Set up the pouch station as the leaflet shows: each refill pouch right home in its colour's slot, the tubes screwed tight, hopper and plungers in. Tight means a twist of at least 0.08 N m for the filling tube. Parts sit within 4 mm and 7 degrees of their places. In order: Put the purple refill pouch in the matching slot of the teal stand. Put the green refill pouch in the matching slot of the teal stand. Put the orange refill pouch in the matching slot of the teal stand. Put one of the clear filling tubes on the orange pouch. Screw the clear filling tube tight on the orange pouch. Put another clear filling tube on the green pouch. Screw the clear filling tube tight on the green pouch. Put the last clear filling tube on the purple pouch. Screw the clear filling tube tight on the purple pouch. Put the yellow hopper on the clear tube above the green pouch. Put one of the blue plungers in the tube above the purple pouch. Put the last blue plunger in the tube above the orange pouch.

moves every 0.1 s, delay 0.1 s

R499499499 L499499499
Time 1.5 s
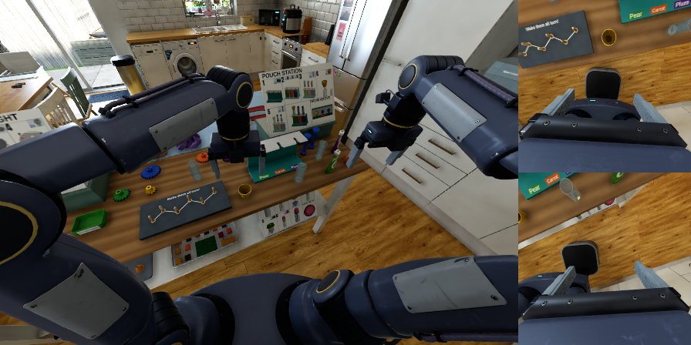C548 R582589335500600500599500510110e577535257 L489592328500600500599500510110e441534266

R499496499 L499497499
R499489499e500491500 L500490499e500491500
R500481499e500482500 L500481498e500482500
R500476498e500477500 L500475498e500477500
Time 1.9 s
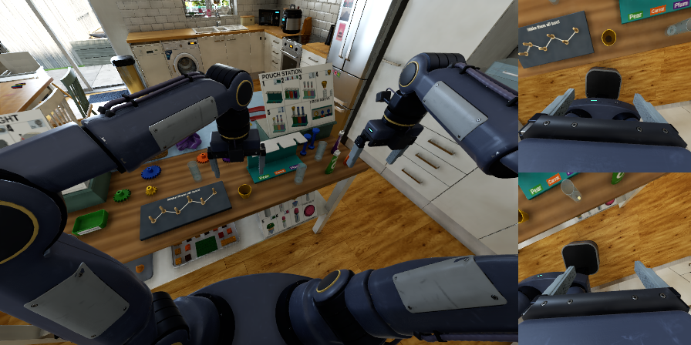C548 R582588335500600500599500510110e577536257 L489592328500600500599500510110e441535266

R499475498e501478500 L499474499e500478500
R499477499e501479500 L499478499e500479500
R499485499e500480500 L499485499e500480500
R500493499
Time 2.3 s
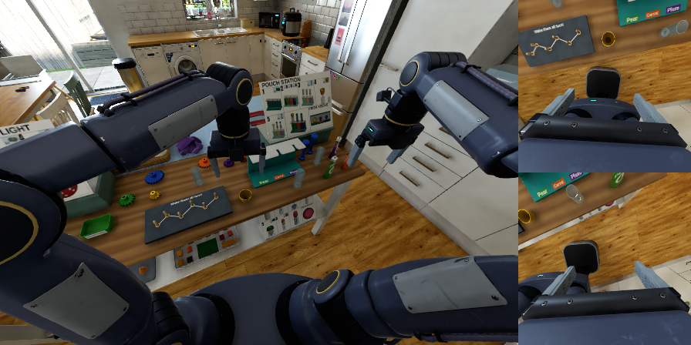C548 R582588335500600500599500510110e577536257 L489591328500600500599500510110e441535266

hold
hold
hold
hold
B500499500
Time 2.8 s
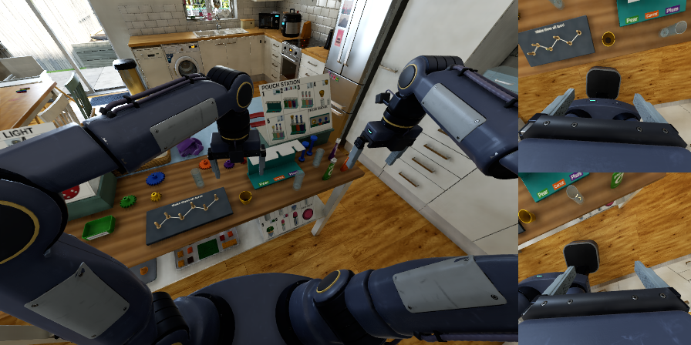C548 R582589335500600500599500510110e577535257 L489592328500600500599500510110e441534266

B502494502
B506485505
B510475508
B513466511
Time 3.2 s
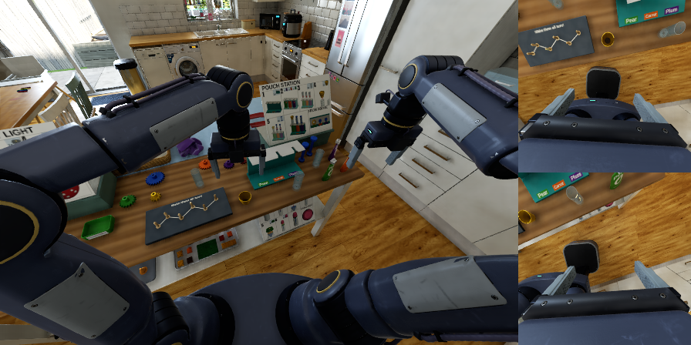C548 R582589335500600500599500510110e578535257 L489592329500600500599500510110e442534267

B516457514
B519451516
B522444518
B524440520
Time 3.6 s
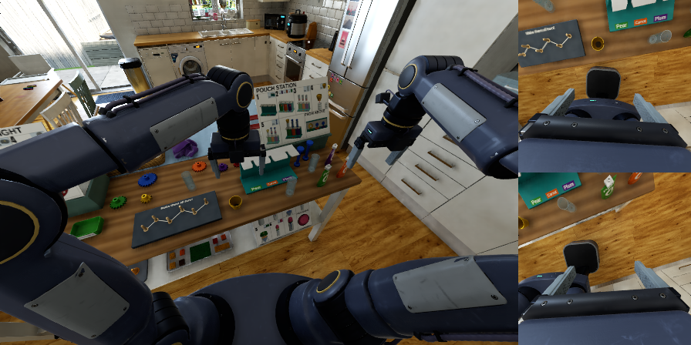C548 R582589335500600500599500510110e580535259 L489592329500600500599500510110e444534268

B525436521
B526433522
B526433522
B526435521
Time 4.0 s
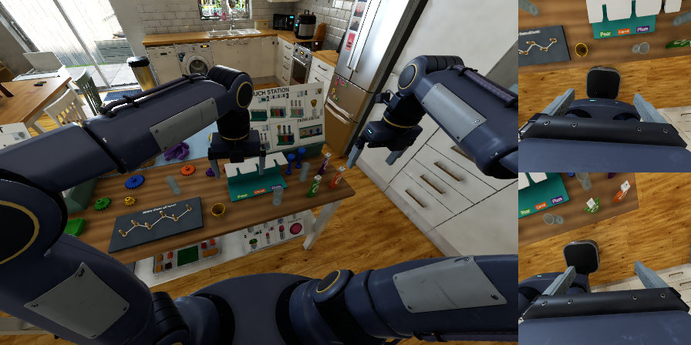C548 R582589335500600500599500510110e578535257 L489592329500600500599500510110e442534267

B525436521
B522443519
B520448517
L497499497 B518453515
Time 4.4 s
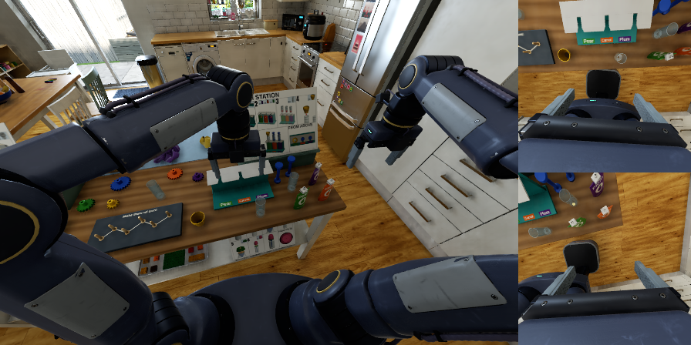C548 R582590335500600500599500510110e576535256 L489592328500600500599500510110e440534266

B516460513
B512470510
B508479507
B504488504
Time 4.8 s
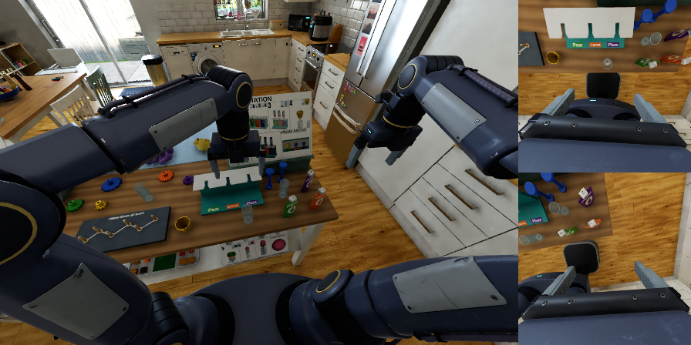C548 R582590335500600500599500510110e576535256 L489592328500600500599500510110e440534266

hold
hold
hold
hold
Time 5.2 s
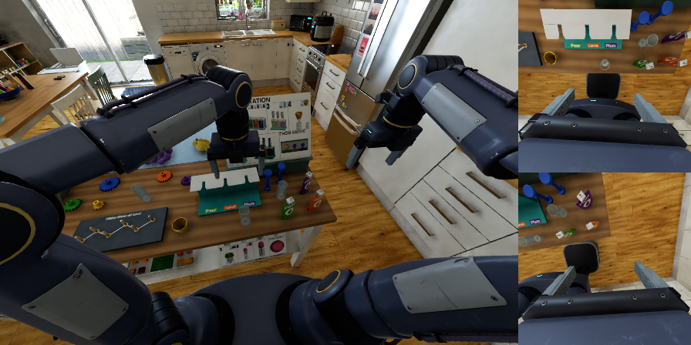C548 R582589335500600500599500510110e577535257 L489592328500600500599500510110e441534266

hold
hold
hold
R496506504500499500460 L492500494500498500460
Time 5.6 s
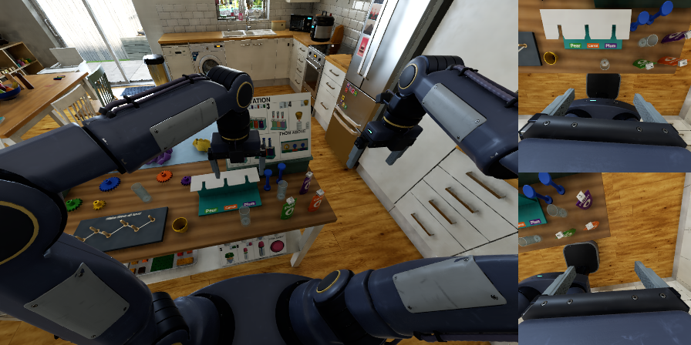C548 R582589335500600500599500510110e577535257 L489592328500600500599500510110e441534266

R492515511500496500460 L484501489500496500460
R485527520500492500460 L472503483500492500460
R481535527500487500460 L463504477500487500500
R478541532500483500460 L457504473500483500460
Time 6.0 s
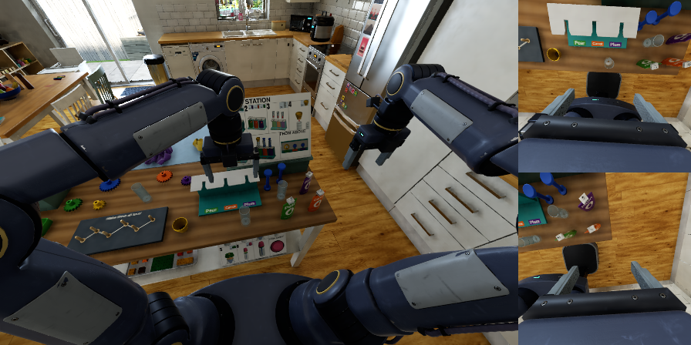C548 R578598341500600499598500518083e585539265 L481593324500600500598500518097e434533258

R477544534501480500460 L455503473500481500460
R476545534501478500460 L459502476500483500460
R476546535501477500465 L464501479500487500463
R477545535501478500500e512533550 L476502485500492500500
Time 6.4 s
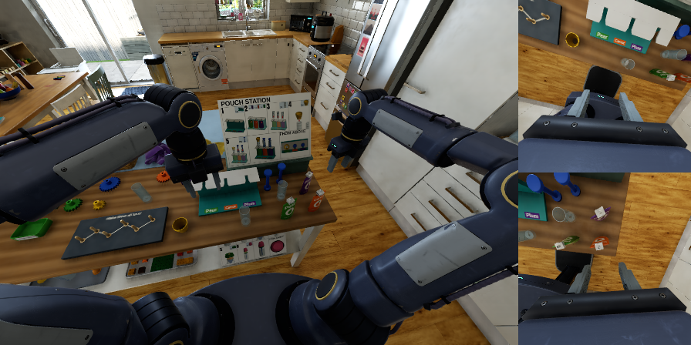C548 R569616356500600499589500546037e594550285 L464595314500600500591500542040e423535245

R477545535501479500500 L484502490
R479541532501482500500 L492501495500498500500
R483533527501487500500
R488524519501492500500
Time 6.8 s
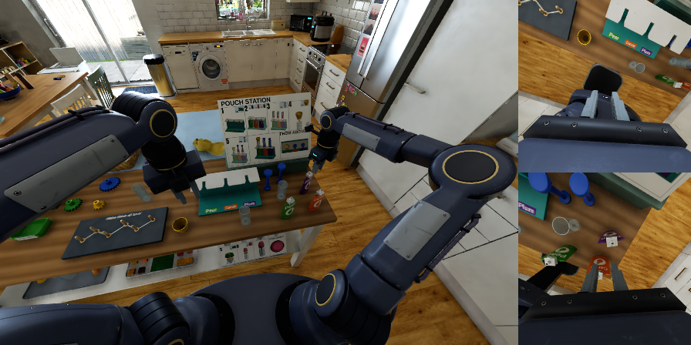C548 R561633368500600499574500567024e596560300 L458595310501600500588499547024e420536241

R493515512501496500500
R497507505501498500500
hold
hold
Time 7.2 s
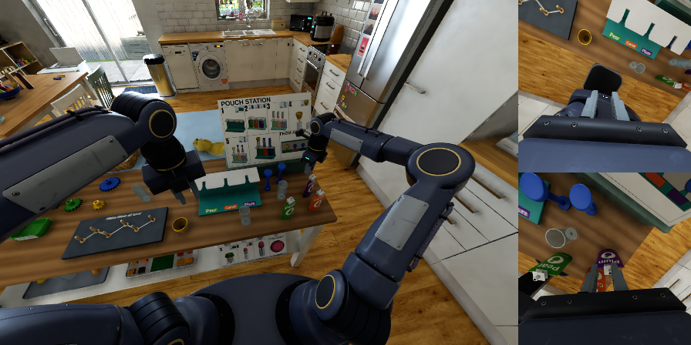C548 R557640375500600500568500573024e594566307 L458595310501600500588499548024e420536241

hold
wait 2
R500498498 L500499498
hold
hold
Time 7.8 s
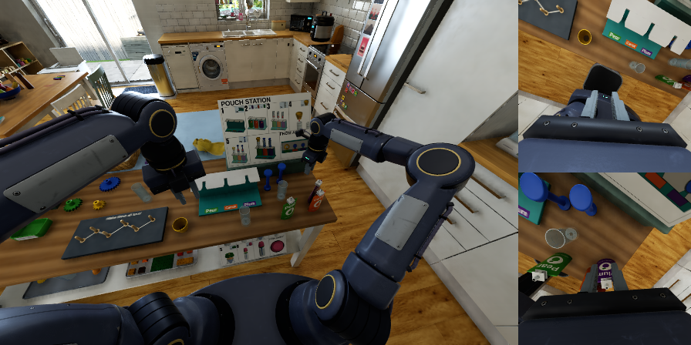C548 R557640375500600500568500573024e594566307 L458595310501600500588499548024e420536241

hold
R506499493
R512499487500499500500
R519498480500498500500
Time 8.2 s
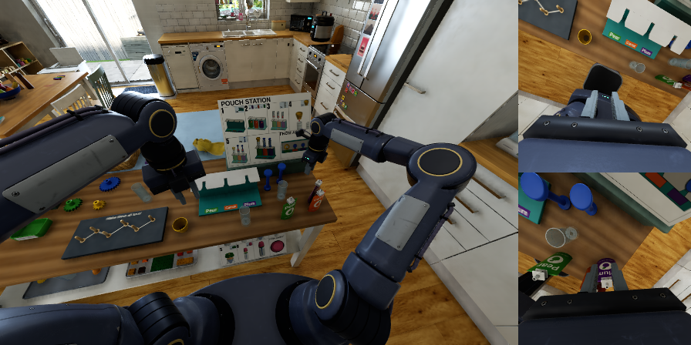C548 R558640374500600500568500573024e595565306 L458595310501600500588499548024e420536241

R522497478500498500500
R519498481e511494481
R513500486500499500500
R506501493
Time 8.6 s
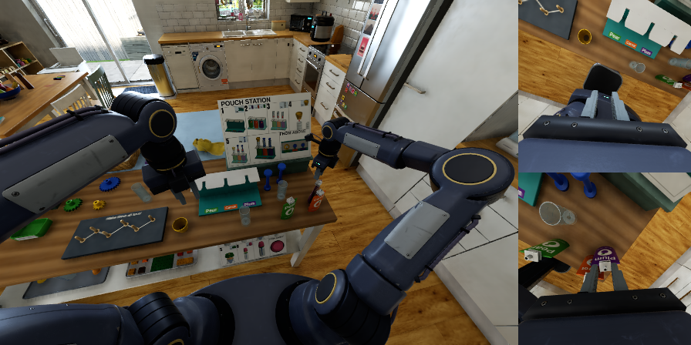C548 R566639366500600500567500575024e599562298 L458595310501600500588499548024e420536241

hold
hold
R500506499500501500500
R500513499
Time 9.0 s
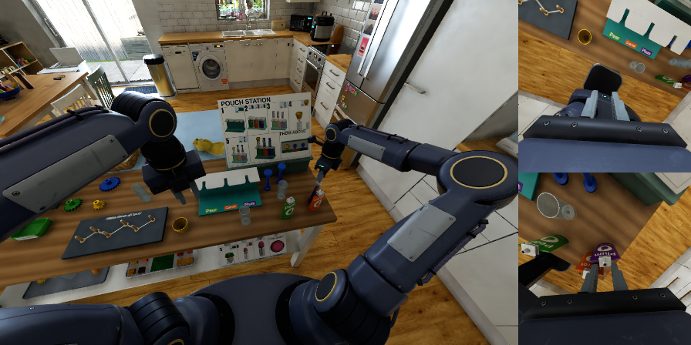C548 R568640364500600500566500575024e600561296 L458595310501600500588499548024e420536241

R500515499
R500512499500500500476
R500507498
hold
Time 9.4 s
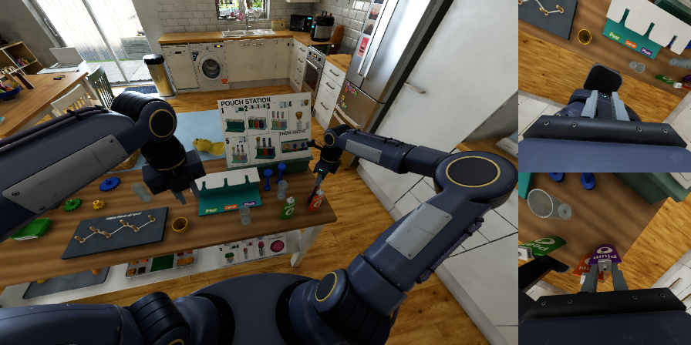C548 R568645364500600500567500574024e601563297 L458595310501600500588499548024e420536241

hold
hold
hold
R499498499
R499490499
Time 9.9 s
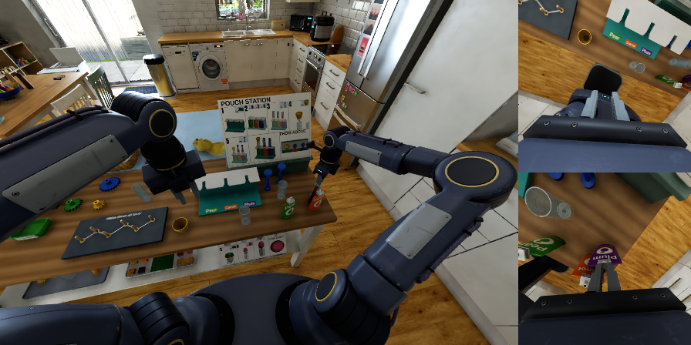C548 R568646364500600500567500574008e601563297 L458595310501600500588499548024e420536241

R498480500500501500500
R492468500500503500500
R484459500500506500500
R472455499500509500500e486488500
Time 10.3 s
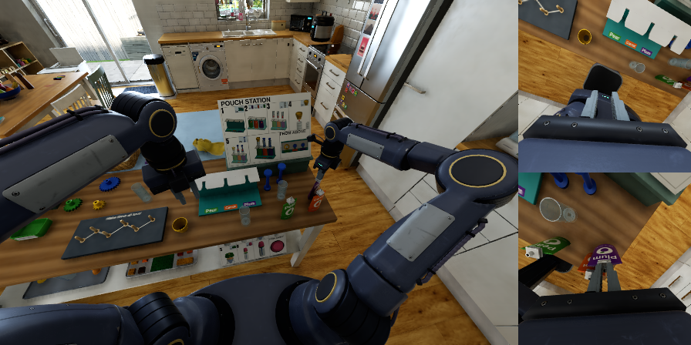C548 R566637365500600500569500572008e599560296 L458595310501600500588499548024e420536241

R463454496500511500500
R455460491500512500500
R451467486500513500500
R448477482500515500500
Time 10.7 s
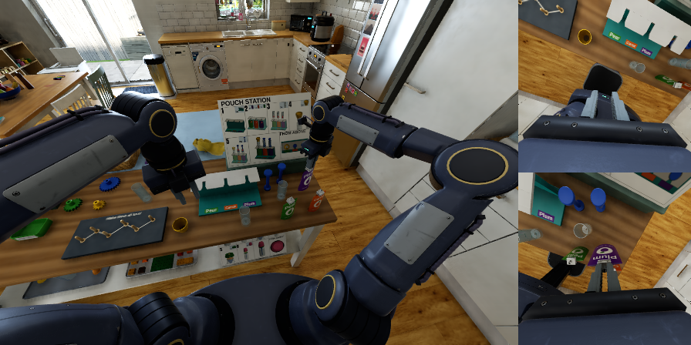C548 R547618362500600500581500558008e590553296 L458595310501600500588499548024e420536241

R445486479500515500500e480494509
R443496479499515500500
R441504481500515500500
R443513485500514501500
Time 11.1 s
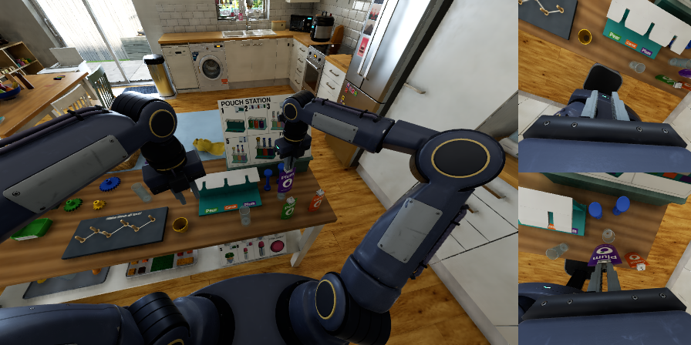C548 R524615354501600500592499539008e580551301 L458595310501600500588499548024e420536241

R443520489500514501500
R446527496500513501500e469513530
R452532501500510500500e468517530
R460534503500507500500e471518527
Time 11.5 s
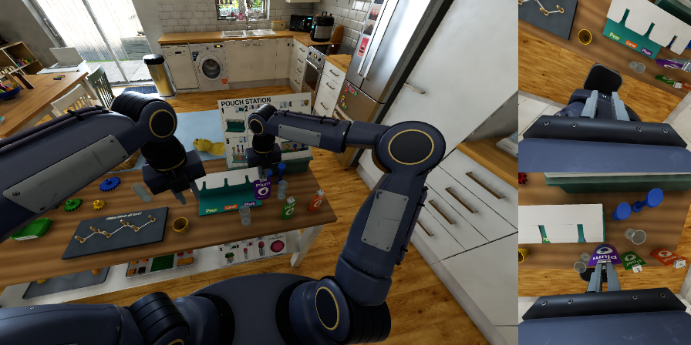C548 R504624352500600500597500523008e571554309 L458595310501600500588499548024e421536241

R470530504501504501500
R482524503
R492517501
R498508500
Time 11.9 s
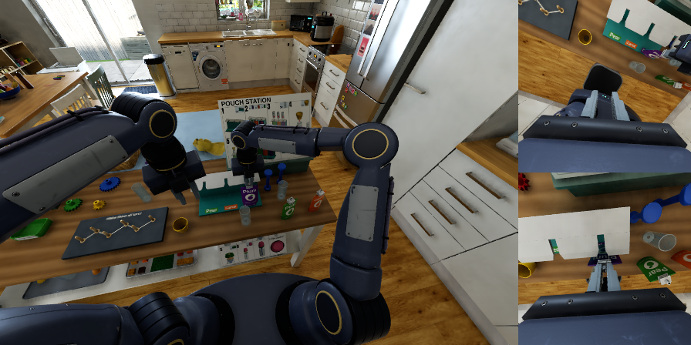C548 R493637354500600500598500518008e561561319 L458595310501600500588499548024e421536241

hold
hold
R501499499
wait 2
R499499507
R497499515
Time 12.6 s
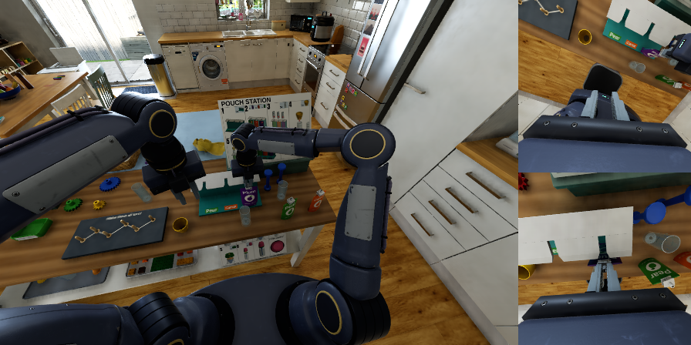C548 R492638354500600500598500519008e560562319 L458595310501600500588499548024e421536241

R496499520
R495499521
R496499519
R497499516500499500516
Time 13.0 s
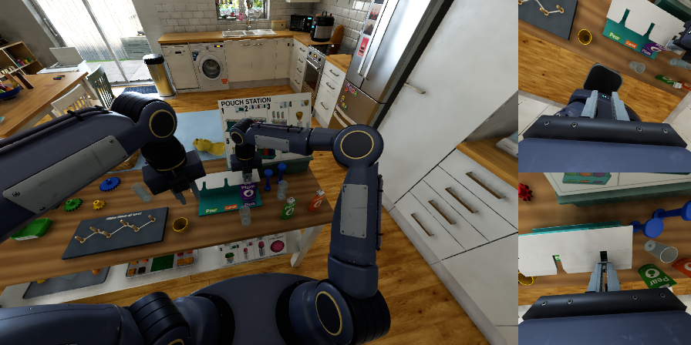C548 R491638361500600500598500519008e557564322 L458595310501600500588499548024e421536241

R499499510
hold
hold
hold
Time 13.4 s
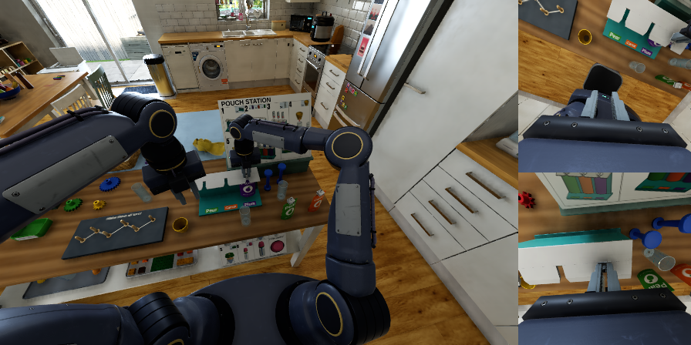C548 R490638366500600499598500520008e554567324 L458595310501600500588499548024e421536241

hold
hold
hold
hold
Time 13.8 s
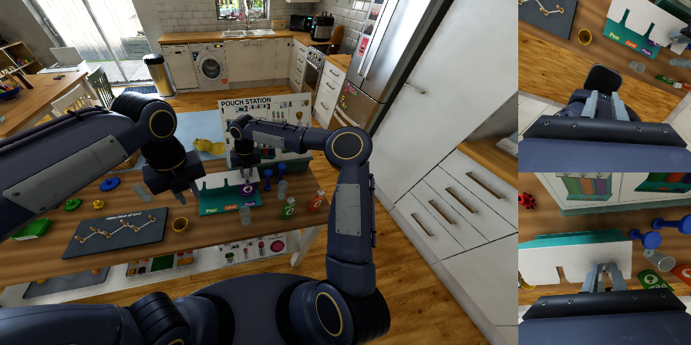C548 R490638366500600499598500519024e554567324 L458595310501600500588499548024e421536241

hold
R500497498
R500490499
R502482499e501497498 L501500499
R510478499e508495495 L508504502
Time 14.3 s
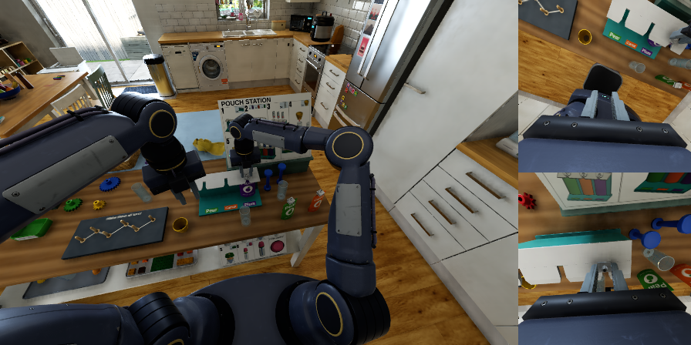C548 R490636366500600500598500519024e554566323 L458595310501600500588499548024e421536241

R521479499500499500500e516492492 L517509506
R539481500500497500500e528489487 L530515511
R554484501500496500500e538488483 L540521515
R565488501500495500500e544488479 L548526518
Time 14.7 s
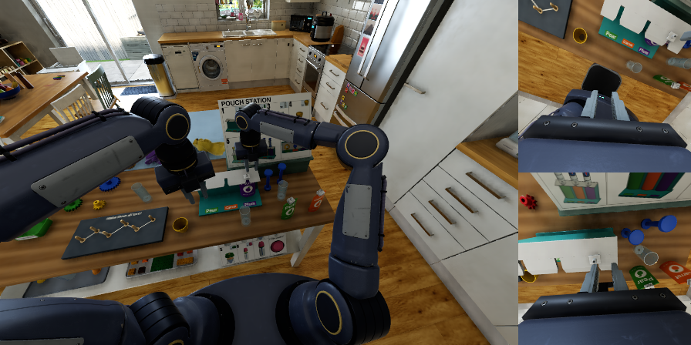C548 R498628366500600500598500521024e561562320 L465599313501600500588499548024e424535246

R567492501500494500500e543490477 L551527520500500500500
R567496500500493500500e539493476 L551528521
R567498500500493499500e535495475 L550529521
R569499500500493499500e533495474 L551529520
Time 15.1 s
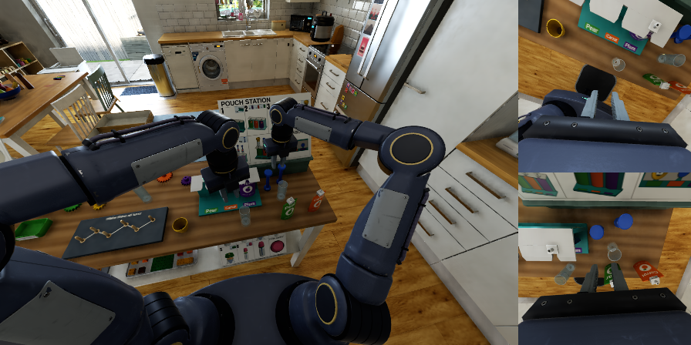C548 R525624367499600500596501529024e578558310 L484610321500600500588500548024e437533261

R569500500500494500500e529496475 L551528520
R568500500500494500500e525498477 L551528521
R567499500500494499500e522500479 L551529522
R562497500500495499500 L552528523
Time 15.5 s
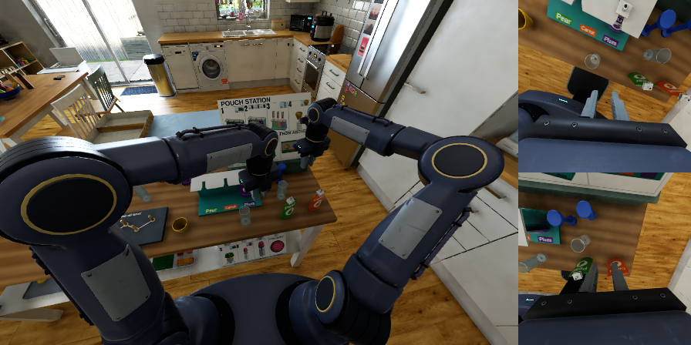C548 R553624367499600500592500538024e591556299 L506622330500600499588500548024e454537277

R552496500500496500500 L550526522
R537497500 L544523519
R523499500500499499500 L537520516
R510499500 L526515512
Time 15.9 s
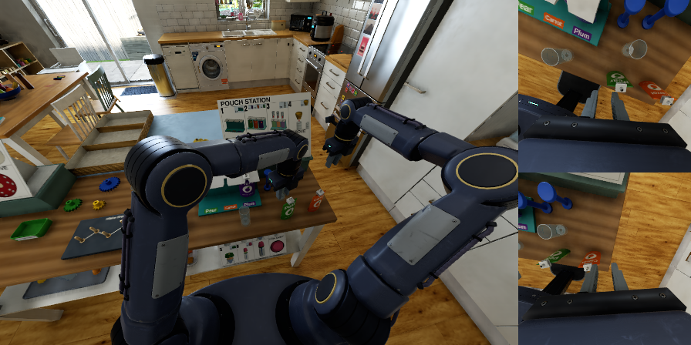C548 R576624368499600500590501544024e597556292 L526634339500600499588501548024e472547289

L516510508
L507504503
hold
hold
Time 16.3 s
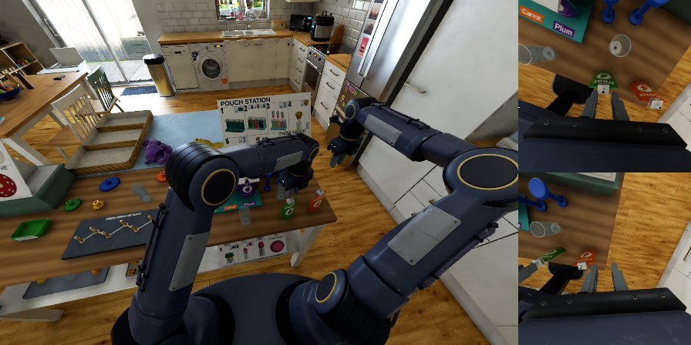C548 R579624368500600500590500544024e597556292 L535639343500600500588500548024e479553293

hold
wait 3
R498499499 L498499499
hold
hold
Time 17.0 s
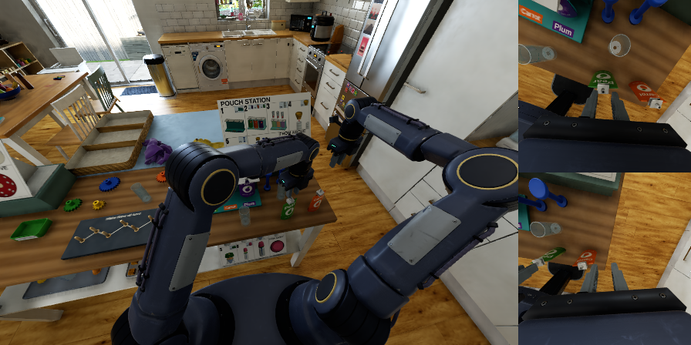C548 R578624368500600500590500544024e597556292 L534639343500600500588500548024e479553293

hold
L498507497500498501500
L497515495500497501500
L498518496500497500500
L499515498500499500476
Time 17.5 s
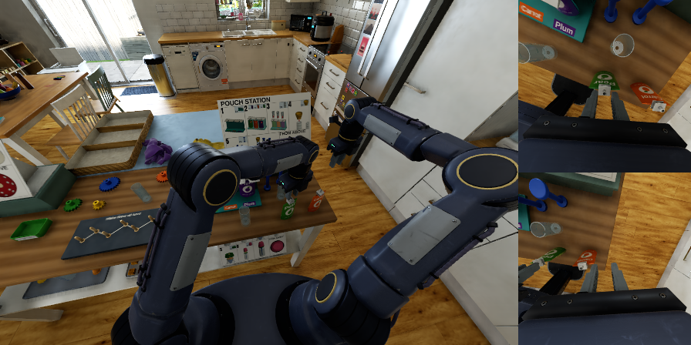C548 R578624368500600500590500544024e597556292 L534642342499600500587501550024e480554293

L499508499
L499502499
R499499498
hold
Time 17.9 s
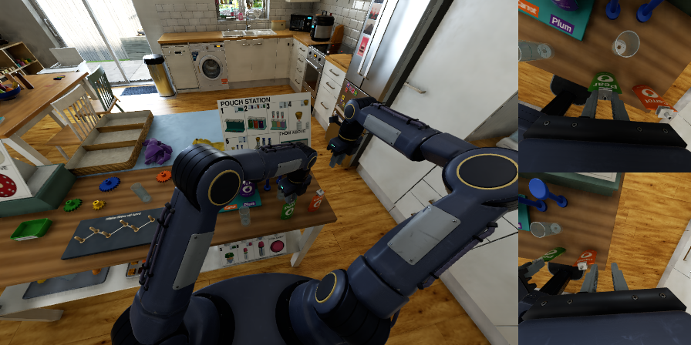C548 R578624368500600500590500544024e597556292 L534646342499600500586501550024e481555294

hold
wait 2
L499498499
L498489499
L497478498
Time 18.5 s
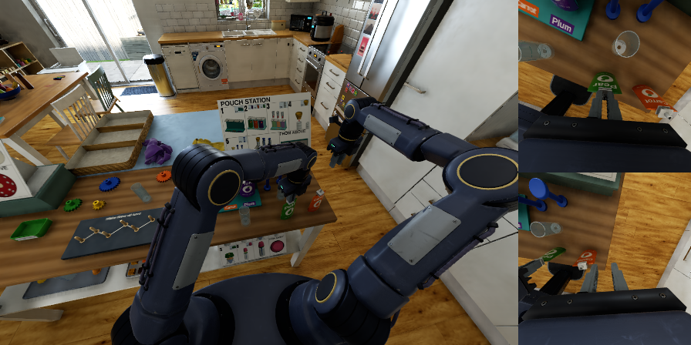C548 R578624368500600500590500544024e597556292 L534646342499600500586501550008e481554294

L489465496500501499500
L479458495500503500500
L465455494500505500500
L454457492500506500500
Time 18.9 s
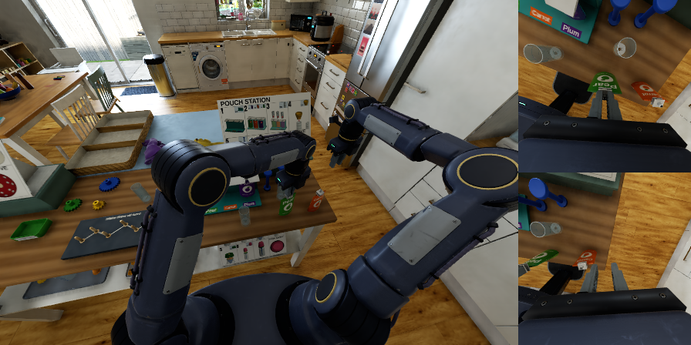C548 R578624368500600500590500544024e597556292 L530633341500600500587500549008e475549290

L446460492500506500500
L443467493499507501500
L439473495499508501500
L436480496500508500500
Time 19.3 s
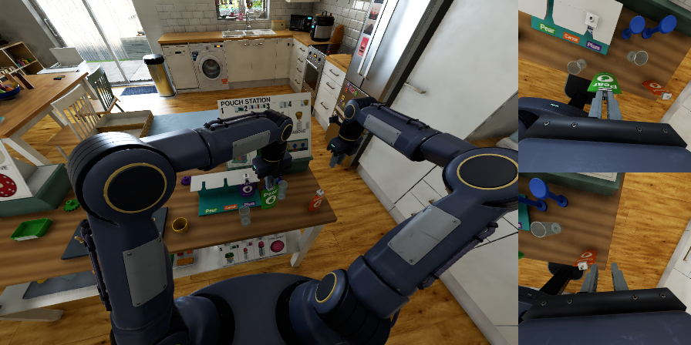C548 R578624368500600500590500544024e597556292 L509617339500600500591500541008e458540282

L434490498500508500500
L434500501500508501500
L435512504500507501500
L439521506500506500500
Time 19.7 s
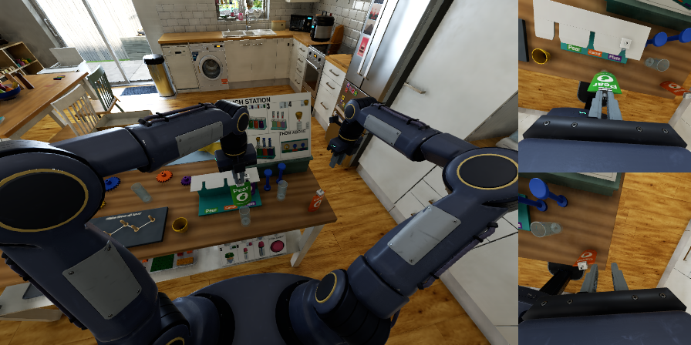C548 R579624368500600500590500544024e597556292 L483612339500600500596500529008e442536274

L444530507500506500500
L448536508500506500500
L455537507500504501500
L465534505
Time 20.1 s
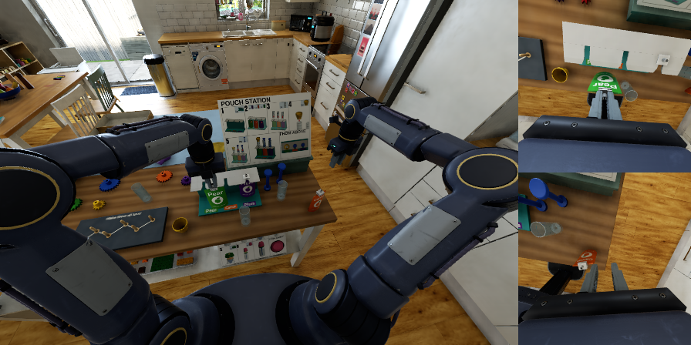C548 R579624368500600500590500544024e597556292 L459625342500600500598500521008e434537274

L478527503
L489519501
L496509500
hold
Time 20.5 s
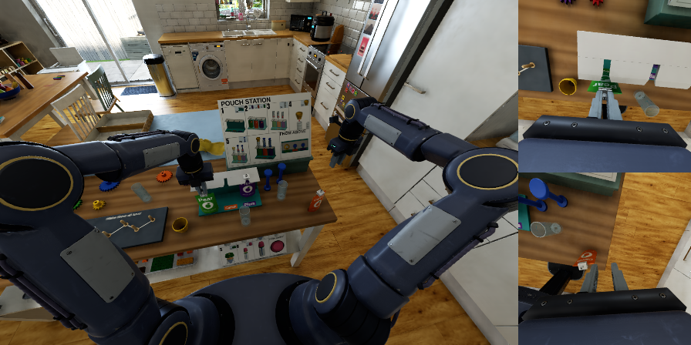C548 R579624368500600500590500544024e598556292 L449636344499600500598501519008e432540278

hold
L498500505500501499500
L497500512501502499500
L496501517
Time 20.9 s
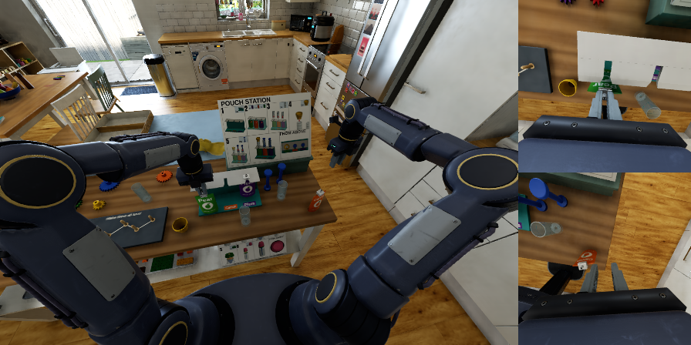C548 R579624368500600500590500544024e597556292 L449637345500600500598500519008e432540279

L496500518
L496499517
L496499518
L496499516
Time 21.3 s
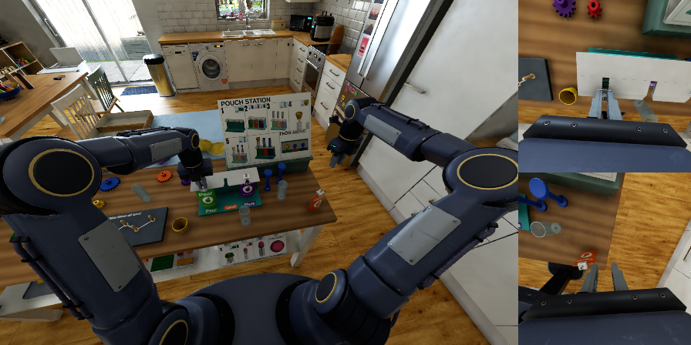C548 R579624368500600500590500544024e597556292 L447637354500600500598500518008e432543285

L496499513500501500516
L497499507
hold
L499500500
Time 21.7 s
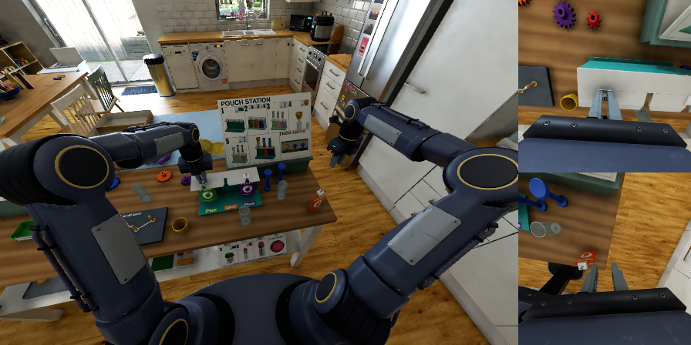C548 R579624368500600500590500544024e597556292 L446637358501600500599500517008e433545288

hold
hold
R499500498 L500497498
R496504493 L499490499
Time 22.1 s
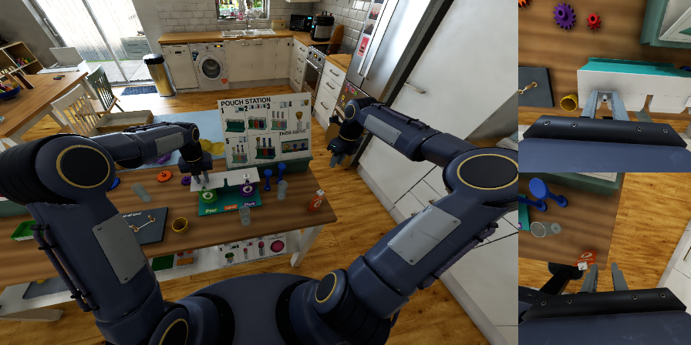C548 R579624368500600500590500544024e597556292 L446637358500600500599500517024e433545288

R492509488 L497482499500499500500
R486517480 L488480500
R481522474 L476484501500498500534
R479524472e501495490 L457491503500495500500
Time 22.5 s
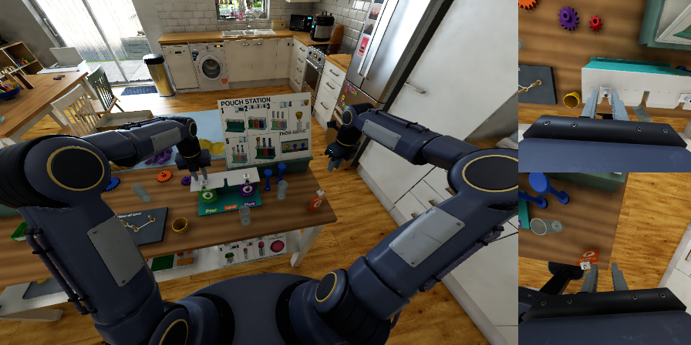C548 R576628364500600500590500544024e597555289 L444632359500600500598500518024e432544286

R480521474 L441499505500491500500
R485516481 L432509505500489500500
R491511488 L431516504500488500500
R496506494 L431521503500487501500
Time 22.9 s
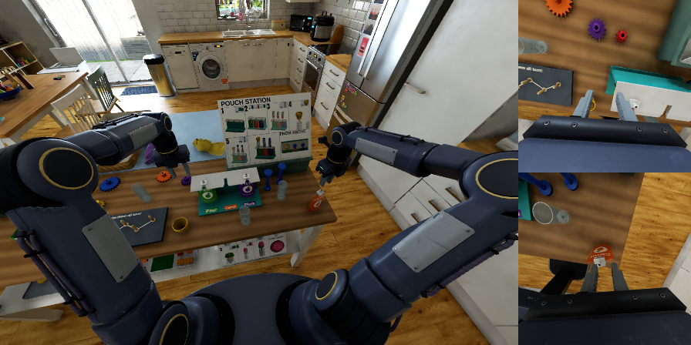C548 R568637353500600500590500544024e597552285 L419632361501600500595500530057e424548288

L430523502500487501500
L432521502500488500500
L431519503501488500500
R500499499500499500500 L436515503501489500500
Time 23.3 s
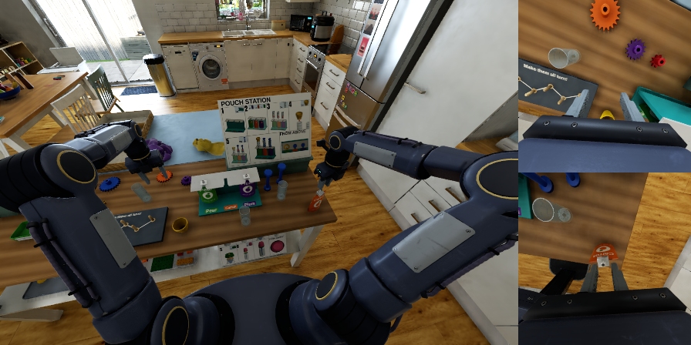C548 R567639353500600500590500544024e597552285 L390641363501600499588500547058e414557295

L444512502500491501500
L460509501500495501500
L474506500
L487502500501499500500
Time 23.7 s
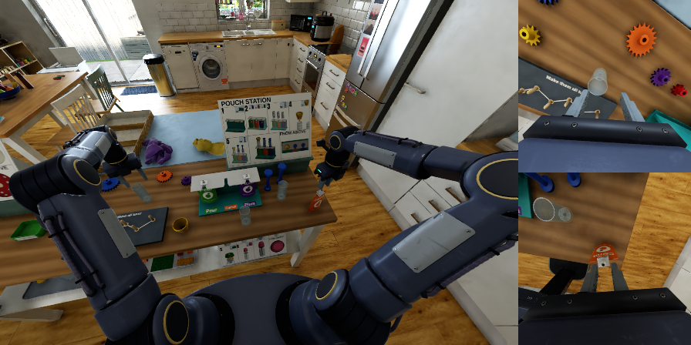C548 R567638353500600500589500545024e598552285 L371646364500600499583500556058e408566299

R500499498
hold
hold
hold
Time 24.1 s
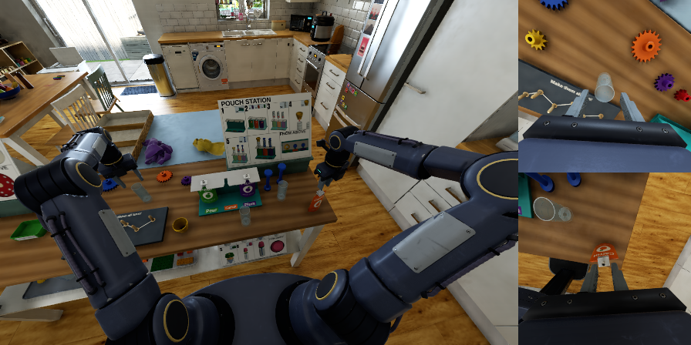C548 R567638352500600500589500545024e597552285 L368647364500600500582500557058e407568299

hold
R501500500 L501499499
R502500500 L502499499
hold
hold
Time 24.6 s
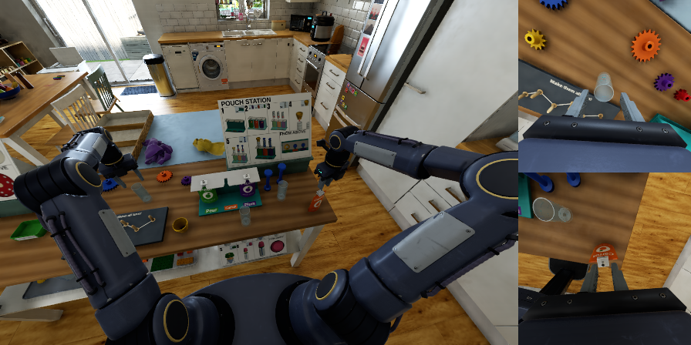C548 R568639353500600500589500545024e597552285 L368647364500600500582500557058e407567299

hold
R499508496500497500500
R499516494500495500500
R499519495500496500500
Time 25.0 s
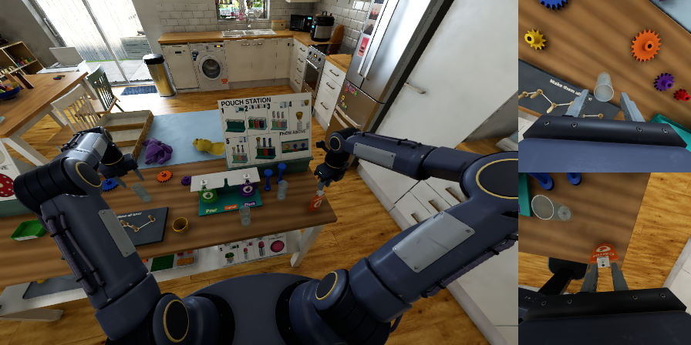C548 R567642352500600500588500548024e598553286 L368647364500600500582500557058e407567299

R499516497500498500476
R500509499
hold
hold
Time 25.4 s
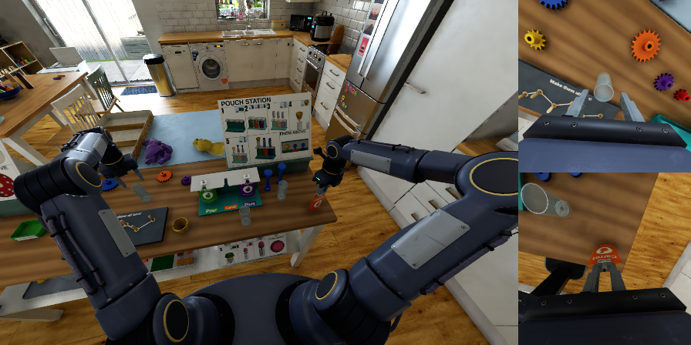C548 R567646351500600500587500549009e599554287 L368647364500600500582500557058e407567299

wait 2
R500498499
R499489499
R497479498
R488468498500501500500
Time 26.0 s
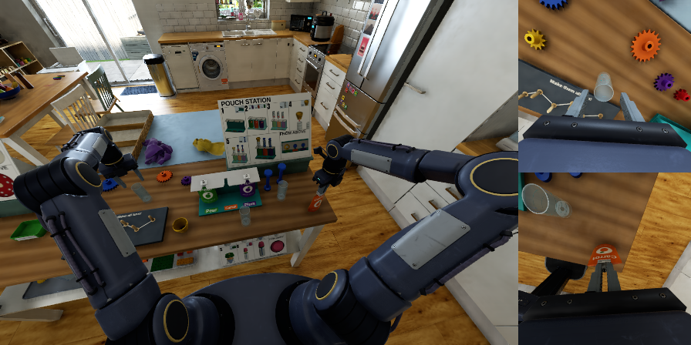C548 R567645351500600500587500549008e598554287 L368647364500600500582500557058e407567299

R476463499500503500500e491492498
R460463499500505500500e488495506
R447467499500506500500e485498515 L500500499
R437474498500507500500
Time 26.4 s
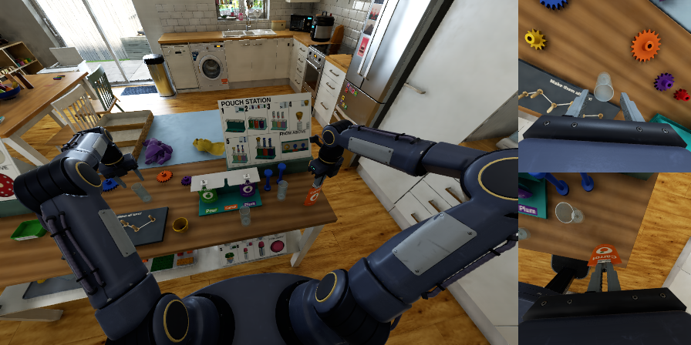C548 R558631351500600500589500546008e594550285 L368647364500600500582500557058e407567299

R436483497500507500500
R435492497500507501500
R434498496500508501500
R434504496500508501500e468511537
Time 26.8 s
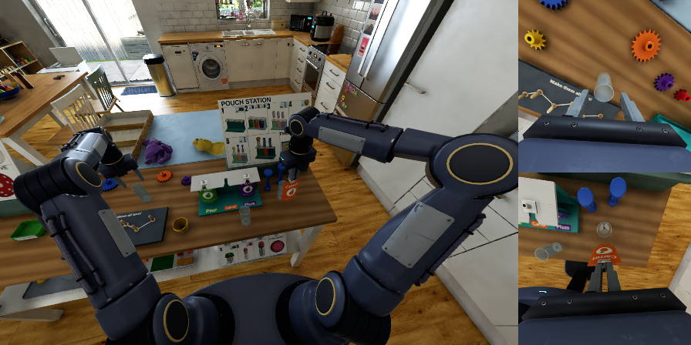C548 R527623351500600500594500535008e582551300 L368647364500600500582500557058e407567299

R436508496500508500500e464513536
R436512497500507501500e459514534
R435514497501507501500e453514530
R435514496501506501500e450516526
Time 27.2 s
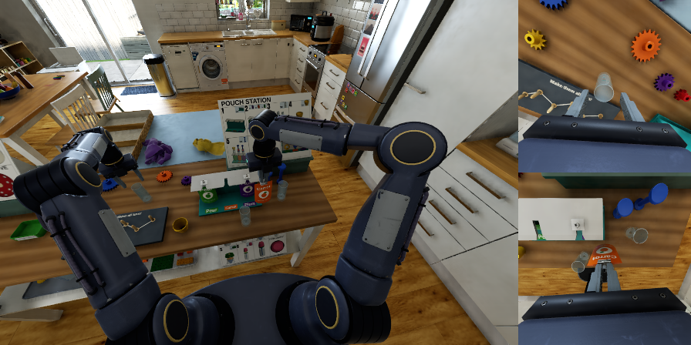C548 R504626350501600499597500526008e570555311 L368647364500600500582500557058e407567299

R439514496501505500500e449517522
R448514496500504501500
R459514497
R476513498
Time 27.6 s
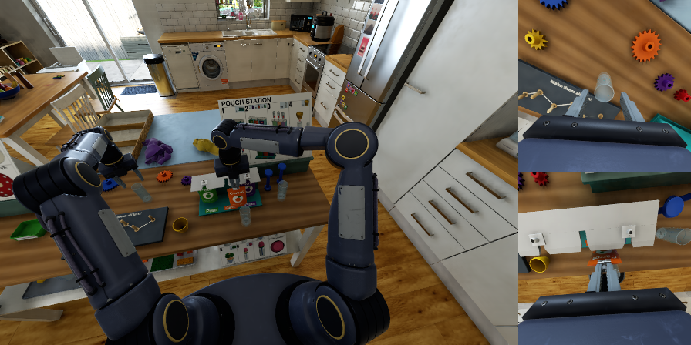C548 R478632349501600499598499519008e550561320 L368647364500600500582500557058e407567299

R488513499
R498507500
hold
R502499499
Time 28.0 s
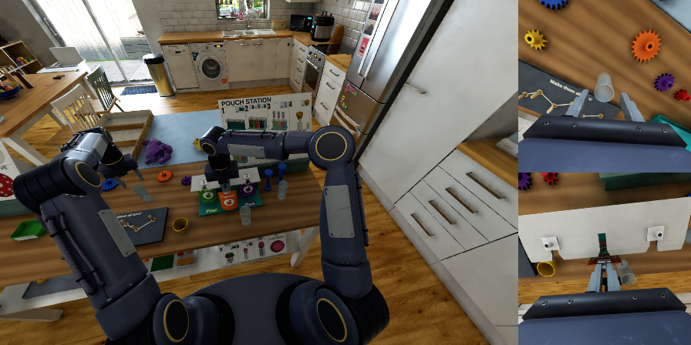C548 R471638348500600499598500518008e544565322 L368647364500600500582500557058e407567299

hold
R501499500
R500499506
R499498512500499500500
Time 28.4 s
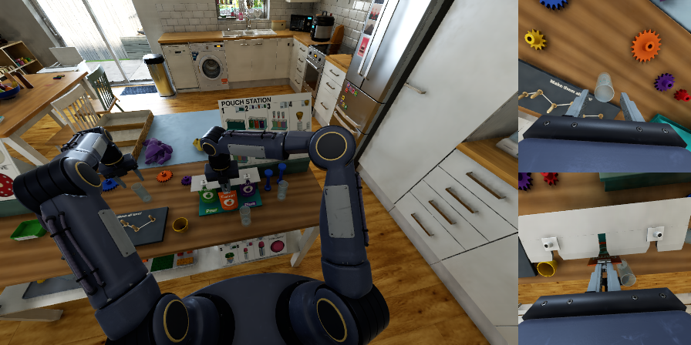C548 R471637349500600500598500518008e544564322 L368647364500600500582500557058e407567299

R499499516
R498499517
R498499517501500500500
R497499516
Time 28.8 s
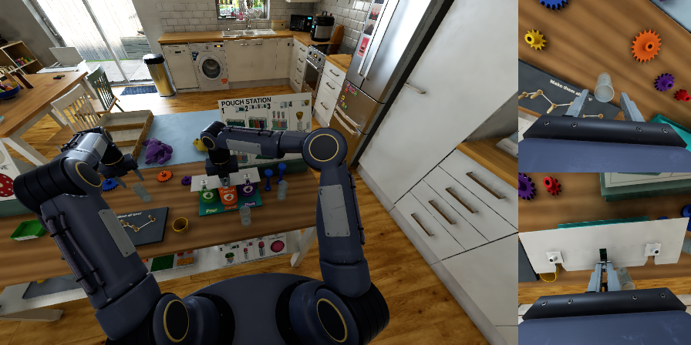C548 R470637356500600499598500519008e541567323 L368647364500600500582500557058e407567299

R498499514
R499499511500500500516
R500499507
hold
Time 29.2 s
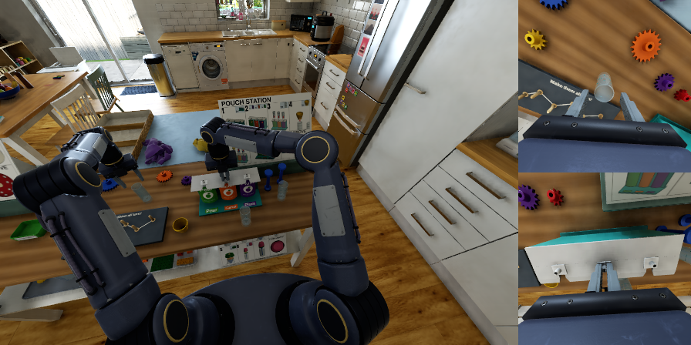C548 R469637362500600499598500519008e538570325 L368647364500600500582500557058e407567299

R501499500
hold
hold
R501498499
R501491499
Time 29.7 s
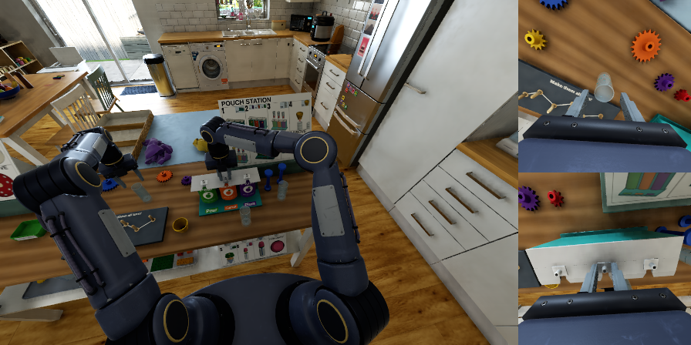C548 R469637362500600500598500519024e537570325 L368647364500600500582500557058e407567299

R502483498e500499499
R504482494500498500500
R509487489500496500500
R516495477500492500500
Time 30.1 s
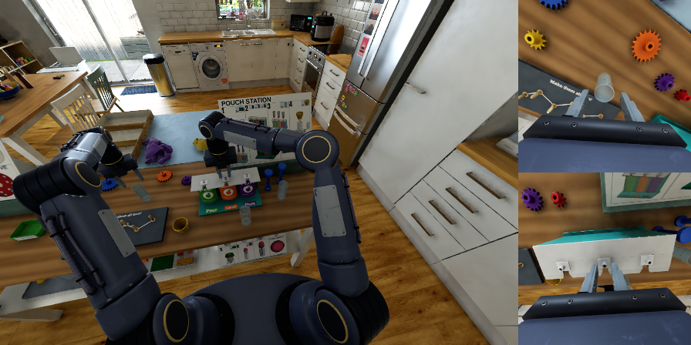C548 R469632361500600500598500520024e538569324 L368647364500600500582500557058e407567299

R524504466500487500534
R531516459500480500500
R533525457500476500500e538492495
R530528461500478500500e532498497
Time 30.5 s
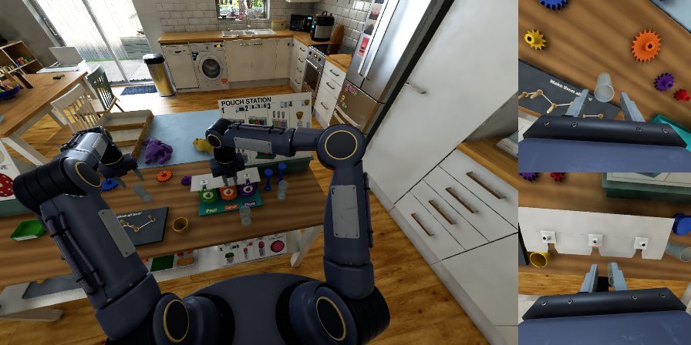C548 R478634349500600500593500538028e550562320 L368646364500600500582500557058e407567299

R525527468499483500500
R518521478499489500500
R512515486499494500500
R506507494500498500500
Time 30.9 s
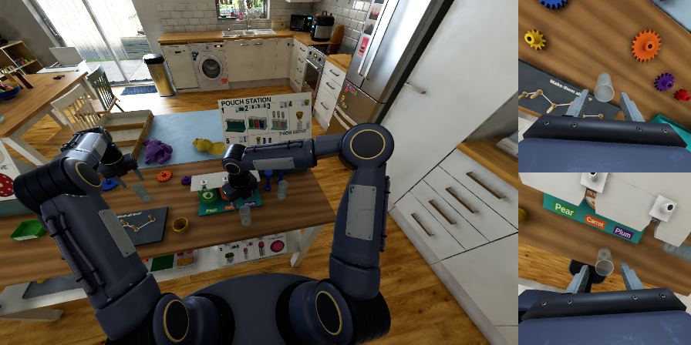C548 R488645336500600500580500560058e560562319 L368647364500600500582500557058e407567299

hold
hold
hold
R501506497
R501513496
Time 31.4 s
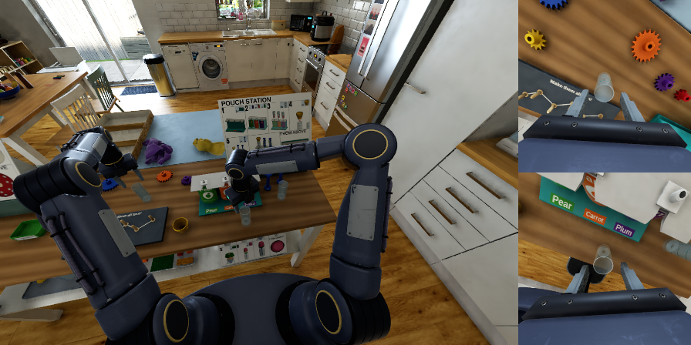C548 R489647334500600500579500562058e561562319 L368647364500600500582500557058e407567299

R501519496
R500520498
R501522499
R501521499
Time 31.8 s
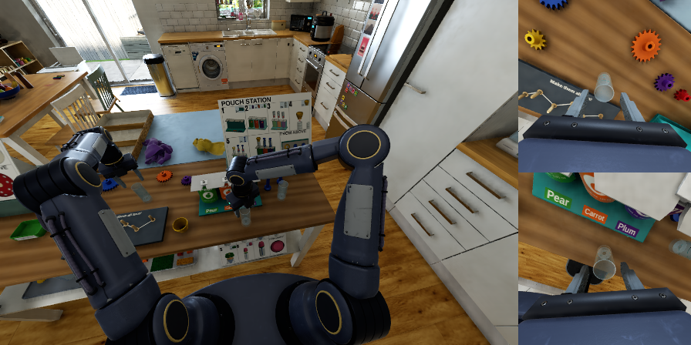C548 R489654333500600500579500562058e560564321 L368647364500600500582500557058e407567299

R501518499e498511509
R501513499500499500472
R501507499
R501502499
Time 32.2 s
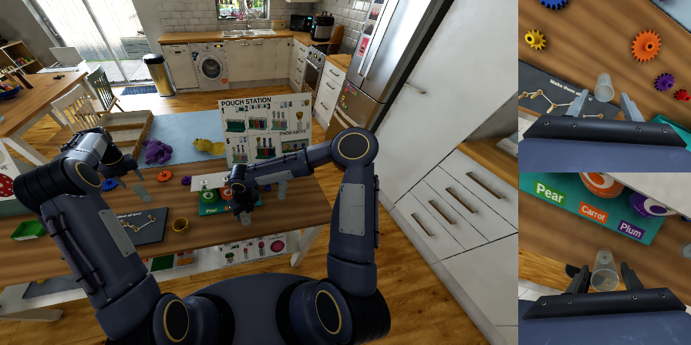C548 R489662333500600500578500562058e558568324 L368647364500600500582500557058e407567299

hold
hold
hold
R501498499
R501489500500499500500
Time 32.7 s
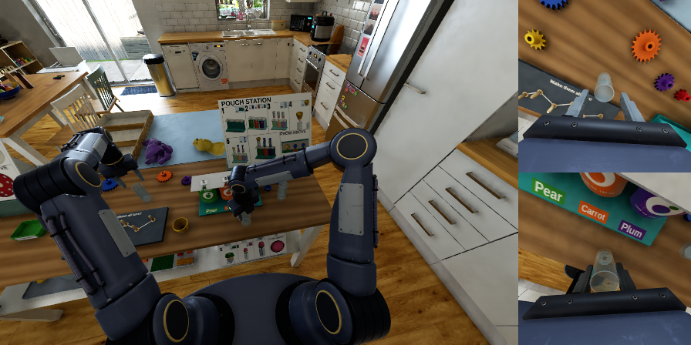C548 R489663333500600500578500562041e558568324 L368647364500600500582500557058e407567299

R501478500500495500500
R499466501500480500500
R496460502500463500500
R493460505500452500500e506503501
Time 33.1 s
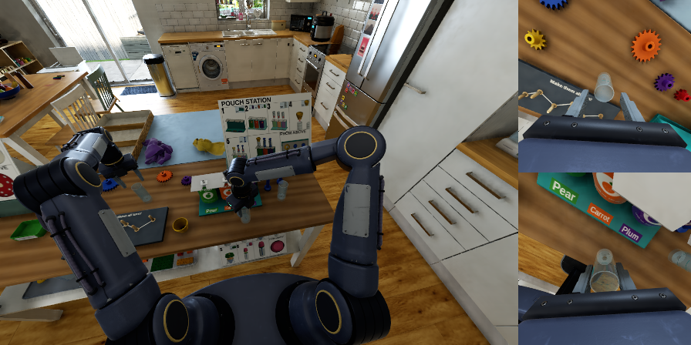C548 R488650334500600500558500581041e560565322 L368647364500600500582500557058e407567299

R491463508500448500500e502508506
R490467510500446500500e497510508
R489469511500445500500e493509507
R490470510500446500500e492510507
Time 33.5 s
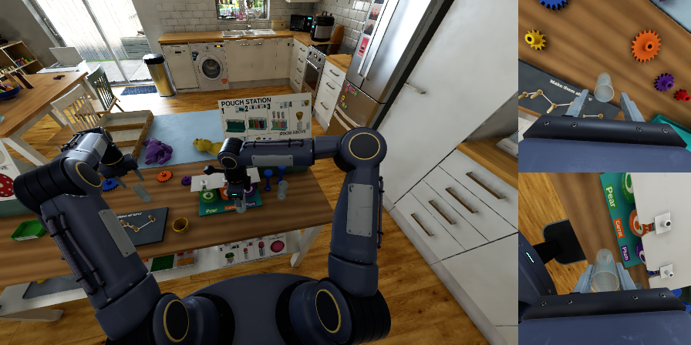C548 R484636338500600500485500599041e560568324 L368647364500600500582500557058e407567299

R491470510500446500500e490509507
R491470512500446500500e488509507
R490471513500445500500e485509507
R488472515501445501500e482509506
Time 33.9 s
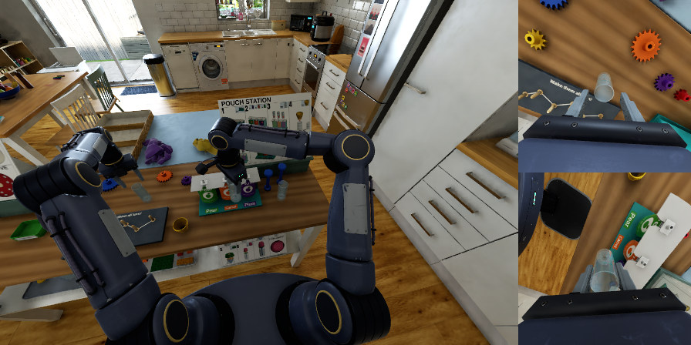C548 R480625343500600499426501568041e557571326 L368647364500600500582500557058e407567299

R488474518501446501500e478506504
R486477524500447500500e473500500
R484482529500452500500e468495496
R483491530501465500500e468499496
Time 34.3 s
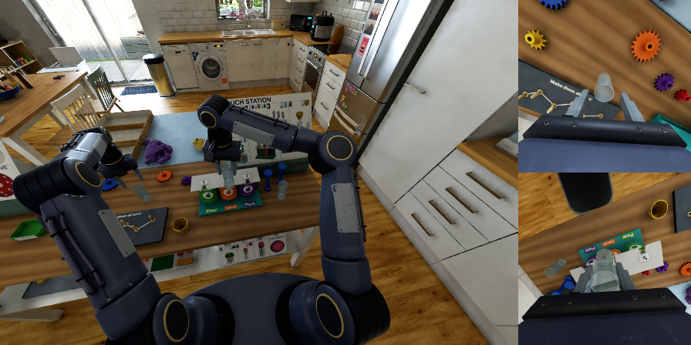C548 R473614354500600499401500490041e544572327 L368647364500600500582500557058e407567299

R486499526501480501500
R492506516501491501500
R497509507
R500507501
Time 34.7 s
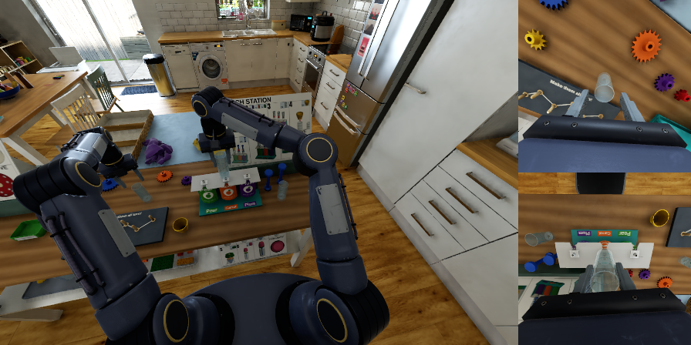C548 R469615361500600500404500472041e538574327 L368647364500600500582500557058e407567299

hold
hold
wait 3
R502499498
hold
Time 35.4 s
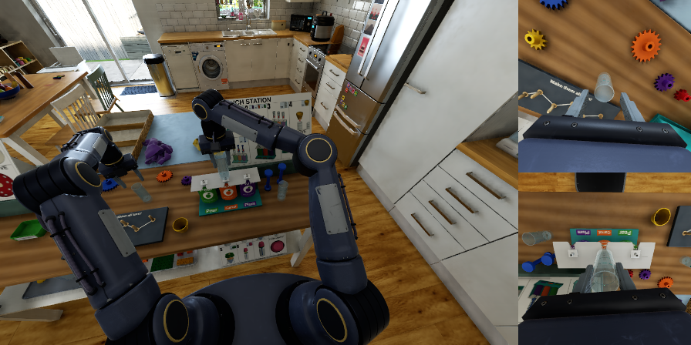C548 R468616361500600500404500472041e538574327 L368647364500600500582500557058e407567299

hold
hold
R502501499501500500500
R502504500
R502506500
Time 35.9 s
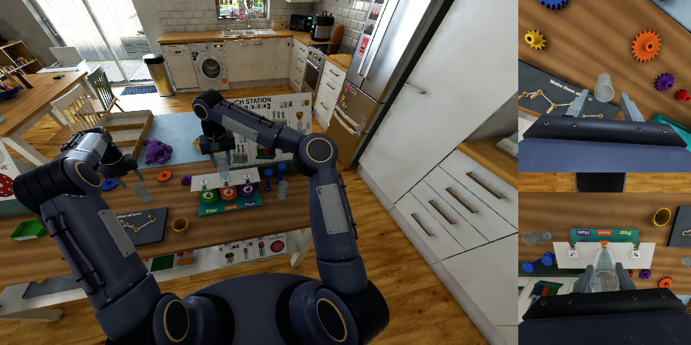C548 R469617361500600500404500472041e538574327 L368647364500600500582500557058e407567299

R501506500
R501506499
R501505499
hold
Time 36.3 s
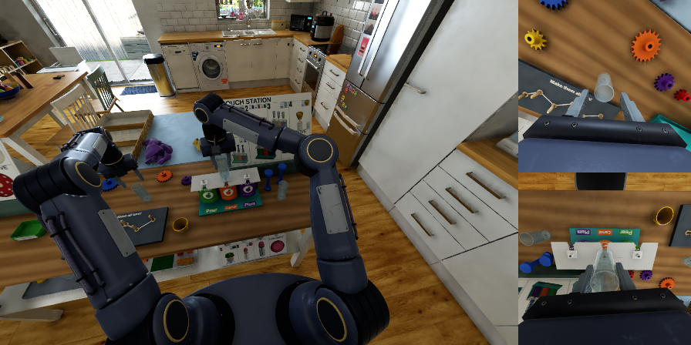C548 R469619361500600501404500472041e539575328 L368647364500600500582500557058e407567299

R502500499
hold
hold
hold
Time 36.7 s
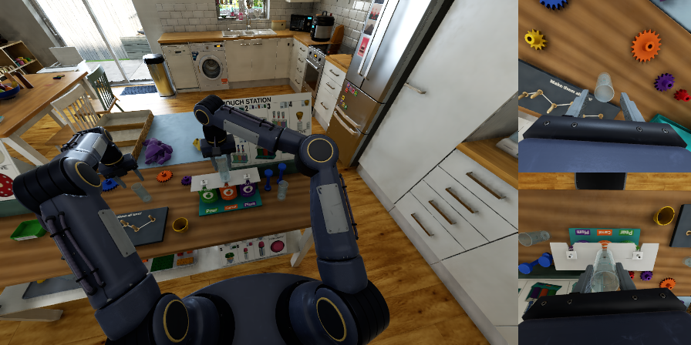C548 R469620361500600501404500472041e539575328 L368647364500600500582500557058e407567299

R502501499501504500500
R501501499501524499500
R501501499500545499500e496498498
R501501499500556500500
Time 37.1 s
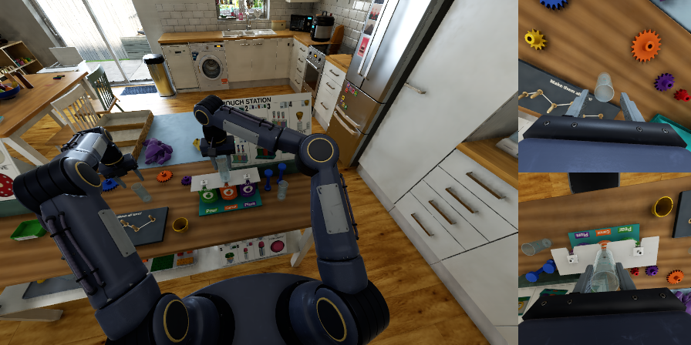C548 R469620362500600501400500493041e539575328 L368647364500600500582500557058e407567299

R501501499500560500500
R501501499500560500500
R501501499500559499500e495497497
R501501500500560499500
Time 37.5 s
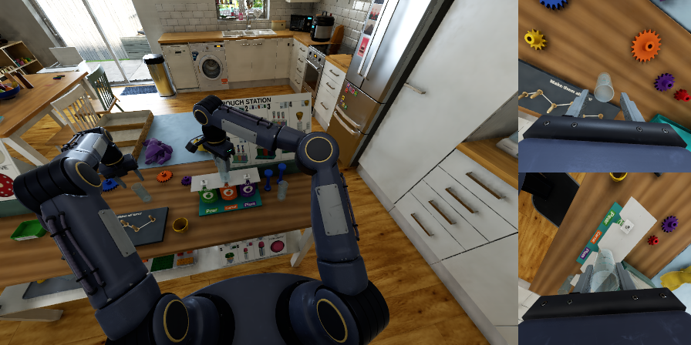C548 R469620362501600500437500578041e538572326 L368647364500600500582500557058e407567299

R501501500500559500500
R501501499501559500500
R501501499501559500500e496497497
R501501500500560500500
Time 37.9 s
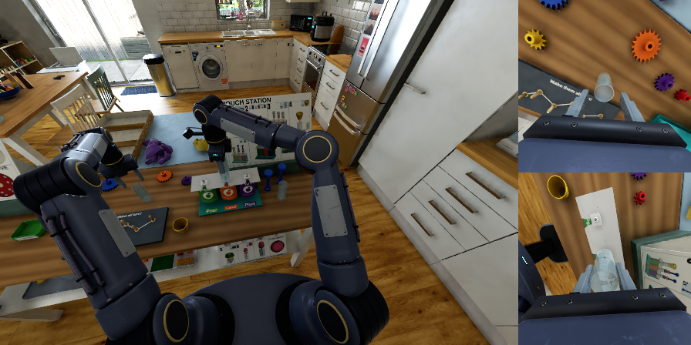C548 R469620362501600500517500599041e536569324 L368647364500600500582500557058e407567299

R501501500500559500500
R501501500500559500500
R501501499500559500500
R501501499500559500500e498496497
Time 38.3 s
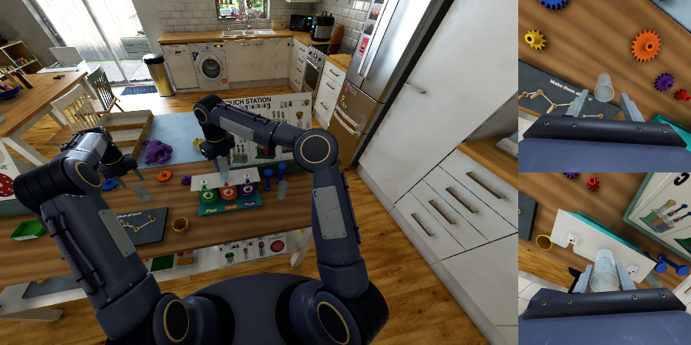C548 R469620362500600499578500562041e536567322 L368646364500600500582500557058e407567299

R501501499500560500500
R501501500500559500500
R501501500501559500500
R501501499501558500500e498494495
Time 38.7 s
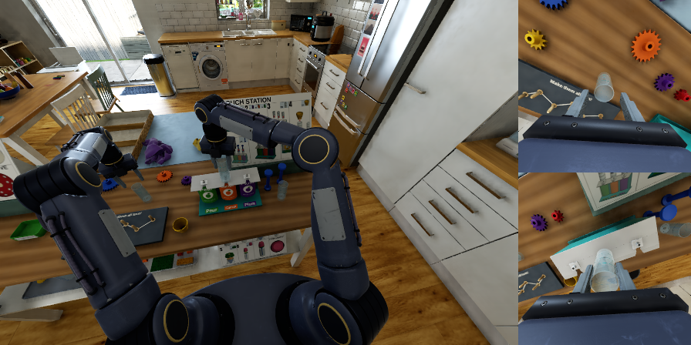C548 R469620362500600498598500482041e535564320 L368647364500600500582500557058e407567299

R501501499501560500500
R501501499501558501500
R501501499501559500500
R501501499501559500500
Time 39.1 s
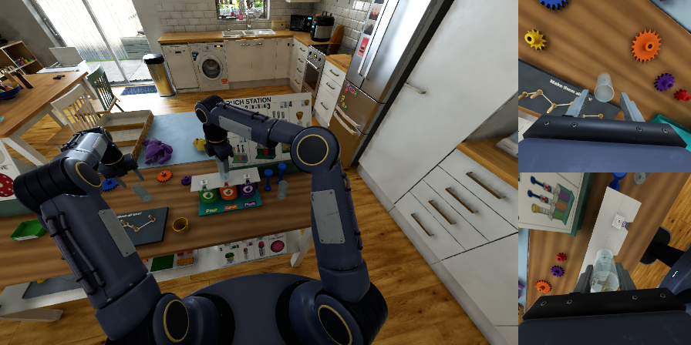C548 R469621362499600499542500409041e533560316 L368647364500600500582500557058e407567299

R501501500501556500514e496495495
R501501500501535501512
hold
R501501500501502500500
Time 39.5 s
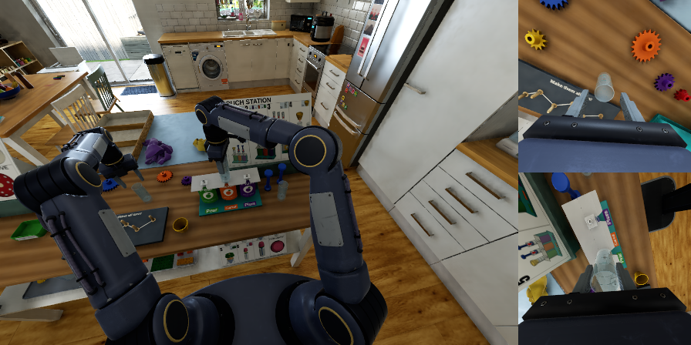C548 R469621362499600500490500400055e532558315 L368647364500600500582500557058e407567299

R501499498500496500500
R501499498500475500500
R501499499500453500500
R501499500500442500500
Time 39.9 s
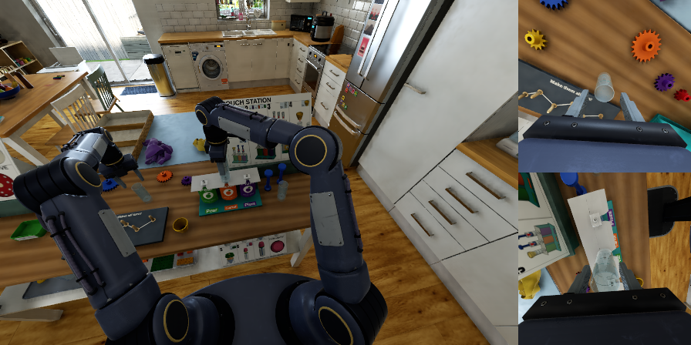C548 R469621362499600500514500401053e533559315 L368647364500600500582500557058e407567299

R501499500500440500500e504511510
R501499499500438500500
R501500499500437500500
R501500498500438500500
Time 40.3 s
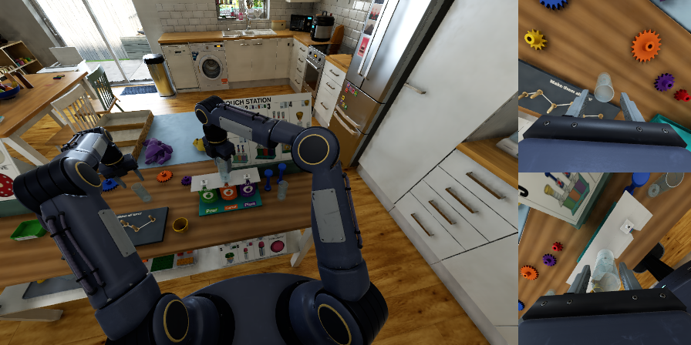C548 R469621362500600499590500456053e534563319 L368647364500600500582500557058e407567299

R501500498500438500500
R501499499500439500500e502511508
R501499499500439500500
R501500499500439500500
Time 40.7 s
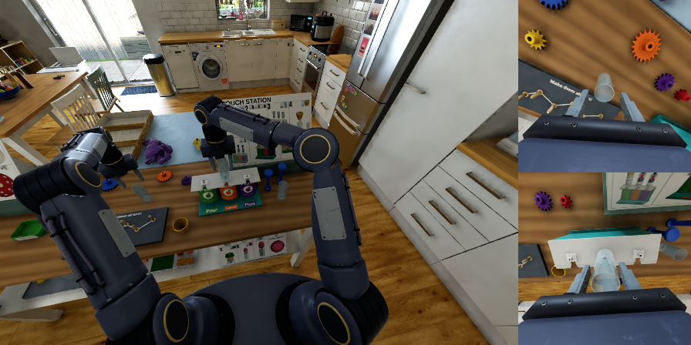C548 R469621362500600499595500532053e535565321 L368647364500600500582500557058e407567299

R501499498500439500500
R502499498500439500500e503509507
R502499499500438501500
R502500499500439501500
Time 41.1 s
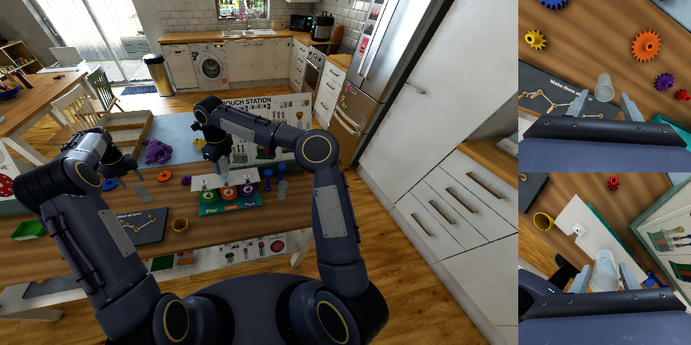C548 R469621362500600499525500597053e537569324 L368647364500600500582500557058e407567299

R501500498500438500500e501510506
R501500499501440500500
R501499499500443501477
R502499499500464500500
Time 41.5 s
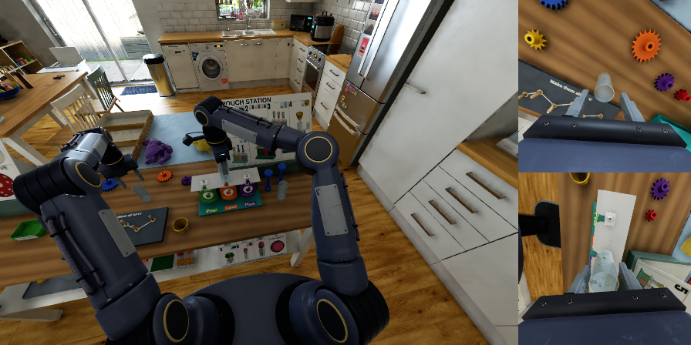C548 R469621362500600500451500587053e538571326 L368647364500600500582500557058e407567299

R502499499500485500500
hold
hold
hold
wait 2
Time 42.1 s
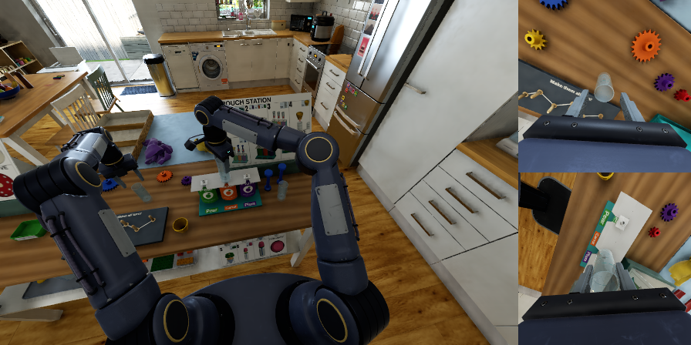C548 R469621362500600500433500574041e538572326 L368647364500600500582500557058e407567299

R501499499500525500500
R501499499500549500500e498497497
R501499499501560500500
R501500499501561500500
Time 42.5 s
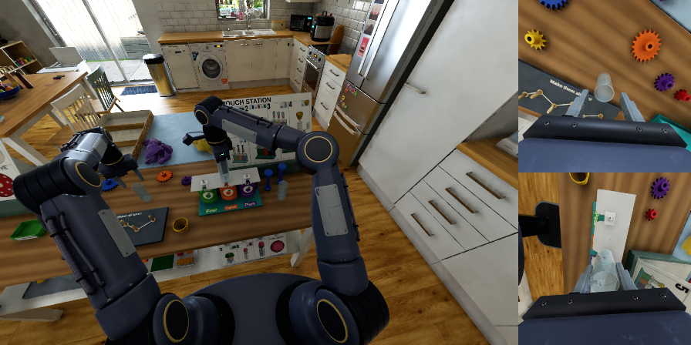C548 R469621362500600500471501596041e538571325 L368647364500600500582500557058e407567299

R501499499501561500500e497495496
R501499499500562501500
R501499499500563501500
R500499499501562500500
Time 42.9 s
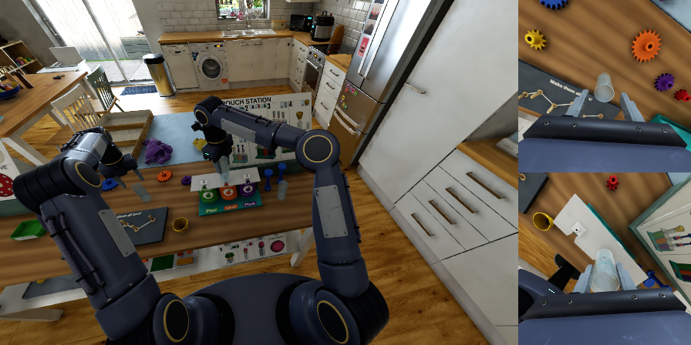C548 R469621362500600499556500583041e537568323 L368647364500600500582500557058e407567299

R500499499501560500500e496494495
R501499500501562501500
R501499500501561501500
R501499500501562501500
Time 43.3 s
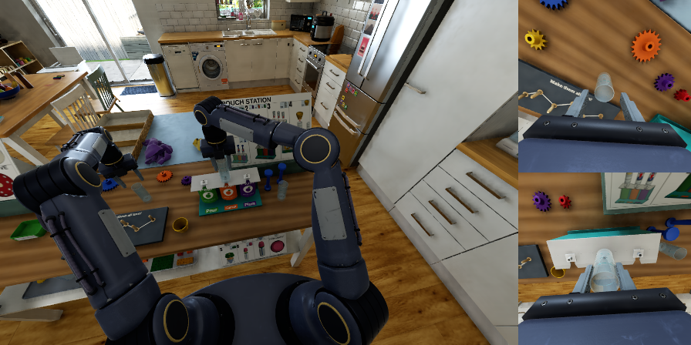C548 R469621362501600499600499498041e535564320 L368647364500600500582500557058e407567299

R501499500501561500500e496495495
R501499500501560500500
R501500500501562500500
R501500499501562500500
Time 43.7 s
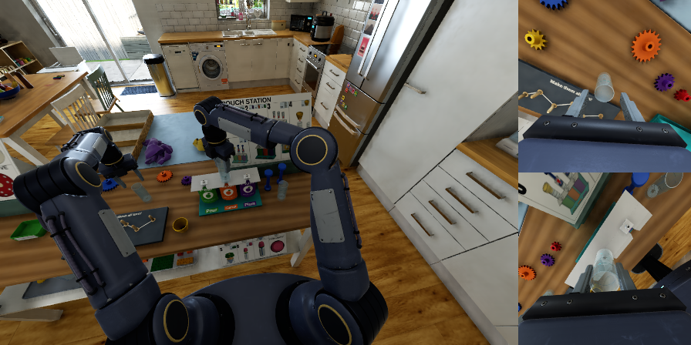C548 R469622362501600499570499429041e534562318 L368647364500600500582500557058e407567299

R501499499501561500500e496495494
R501499499501557500514
R501499499501538500512
hold
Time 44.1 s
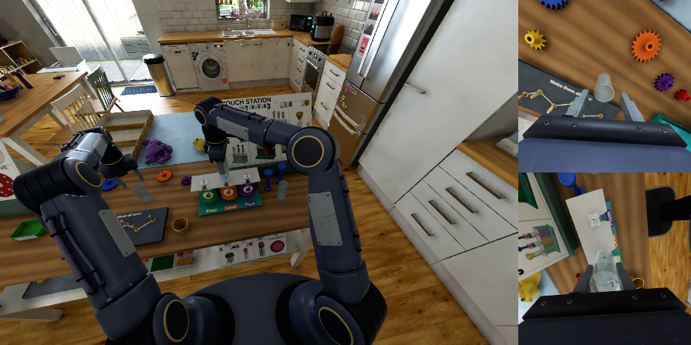C548 R469622362500600499495499400041e532559315 L368647364500600500582500557058e407567299

R502499499
R502500499500496500500
R502500499500477500500
R501500499500457501500
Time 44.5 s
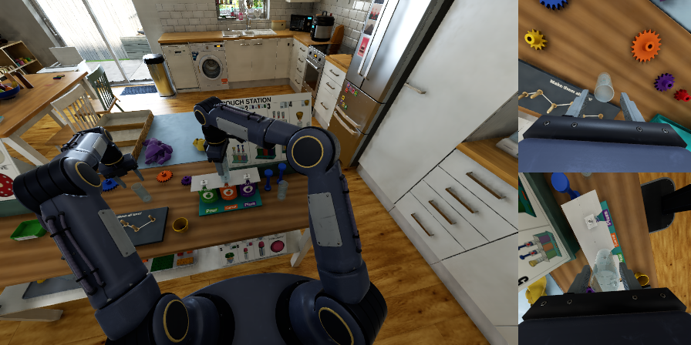C548 R469622362501600500495500400053e531559314 L368647364500600500582500557058e407567299

R501499499500446501500
R501499499500445500500e504509509
R501499499500443500500
R501499499500443500500
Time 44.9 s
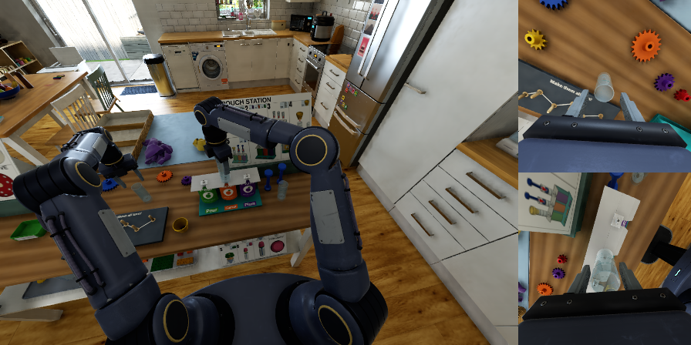C548 R468622362500600500565500424053e533561317 L368647364500600500582500557058e407567299

R502499499500444500500
R501499499500444500500e504509508
R502500499500444500500
R502500499500444500500
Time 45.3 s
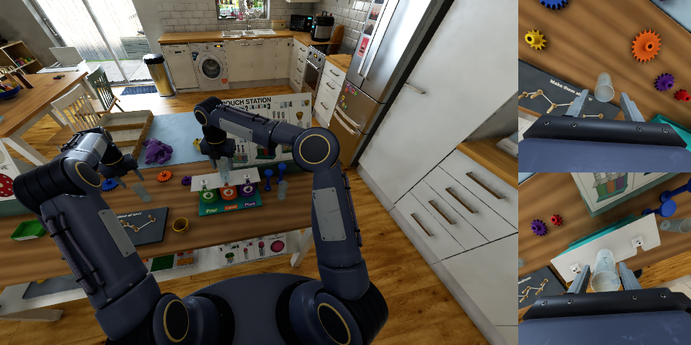C548 R469622362500600500600500496053e535564320 L368647364500600500582500557058e407567299

R501499499500444500500
R501499499500444500500e502510507
R501499499500444500500
R502500499500444500500
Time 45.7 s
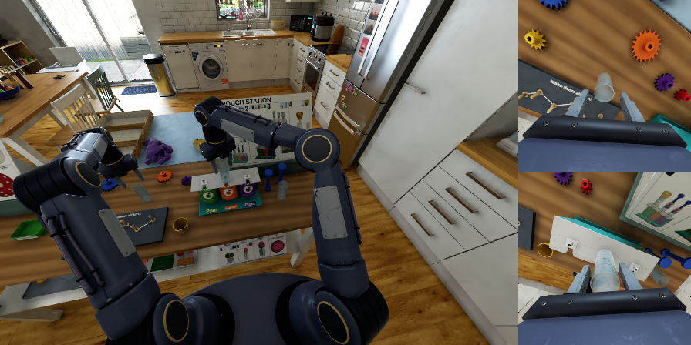C548 R469622362500600500573500569053e536566322 L368647364500600500582500557058e407567299

R501499499500443500500
R501500499500444500500e501510507
R501499499500443500500
R502500499500444500500
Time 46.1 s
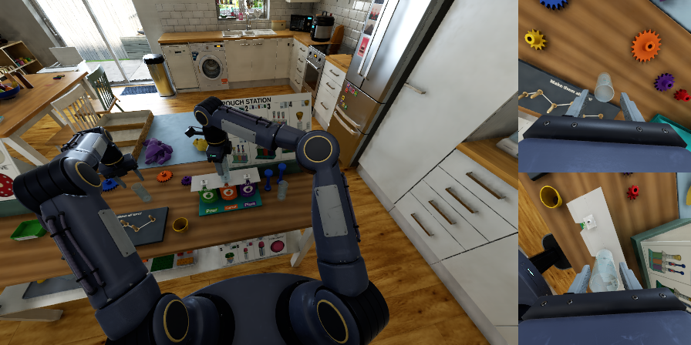C548 R469622362500600500500500600053e537570324 L368647364500600500582500557058e407567299

R501499499500445500500
R501499498500443500500e501511506
R502499499500444500500
R502500499500447500477
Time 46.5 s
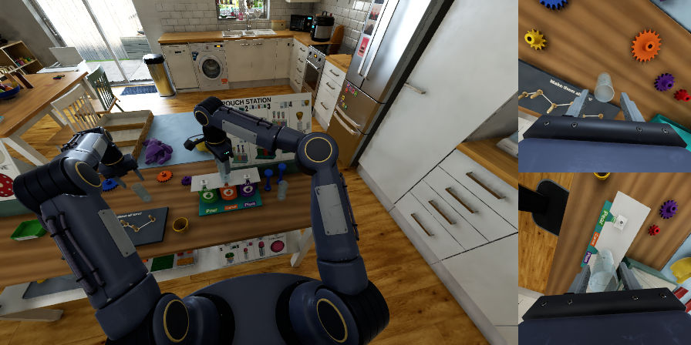C548 R469622362500600500428500569053e538572326 L368647364500600500582500557058e407567299

R501500499500466500500
hold
R501499499
R501499499500500501500
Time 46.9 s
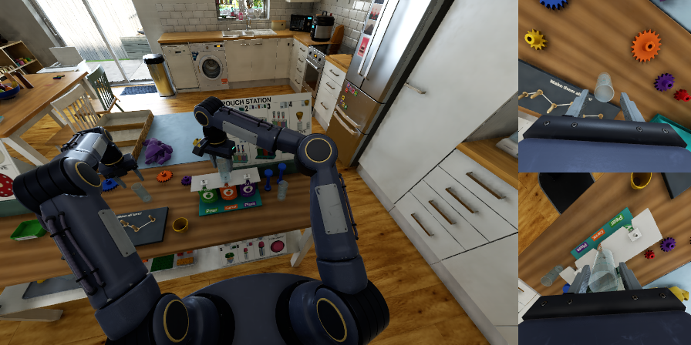C548 R469622362501600500406501535050e538574327 L368647364500600500582500557058e407567299

hold
hold
hold
R501499499500523500500
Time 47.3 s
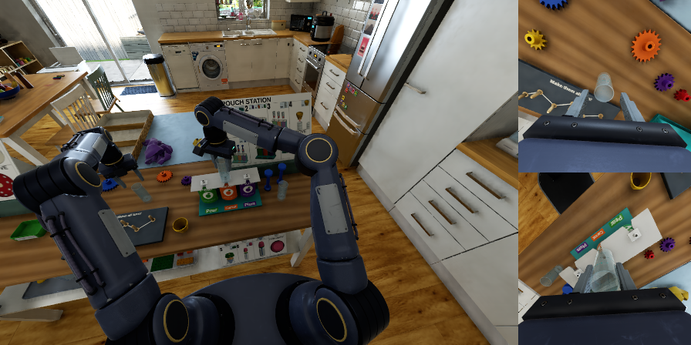C548 R469622362500600500406500535042e538574327 L368647364500600500582500557058e407567299

R501499499500547500500
R501499498500558500500e498495497
R501499498501558500500
R501499498500559500500
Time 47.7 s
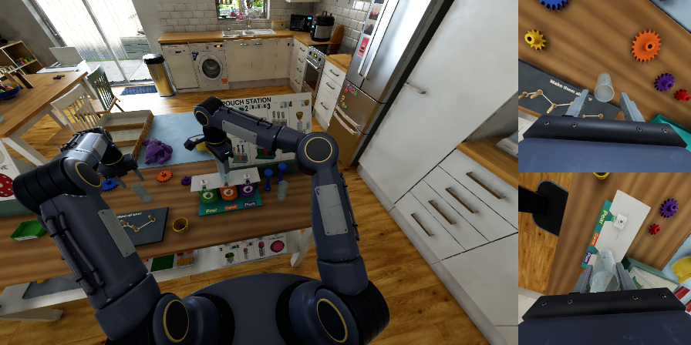C548 R469622362501600500446500584042e538572326 L368647364500600500582500557058e407567299

R500499499500558501500e498495496
R500499499500559501500
R500499499500558501500
R501499499500557501500e498495496
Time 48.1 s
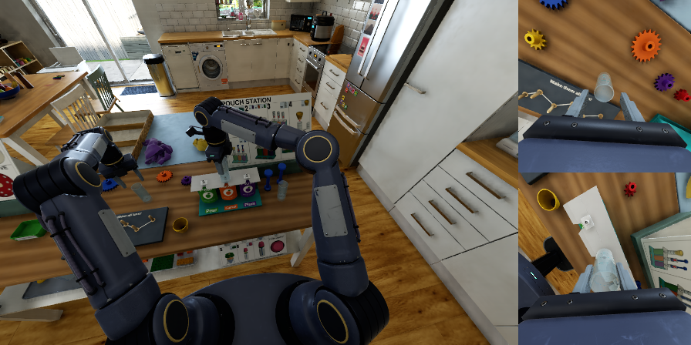C548 R469622362501600500526500597042e537569324 L368647364500600500582500557058e407567299

R500499499501558501500
R500499499501558501500
R500499499501559501500e497494496
R501499500501559501500
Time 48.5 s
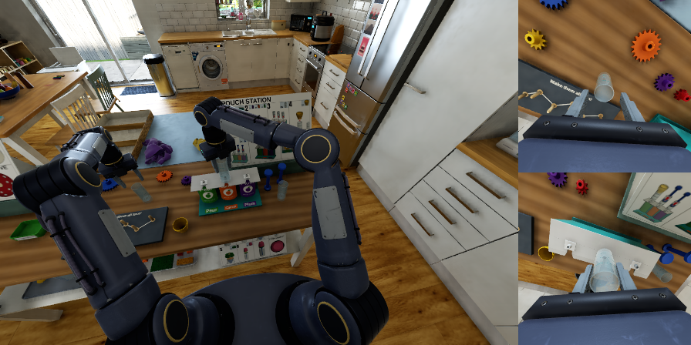C548 R469622362501600500589499546042e536566322 L368646364500600500582500557058e407567299

R501499500501558501500
R501499500501558501500
R501499500501556500500e497495495
R501499500501539500500
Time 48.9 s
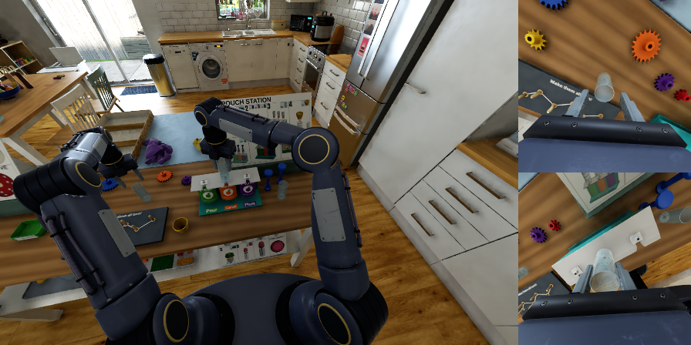C548 R469622362501600499590499456042e534563319 L368647364500600500582500557058e407567299

R501499500501521501500
R501499500501513501500
R501499500501511501500
R501499500501511500500
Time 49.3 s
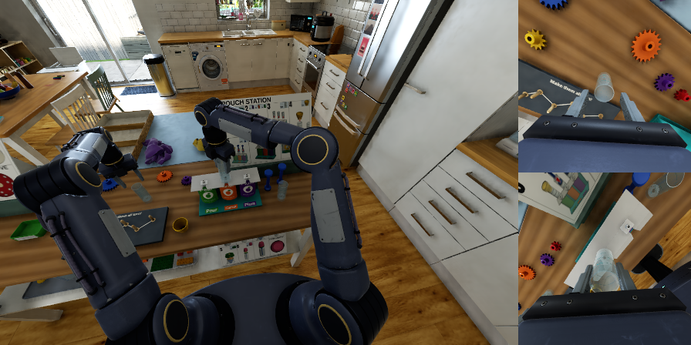C548 R469622362501600499577499436042e534562318 L368647364500600500582500557058e407567299

R501499500501510500500
R501499500501508501500
R501499500501505501500
R501499500501504500500
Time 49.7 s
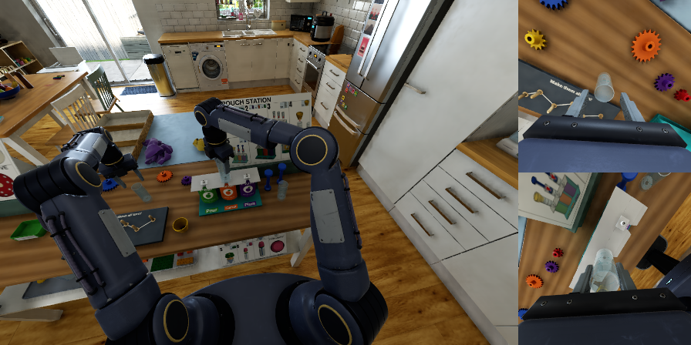C548 R469622362500600499568499427042e533562318 L368647364500600500582500557058e407567299

R501499500501504500500
R501499500501504501500
R501499500501504501500
R501499501501504501500
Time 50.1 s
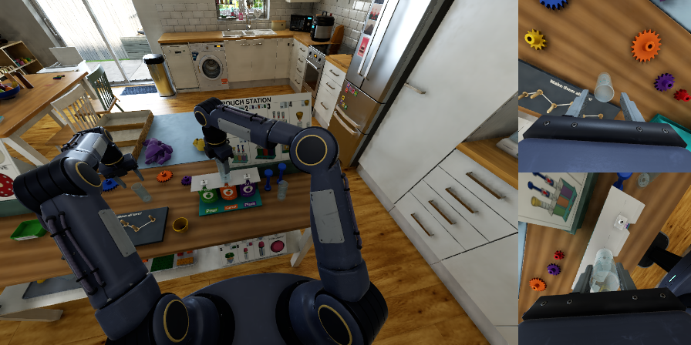C548 R468622362500600499564499424042e533561317 L368647364500600500582500557058e407567299

R501499501501504500500
R501499500501503500500
R501499500501503501500
R502499500501504501500
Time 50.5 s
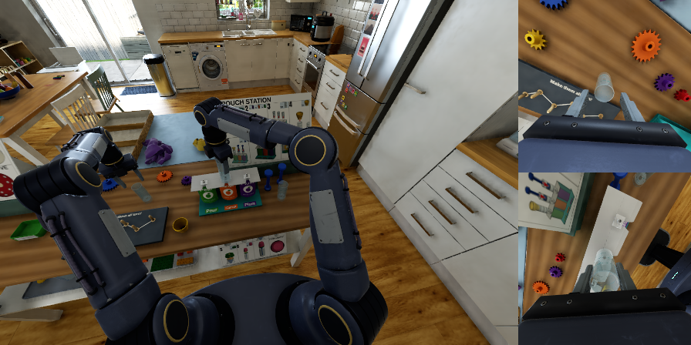C548 R468622362501600499560499420042e533561317 L368647364500600500582500557058e407567299

R501499500501505501500
R501499499500500500500
hold
hold
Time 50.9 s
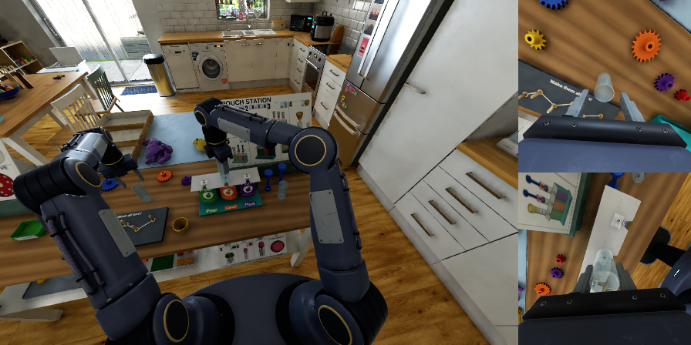C548 R468622362501600499559499419042e533561317 L368647364500600500582500557058e407567299

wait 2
L502505497
L502512496
L502519496
L502521498
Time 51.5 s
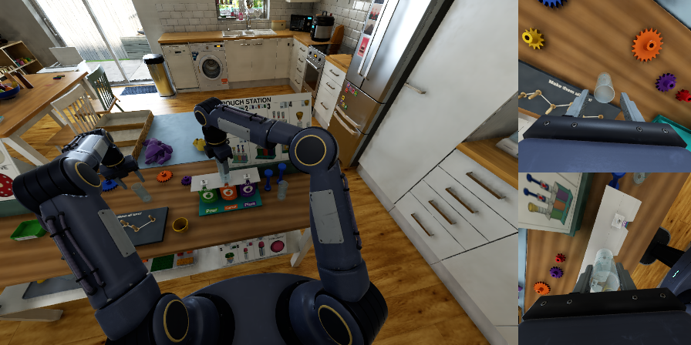C548 R468622361501600499559499420042e533561317 L368649364500600500582500557058e407567299

L502522499
R501499499500500500500 L502521499
R501499499500496500500 L501517499
R501499499501492500515 L501513499500500500472
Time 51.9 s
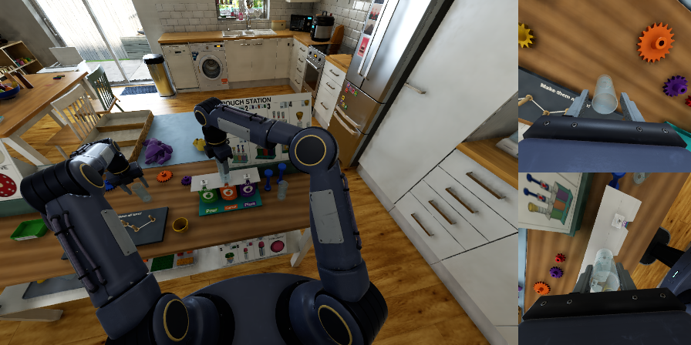C548 R468622361501600498560498420042e533561317 L369660363500600500582500557058e406571301

R502499499501493501511 L501507499
hold
R502499499500500500500
hold
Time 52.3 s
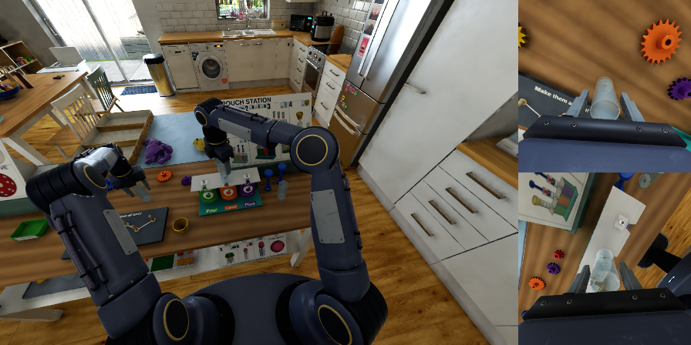C548 R469622361500600499566499425057e534561317 L369663363501600500582500557058e406572301

R501500499
hold
hold
R501497499 L501497499
R501489499 L502489499
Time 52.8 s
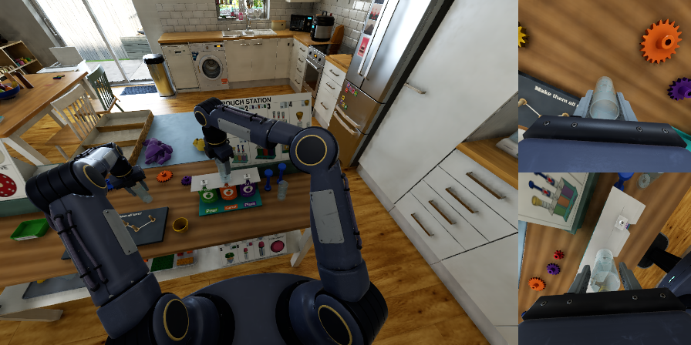C548 R469622362501600499566499425053e533561317 L369663363501600500582500557042e406572301

R501479499 L503479499500499500500
R501469498 L511468498500492500500
R502465498 L522463497500484500500
R505469498500499500500 L535459496500474500500
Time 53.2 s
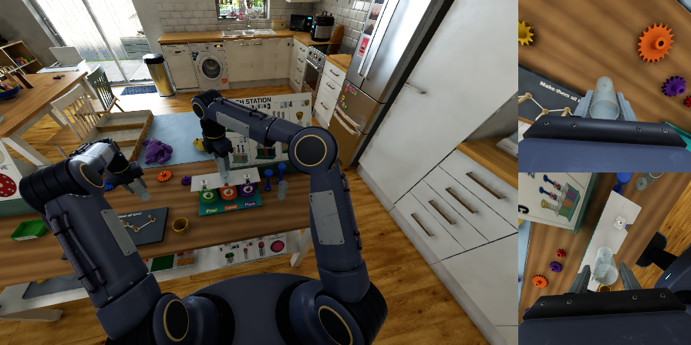C548 R469615362501600499566499425053e532560316 L370655363501600500580500560042e407568300

R512478499500497500500 L544459495500467500500
R526488499500491500500 L549461495500462500500
R541496499500485500505 L552464495499459500500
R552506501500478501500e549490499 L553466496499458500500
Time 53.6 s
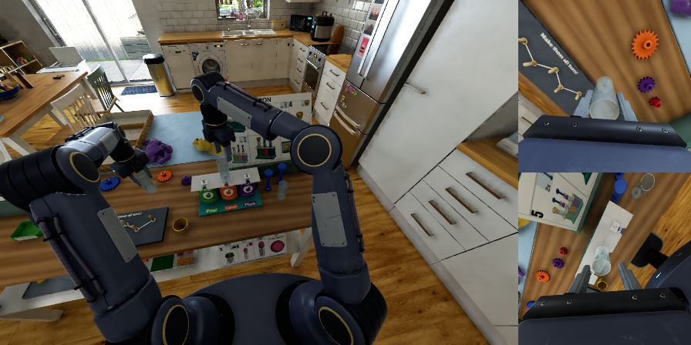C548 R474605361501600499570499429053e535557314 L387639362500600501545499589042e419554294

R557516503500472501500e553494499 L554468496500457500500
R556528505500467500500e550499499 L555470496500456500500
R553536505501464500500e545503499 L557471495500456499500
R548543505500464500500 L557473495500459499500
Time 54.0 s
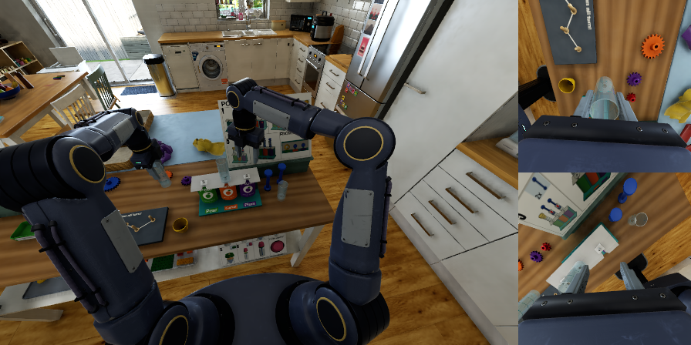C548 R498614363500600500594500466058e560554312 L411624360500600500478500598042e434544286

R546546506500464500500 L558475495500462500500
R543545506500466500500 L555480496500468500500
R544545505501467500500 L553484496500474500500
R540540503501473500500 L544491496500485500500
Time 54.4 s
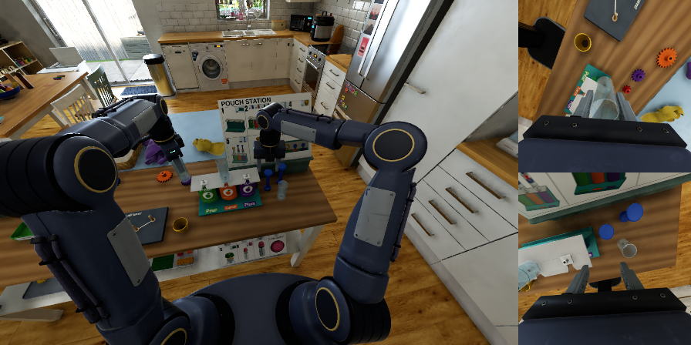C548 R514630366500600500599500510058e570557312 L432616359500600501437500577042e442540282

R533532501500480500500e524514502 L531498496
R524525501500487500500 L517505498500499499500
R515517500500493500500 L507508499
R506508499500497500500 L501506499
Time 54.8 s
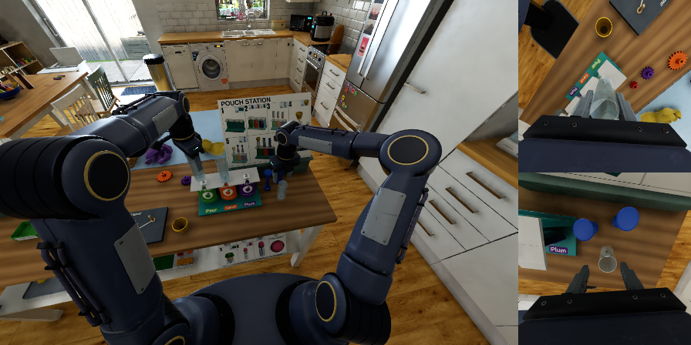C548 R528645367499600500591500540058e580562313 L446614358500600500427500568042e447539280

R502502498
hold
hold
hold
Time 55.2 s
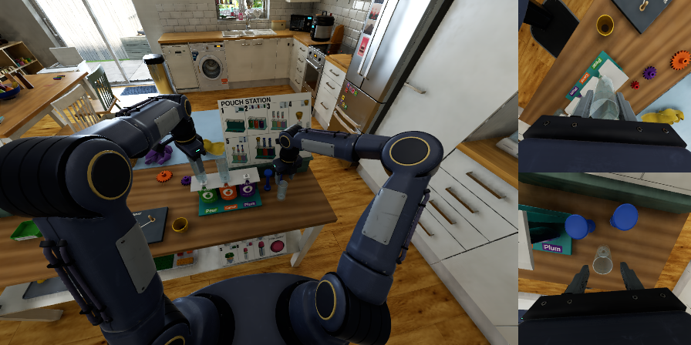C548 R530647367499600500590500543058e582563313 L446616358500600500427500568042e447539281

hold
R499499500 L499499499
R498499500
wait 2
L499499498
hold
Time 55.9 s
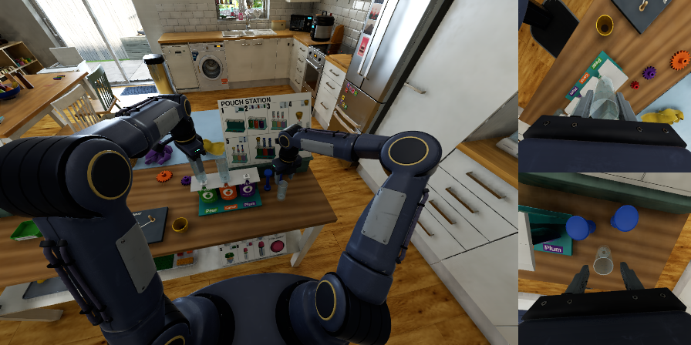C548 R530647367499600500590500543058e581563313 L446616358500600500427500568042e447539281

L500501498
L501504499
L502506498
L501506498
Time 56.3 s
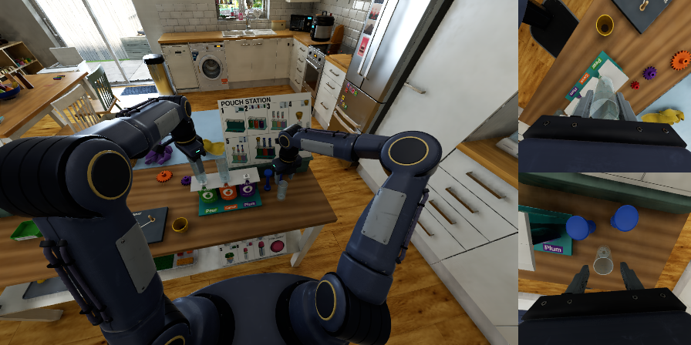C548 R530647367499600500590500543058e581563313 L446617358500600500427500568042e447539281

L500506498
L499506499
L499505499
hold
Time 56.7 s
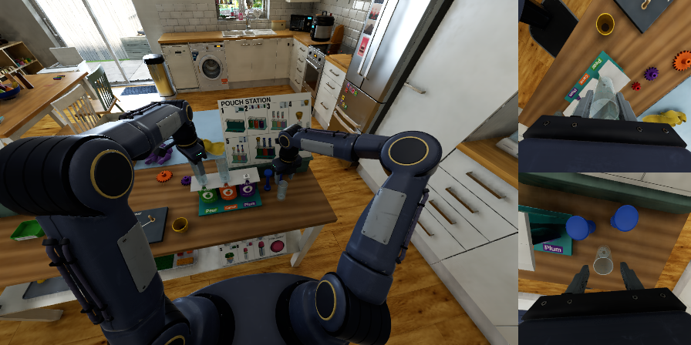C548 R530647367499600500590500543058e581563313 L446620357500600500427500568042e447539281

hold
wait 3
L500501499500504500500
L499501499500524500500
L499501499500546500500
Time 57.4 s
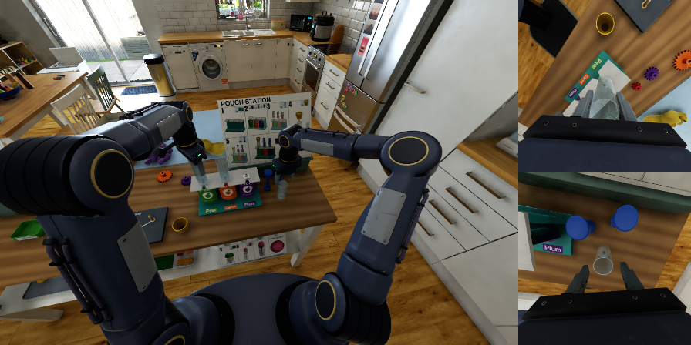C548 R530647367499600500590500543058e581563313 L446620357501600500428500570042e447539282

L499501499500558500500
L499501500500561501500
L499501500500561501500
L499501500500561500500
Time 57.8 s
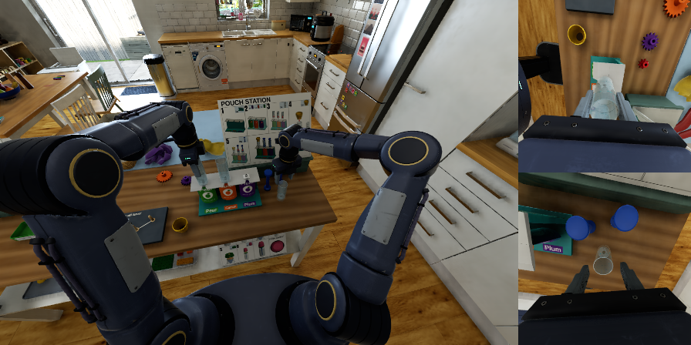C548 R530647367499600500590501543058e581563313 L446620358500600500493500600042e442540282

L499501500500561500500
L499501500501561500500
L500501500501560500500
L500501500501560500500
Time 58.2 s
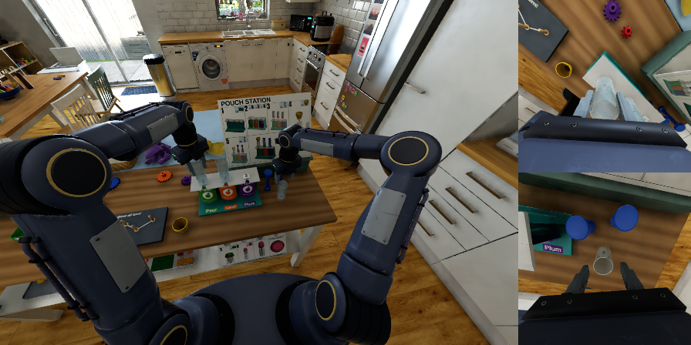C548 R530647367499600500590501543058e581563313 L446620358501600500579500561042e435541283

L500501500501560500500
L500501500501560500500
L501501499501560500500
L501501499501560500500
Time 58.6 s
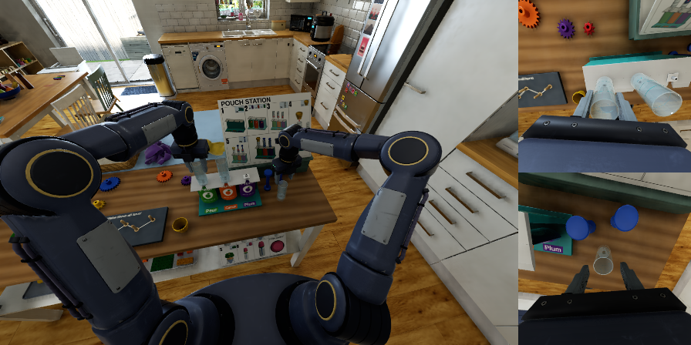C548 R530647367499600500590500543058e581563313 L446620358500600500600500490042e432542283

L501501499501561500500
L501501499500561500500
L500501499500561500500
L500501499500561500500
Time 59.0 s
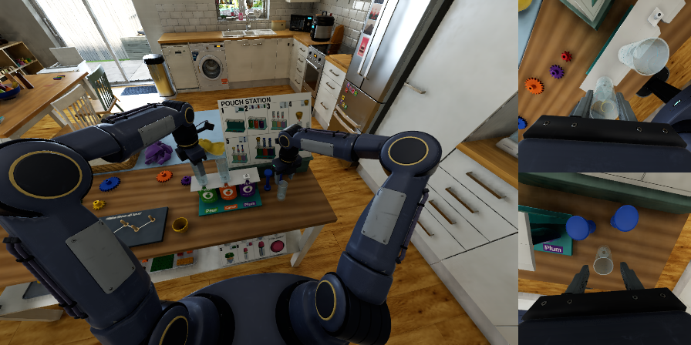C548 R530647367499600500590500543058e581563313 L447621358500600500558500419042e428544284

L500501498501561500500
L500501498501562500500
L500501498500560500500
L500501499500561500500
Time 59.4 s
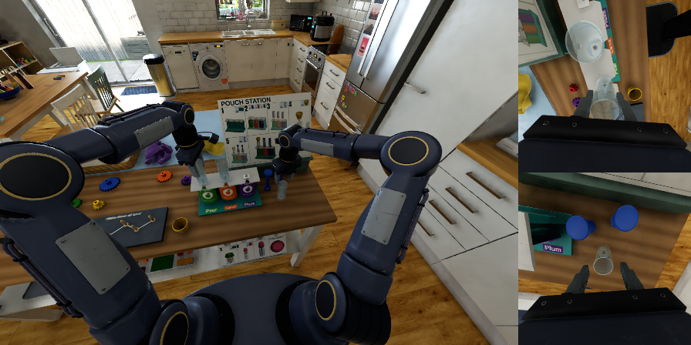C548 R530647367499600500590500543058e581563313 L447621358500600500475500403042e424545284

L500501499500561500500
L500501499500555500515
L500501499500537500511
hold
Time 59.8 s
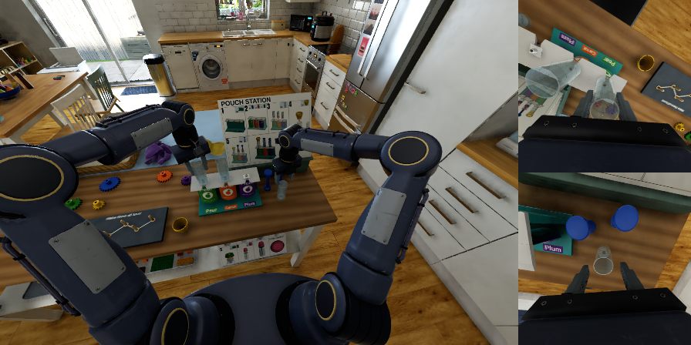C548 R530647367499600500590500543058e581563313 L447621358500600500408500460042e419548285

hold
L500499498501496500500
L500499499501476500500
L500499499500453500500
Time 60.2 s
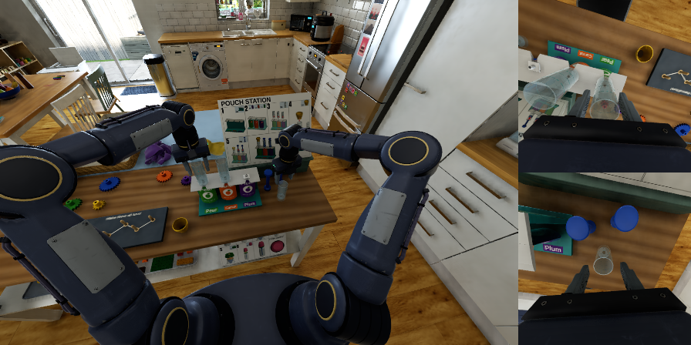C548 R530647367499600500590500543058e581563313 L447621357500600500408500461053e420547285

L501499500500441499500
L501498500500439500500
L500499499500439500500
L499499499500439500500
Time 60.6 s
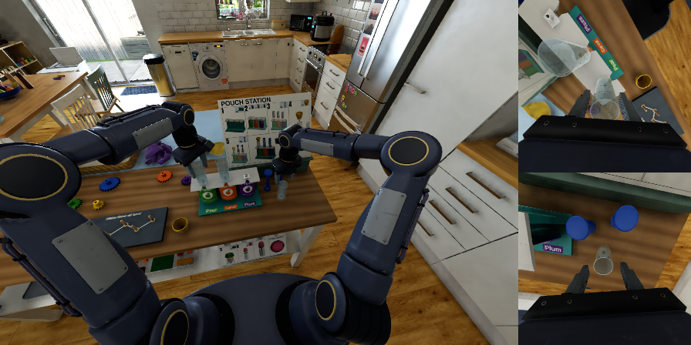C548 R530647367499600500590500543058e581563313 L447621358500600500467500406053e424545284

L499500499500438500500
L500500499500439500500
L500500499500439500500
L500499499500439500500
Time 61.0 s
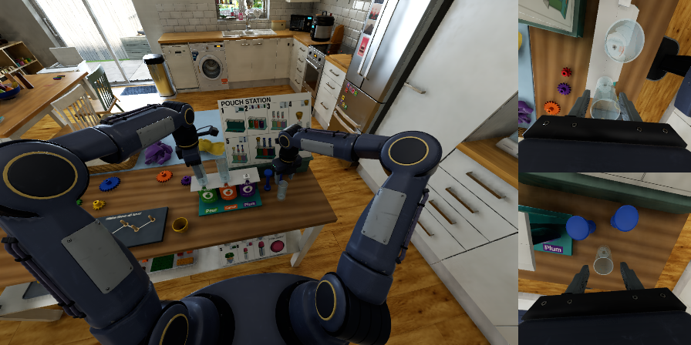C548 R530647367499600500590500543058e581563313 L446621358500600500542500409053e427544284

L500499499500438500500
L500500499500438500500
L500500498500439500500
L500500498500438500500
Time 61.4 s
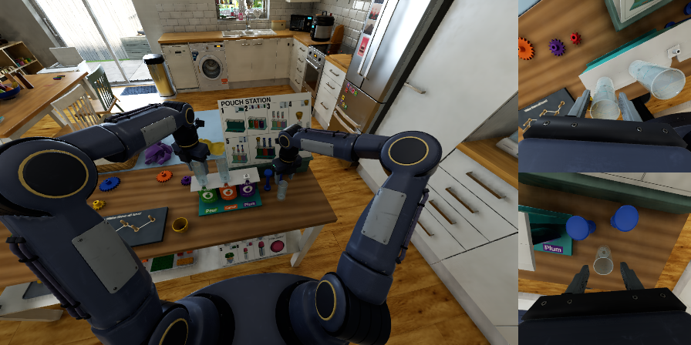C548 R530647367499600500590500543058e581563313 L446621358500600500599500487053e433542283

L500499498500440500500
L500499499500439500500
L500499499501439500500
L500500499501442500477
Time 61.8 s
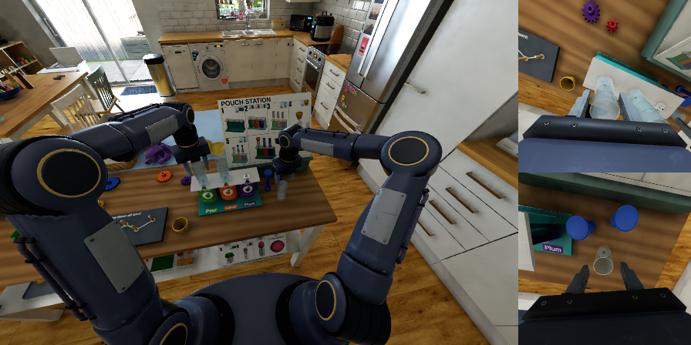C548 R530647367499600500590500543058e581563313 L447621358500600500581500559053e436541283

L500499498500463499500
L499499499
L499499499500498500500
hold
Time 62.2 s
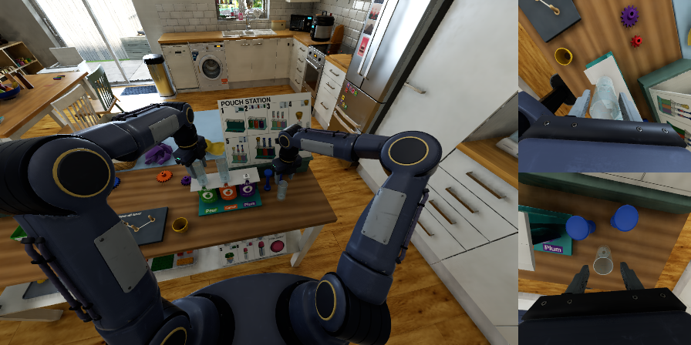C548 R530647367499600500590500543058e581563313 L446621358501600500538500593053e439540282

hold
hold
hold
hold
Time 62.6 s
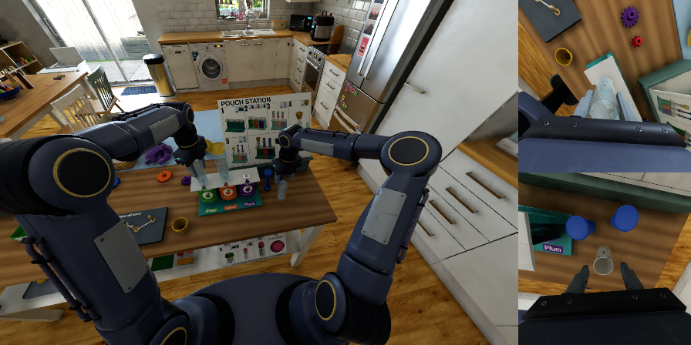C548 R530647367499600500590500543058e581563313 L446621358500600500538500593042e439540282

hold
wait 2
L500499499500524500500
L500499499500549500500
L499500499500561500500
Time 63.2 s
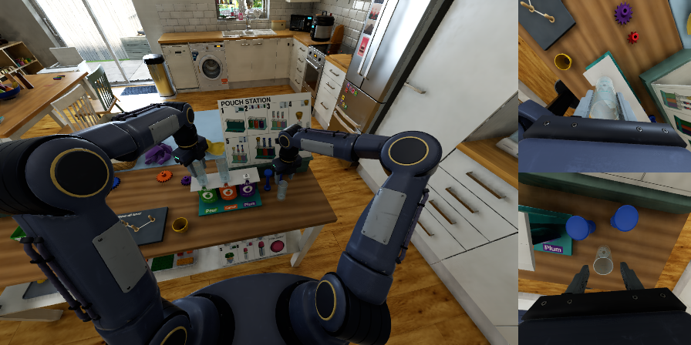C548 R530647367499600500590500543058e581563313 L447621358500600500557500582041e438541282

L499500499500562500500
L499500499501562500500
L499499499501560500500
L499499499500562500500
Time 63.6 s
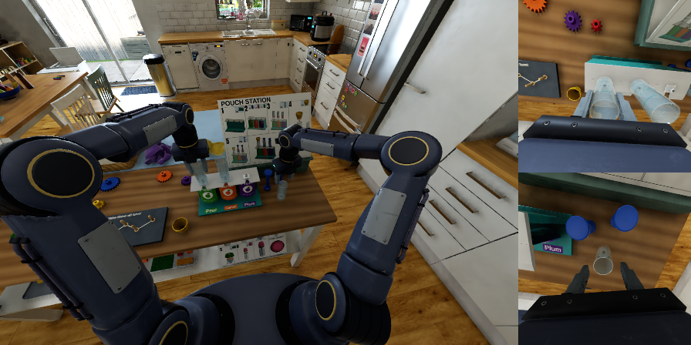C548 R530647367499600500590501543058e581563313 L446621358501600500600499507041e433542283

L500500499500561501500
L500500499501561501500
L499500499501562501500
L499500499500562500500
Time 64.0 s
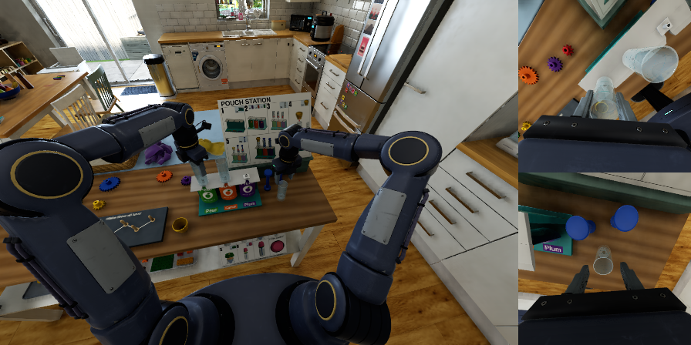C548 R530647367499600500590500543058e581563313 L446621358500600500569500428041e429543283

L499500499500561500500
L499500499501562501500
L499500499501562501500
L499500499501561500500
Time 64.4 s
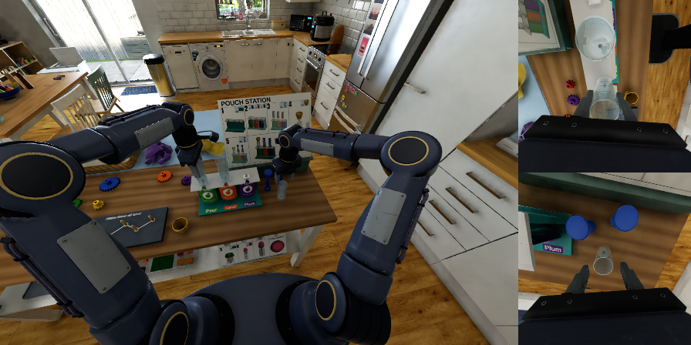C548 R530647367499600500590500543058e581563313 L446622358500600500488500401041e424545284

L499500499501561500500
L499500499501562501500
L500500499501557501515
L499499500500536501512
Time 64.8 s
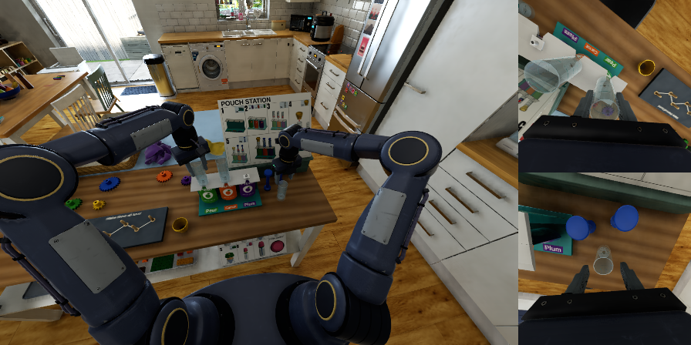C548 R530647367499600500590500543058e581563313 L446622358500600500416500446041e420547285

L499499500500515500500
hold
L501500498501496500500
L501499498500475500500
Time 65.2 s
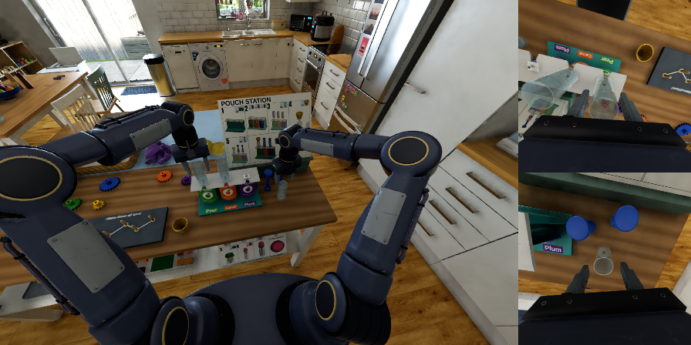C548 R530647367499600500590500543058e581563313 L446622358500600500406500466054e419548285

L501499498500453500500
L500499499500441500500
L500499499500439500500
L500499499500439500500
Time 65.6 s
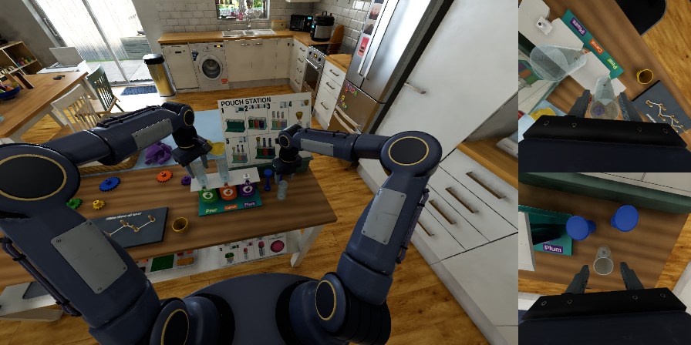C548 R530647367499600500590500543058e581563313 L446622358500600500456500410053e422546284

L500499499500440500500
L500499499500439500500
L500499499500440500500
L500500499500440500500
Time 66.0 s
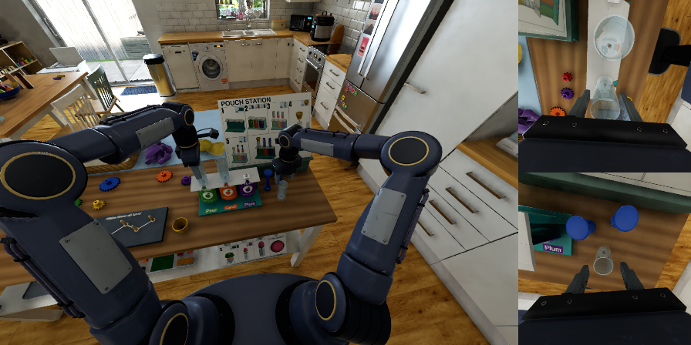C548 R530647367499600500590500543058e581563313 L446622358500600500530500405053e426545284

L500500499500439500500
L500499499500439500500
L500499498500439500500
L500499498500440500500
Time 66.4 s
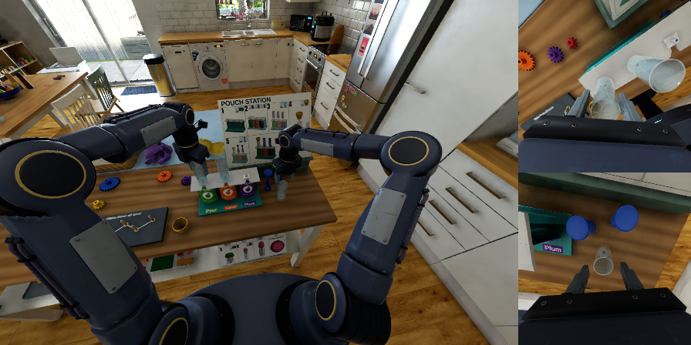C548 R530647367499600500590500543058e581563313 L446622358500600500596500472053e431542283

L500500499500440500500
L500500500500439499500
L500499499500439500500
L500499498500439500500
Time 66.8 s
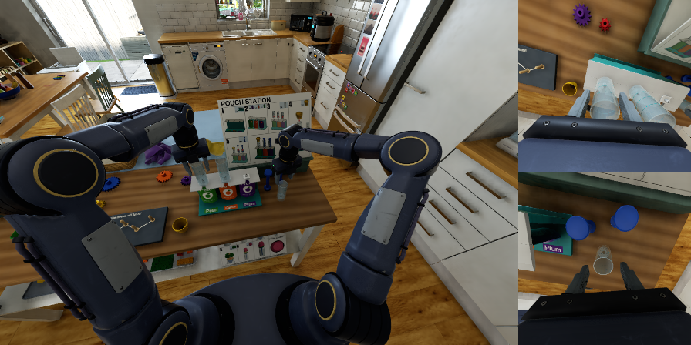C548 R530647367499600500590500543058e581563313 L446622358500600500583500555053e436541283

L500499498500439500500
L500499499500439500500
L500499499500443500477
L500500499500464500500
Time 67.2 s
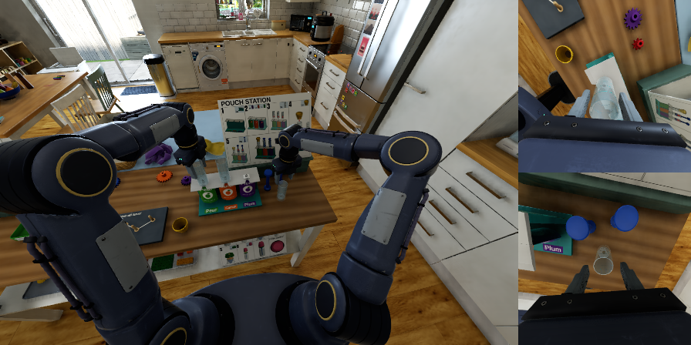C548 R530647367499600500590500543058e581563313 L446621358500600500522500598053e440540282

L500500499500486500500
hold
L499499498
hold
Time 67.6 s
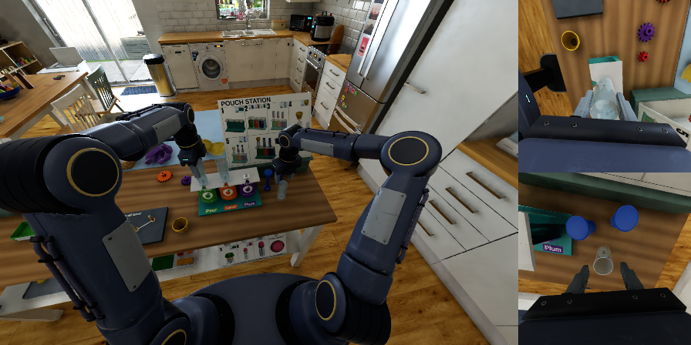C548 R530647367499600500590500543058e581563313 L447622358500600500500500600042e442540283

hold
hold
L500500499500522500500
L500500499501545500500
L499500499501556500500
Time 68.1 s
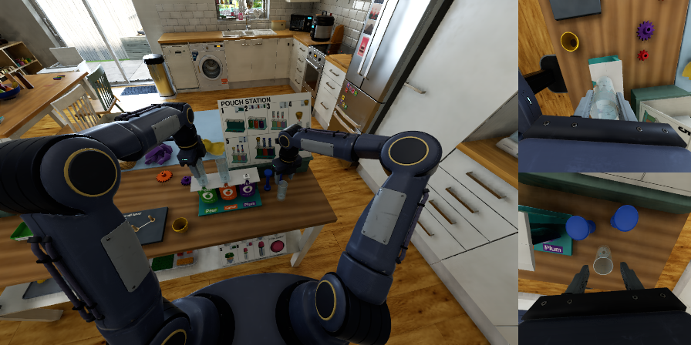C548 R530647367499600500590500543058e581563313 L446622358500600500511500599041e441540282

L499500499500557500500
L499500499500556501500
L499500499500556501500
L499500499501557500500
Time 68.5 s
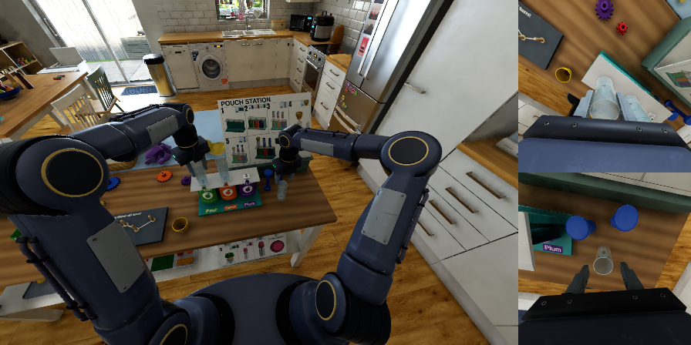C548 R530647367499600500590500543058e581563313 L447622358501600500580500560041e436541283

L499500499500556500500
L499500499501557501500
L499500499501556501500
L499500499500556501500
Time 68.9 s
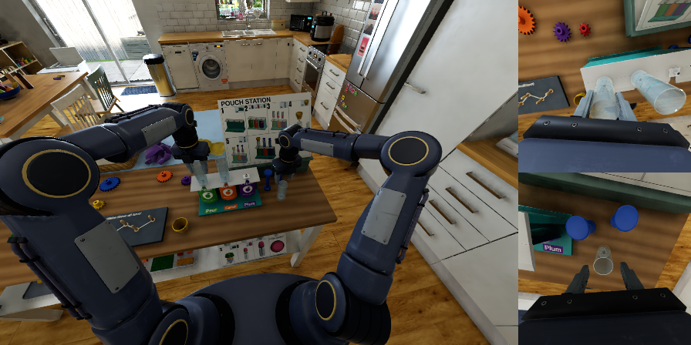C548 R530647367499600500590501543058e581563313 L447622358501600500598499483041e431542283

L499500499500556501500
L499500499501556501500
L499500499501557500500
L499500499501557501500
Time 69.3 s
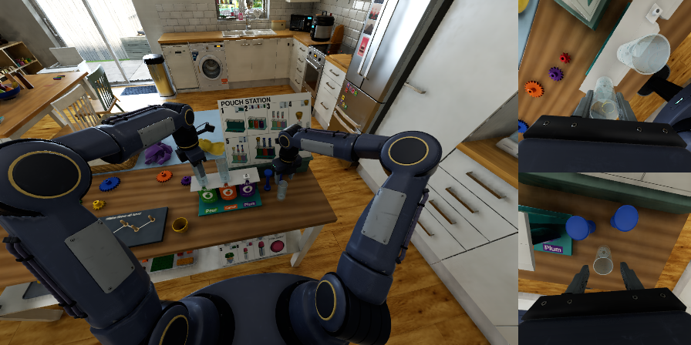C548 R530647367499600500590501543058e581563313 L446622357501600500555500417041e427544284

L499500499501554501500
L499500499501539501500
L499499500500521500500
L499499500500512501500
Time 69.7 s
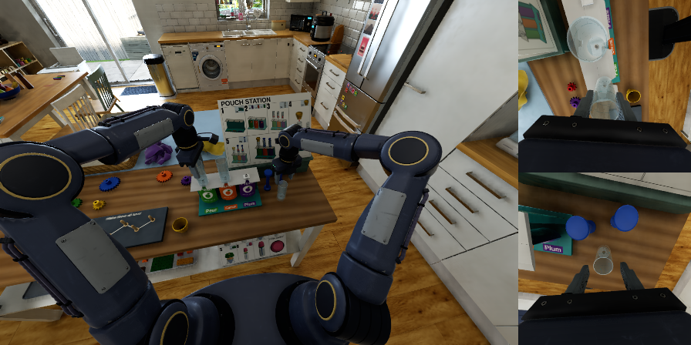C548 R530647367499600500590500543058e581563313 L446622357500600500484500401041e423546285

L500500499501511501500
L500500499501511501500
L499499499501510500500
L499499500501508500500
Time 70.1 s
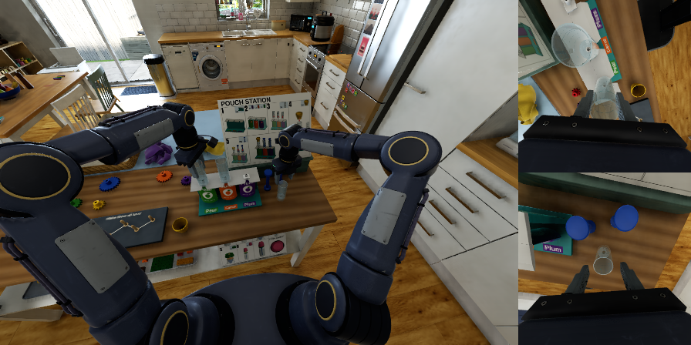C548 R530647367499600500590500543058e581563313 L446622358500600500470500405041e423546285

L499499500501505500500
L499499500501504501500
L499499500501504500500
L499499500501504500500
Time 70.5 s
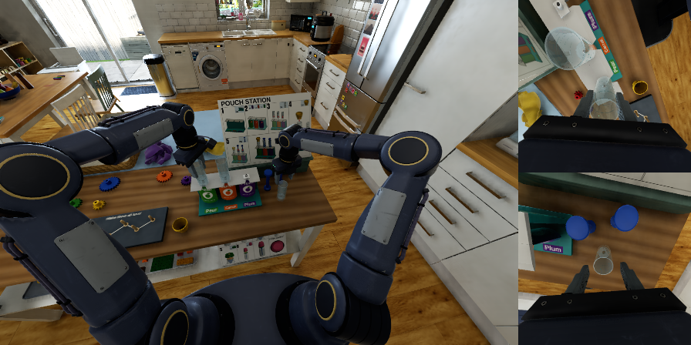C548 R530647367499600500590500543058e581563313 L446622358500600500462500408041e422546285

L500499500501504500500
L500499500501503501500
L500499500501504501500
L499499499501504500500
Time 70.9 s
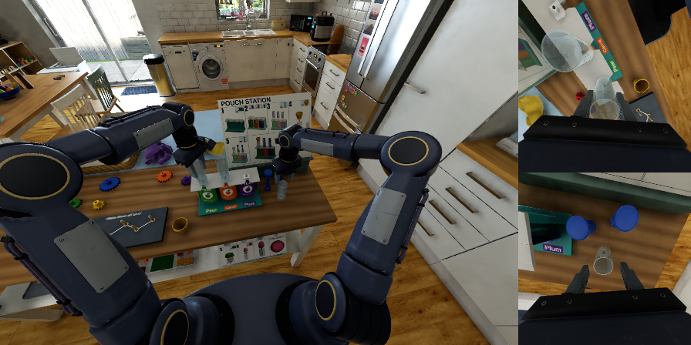C548 R530647367499600500590500543058e581563313 L446622358500600499457499410041e422546285

L499499499501504500500
L499499499501503500500
L500499500501504501500
L500499500501507500500
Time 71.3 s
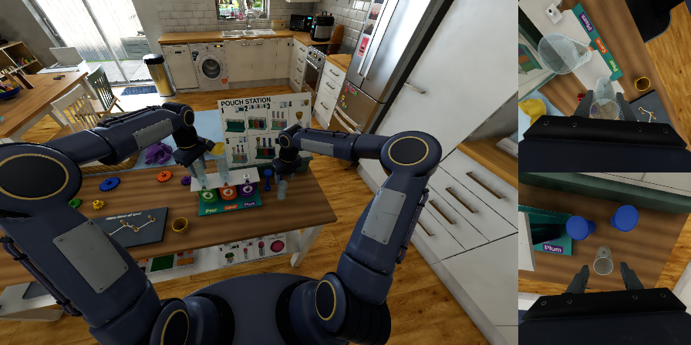C548 R530647367499600500590500543058e581563313 L446622358501600500453500412041e422546285

L499499500501509500500
L500499499500498500500
hold
hold
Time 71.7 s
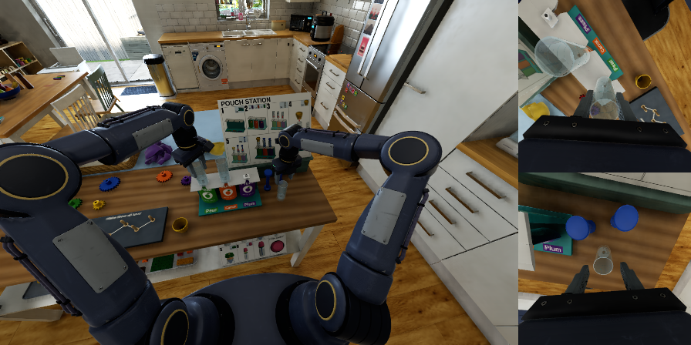C548 R530647367499600500590500543058e581563313 L446622358500600499451499413041e422547285

hold
hold
R500506496
R499513494
R500519495
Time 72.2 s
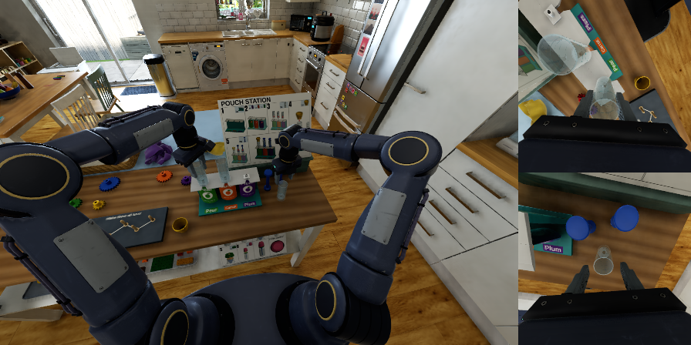C548 R530648367499600500590500543058e581563313 L446622358500600499451499413041e422546285

R500520499
R500522499
R499522499 L500499499500499500500
R500518498 L500500499500495500500
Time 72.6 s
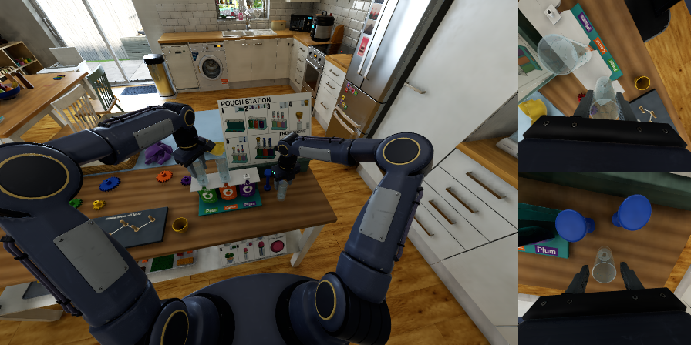C548 R530658366499600500590500543058e581567316 L446622357500600499452499413041e422546285

R500513499500500500472 L500500499501492500514
R500507499 L500500499501494500512
R500502499
hold
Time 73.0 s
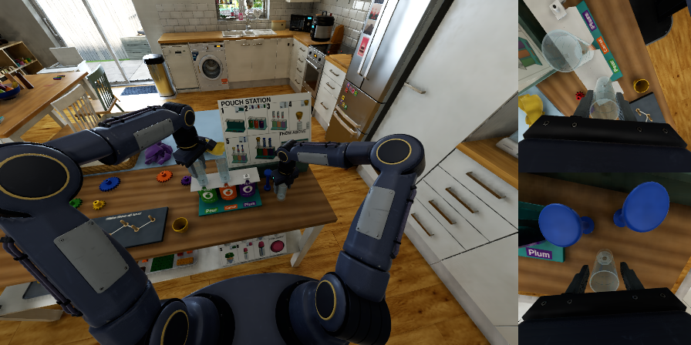C548 R530663366499600500590501543058e581568318 L447622358500600500459500409041e422546285

hold
L500499498
R500497499 L500497498
R500489499500499500500 L499488499
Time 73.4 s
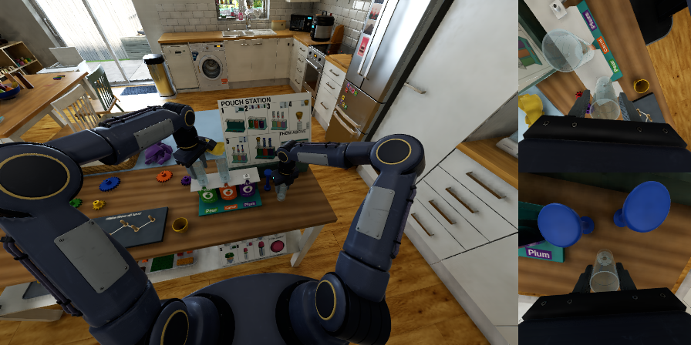C548 R530663366499600500590501543041e581568318 L447622357500600500459500409053e422546285

R499478499500495500500 L500477499
R495465499501480500500e503493493 L500467498
R492457499501463500500e504495494 L500463498
R489455499500451500500e502498497 L496468496500497499500
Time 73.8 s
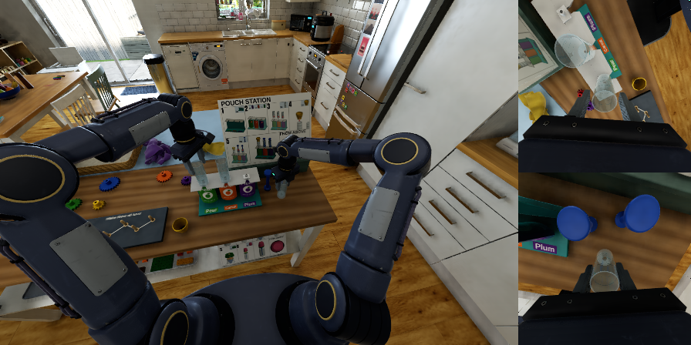C548 R529655366499600500585500553041e582565315 L446614357500600500459500409053e423545283

R487459500500447499500e498500501 L489480492499493499500
R486462500500445499500 L476493483499483498500
R485464499500444500500 L465505475499472497523
R484466498500445500500 L463519469500461496500
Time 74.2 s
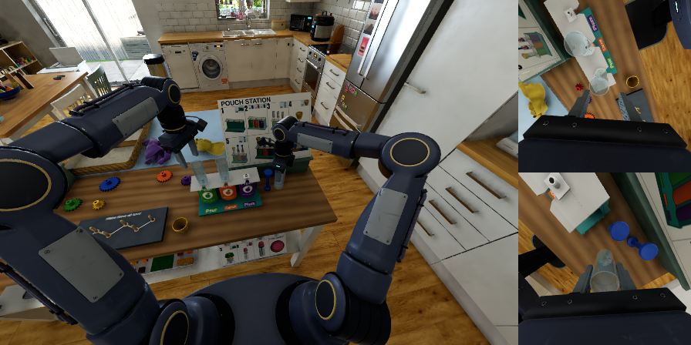C548 R524637366500600500526500597041e581565314 L441605354502600499470500405053e422543278

R482467499501444500500e492506509 L466532467500453495500
R481469499501445500500 L474541470501450495500
R479471499500446500500 L481546475502449495500
R475473499500445500500 L487549479503449496500
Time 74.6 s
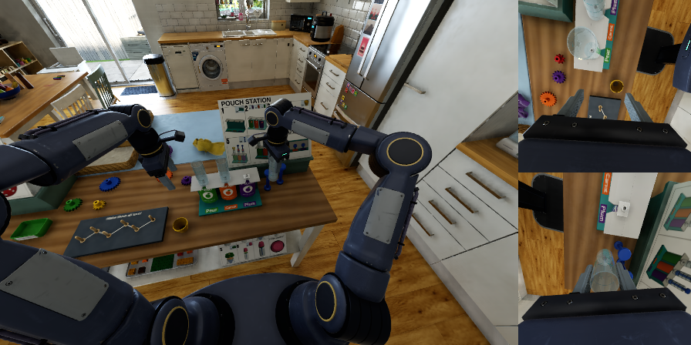C548 R517623366500600500449500586041e579566317 L428617342508600503533500405076e418539264

R470475499500444500500e475509515 L491551481503448496500
R464479499501445500500e469510516 L494554482504448497500
R460485499501450500500e464510516 L495556483504449498500
R461495499500463500500 L496554485504456498500
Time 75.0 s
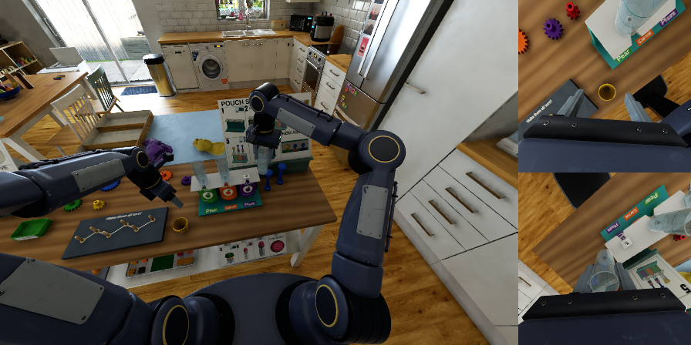C548 R505613366500600500403500525041e568569323 L423639334507599514588500452076e418538260

R467505499500479500500 L497547488504465499500
R480511499500491500500 L499535491503477500500
R491511498 L500522494502487500500
R499507498 L500510497
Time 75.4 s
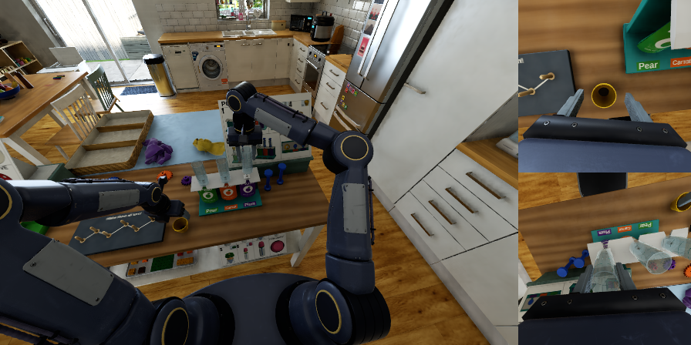C548 R491614366500600499401500488041e557572327 L422659329500598520600499502076e420540268

R501502499501500501500 L501503498
L501499499500500501500
R501499499
hold
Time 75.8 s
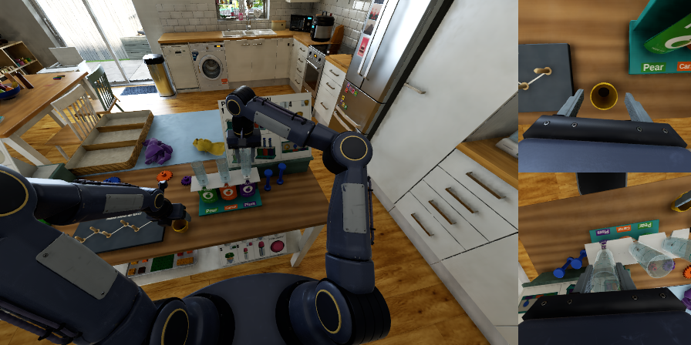C548 R490616366499600500401499487041e557573327 L422662329499598521600500507076e420541271

hold
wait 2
R502499499 L501500500
hold
hold
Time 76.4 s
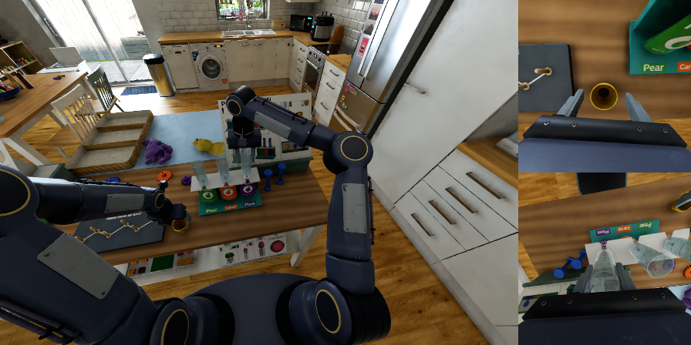C548 R491616366499600500401499488041e557573327 L422662329498598521600500507076e421541271

hold
R500503498
R500506498
R500507498
R500507498
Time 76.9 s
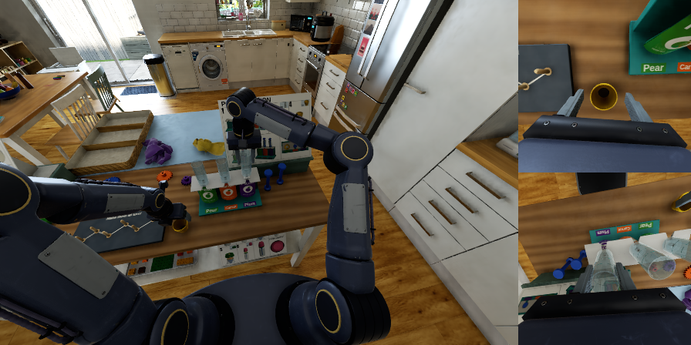C548 R490618366499600500401499488041e558573328 L422662329498598521600500507076e421541271

R500507499
R500507499
hold
R501502499500500500500
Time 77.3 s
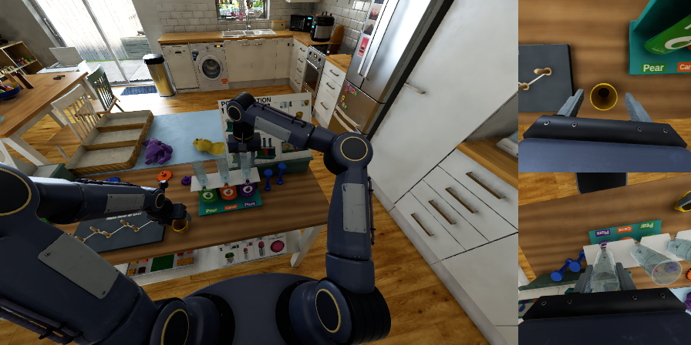C548 R490620366500600500401500488041e558574328 L422662329498598521600500507076e421541271

hold
L501499499
R501502499500504500500
R500502499500523500500e498500500
R500502499500544500500
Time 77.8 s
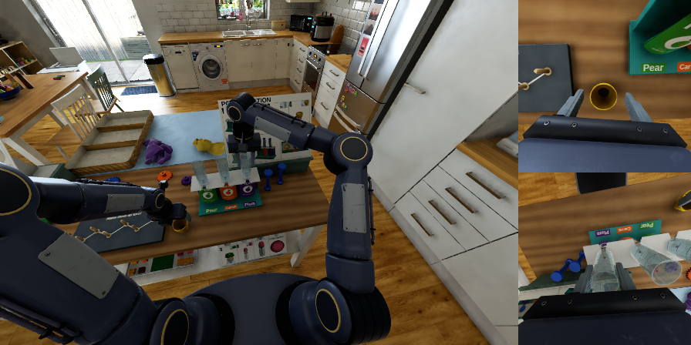C548 R490620366500600500401500490041e558574328 L422662329498598521600500507076e421541271

R500501500500556500500
R500502500500559500500e498493496
R500502500500559500500
R500502500500558500500
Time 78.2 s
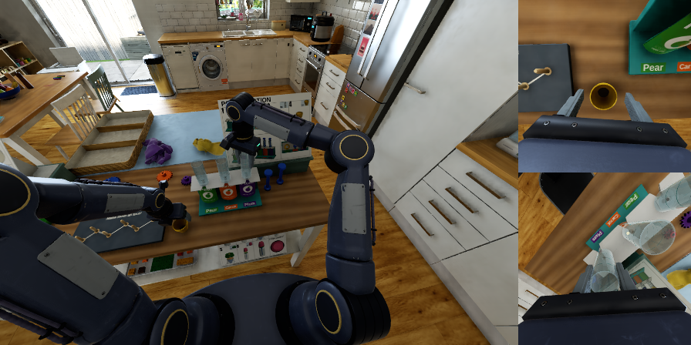C548 R490620366500600500418500557041e557571327 L422662329498598521600500507076e421541271

R500502500500558500500e497492495
R500502500501558500500
R500502500501558500500
R500502500500559500500e497493495
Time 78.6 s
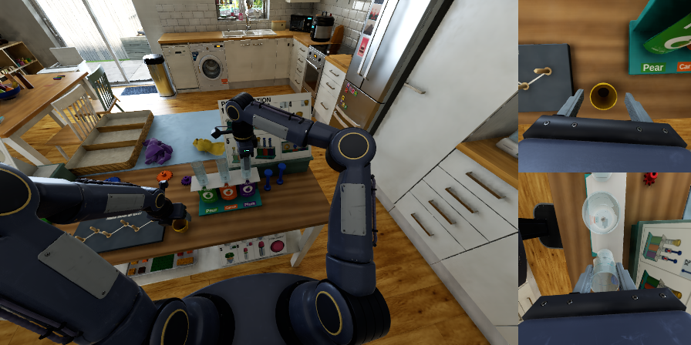C548 R490621366500600500486500599041e556567324 L422662329498598521600500507076e421541272

R501502500500558500500
R500502500500559500500
R501502500501559500500e496493495
R501502500500559500500
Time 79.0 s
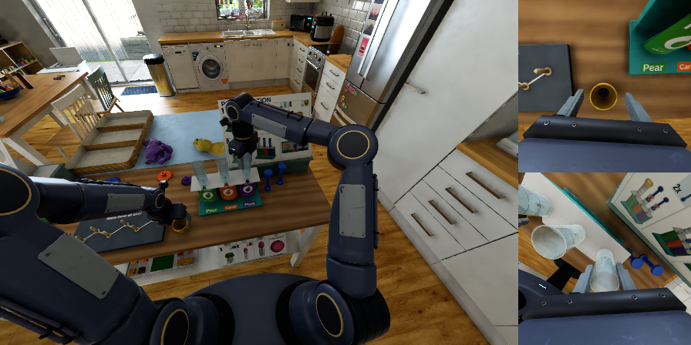C548 R490621366500600499564500577041e554563322 L422662329498598521600500507076e421541272

R501502500500558500500
R501502500500559500500
R501502500501559500500
R501502500501558500500e495493494
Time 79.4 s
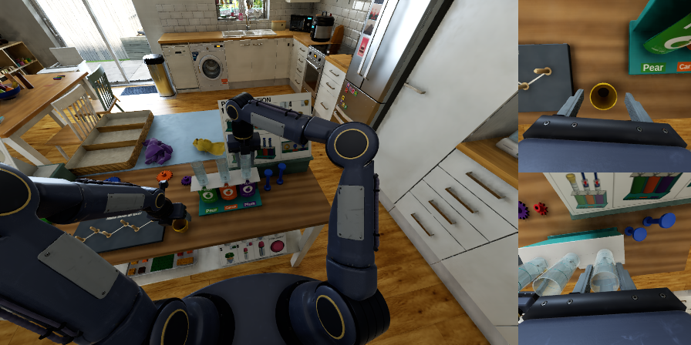C548 R490621366500600499600500504041e552560319 L422662329498598521600500507076e421541271

R501502499500559500500
R501502500500559500500
R501502499500559500500e494493494
R501502499501558500500
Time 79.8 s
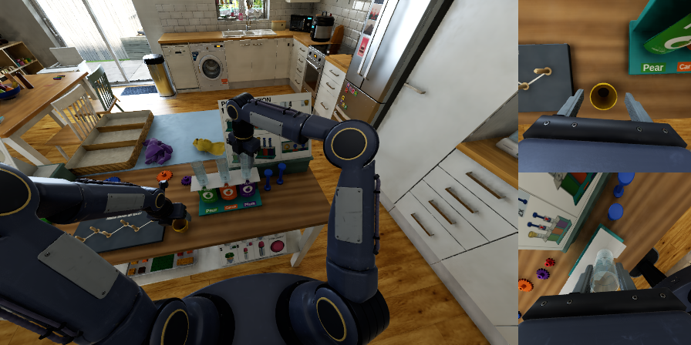C548 R490621366500600499570500428041e549557316 L422662329498598521600500507076e421541271

R501502499501558500500
R501502499500554500514
R501502499500535500512
hold
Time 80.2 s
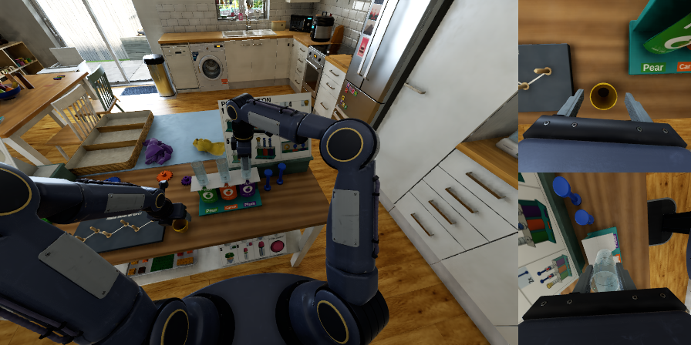C548 R490621366500600499496499400041e547554313 L422662329498598521600500507076e421541272

R501502499501503500500
hold
hold
R501498499500496500500
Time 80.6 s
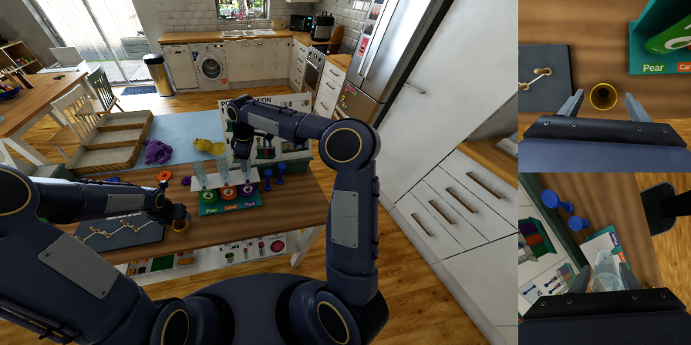C548 R490622366500600500484500401053e546553312 L422662329498598521600500507076e421541271

R500499500500475500500e504507507
R500499500500453500500
R501500499500441500500
R501499499500440500500
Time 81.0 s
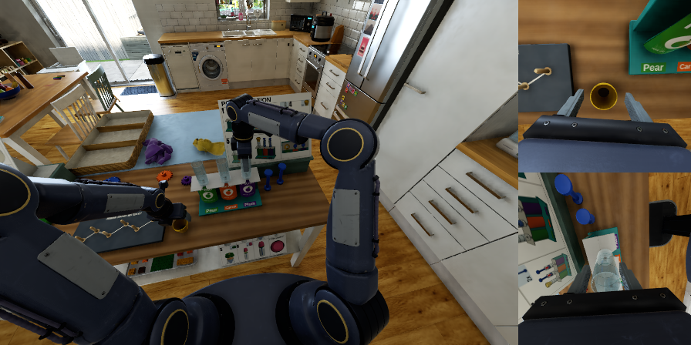C548 R490621366500600500518500402053e548555314 L422662329498598521600500507076e421541271

R500500498500438500500e507510510
R500499499500439500500
R500500499500439500500
R500499499500439500500
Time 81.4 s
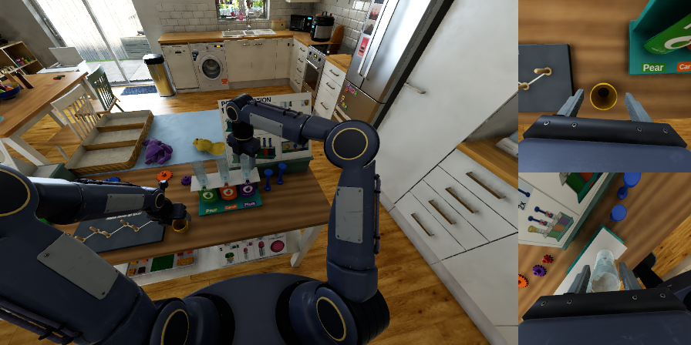C548 R490621366500600500587500451053e551558317 L422662329498598521600500507076e421541271

R501500498500438500500e507511509
R501499498500439500500
R501500499500438500500
R501499499500439500500
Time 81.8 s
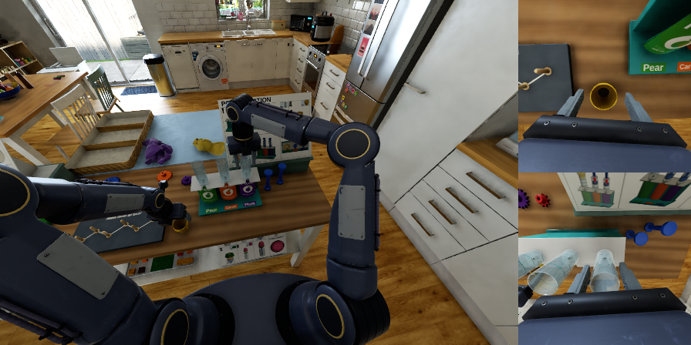C548 R490621366500600500593500537053e553561320 L422662329498598521600500507076e421541271

R501500499500438500500e505512509
R500500499500439500500
R501500499500440500500
R501499498500438500500e504511508
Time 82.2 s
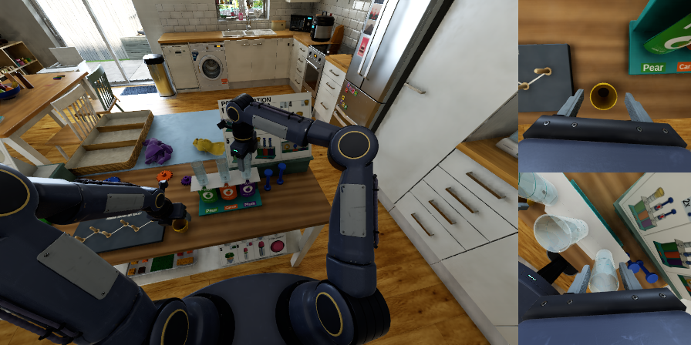C548 R490621366500600500531500595053e555566323 L422662329498598521600500507076e421541271

R501499498500439500500
R501500499500442500477
R501500499500464500500
hold
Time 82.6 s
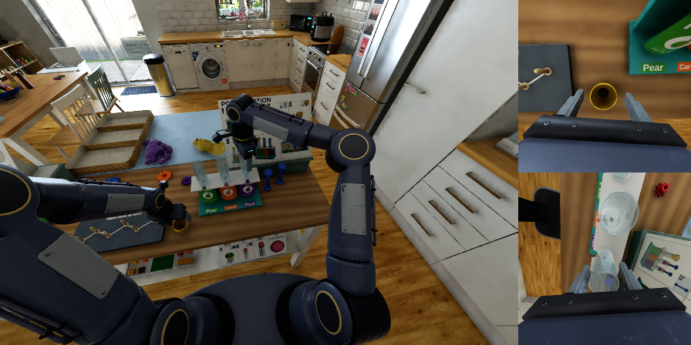C548 R490622366500600500448500585053e557570326 L422662329498598521600500507076e421541271

R500499499
hold
hold
hold
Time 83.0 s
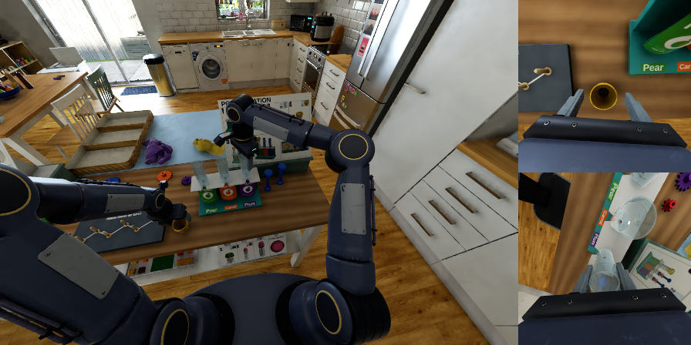C548 R490622366500600499438501578042e557570326 L422662329498598521600500507076e421541271

hold
R500499499501524501500e500499499
R500499499501549501500
R500499499501561500500
R500499500500561500500e496491494
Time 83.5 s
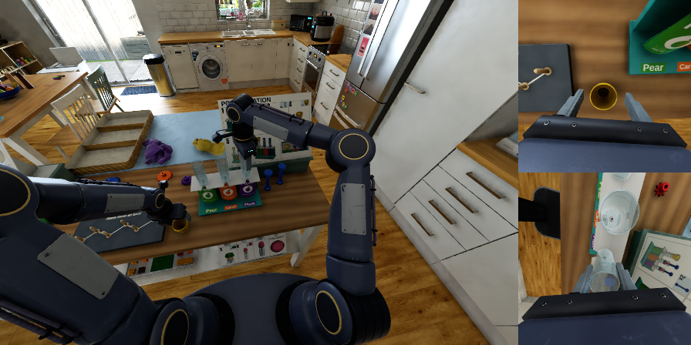C548 R490622366500600500477500597042e556567324 L422662329498598521600500507076e420541271

R500499500500561501500
R500499500501561501500
R500499499501561500500e497491494
R500499499501560500500
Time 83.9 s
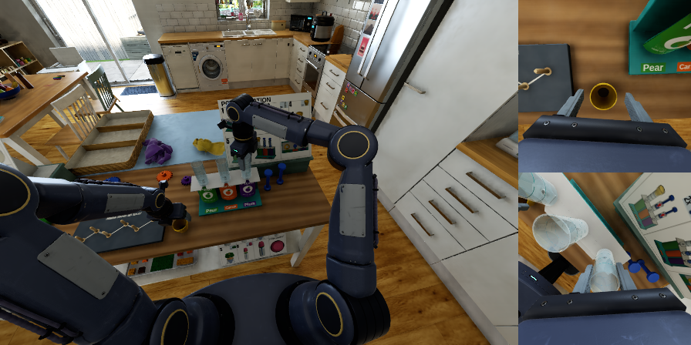C548 R490622366500600499560500580042e554564322 L422662329498598521600500507076e420541271

R500499500501562500500
R500499500501562500500
R500499500501562500500e495493493
R501499500501560500500
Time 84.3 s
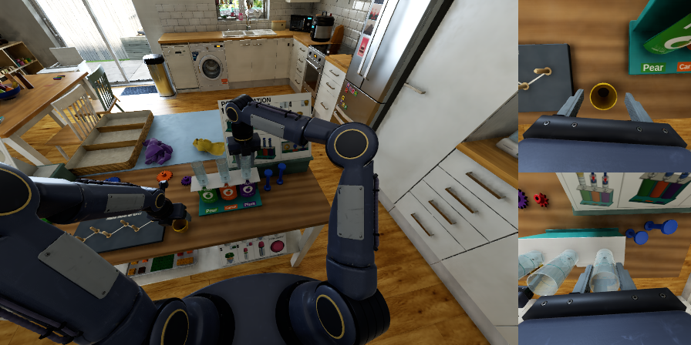C548 R490622366501600499599500514042e552560319 L422662329498598521600500507076e421541271

R501499500501561500500
R501499500501562500500
R501499500502561500500e495492493
R501499500501561500500
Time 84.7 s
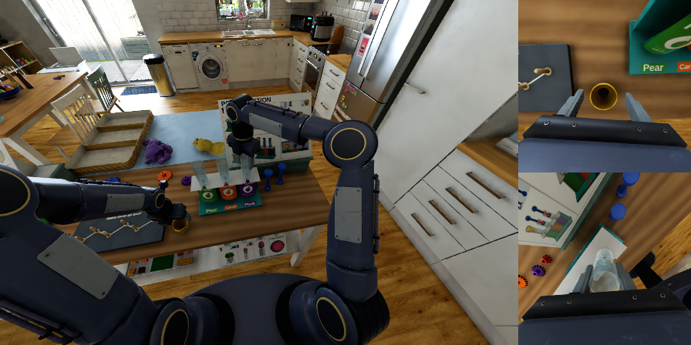C548 R490622366500600499574499433042e550557316 L422662329498598521600500507076e421541271

R501499500501562500500
R501499499501557500514
R501499499501538499511
hold
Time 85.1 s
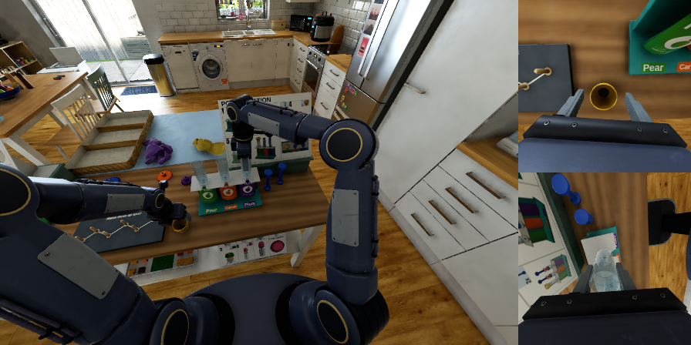C548 R490622366500600499496499400042e547554313 L422662329498598521600500507076e421541271

hold
R501500499501500500500
hold
R501499499500496500500
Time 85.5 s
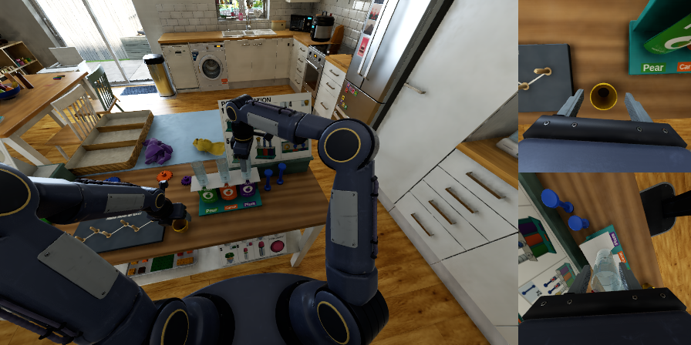C548 R490622366500600500484500401053e546553312 L422662329498598521600500507076e421541271

R501499499500477500500
R501500499500456500500e508508508
R501500499500444500500
R501499499500444500500
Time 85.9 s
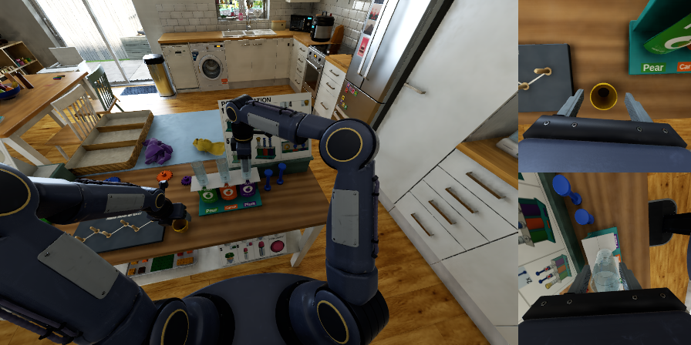C548 R490622366500600500516500401053e548554313 L422662329498598521600500507076e421541271

R500499498500442501500
R501499498500442500500e508509509
R501499499500442500500
R501500500500443500500
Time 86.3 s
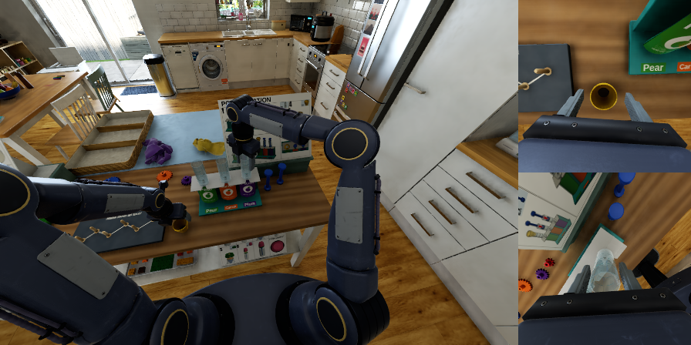C548 R490622366500600500589500454053e552558317 L422662329498598521600500507076e421541271

R501500499500443500500
R500499498500442500500e505510508
R501499499500444500500
R501500499500442500500
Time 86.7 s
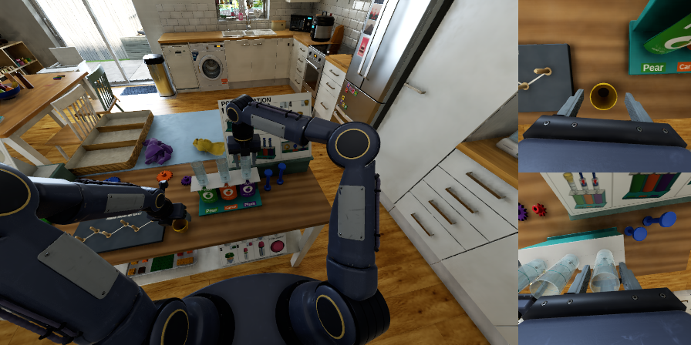C548 R490622366500600500597500523053e553561319 L422662329498598521600500507076e421541271

R501500499500443500500e505511508
R500500499500443500500
R501499500500444500500
R501499499500443500500
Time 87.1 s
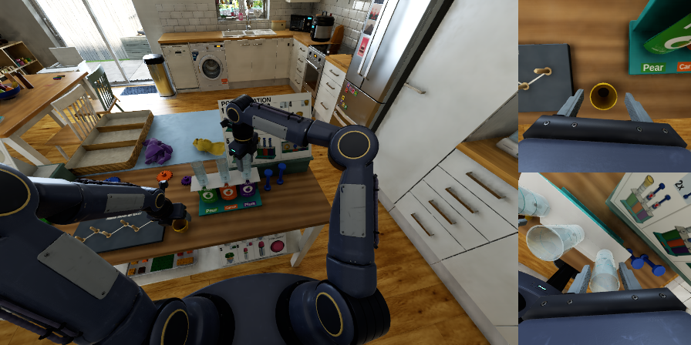C548 R490622366500600500548500588053e555565323 L422662329498598521600500507076e421541271

R501500499500442500500e504512508
R501500499500442500500
R500499499500443500500
R500499498501442501500e502510506
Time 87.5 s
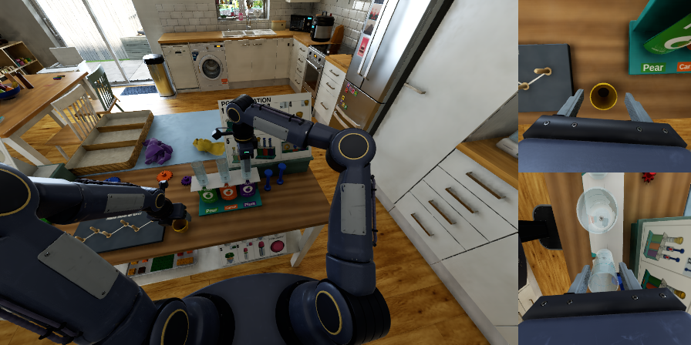C548 R490622366500600500459500591053e557570326 L422662329498598521600500507076e421541271

R501499498501443501500
R501499499500446500477
R501499499500465500500
R500500499500485500500
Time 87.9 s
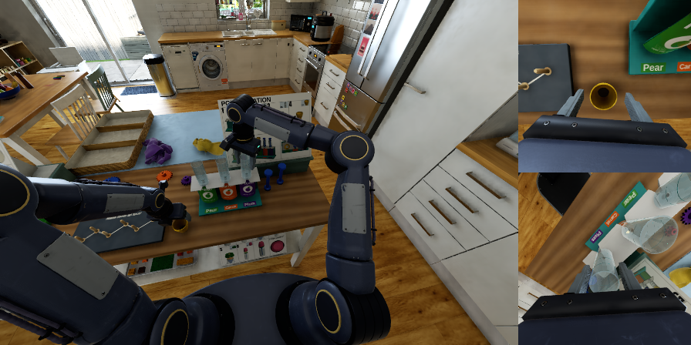C548 R490622366500600500410500543053e557572327 L422662329498598521600500507076e421541271

hold
R501499499
hold
hold
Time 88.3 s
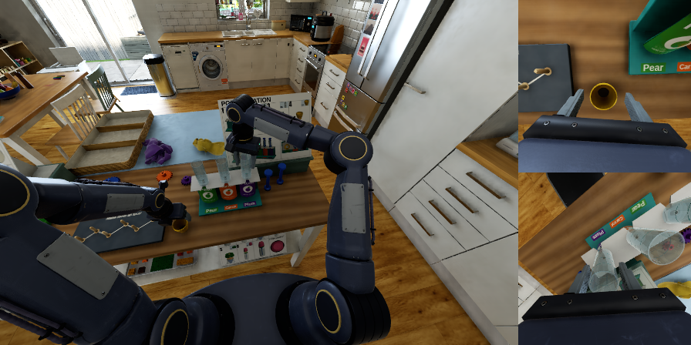C548 R490622366500600500405500531053e558573327 L422662329498598521600500507076e421541271

hold
hold
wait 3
R501499499500524500500e499499500
R501500499500548500500
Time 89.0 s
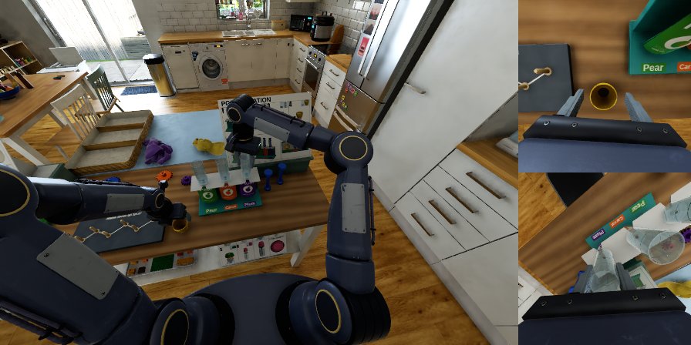C548 R490622366500600500406500534042e558572327 L422662329498598521600500507076e421540271

R501500499500559500500
R500500499500560500500e496492495
R500500499500559499500
R500500499500559500500
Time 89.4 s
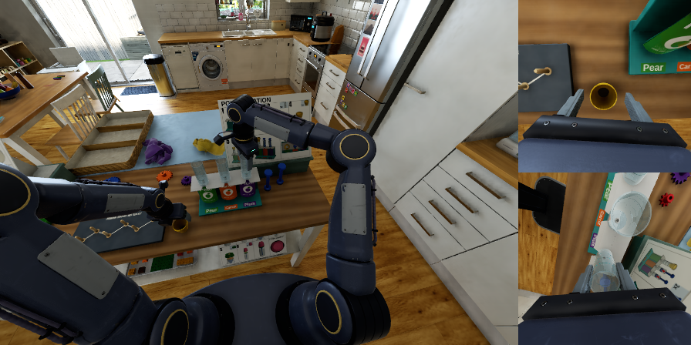C548 R490622366500600500453500588042e557569325 L422662329498598521600500507076e421541271

R500500499500559500500e497492495
R500500499500561500500
R500500499500560500500
R500500499501561500500e497491493
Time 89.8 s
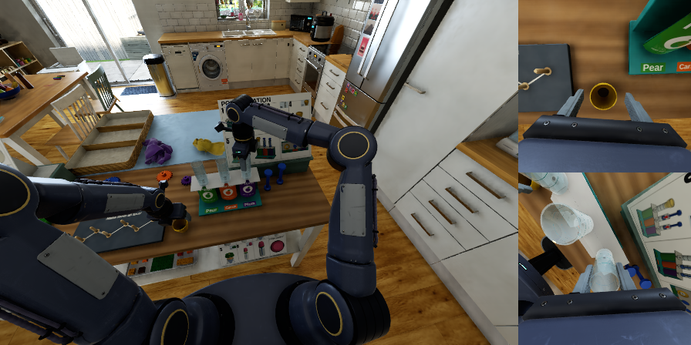C548 R490622366500600499536500593042e555566323 L422662329498598521600500507076e421541271

R500500499501559500500
R500500500501559501500
R500500500501559501500e496492494
R500500500501560501500
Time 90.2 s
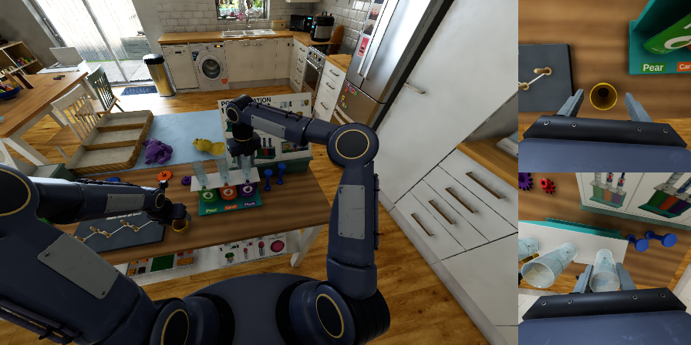C548 R490622366501600499594500533042e553561320 L422662329498598521600500507076e421541271

R500500500501560500500
R500500500501556500500
R500500500501541500500
R501499500501523501500e500499499
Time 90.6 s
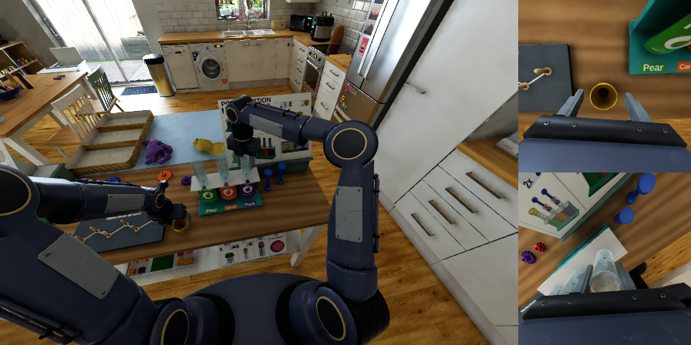C548 R490622366501600499584499445042e550557317 L422662329498598521600500507076e421541272

R501499500501514501500
R501500500501511501500
R501500500501508500500
R501499500501505500500
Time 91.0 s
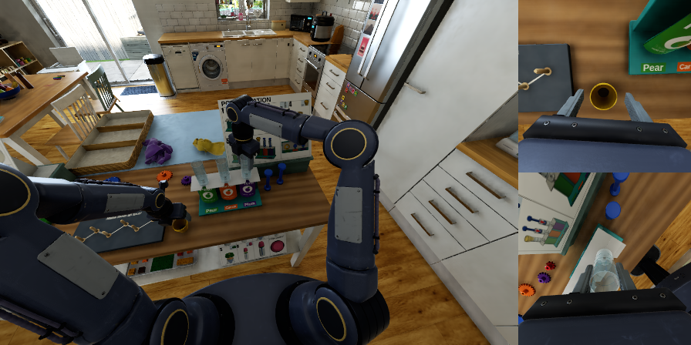C548 R490622366500600499572499430042e550557316 L422662329498598521600500507076e421541271

R501499500501504500500
R501499500501504501500
R501499500501503501500
R501499500501503500500
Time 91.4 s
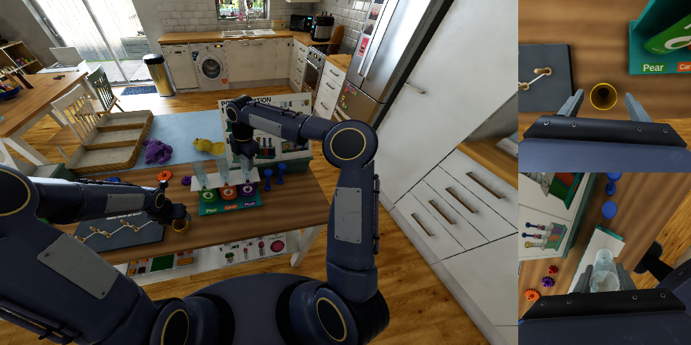C548 R490622366500600499567499426042e550557316 L422662329498598521600500507076e421541271

R500499500501504500500
R500499500501504500500
R501499500501504501500
R501499500501504501500
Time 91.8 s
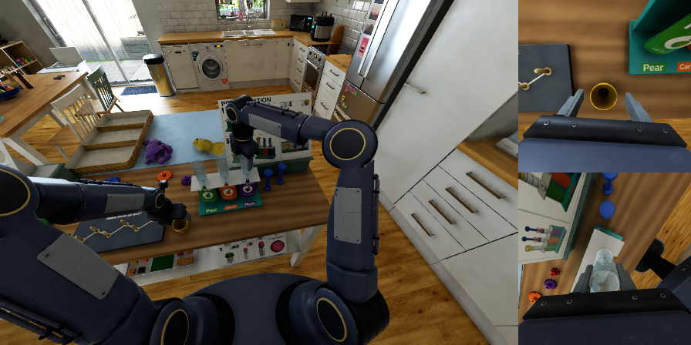C548 R490622366501600499563499423042e549557316 L422662329498598521600500507076e421541271

R501499500501504501500
R500499500501504500500
R500499500501507500500
R500499500501509500500
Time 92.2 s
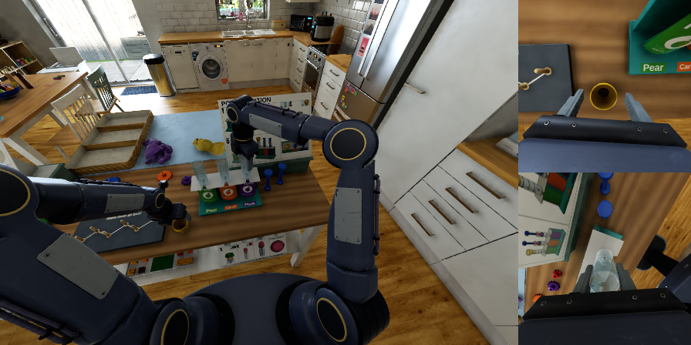C548 R490622366500600499558499419042e549556316 L422662329498598521600500507076e421541271

R501499500501511501500
R501499499500497500500
hold
hold
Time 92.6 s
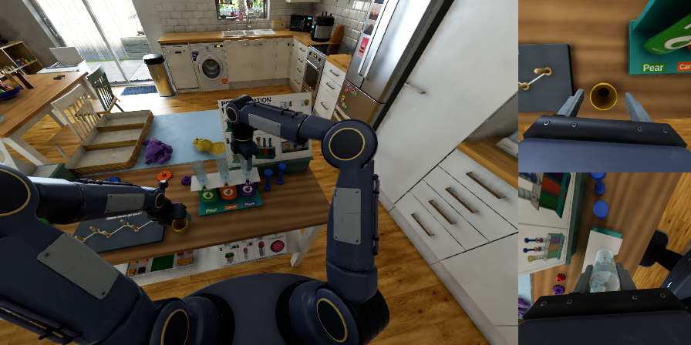C548 R490622366501600499555499416042e549556315 L422662329498598521600500507076e421541271

hold
hold
L501504496
L501509494
L501515495
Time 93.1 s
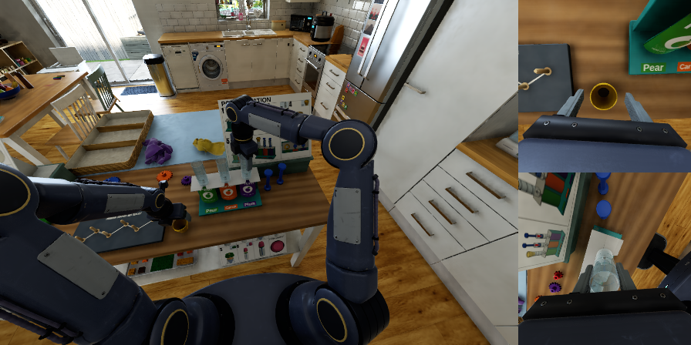C548 R490622366500600499557499418042e549556315 L422663328498598521600500507076e421541271

R501499499500500500500 L501517497
R501499499500496500500 L501516498
R501499499500492500515 L501512499500500500470
R501500499501494500512 L501506500
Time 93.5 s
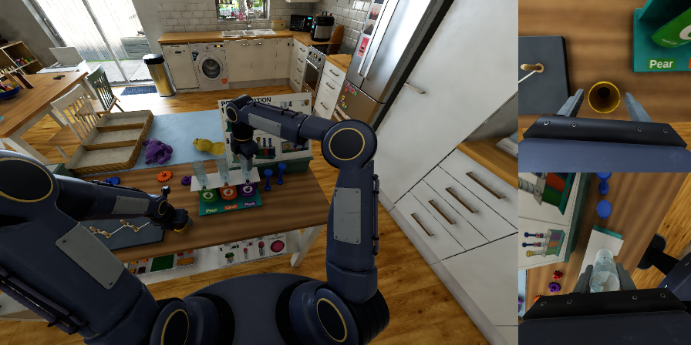C548 R490622366500600499559499419042e549556315 L422670327498598521600500507076e421543277

hold
R501499499500499500500
hold
R500499499500500500500
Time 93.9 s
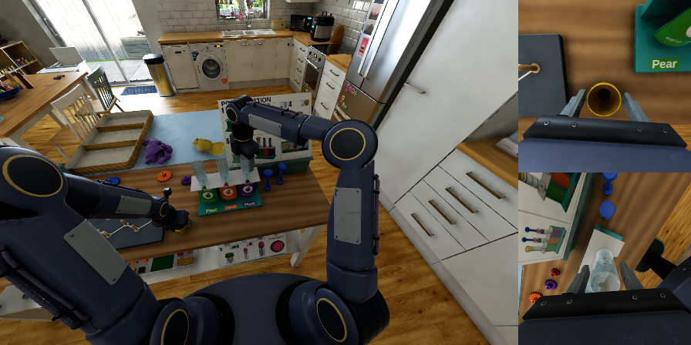C548 R490622366501600499564499423057e549556315 L422671327498598521600500507062e421544279

hold
hold
R501498498 L501497499
R501490498 L501488499
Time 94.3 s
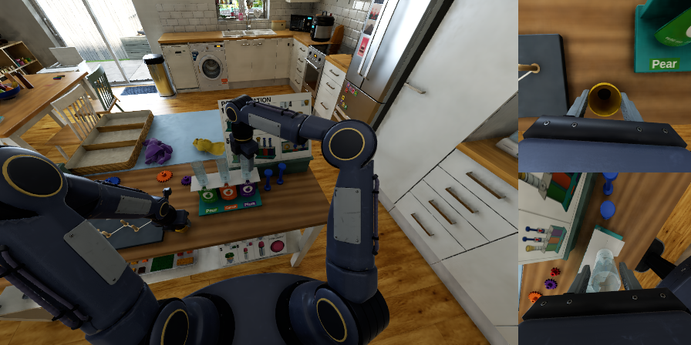C548 R490622366501600499564499423054e549557316 L422671327498598521600500507056e421544279

R501479498 L501476499
R501469498 L504460503
R501466499 L507449507
R503471501 L510440510
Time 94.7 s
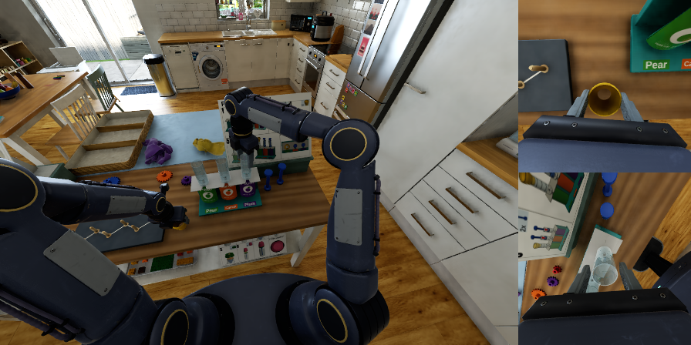C548 R490615366501600499564499423054e548555314 L423662328498598521600500507056e421540271

R506481503500499500500 L512436511500501500500
R516494510501494499500 L513436513
R526505518503488498500 L515435514499501500500
R536519524504479496500e520507507 L517437516499501500500
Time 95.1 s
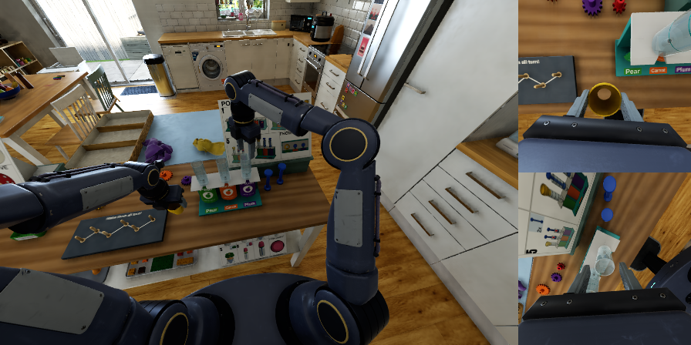C548 R494607369501600500568499427054e550554314 L428633334499598521600500506056e422536253

R541530526506472495500e526508507 L519439518500502500500
R542538526508468496500 L520442522
R541541525509465497500 L522445526
R541542523509464497500 L524455531
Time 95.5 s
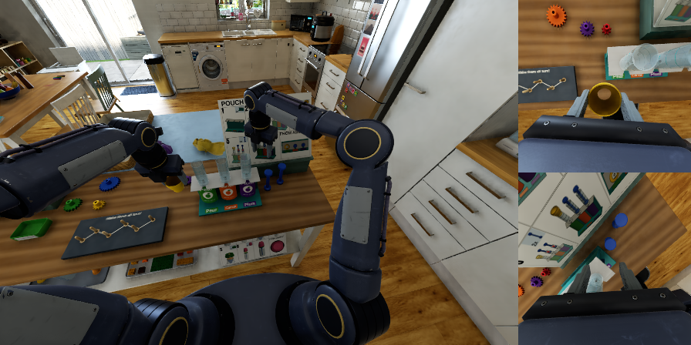C548 R508618378505599509589499454054e558557315 L434611340499598521600500504056e423536252

R540540522509466498500 L524468533500501500500
R536535520508471500500 L523484532
R531529516506478500500 L519497527
R522520511504486500500e520512503 L512507516
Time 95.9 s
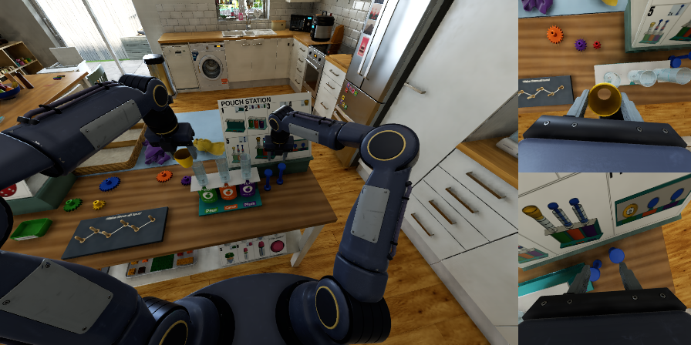C548 R526637389499597523600500504054e574561315 L445597355499598520600500503056e428537267

R514513507502493500500 L505510507
R506506502501497500500 L501508501
L499503499
hold
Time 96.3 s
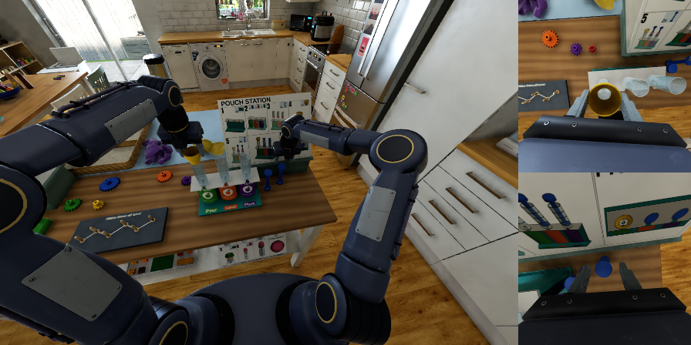C548 R531642392497597526599500514054e577563315 L447600358499598521600500503056e428537269

hold
L500503500
L500506501
L499508500
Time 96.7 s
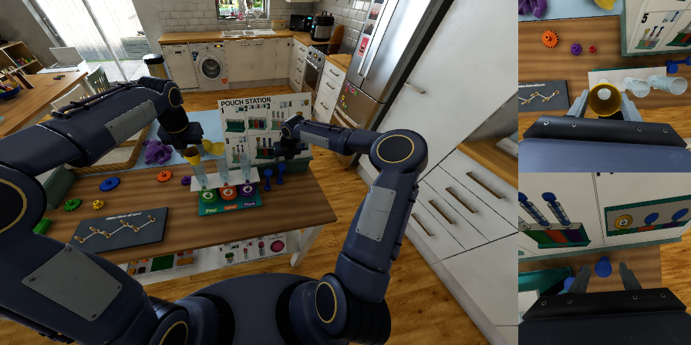C548 R531642392497597526599500514054e578563315 L447601358499598521600500503056e428537269

L499507499
hold
L500501499
hold
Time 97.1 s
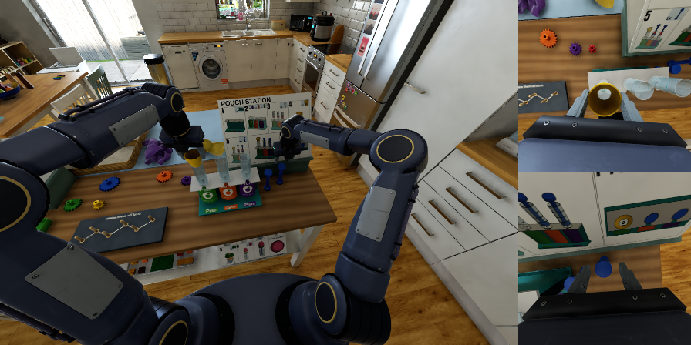C548 R531642392497597526599499514054e578563315 L447604358499598521600500503056e428538270

hold
R500505497
R499512496 L500500498
R499518497 L500502499
R499520498 L500505499
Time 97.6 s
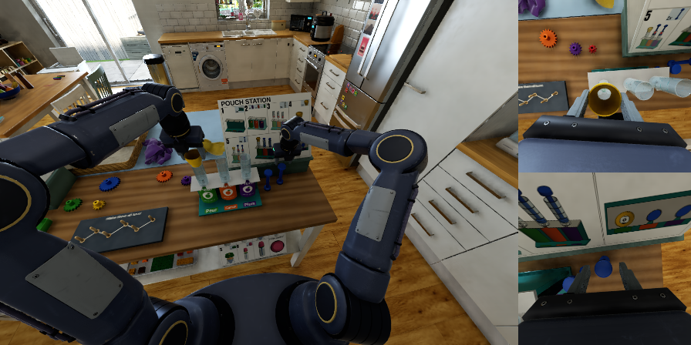C548 R531644391497597526599499514054e578564316 L447604358499598521600500503056e428538270

R500517498 L500506499
R500512499500500501473 L500505499500500500517
R500506499 L500503499
R500502499500500500500
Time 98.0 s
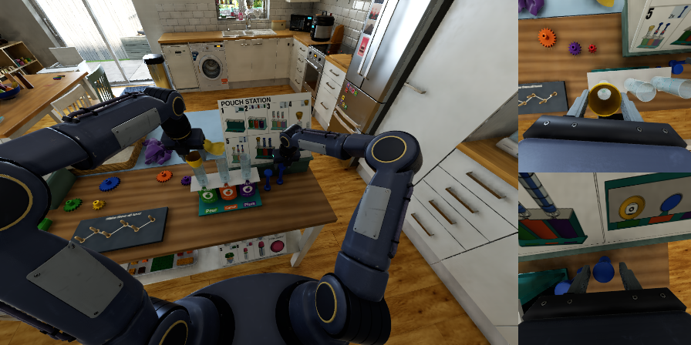C548 R531652391496597526599500514054e578566318 L447607358499598521600500503056e428538271

hold
hold
hold
R500497499 L500498499
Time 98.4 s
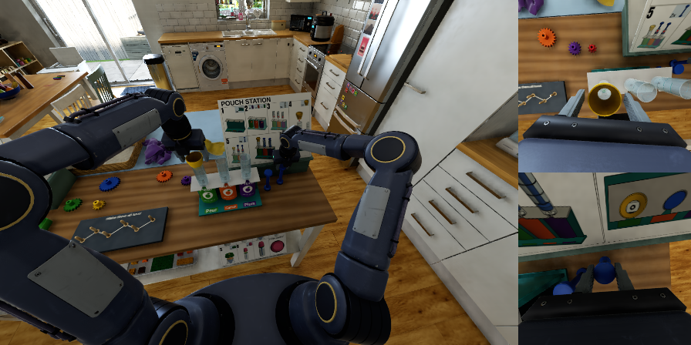C548 R531652391496597526599500514036e577566318 L447607359499598521600500503073e428538271

R500489499 L500491499
R500478499500499500500 L500483498
R499464499500498500500 L499479497
R498453498500497500500e501489490 L496480496
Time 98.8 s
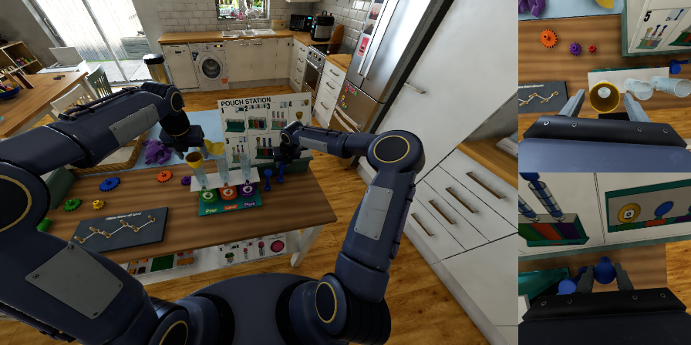C548 R531646391496597526599500515036e577565316 L447602358499598521600500503073e428538270

R495443496500495500500e501487488 L487484491
R494441494500493500500e498487488 L477489484
R489437491500492500500e494485488 L464496476500499500500
R484439487500492500500e491487490 L456503472
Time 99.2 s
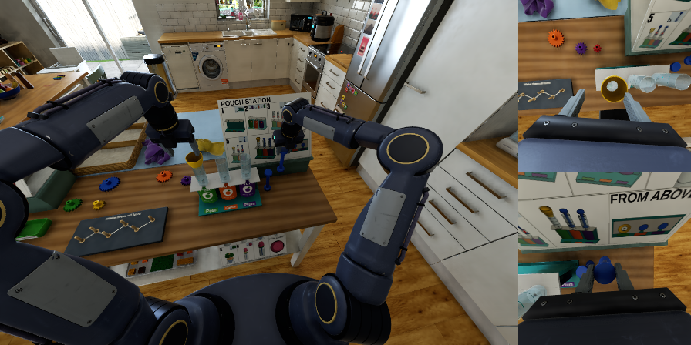C548 R529623389494597525597500523036e577559311 L440597354499598521600500503073e427537266

R479442483500491500500e489488492 L452512470500499500500
R476447481500491500500e487489493 L455518471
R471449478500491500500e484489495 L460521474
R466452476500492500500e481491498 L469519479
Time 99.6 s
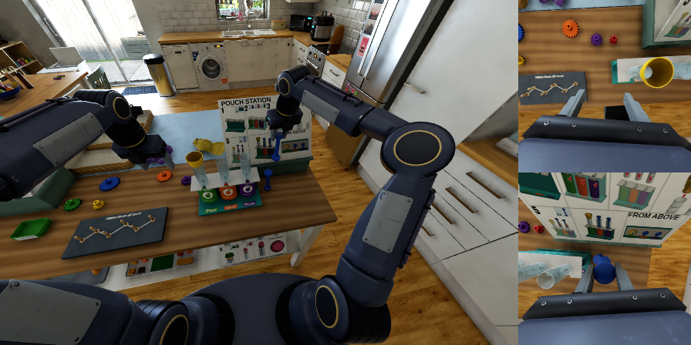C548 R520600383491597524594500535036e574553307 L421602343499598521600500504073e422536253

R462455477500492500500 L478515485500499500500
R460460479500493500500 L487510491
R459469480500494500500 L494506495
R460480480500496500500
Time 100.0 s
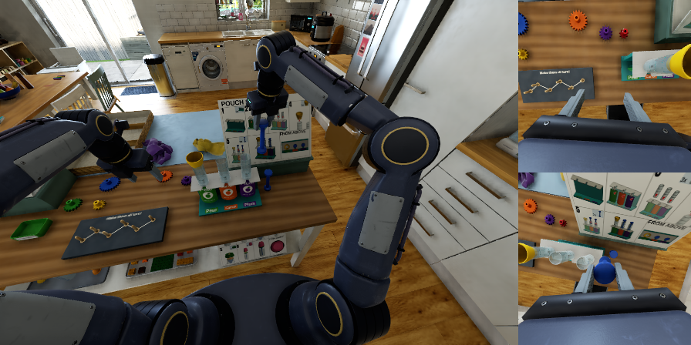C548 R504582374488597523589500545036e564550307 L412609338499598521600500505073e421536249

R465491482
R474500485500499500500
R486507491
R495509495
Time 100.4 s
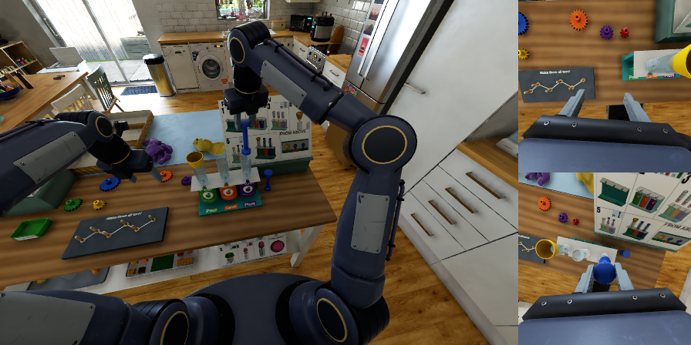C548 R490579367488597522588500548036e555549308 L412609338499598521600500505073e421536249

R501506498
hold
R501499499
hold
R500500499
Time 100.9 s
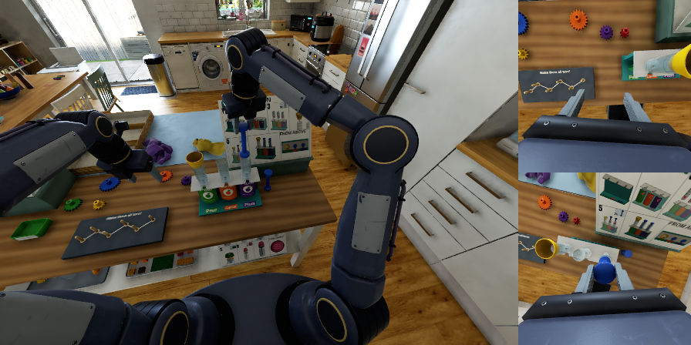C548 R490582367488597522588500548036e555549307 L412609338499598521600500505073e421536249

R501502499501500500500
R501505500501500499500
R501506500
R500506499
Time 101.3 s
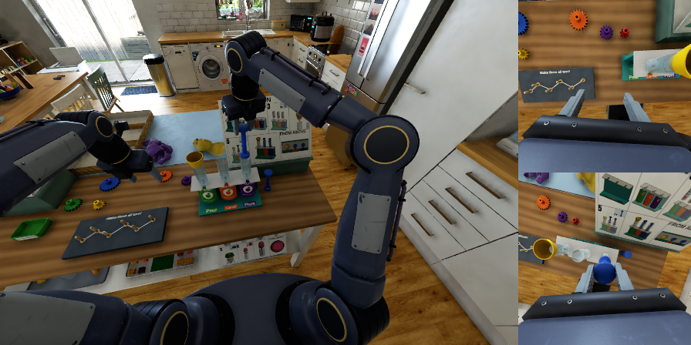C548 R490583367489597523588499548036e555549307 L412609338499598521600500505073e421536249

R501506499
R502505499
hold
hold
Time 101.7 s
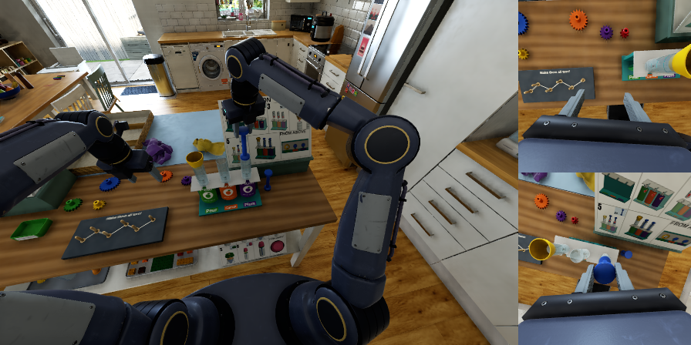C548 R490586367489597523588499548036e556549308 L412609338499598521600500505073e421536249

hold
R500509499e504504503
R500520499e507505504
R501529499e508505504
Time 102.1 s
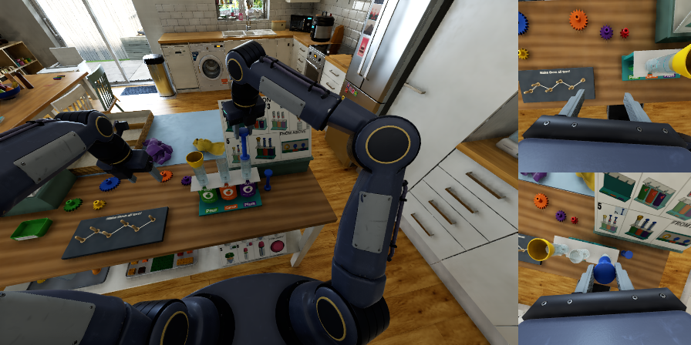C548 R489590368489597523588499548036e558550308 L412609338499598521600500505073e421536249

R501531499e508504503
R501532499e508504504
R502532499e507504504
R501526499e505504504
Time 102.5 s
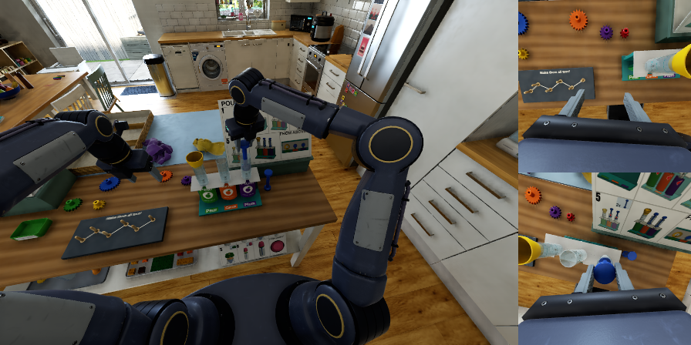C548 R489602368489597523588499548036e560551309 L412609338499598521600500505073e421536249

R501519499500500500516
R500509499
R501503499
hold
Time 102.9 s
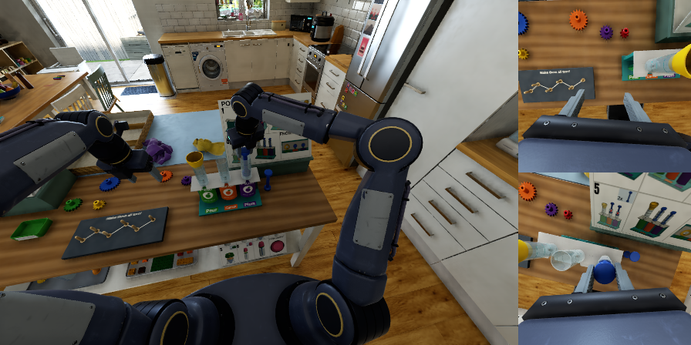C548 R490608368489597523588499548036e561553311 L412609338499598521600500505073e421536249

hold
hold
R501497499
R501490498
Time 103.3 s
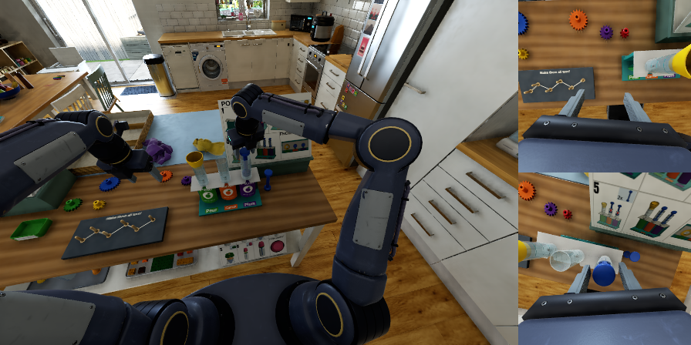C548 R490609368489597523588499548052e561553310 L412609338499598521600500505073e421536249

R501482498
R501479498
R501481496
R505489489501497500500
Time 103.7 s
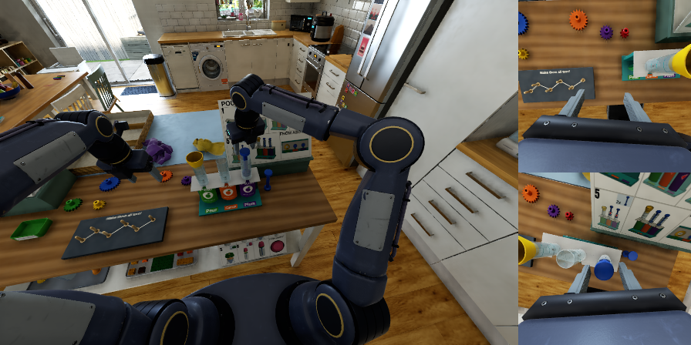C548 R490602367489597523588499548052e561552309 L412609338499598521600500505073e421536249

R511499481501494501500
R517511478502491501500
R520520481502487502504
R522529491502483502500e530503491
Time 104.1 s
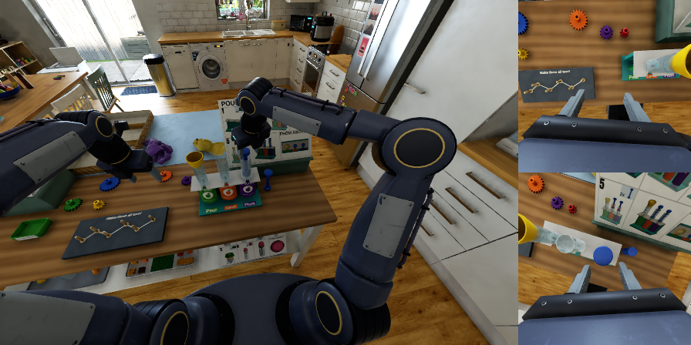C548 R495605360484596524581499559052e570548302 L412609338499598521600500505073e421536249

R524535503502481502500e530511500
R524542515502476503500
R523544524503473505500
R522544531503472505500
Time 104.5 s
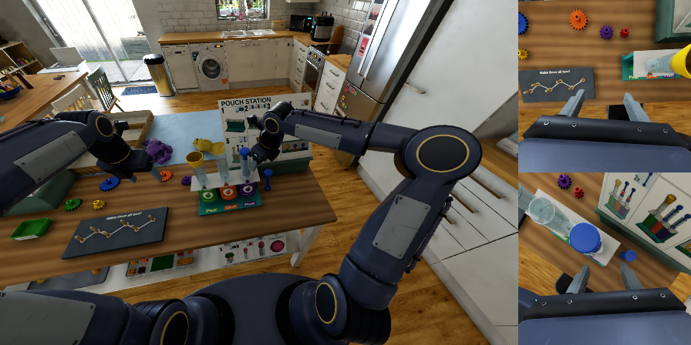C548 R504619363475594521562499579056e579552303 L412609338499598521600500505073e421536249

R520541534502474505500
R516537533502478504500
R511532528502484503500
R506523519501489501500
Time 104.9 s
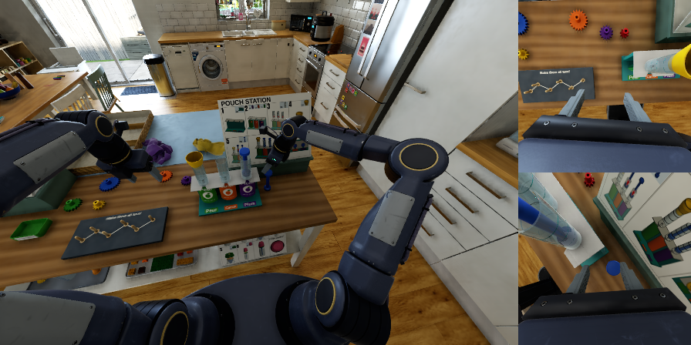C548 R511636377462592512531500595056e588568314 L412609338499598521600500505073e421536248

R504515511500494501500
R501507504
R501502501501500500500
R500499499
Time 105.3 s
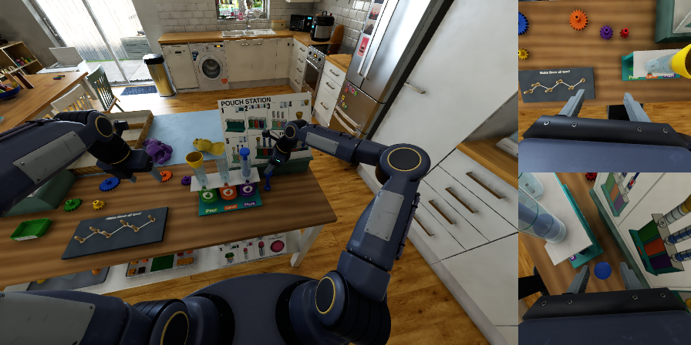C548 R512642382460591509524500597056e588576319 L412609337499598521600500505073e421536248

hold
hold
hold
R500505497e502506502
R499512494
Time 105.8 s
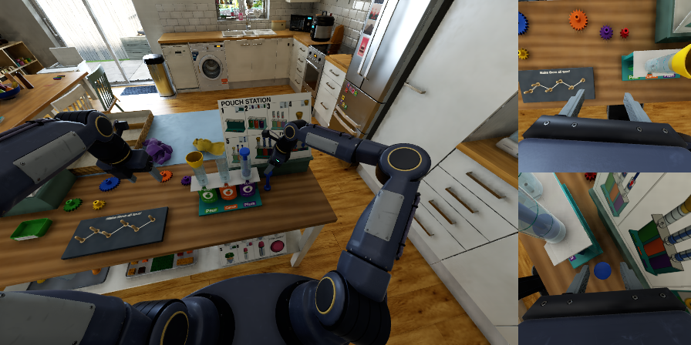C548 R512642381461591510524500597056e589576319 L412609337499598521600500505073e421536248

R500518495
R500520497
R500517499
R500513499500500500470
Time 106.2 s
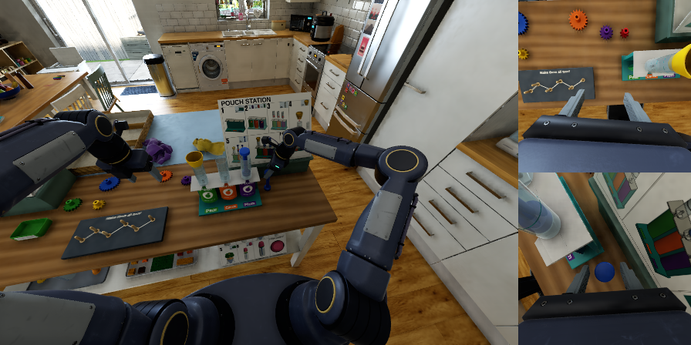C548 R512649380461591510524500597056e589578320 L412608337499598521600500505073e421536248

R501506499
hold
hold
hold
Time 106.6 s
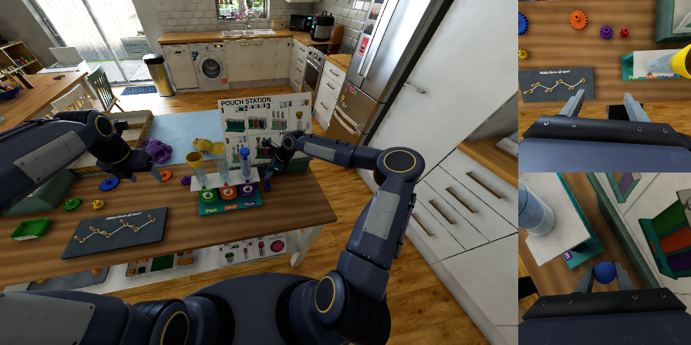C548 R512652380461591510524500597037e590580321 L412608337499598521600500505073e421536248

hold
R500497499
R500488499
R500475499500501500500
R500461499500503500500
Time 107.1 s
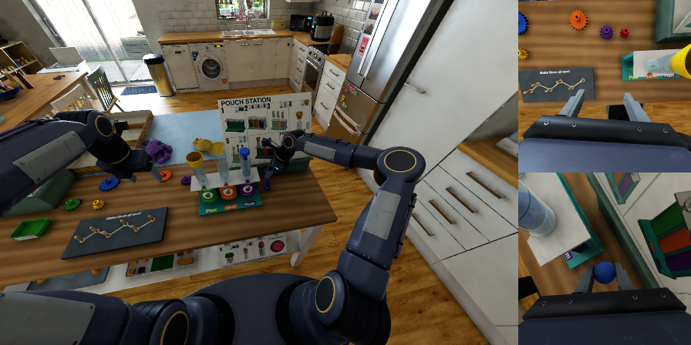C548 R512650380460591510524500597036e589579320 L412608337499598521600500505073e421536248

R500450499500506500500
R499440500500508500500e494475487
R498435500500510500500e491476488
R497434501500512500500
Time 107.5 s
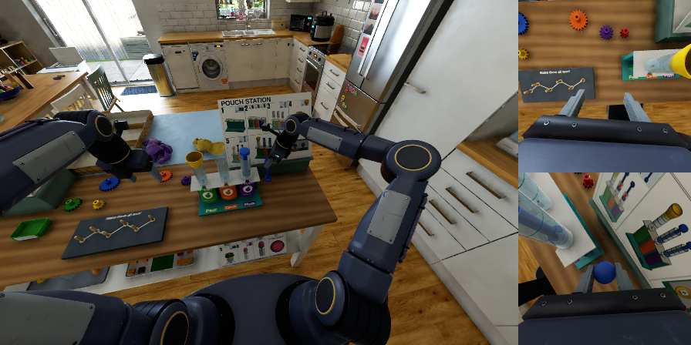C548 R512627381462591514533500594036e587567314 L412609337499598521600500505073e421536248

R495435500500513500500
R492436500500513500500
R488436499500514500500
R482435498500514500500e470484498
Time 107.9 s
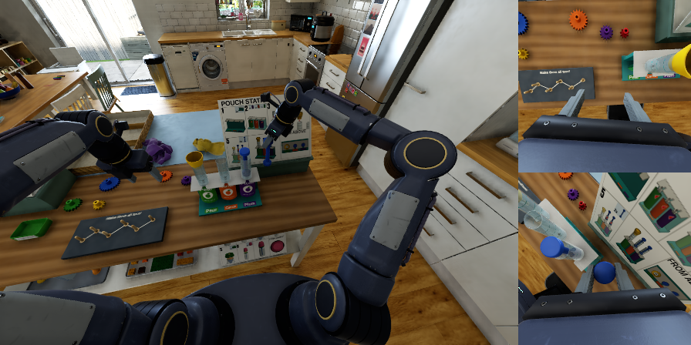C548 R509600381465591520550500586036e578557309 L412609338499598521600500505073e421536248

R476439496500514500500e465488502
R468445492500514500500e459489503
R462455487501513500500e457490501
R458470482501511500500
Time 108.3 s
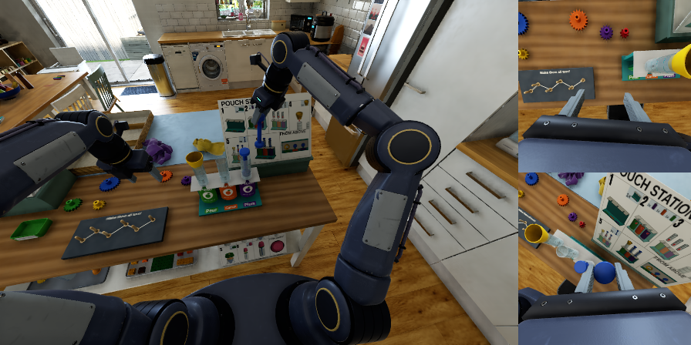C548 R498576379470591527567500574036e562552310 L412609338499598521600500505073e421536248

R456483478501510500500
R453499474500509500500
R451510472500508500500
R459519475500505500500
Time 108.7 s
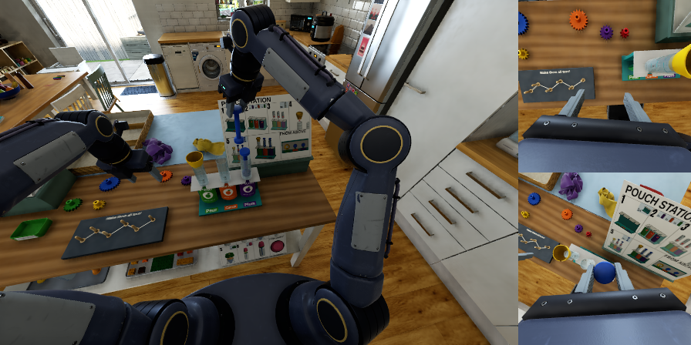C548 R479571370474591531577500564036e550550308 L412609338499598521600500505073e421536249

R468522479500503501500
R484521488500501501500
R494517494
R500509498
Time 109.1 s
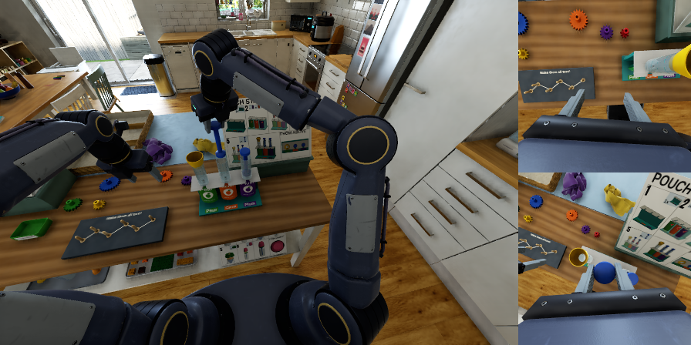C548 R468579364475591533579500561036e547549308 L412609338499598521600500505073e421536249

hold
hold
R502502498e501503504
R502506498500500499500
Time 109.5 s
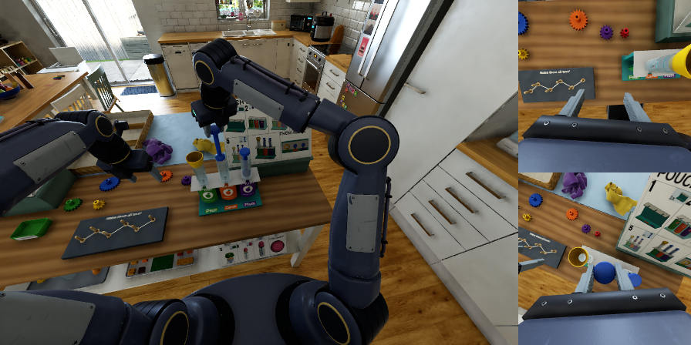C548 R467581363475591532579500561036e548550308 L412609338499598521600500505073e421536249

R502508499
R502506499
R502504498
hold
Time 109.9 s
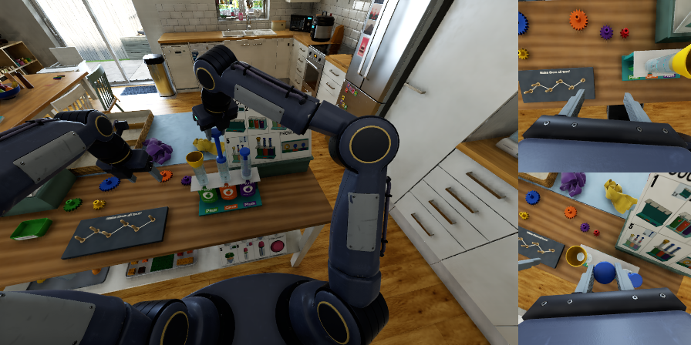C548 R468584363476592532579499561036e549550309 L412609338499598521600500505073e421536248

R501499499
hold
R501501499
R501509499
R501519499
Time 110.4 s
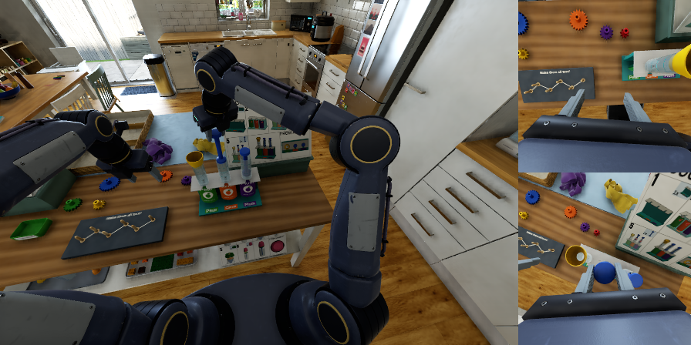C548 R468585363476592532579499561036e549550309 L412609338499598521600500505073e421536249

R501527499
R501531499
R501533499
R501531499
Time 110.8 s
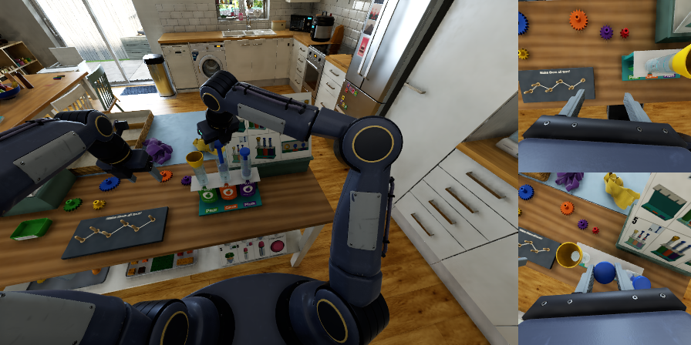C548 R468597363476592532579499561036e552551310 L412609338499598521600500505073e421536249

R502526499
R502518499500500500516
R501509499
hold
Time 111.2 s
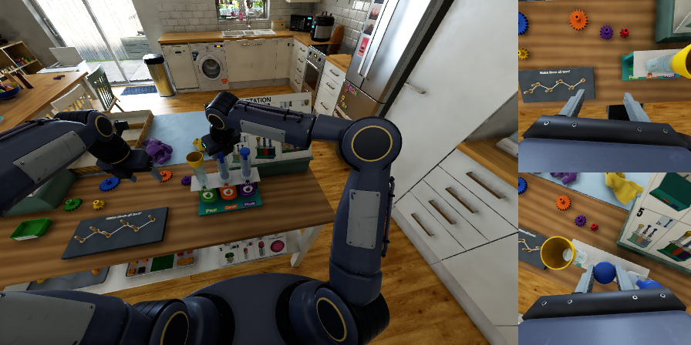C548 R468607363476592532579499561036e553552311 L412609338499598521600500505073e421536248

hold
R501498499e501502503
R501490499e500501502
R501481499e499499499
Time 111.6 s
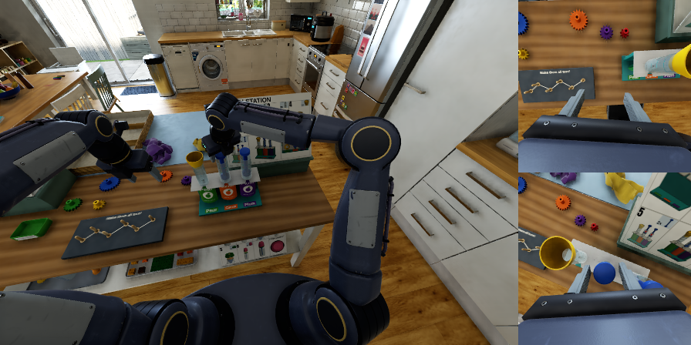C548 R468606364476592532579499561052e553553312 L412609338499598521600500505073e421536249

R502476498
R506476498
R520479499
R535484499500502500500
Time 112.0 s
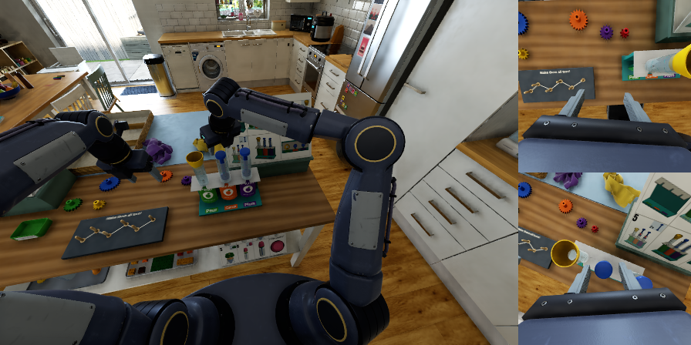C548 R469598363476592532579499561052e553552311 L412609338499598521600500505073e421536249

R551492498500503500500
R559501497500503500500
R563509497500503500500e546492472
R564515497500504500500e542494469
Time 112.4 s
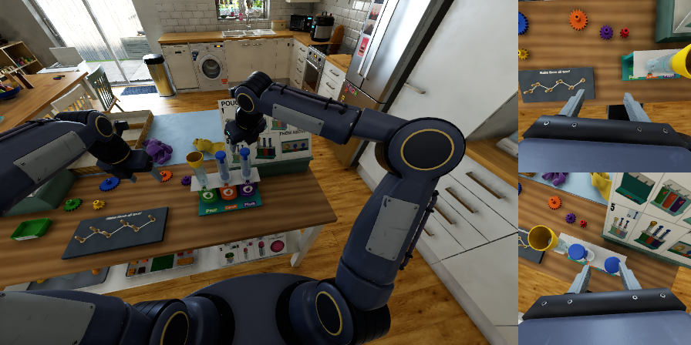C548 R494597363477591534582499558052e572546299 L412609338499598521600500505073e421536249

R563518498500504500500
R562518498500504500500
R554516497499503500500
R547514497499502500500 L500499499
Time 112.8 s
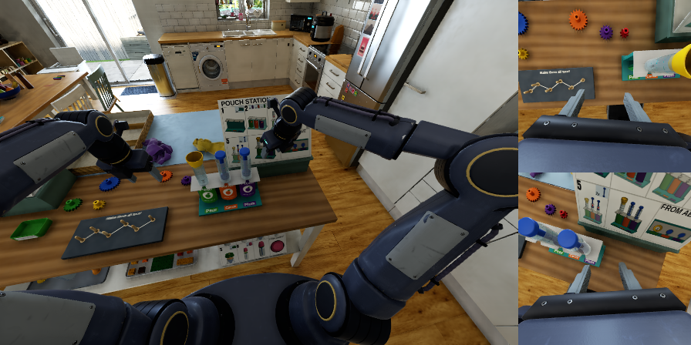C548 R516603362478591535584500553052e582544287 L412609338499598521600500505073e421536249

R534511498500502500500
R521508499
R511504499
hold
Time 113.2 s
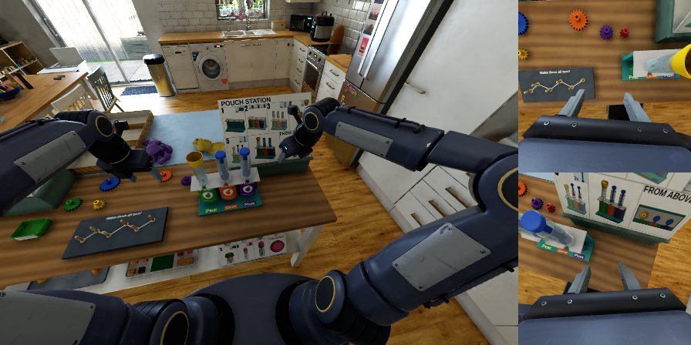C548 R528608362479591535586500552052e586542278 L412609338499598521600500505073e421536249

hold
hold
hold
hold
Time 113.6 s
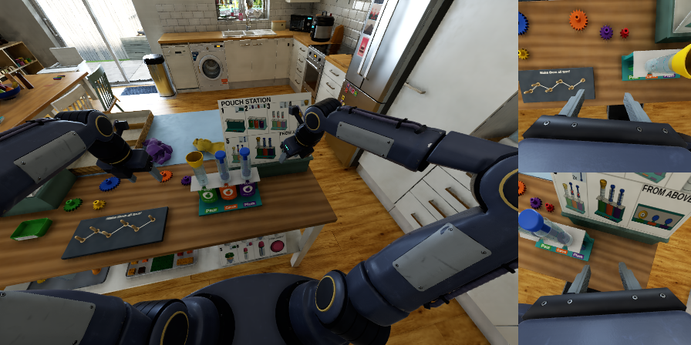C548 R529608362479591535586500552052e586542278 L412609338499598521600500505073e421536249

hold
hold
hold
hold
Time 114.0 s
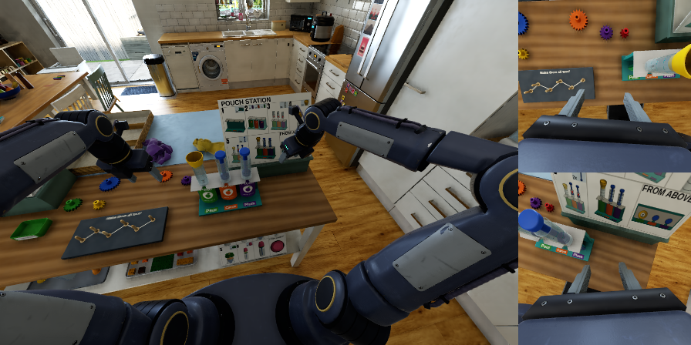C548 R529608362479591535586500552052e586542278 L412609338499598521600500505073e421536249

done
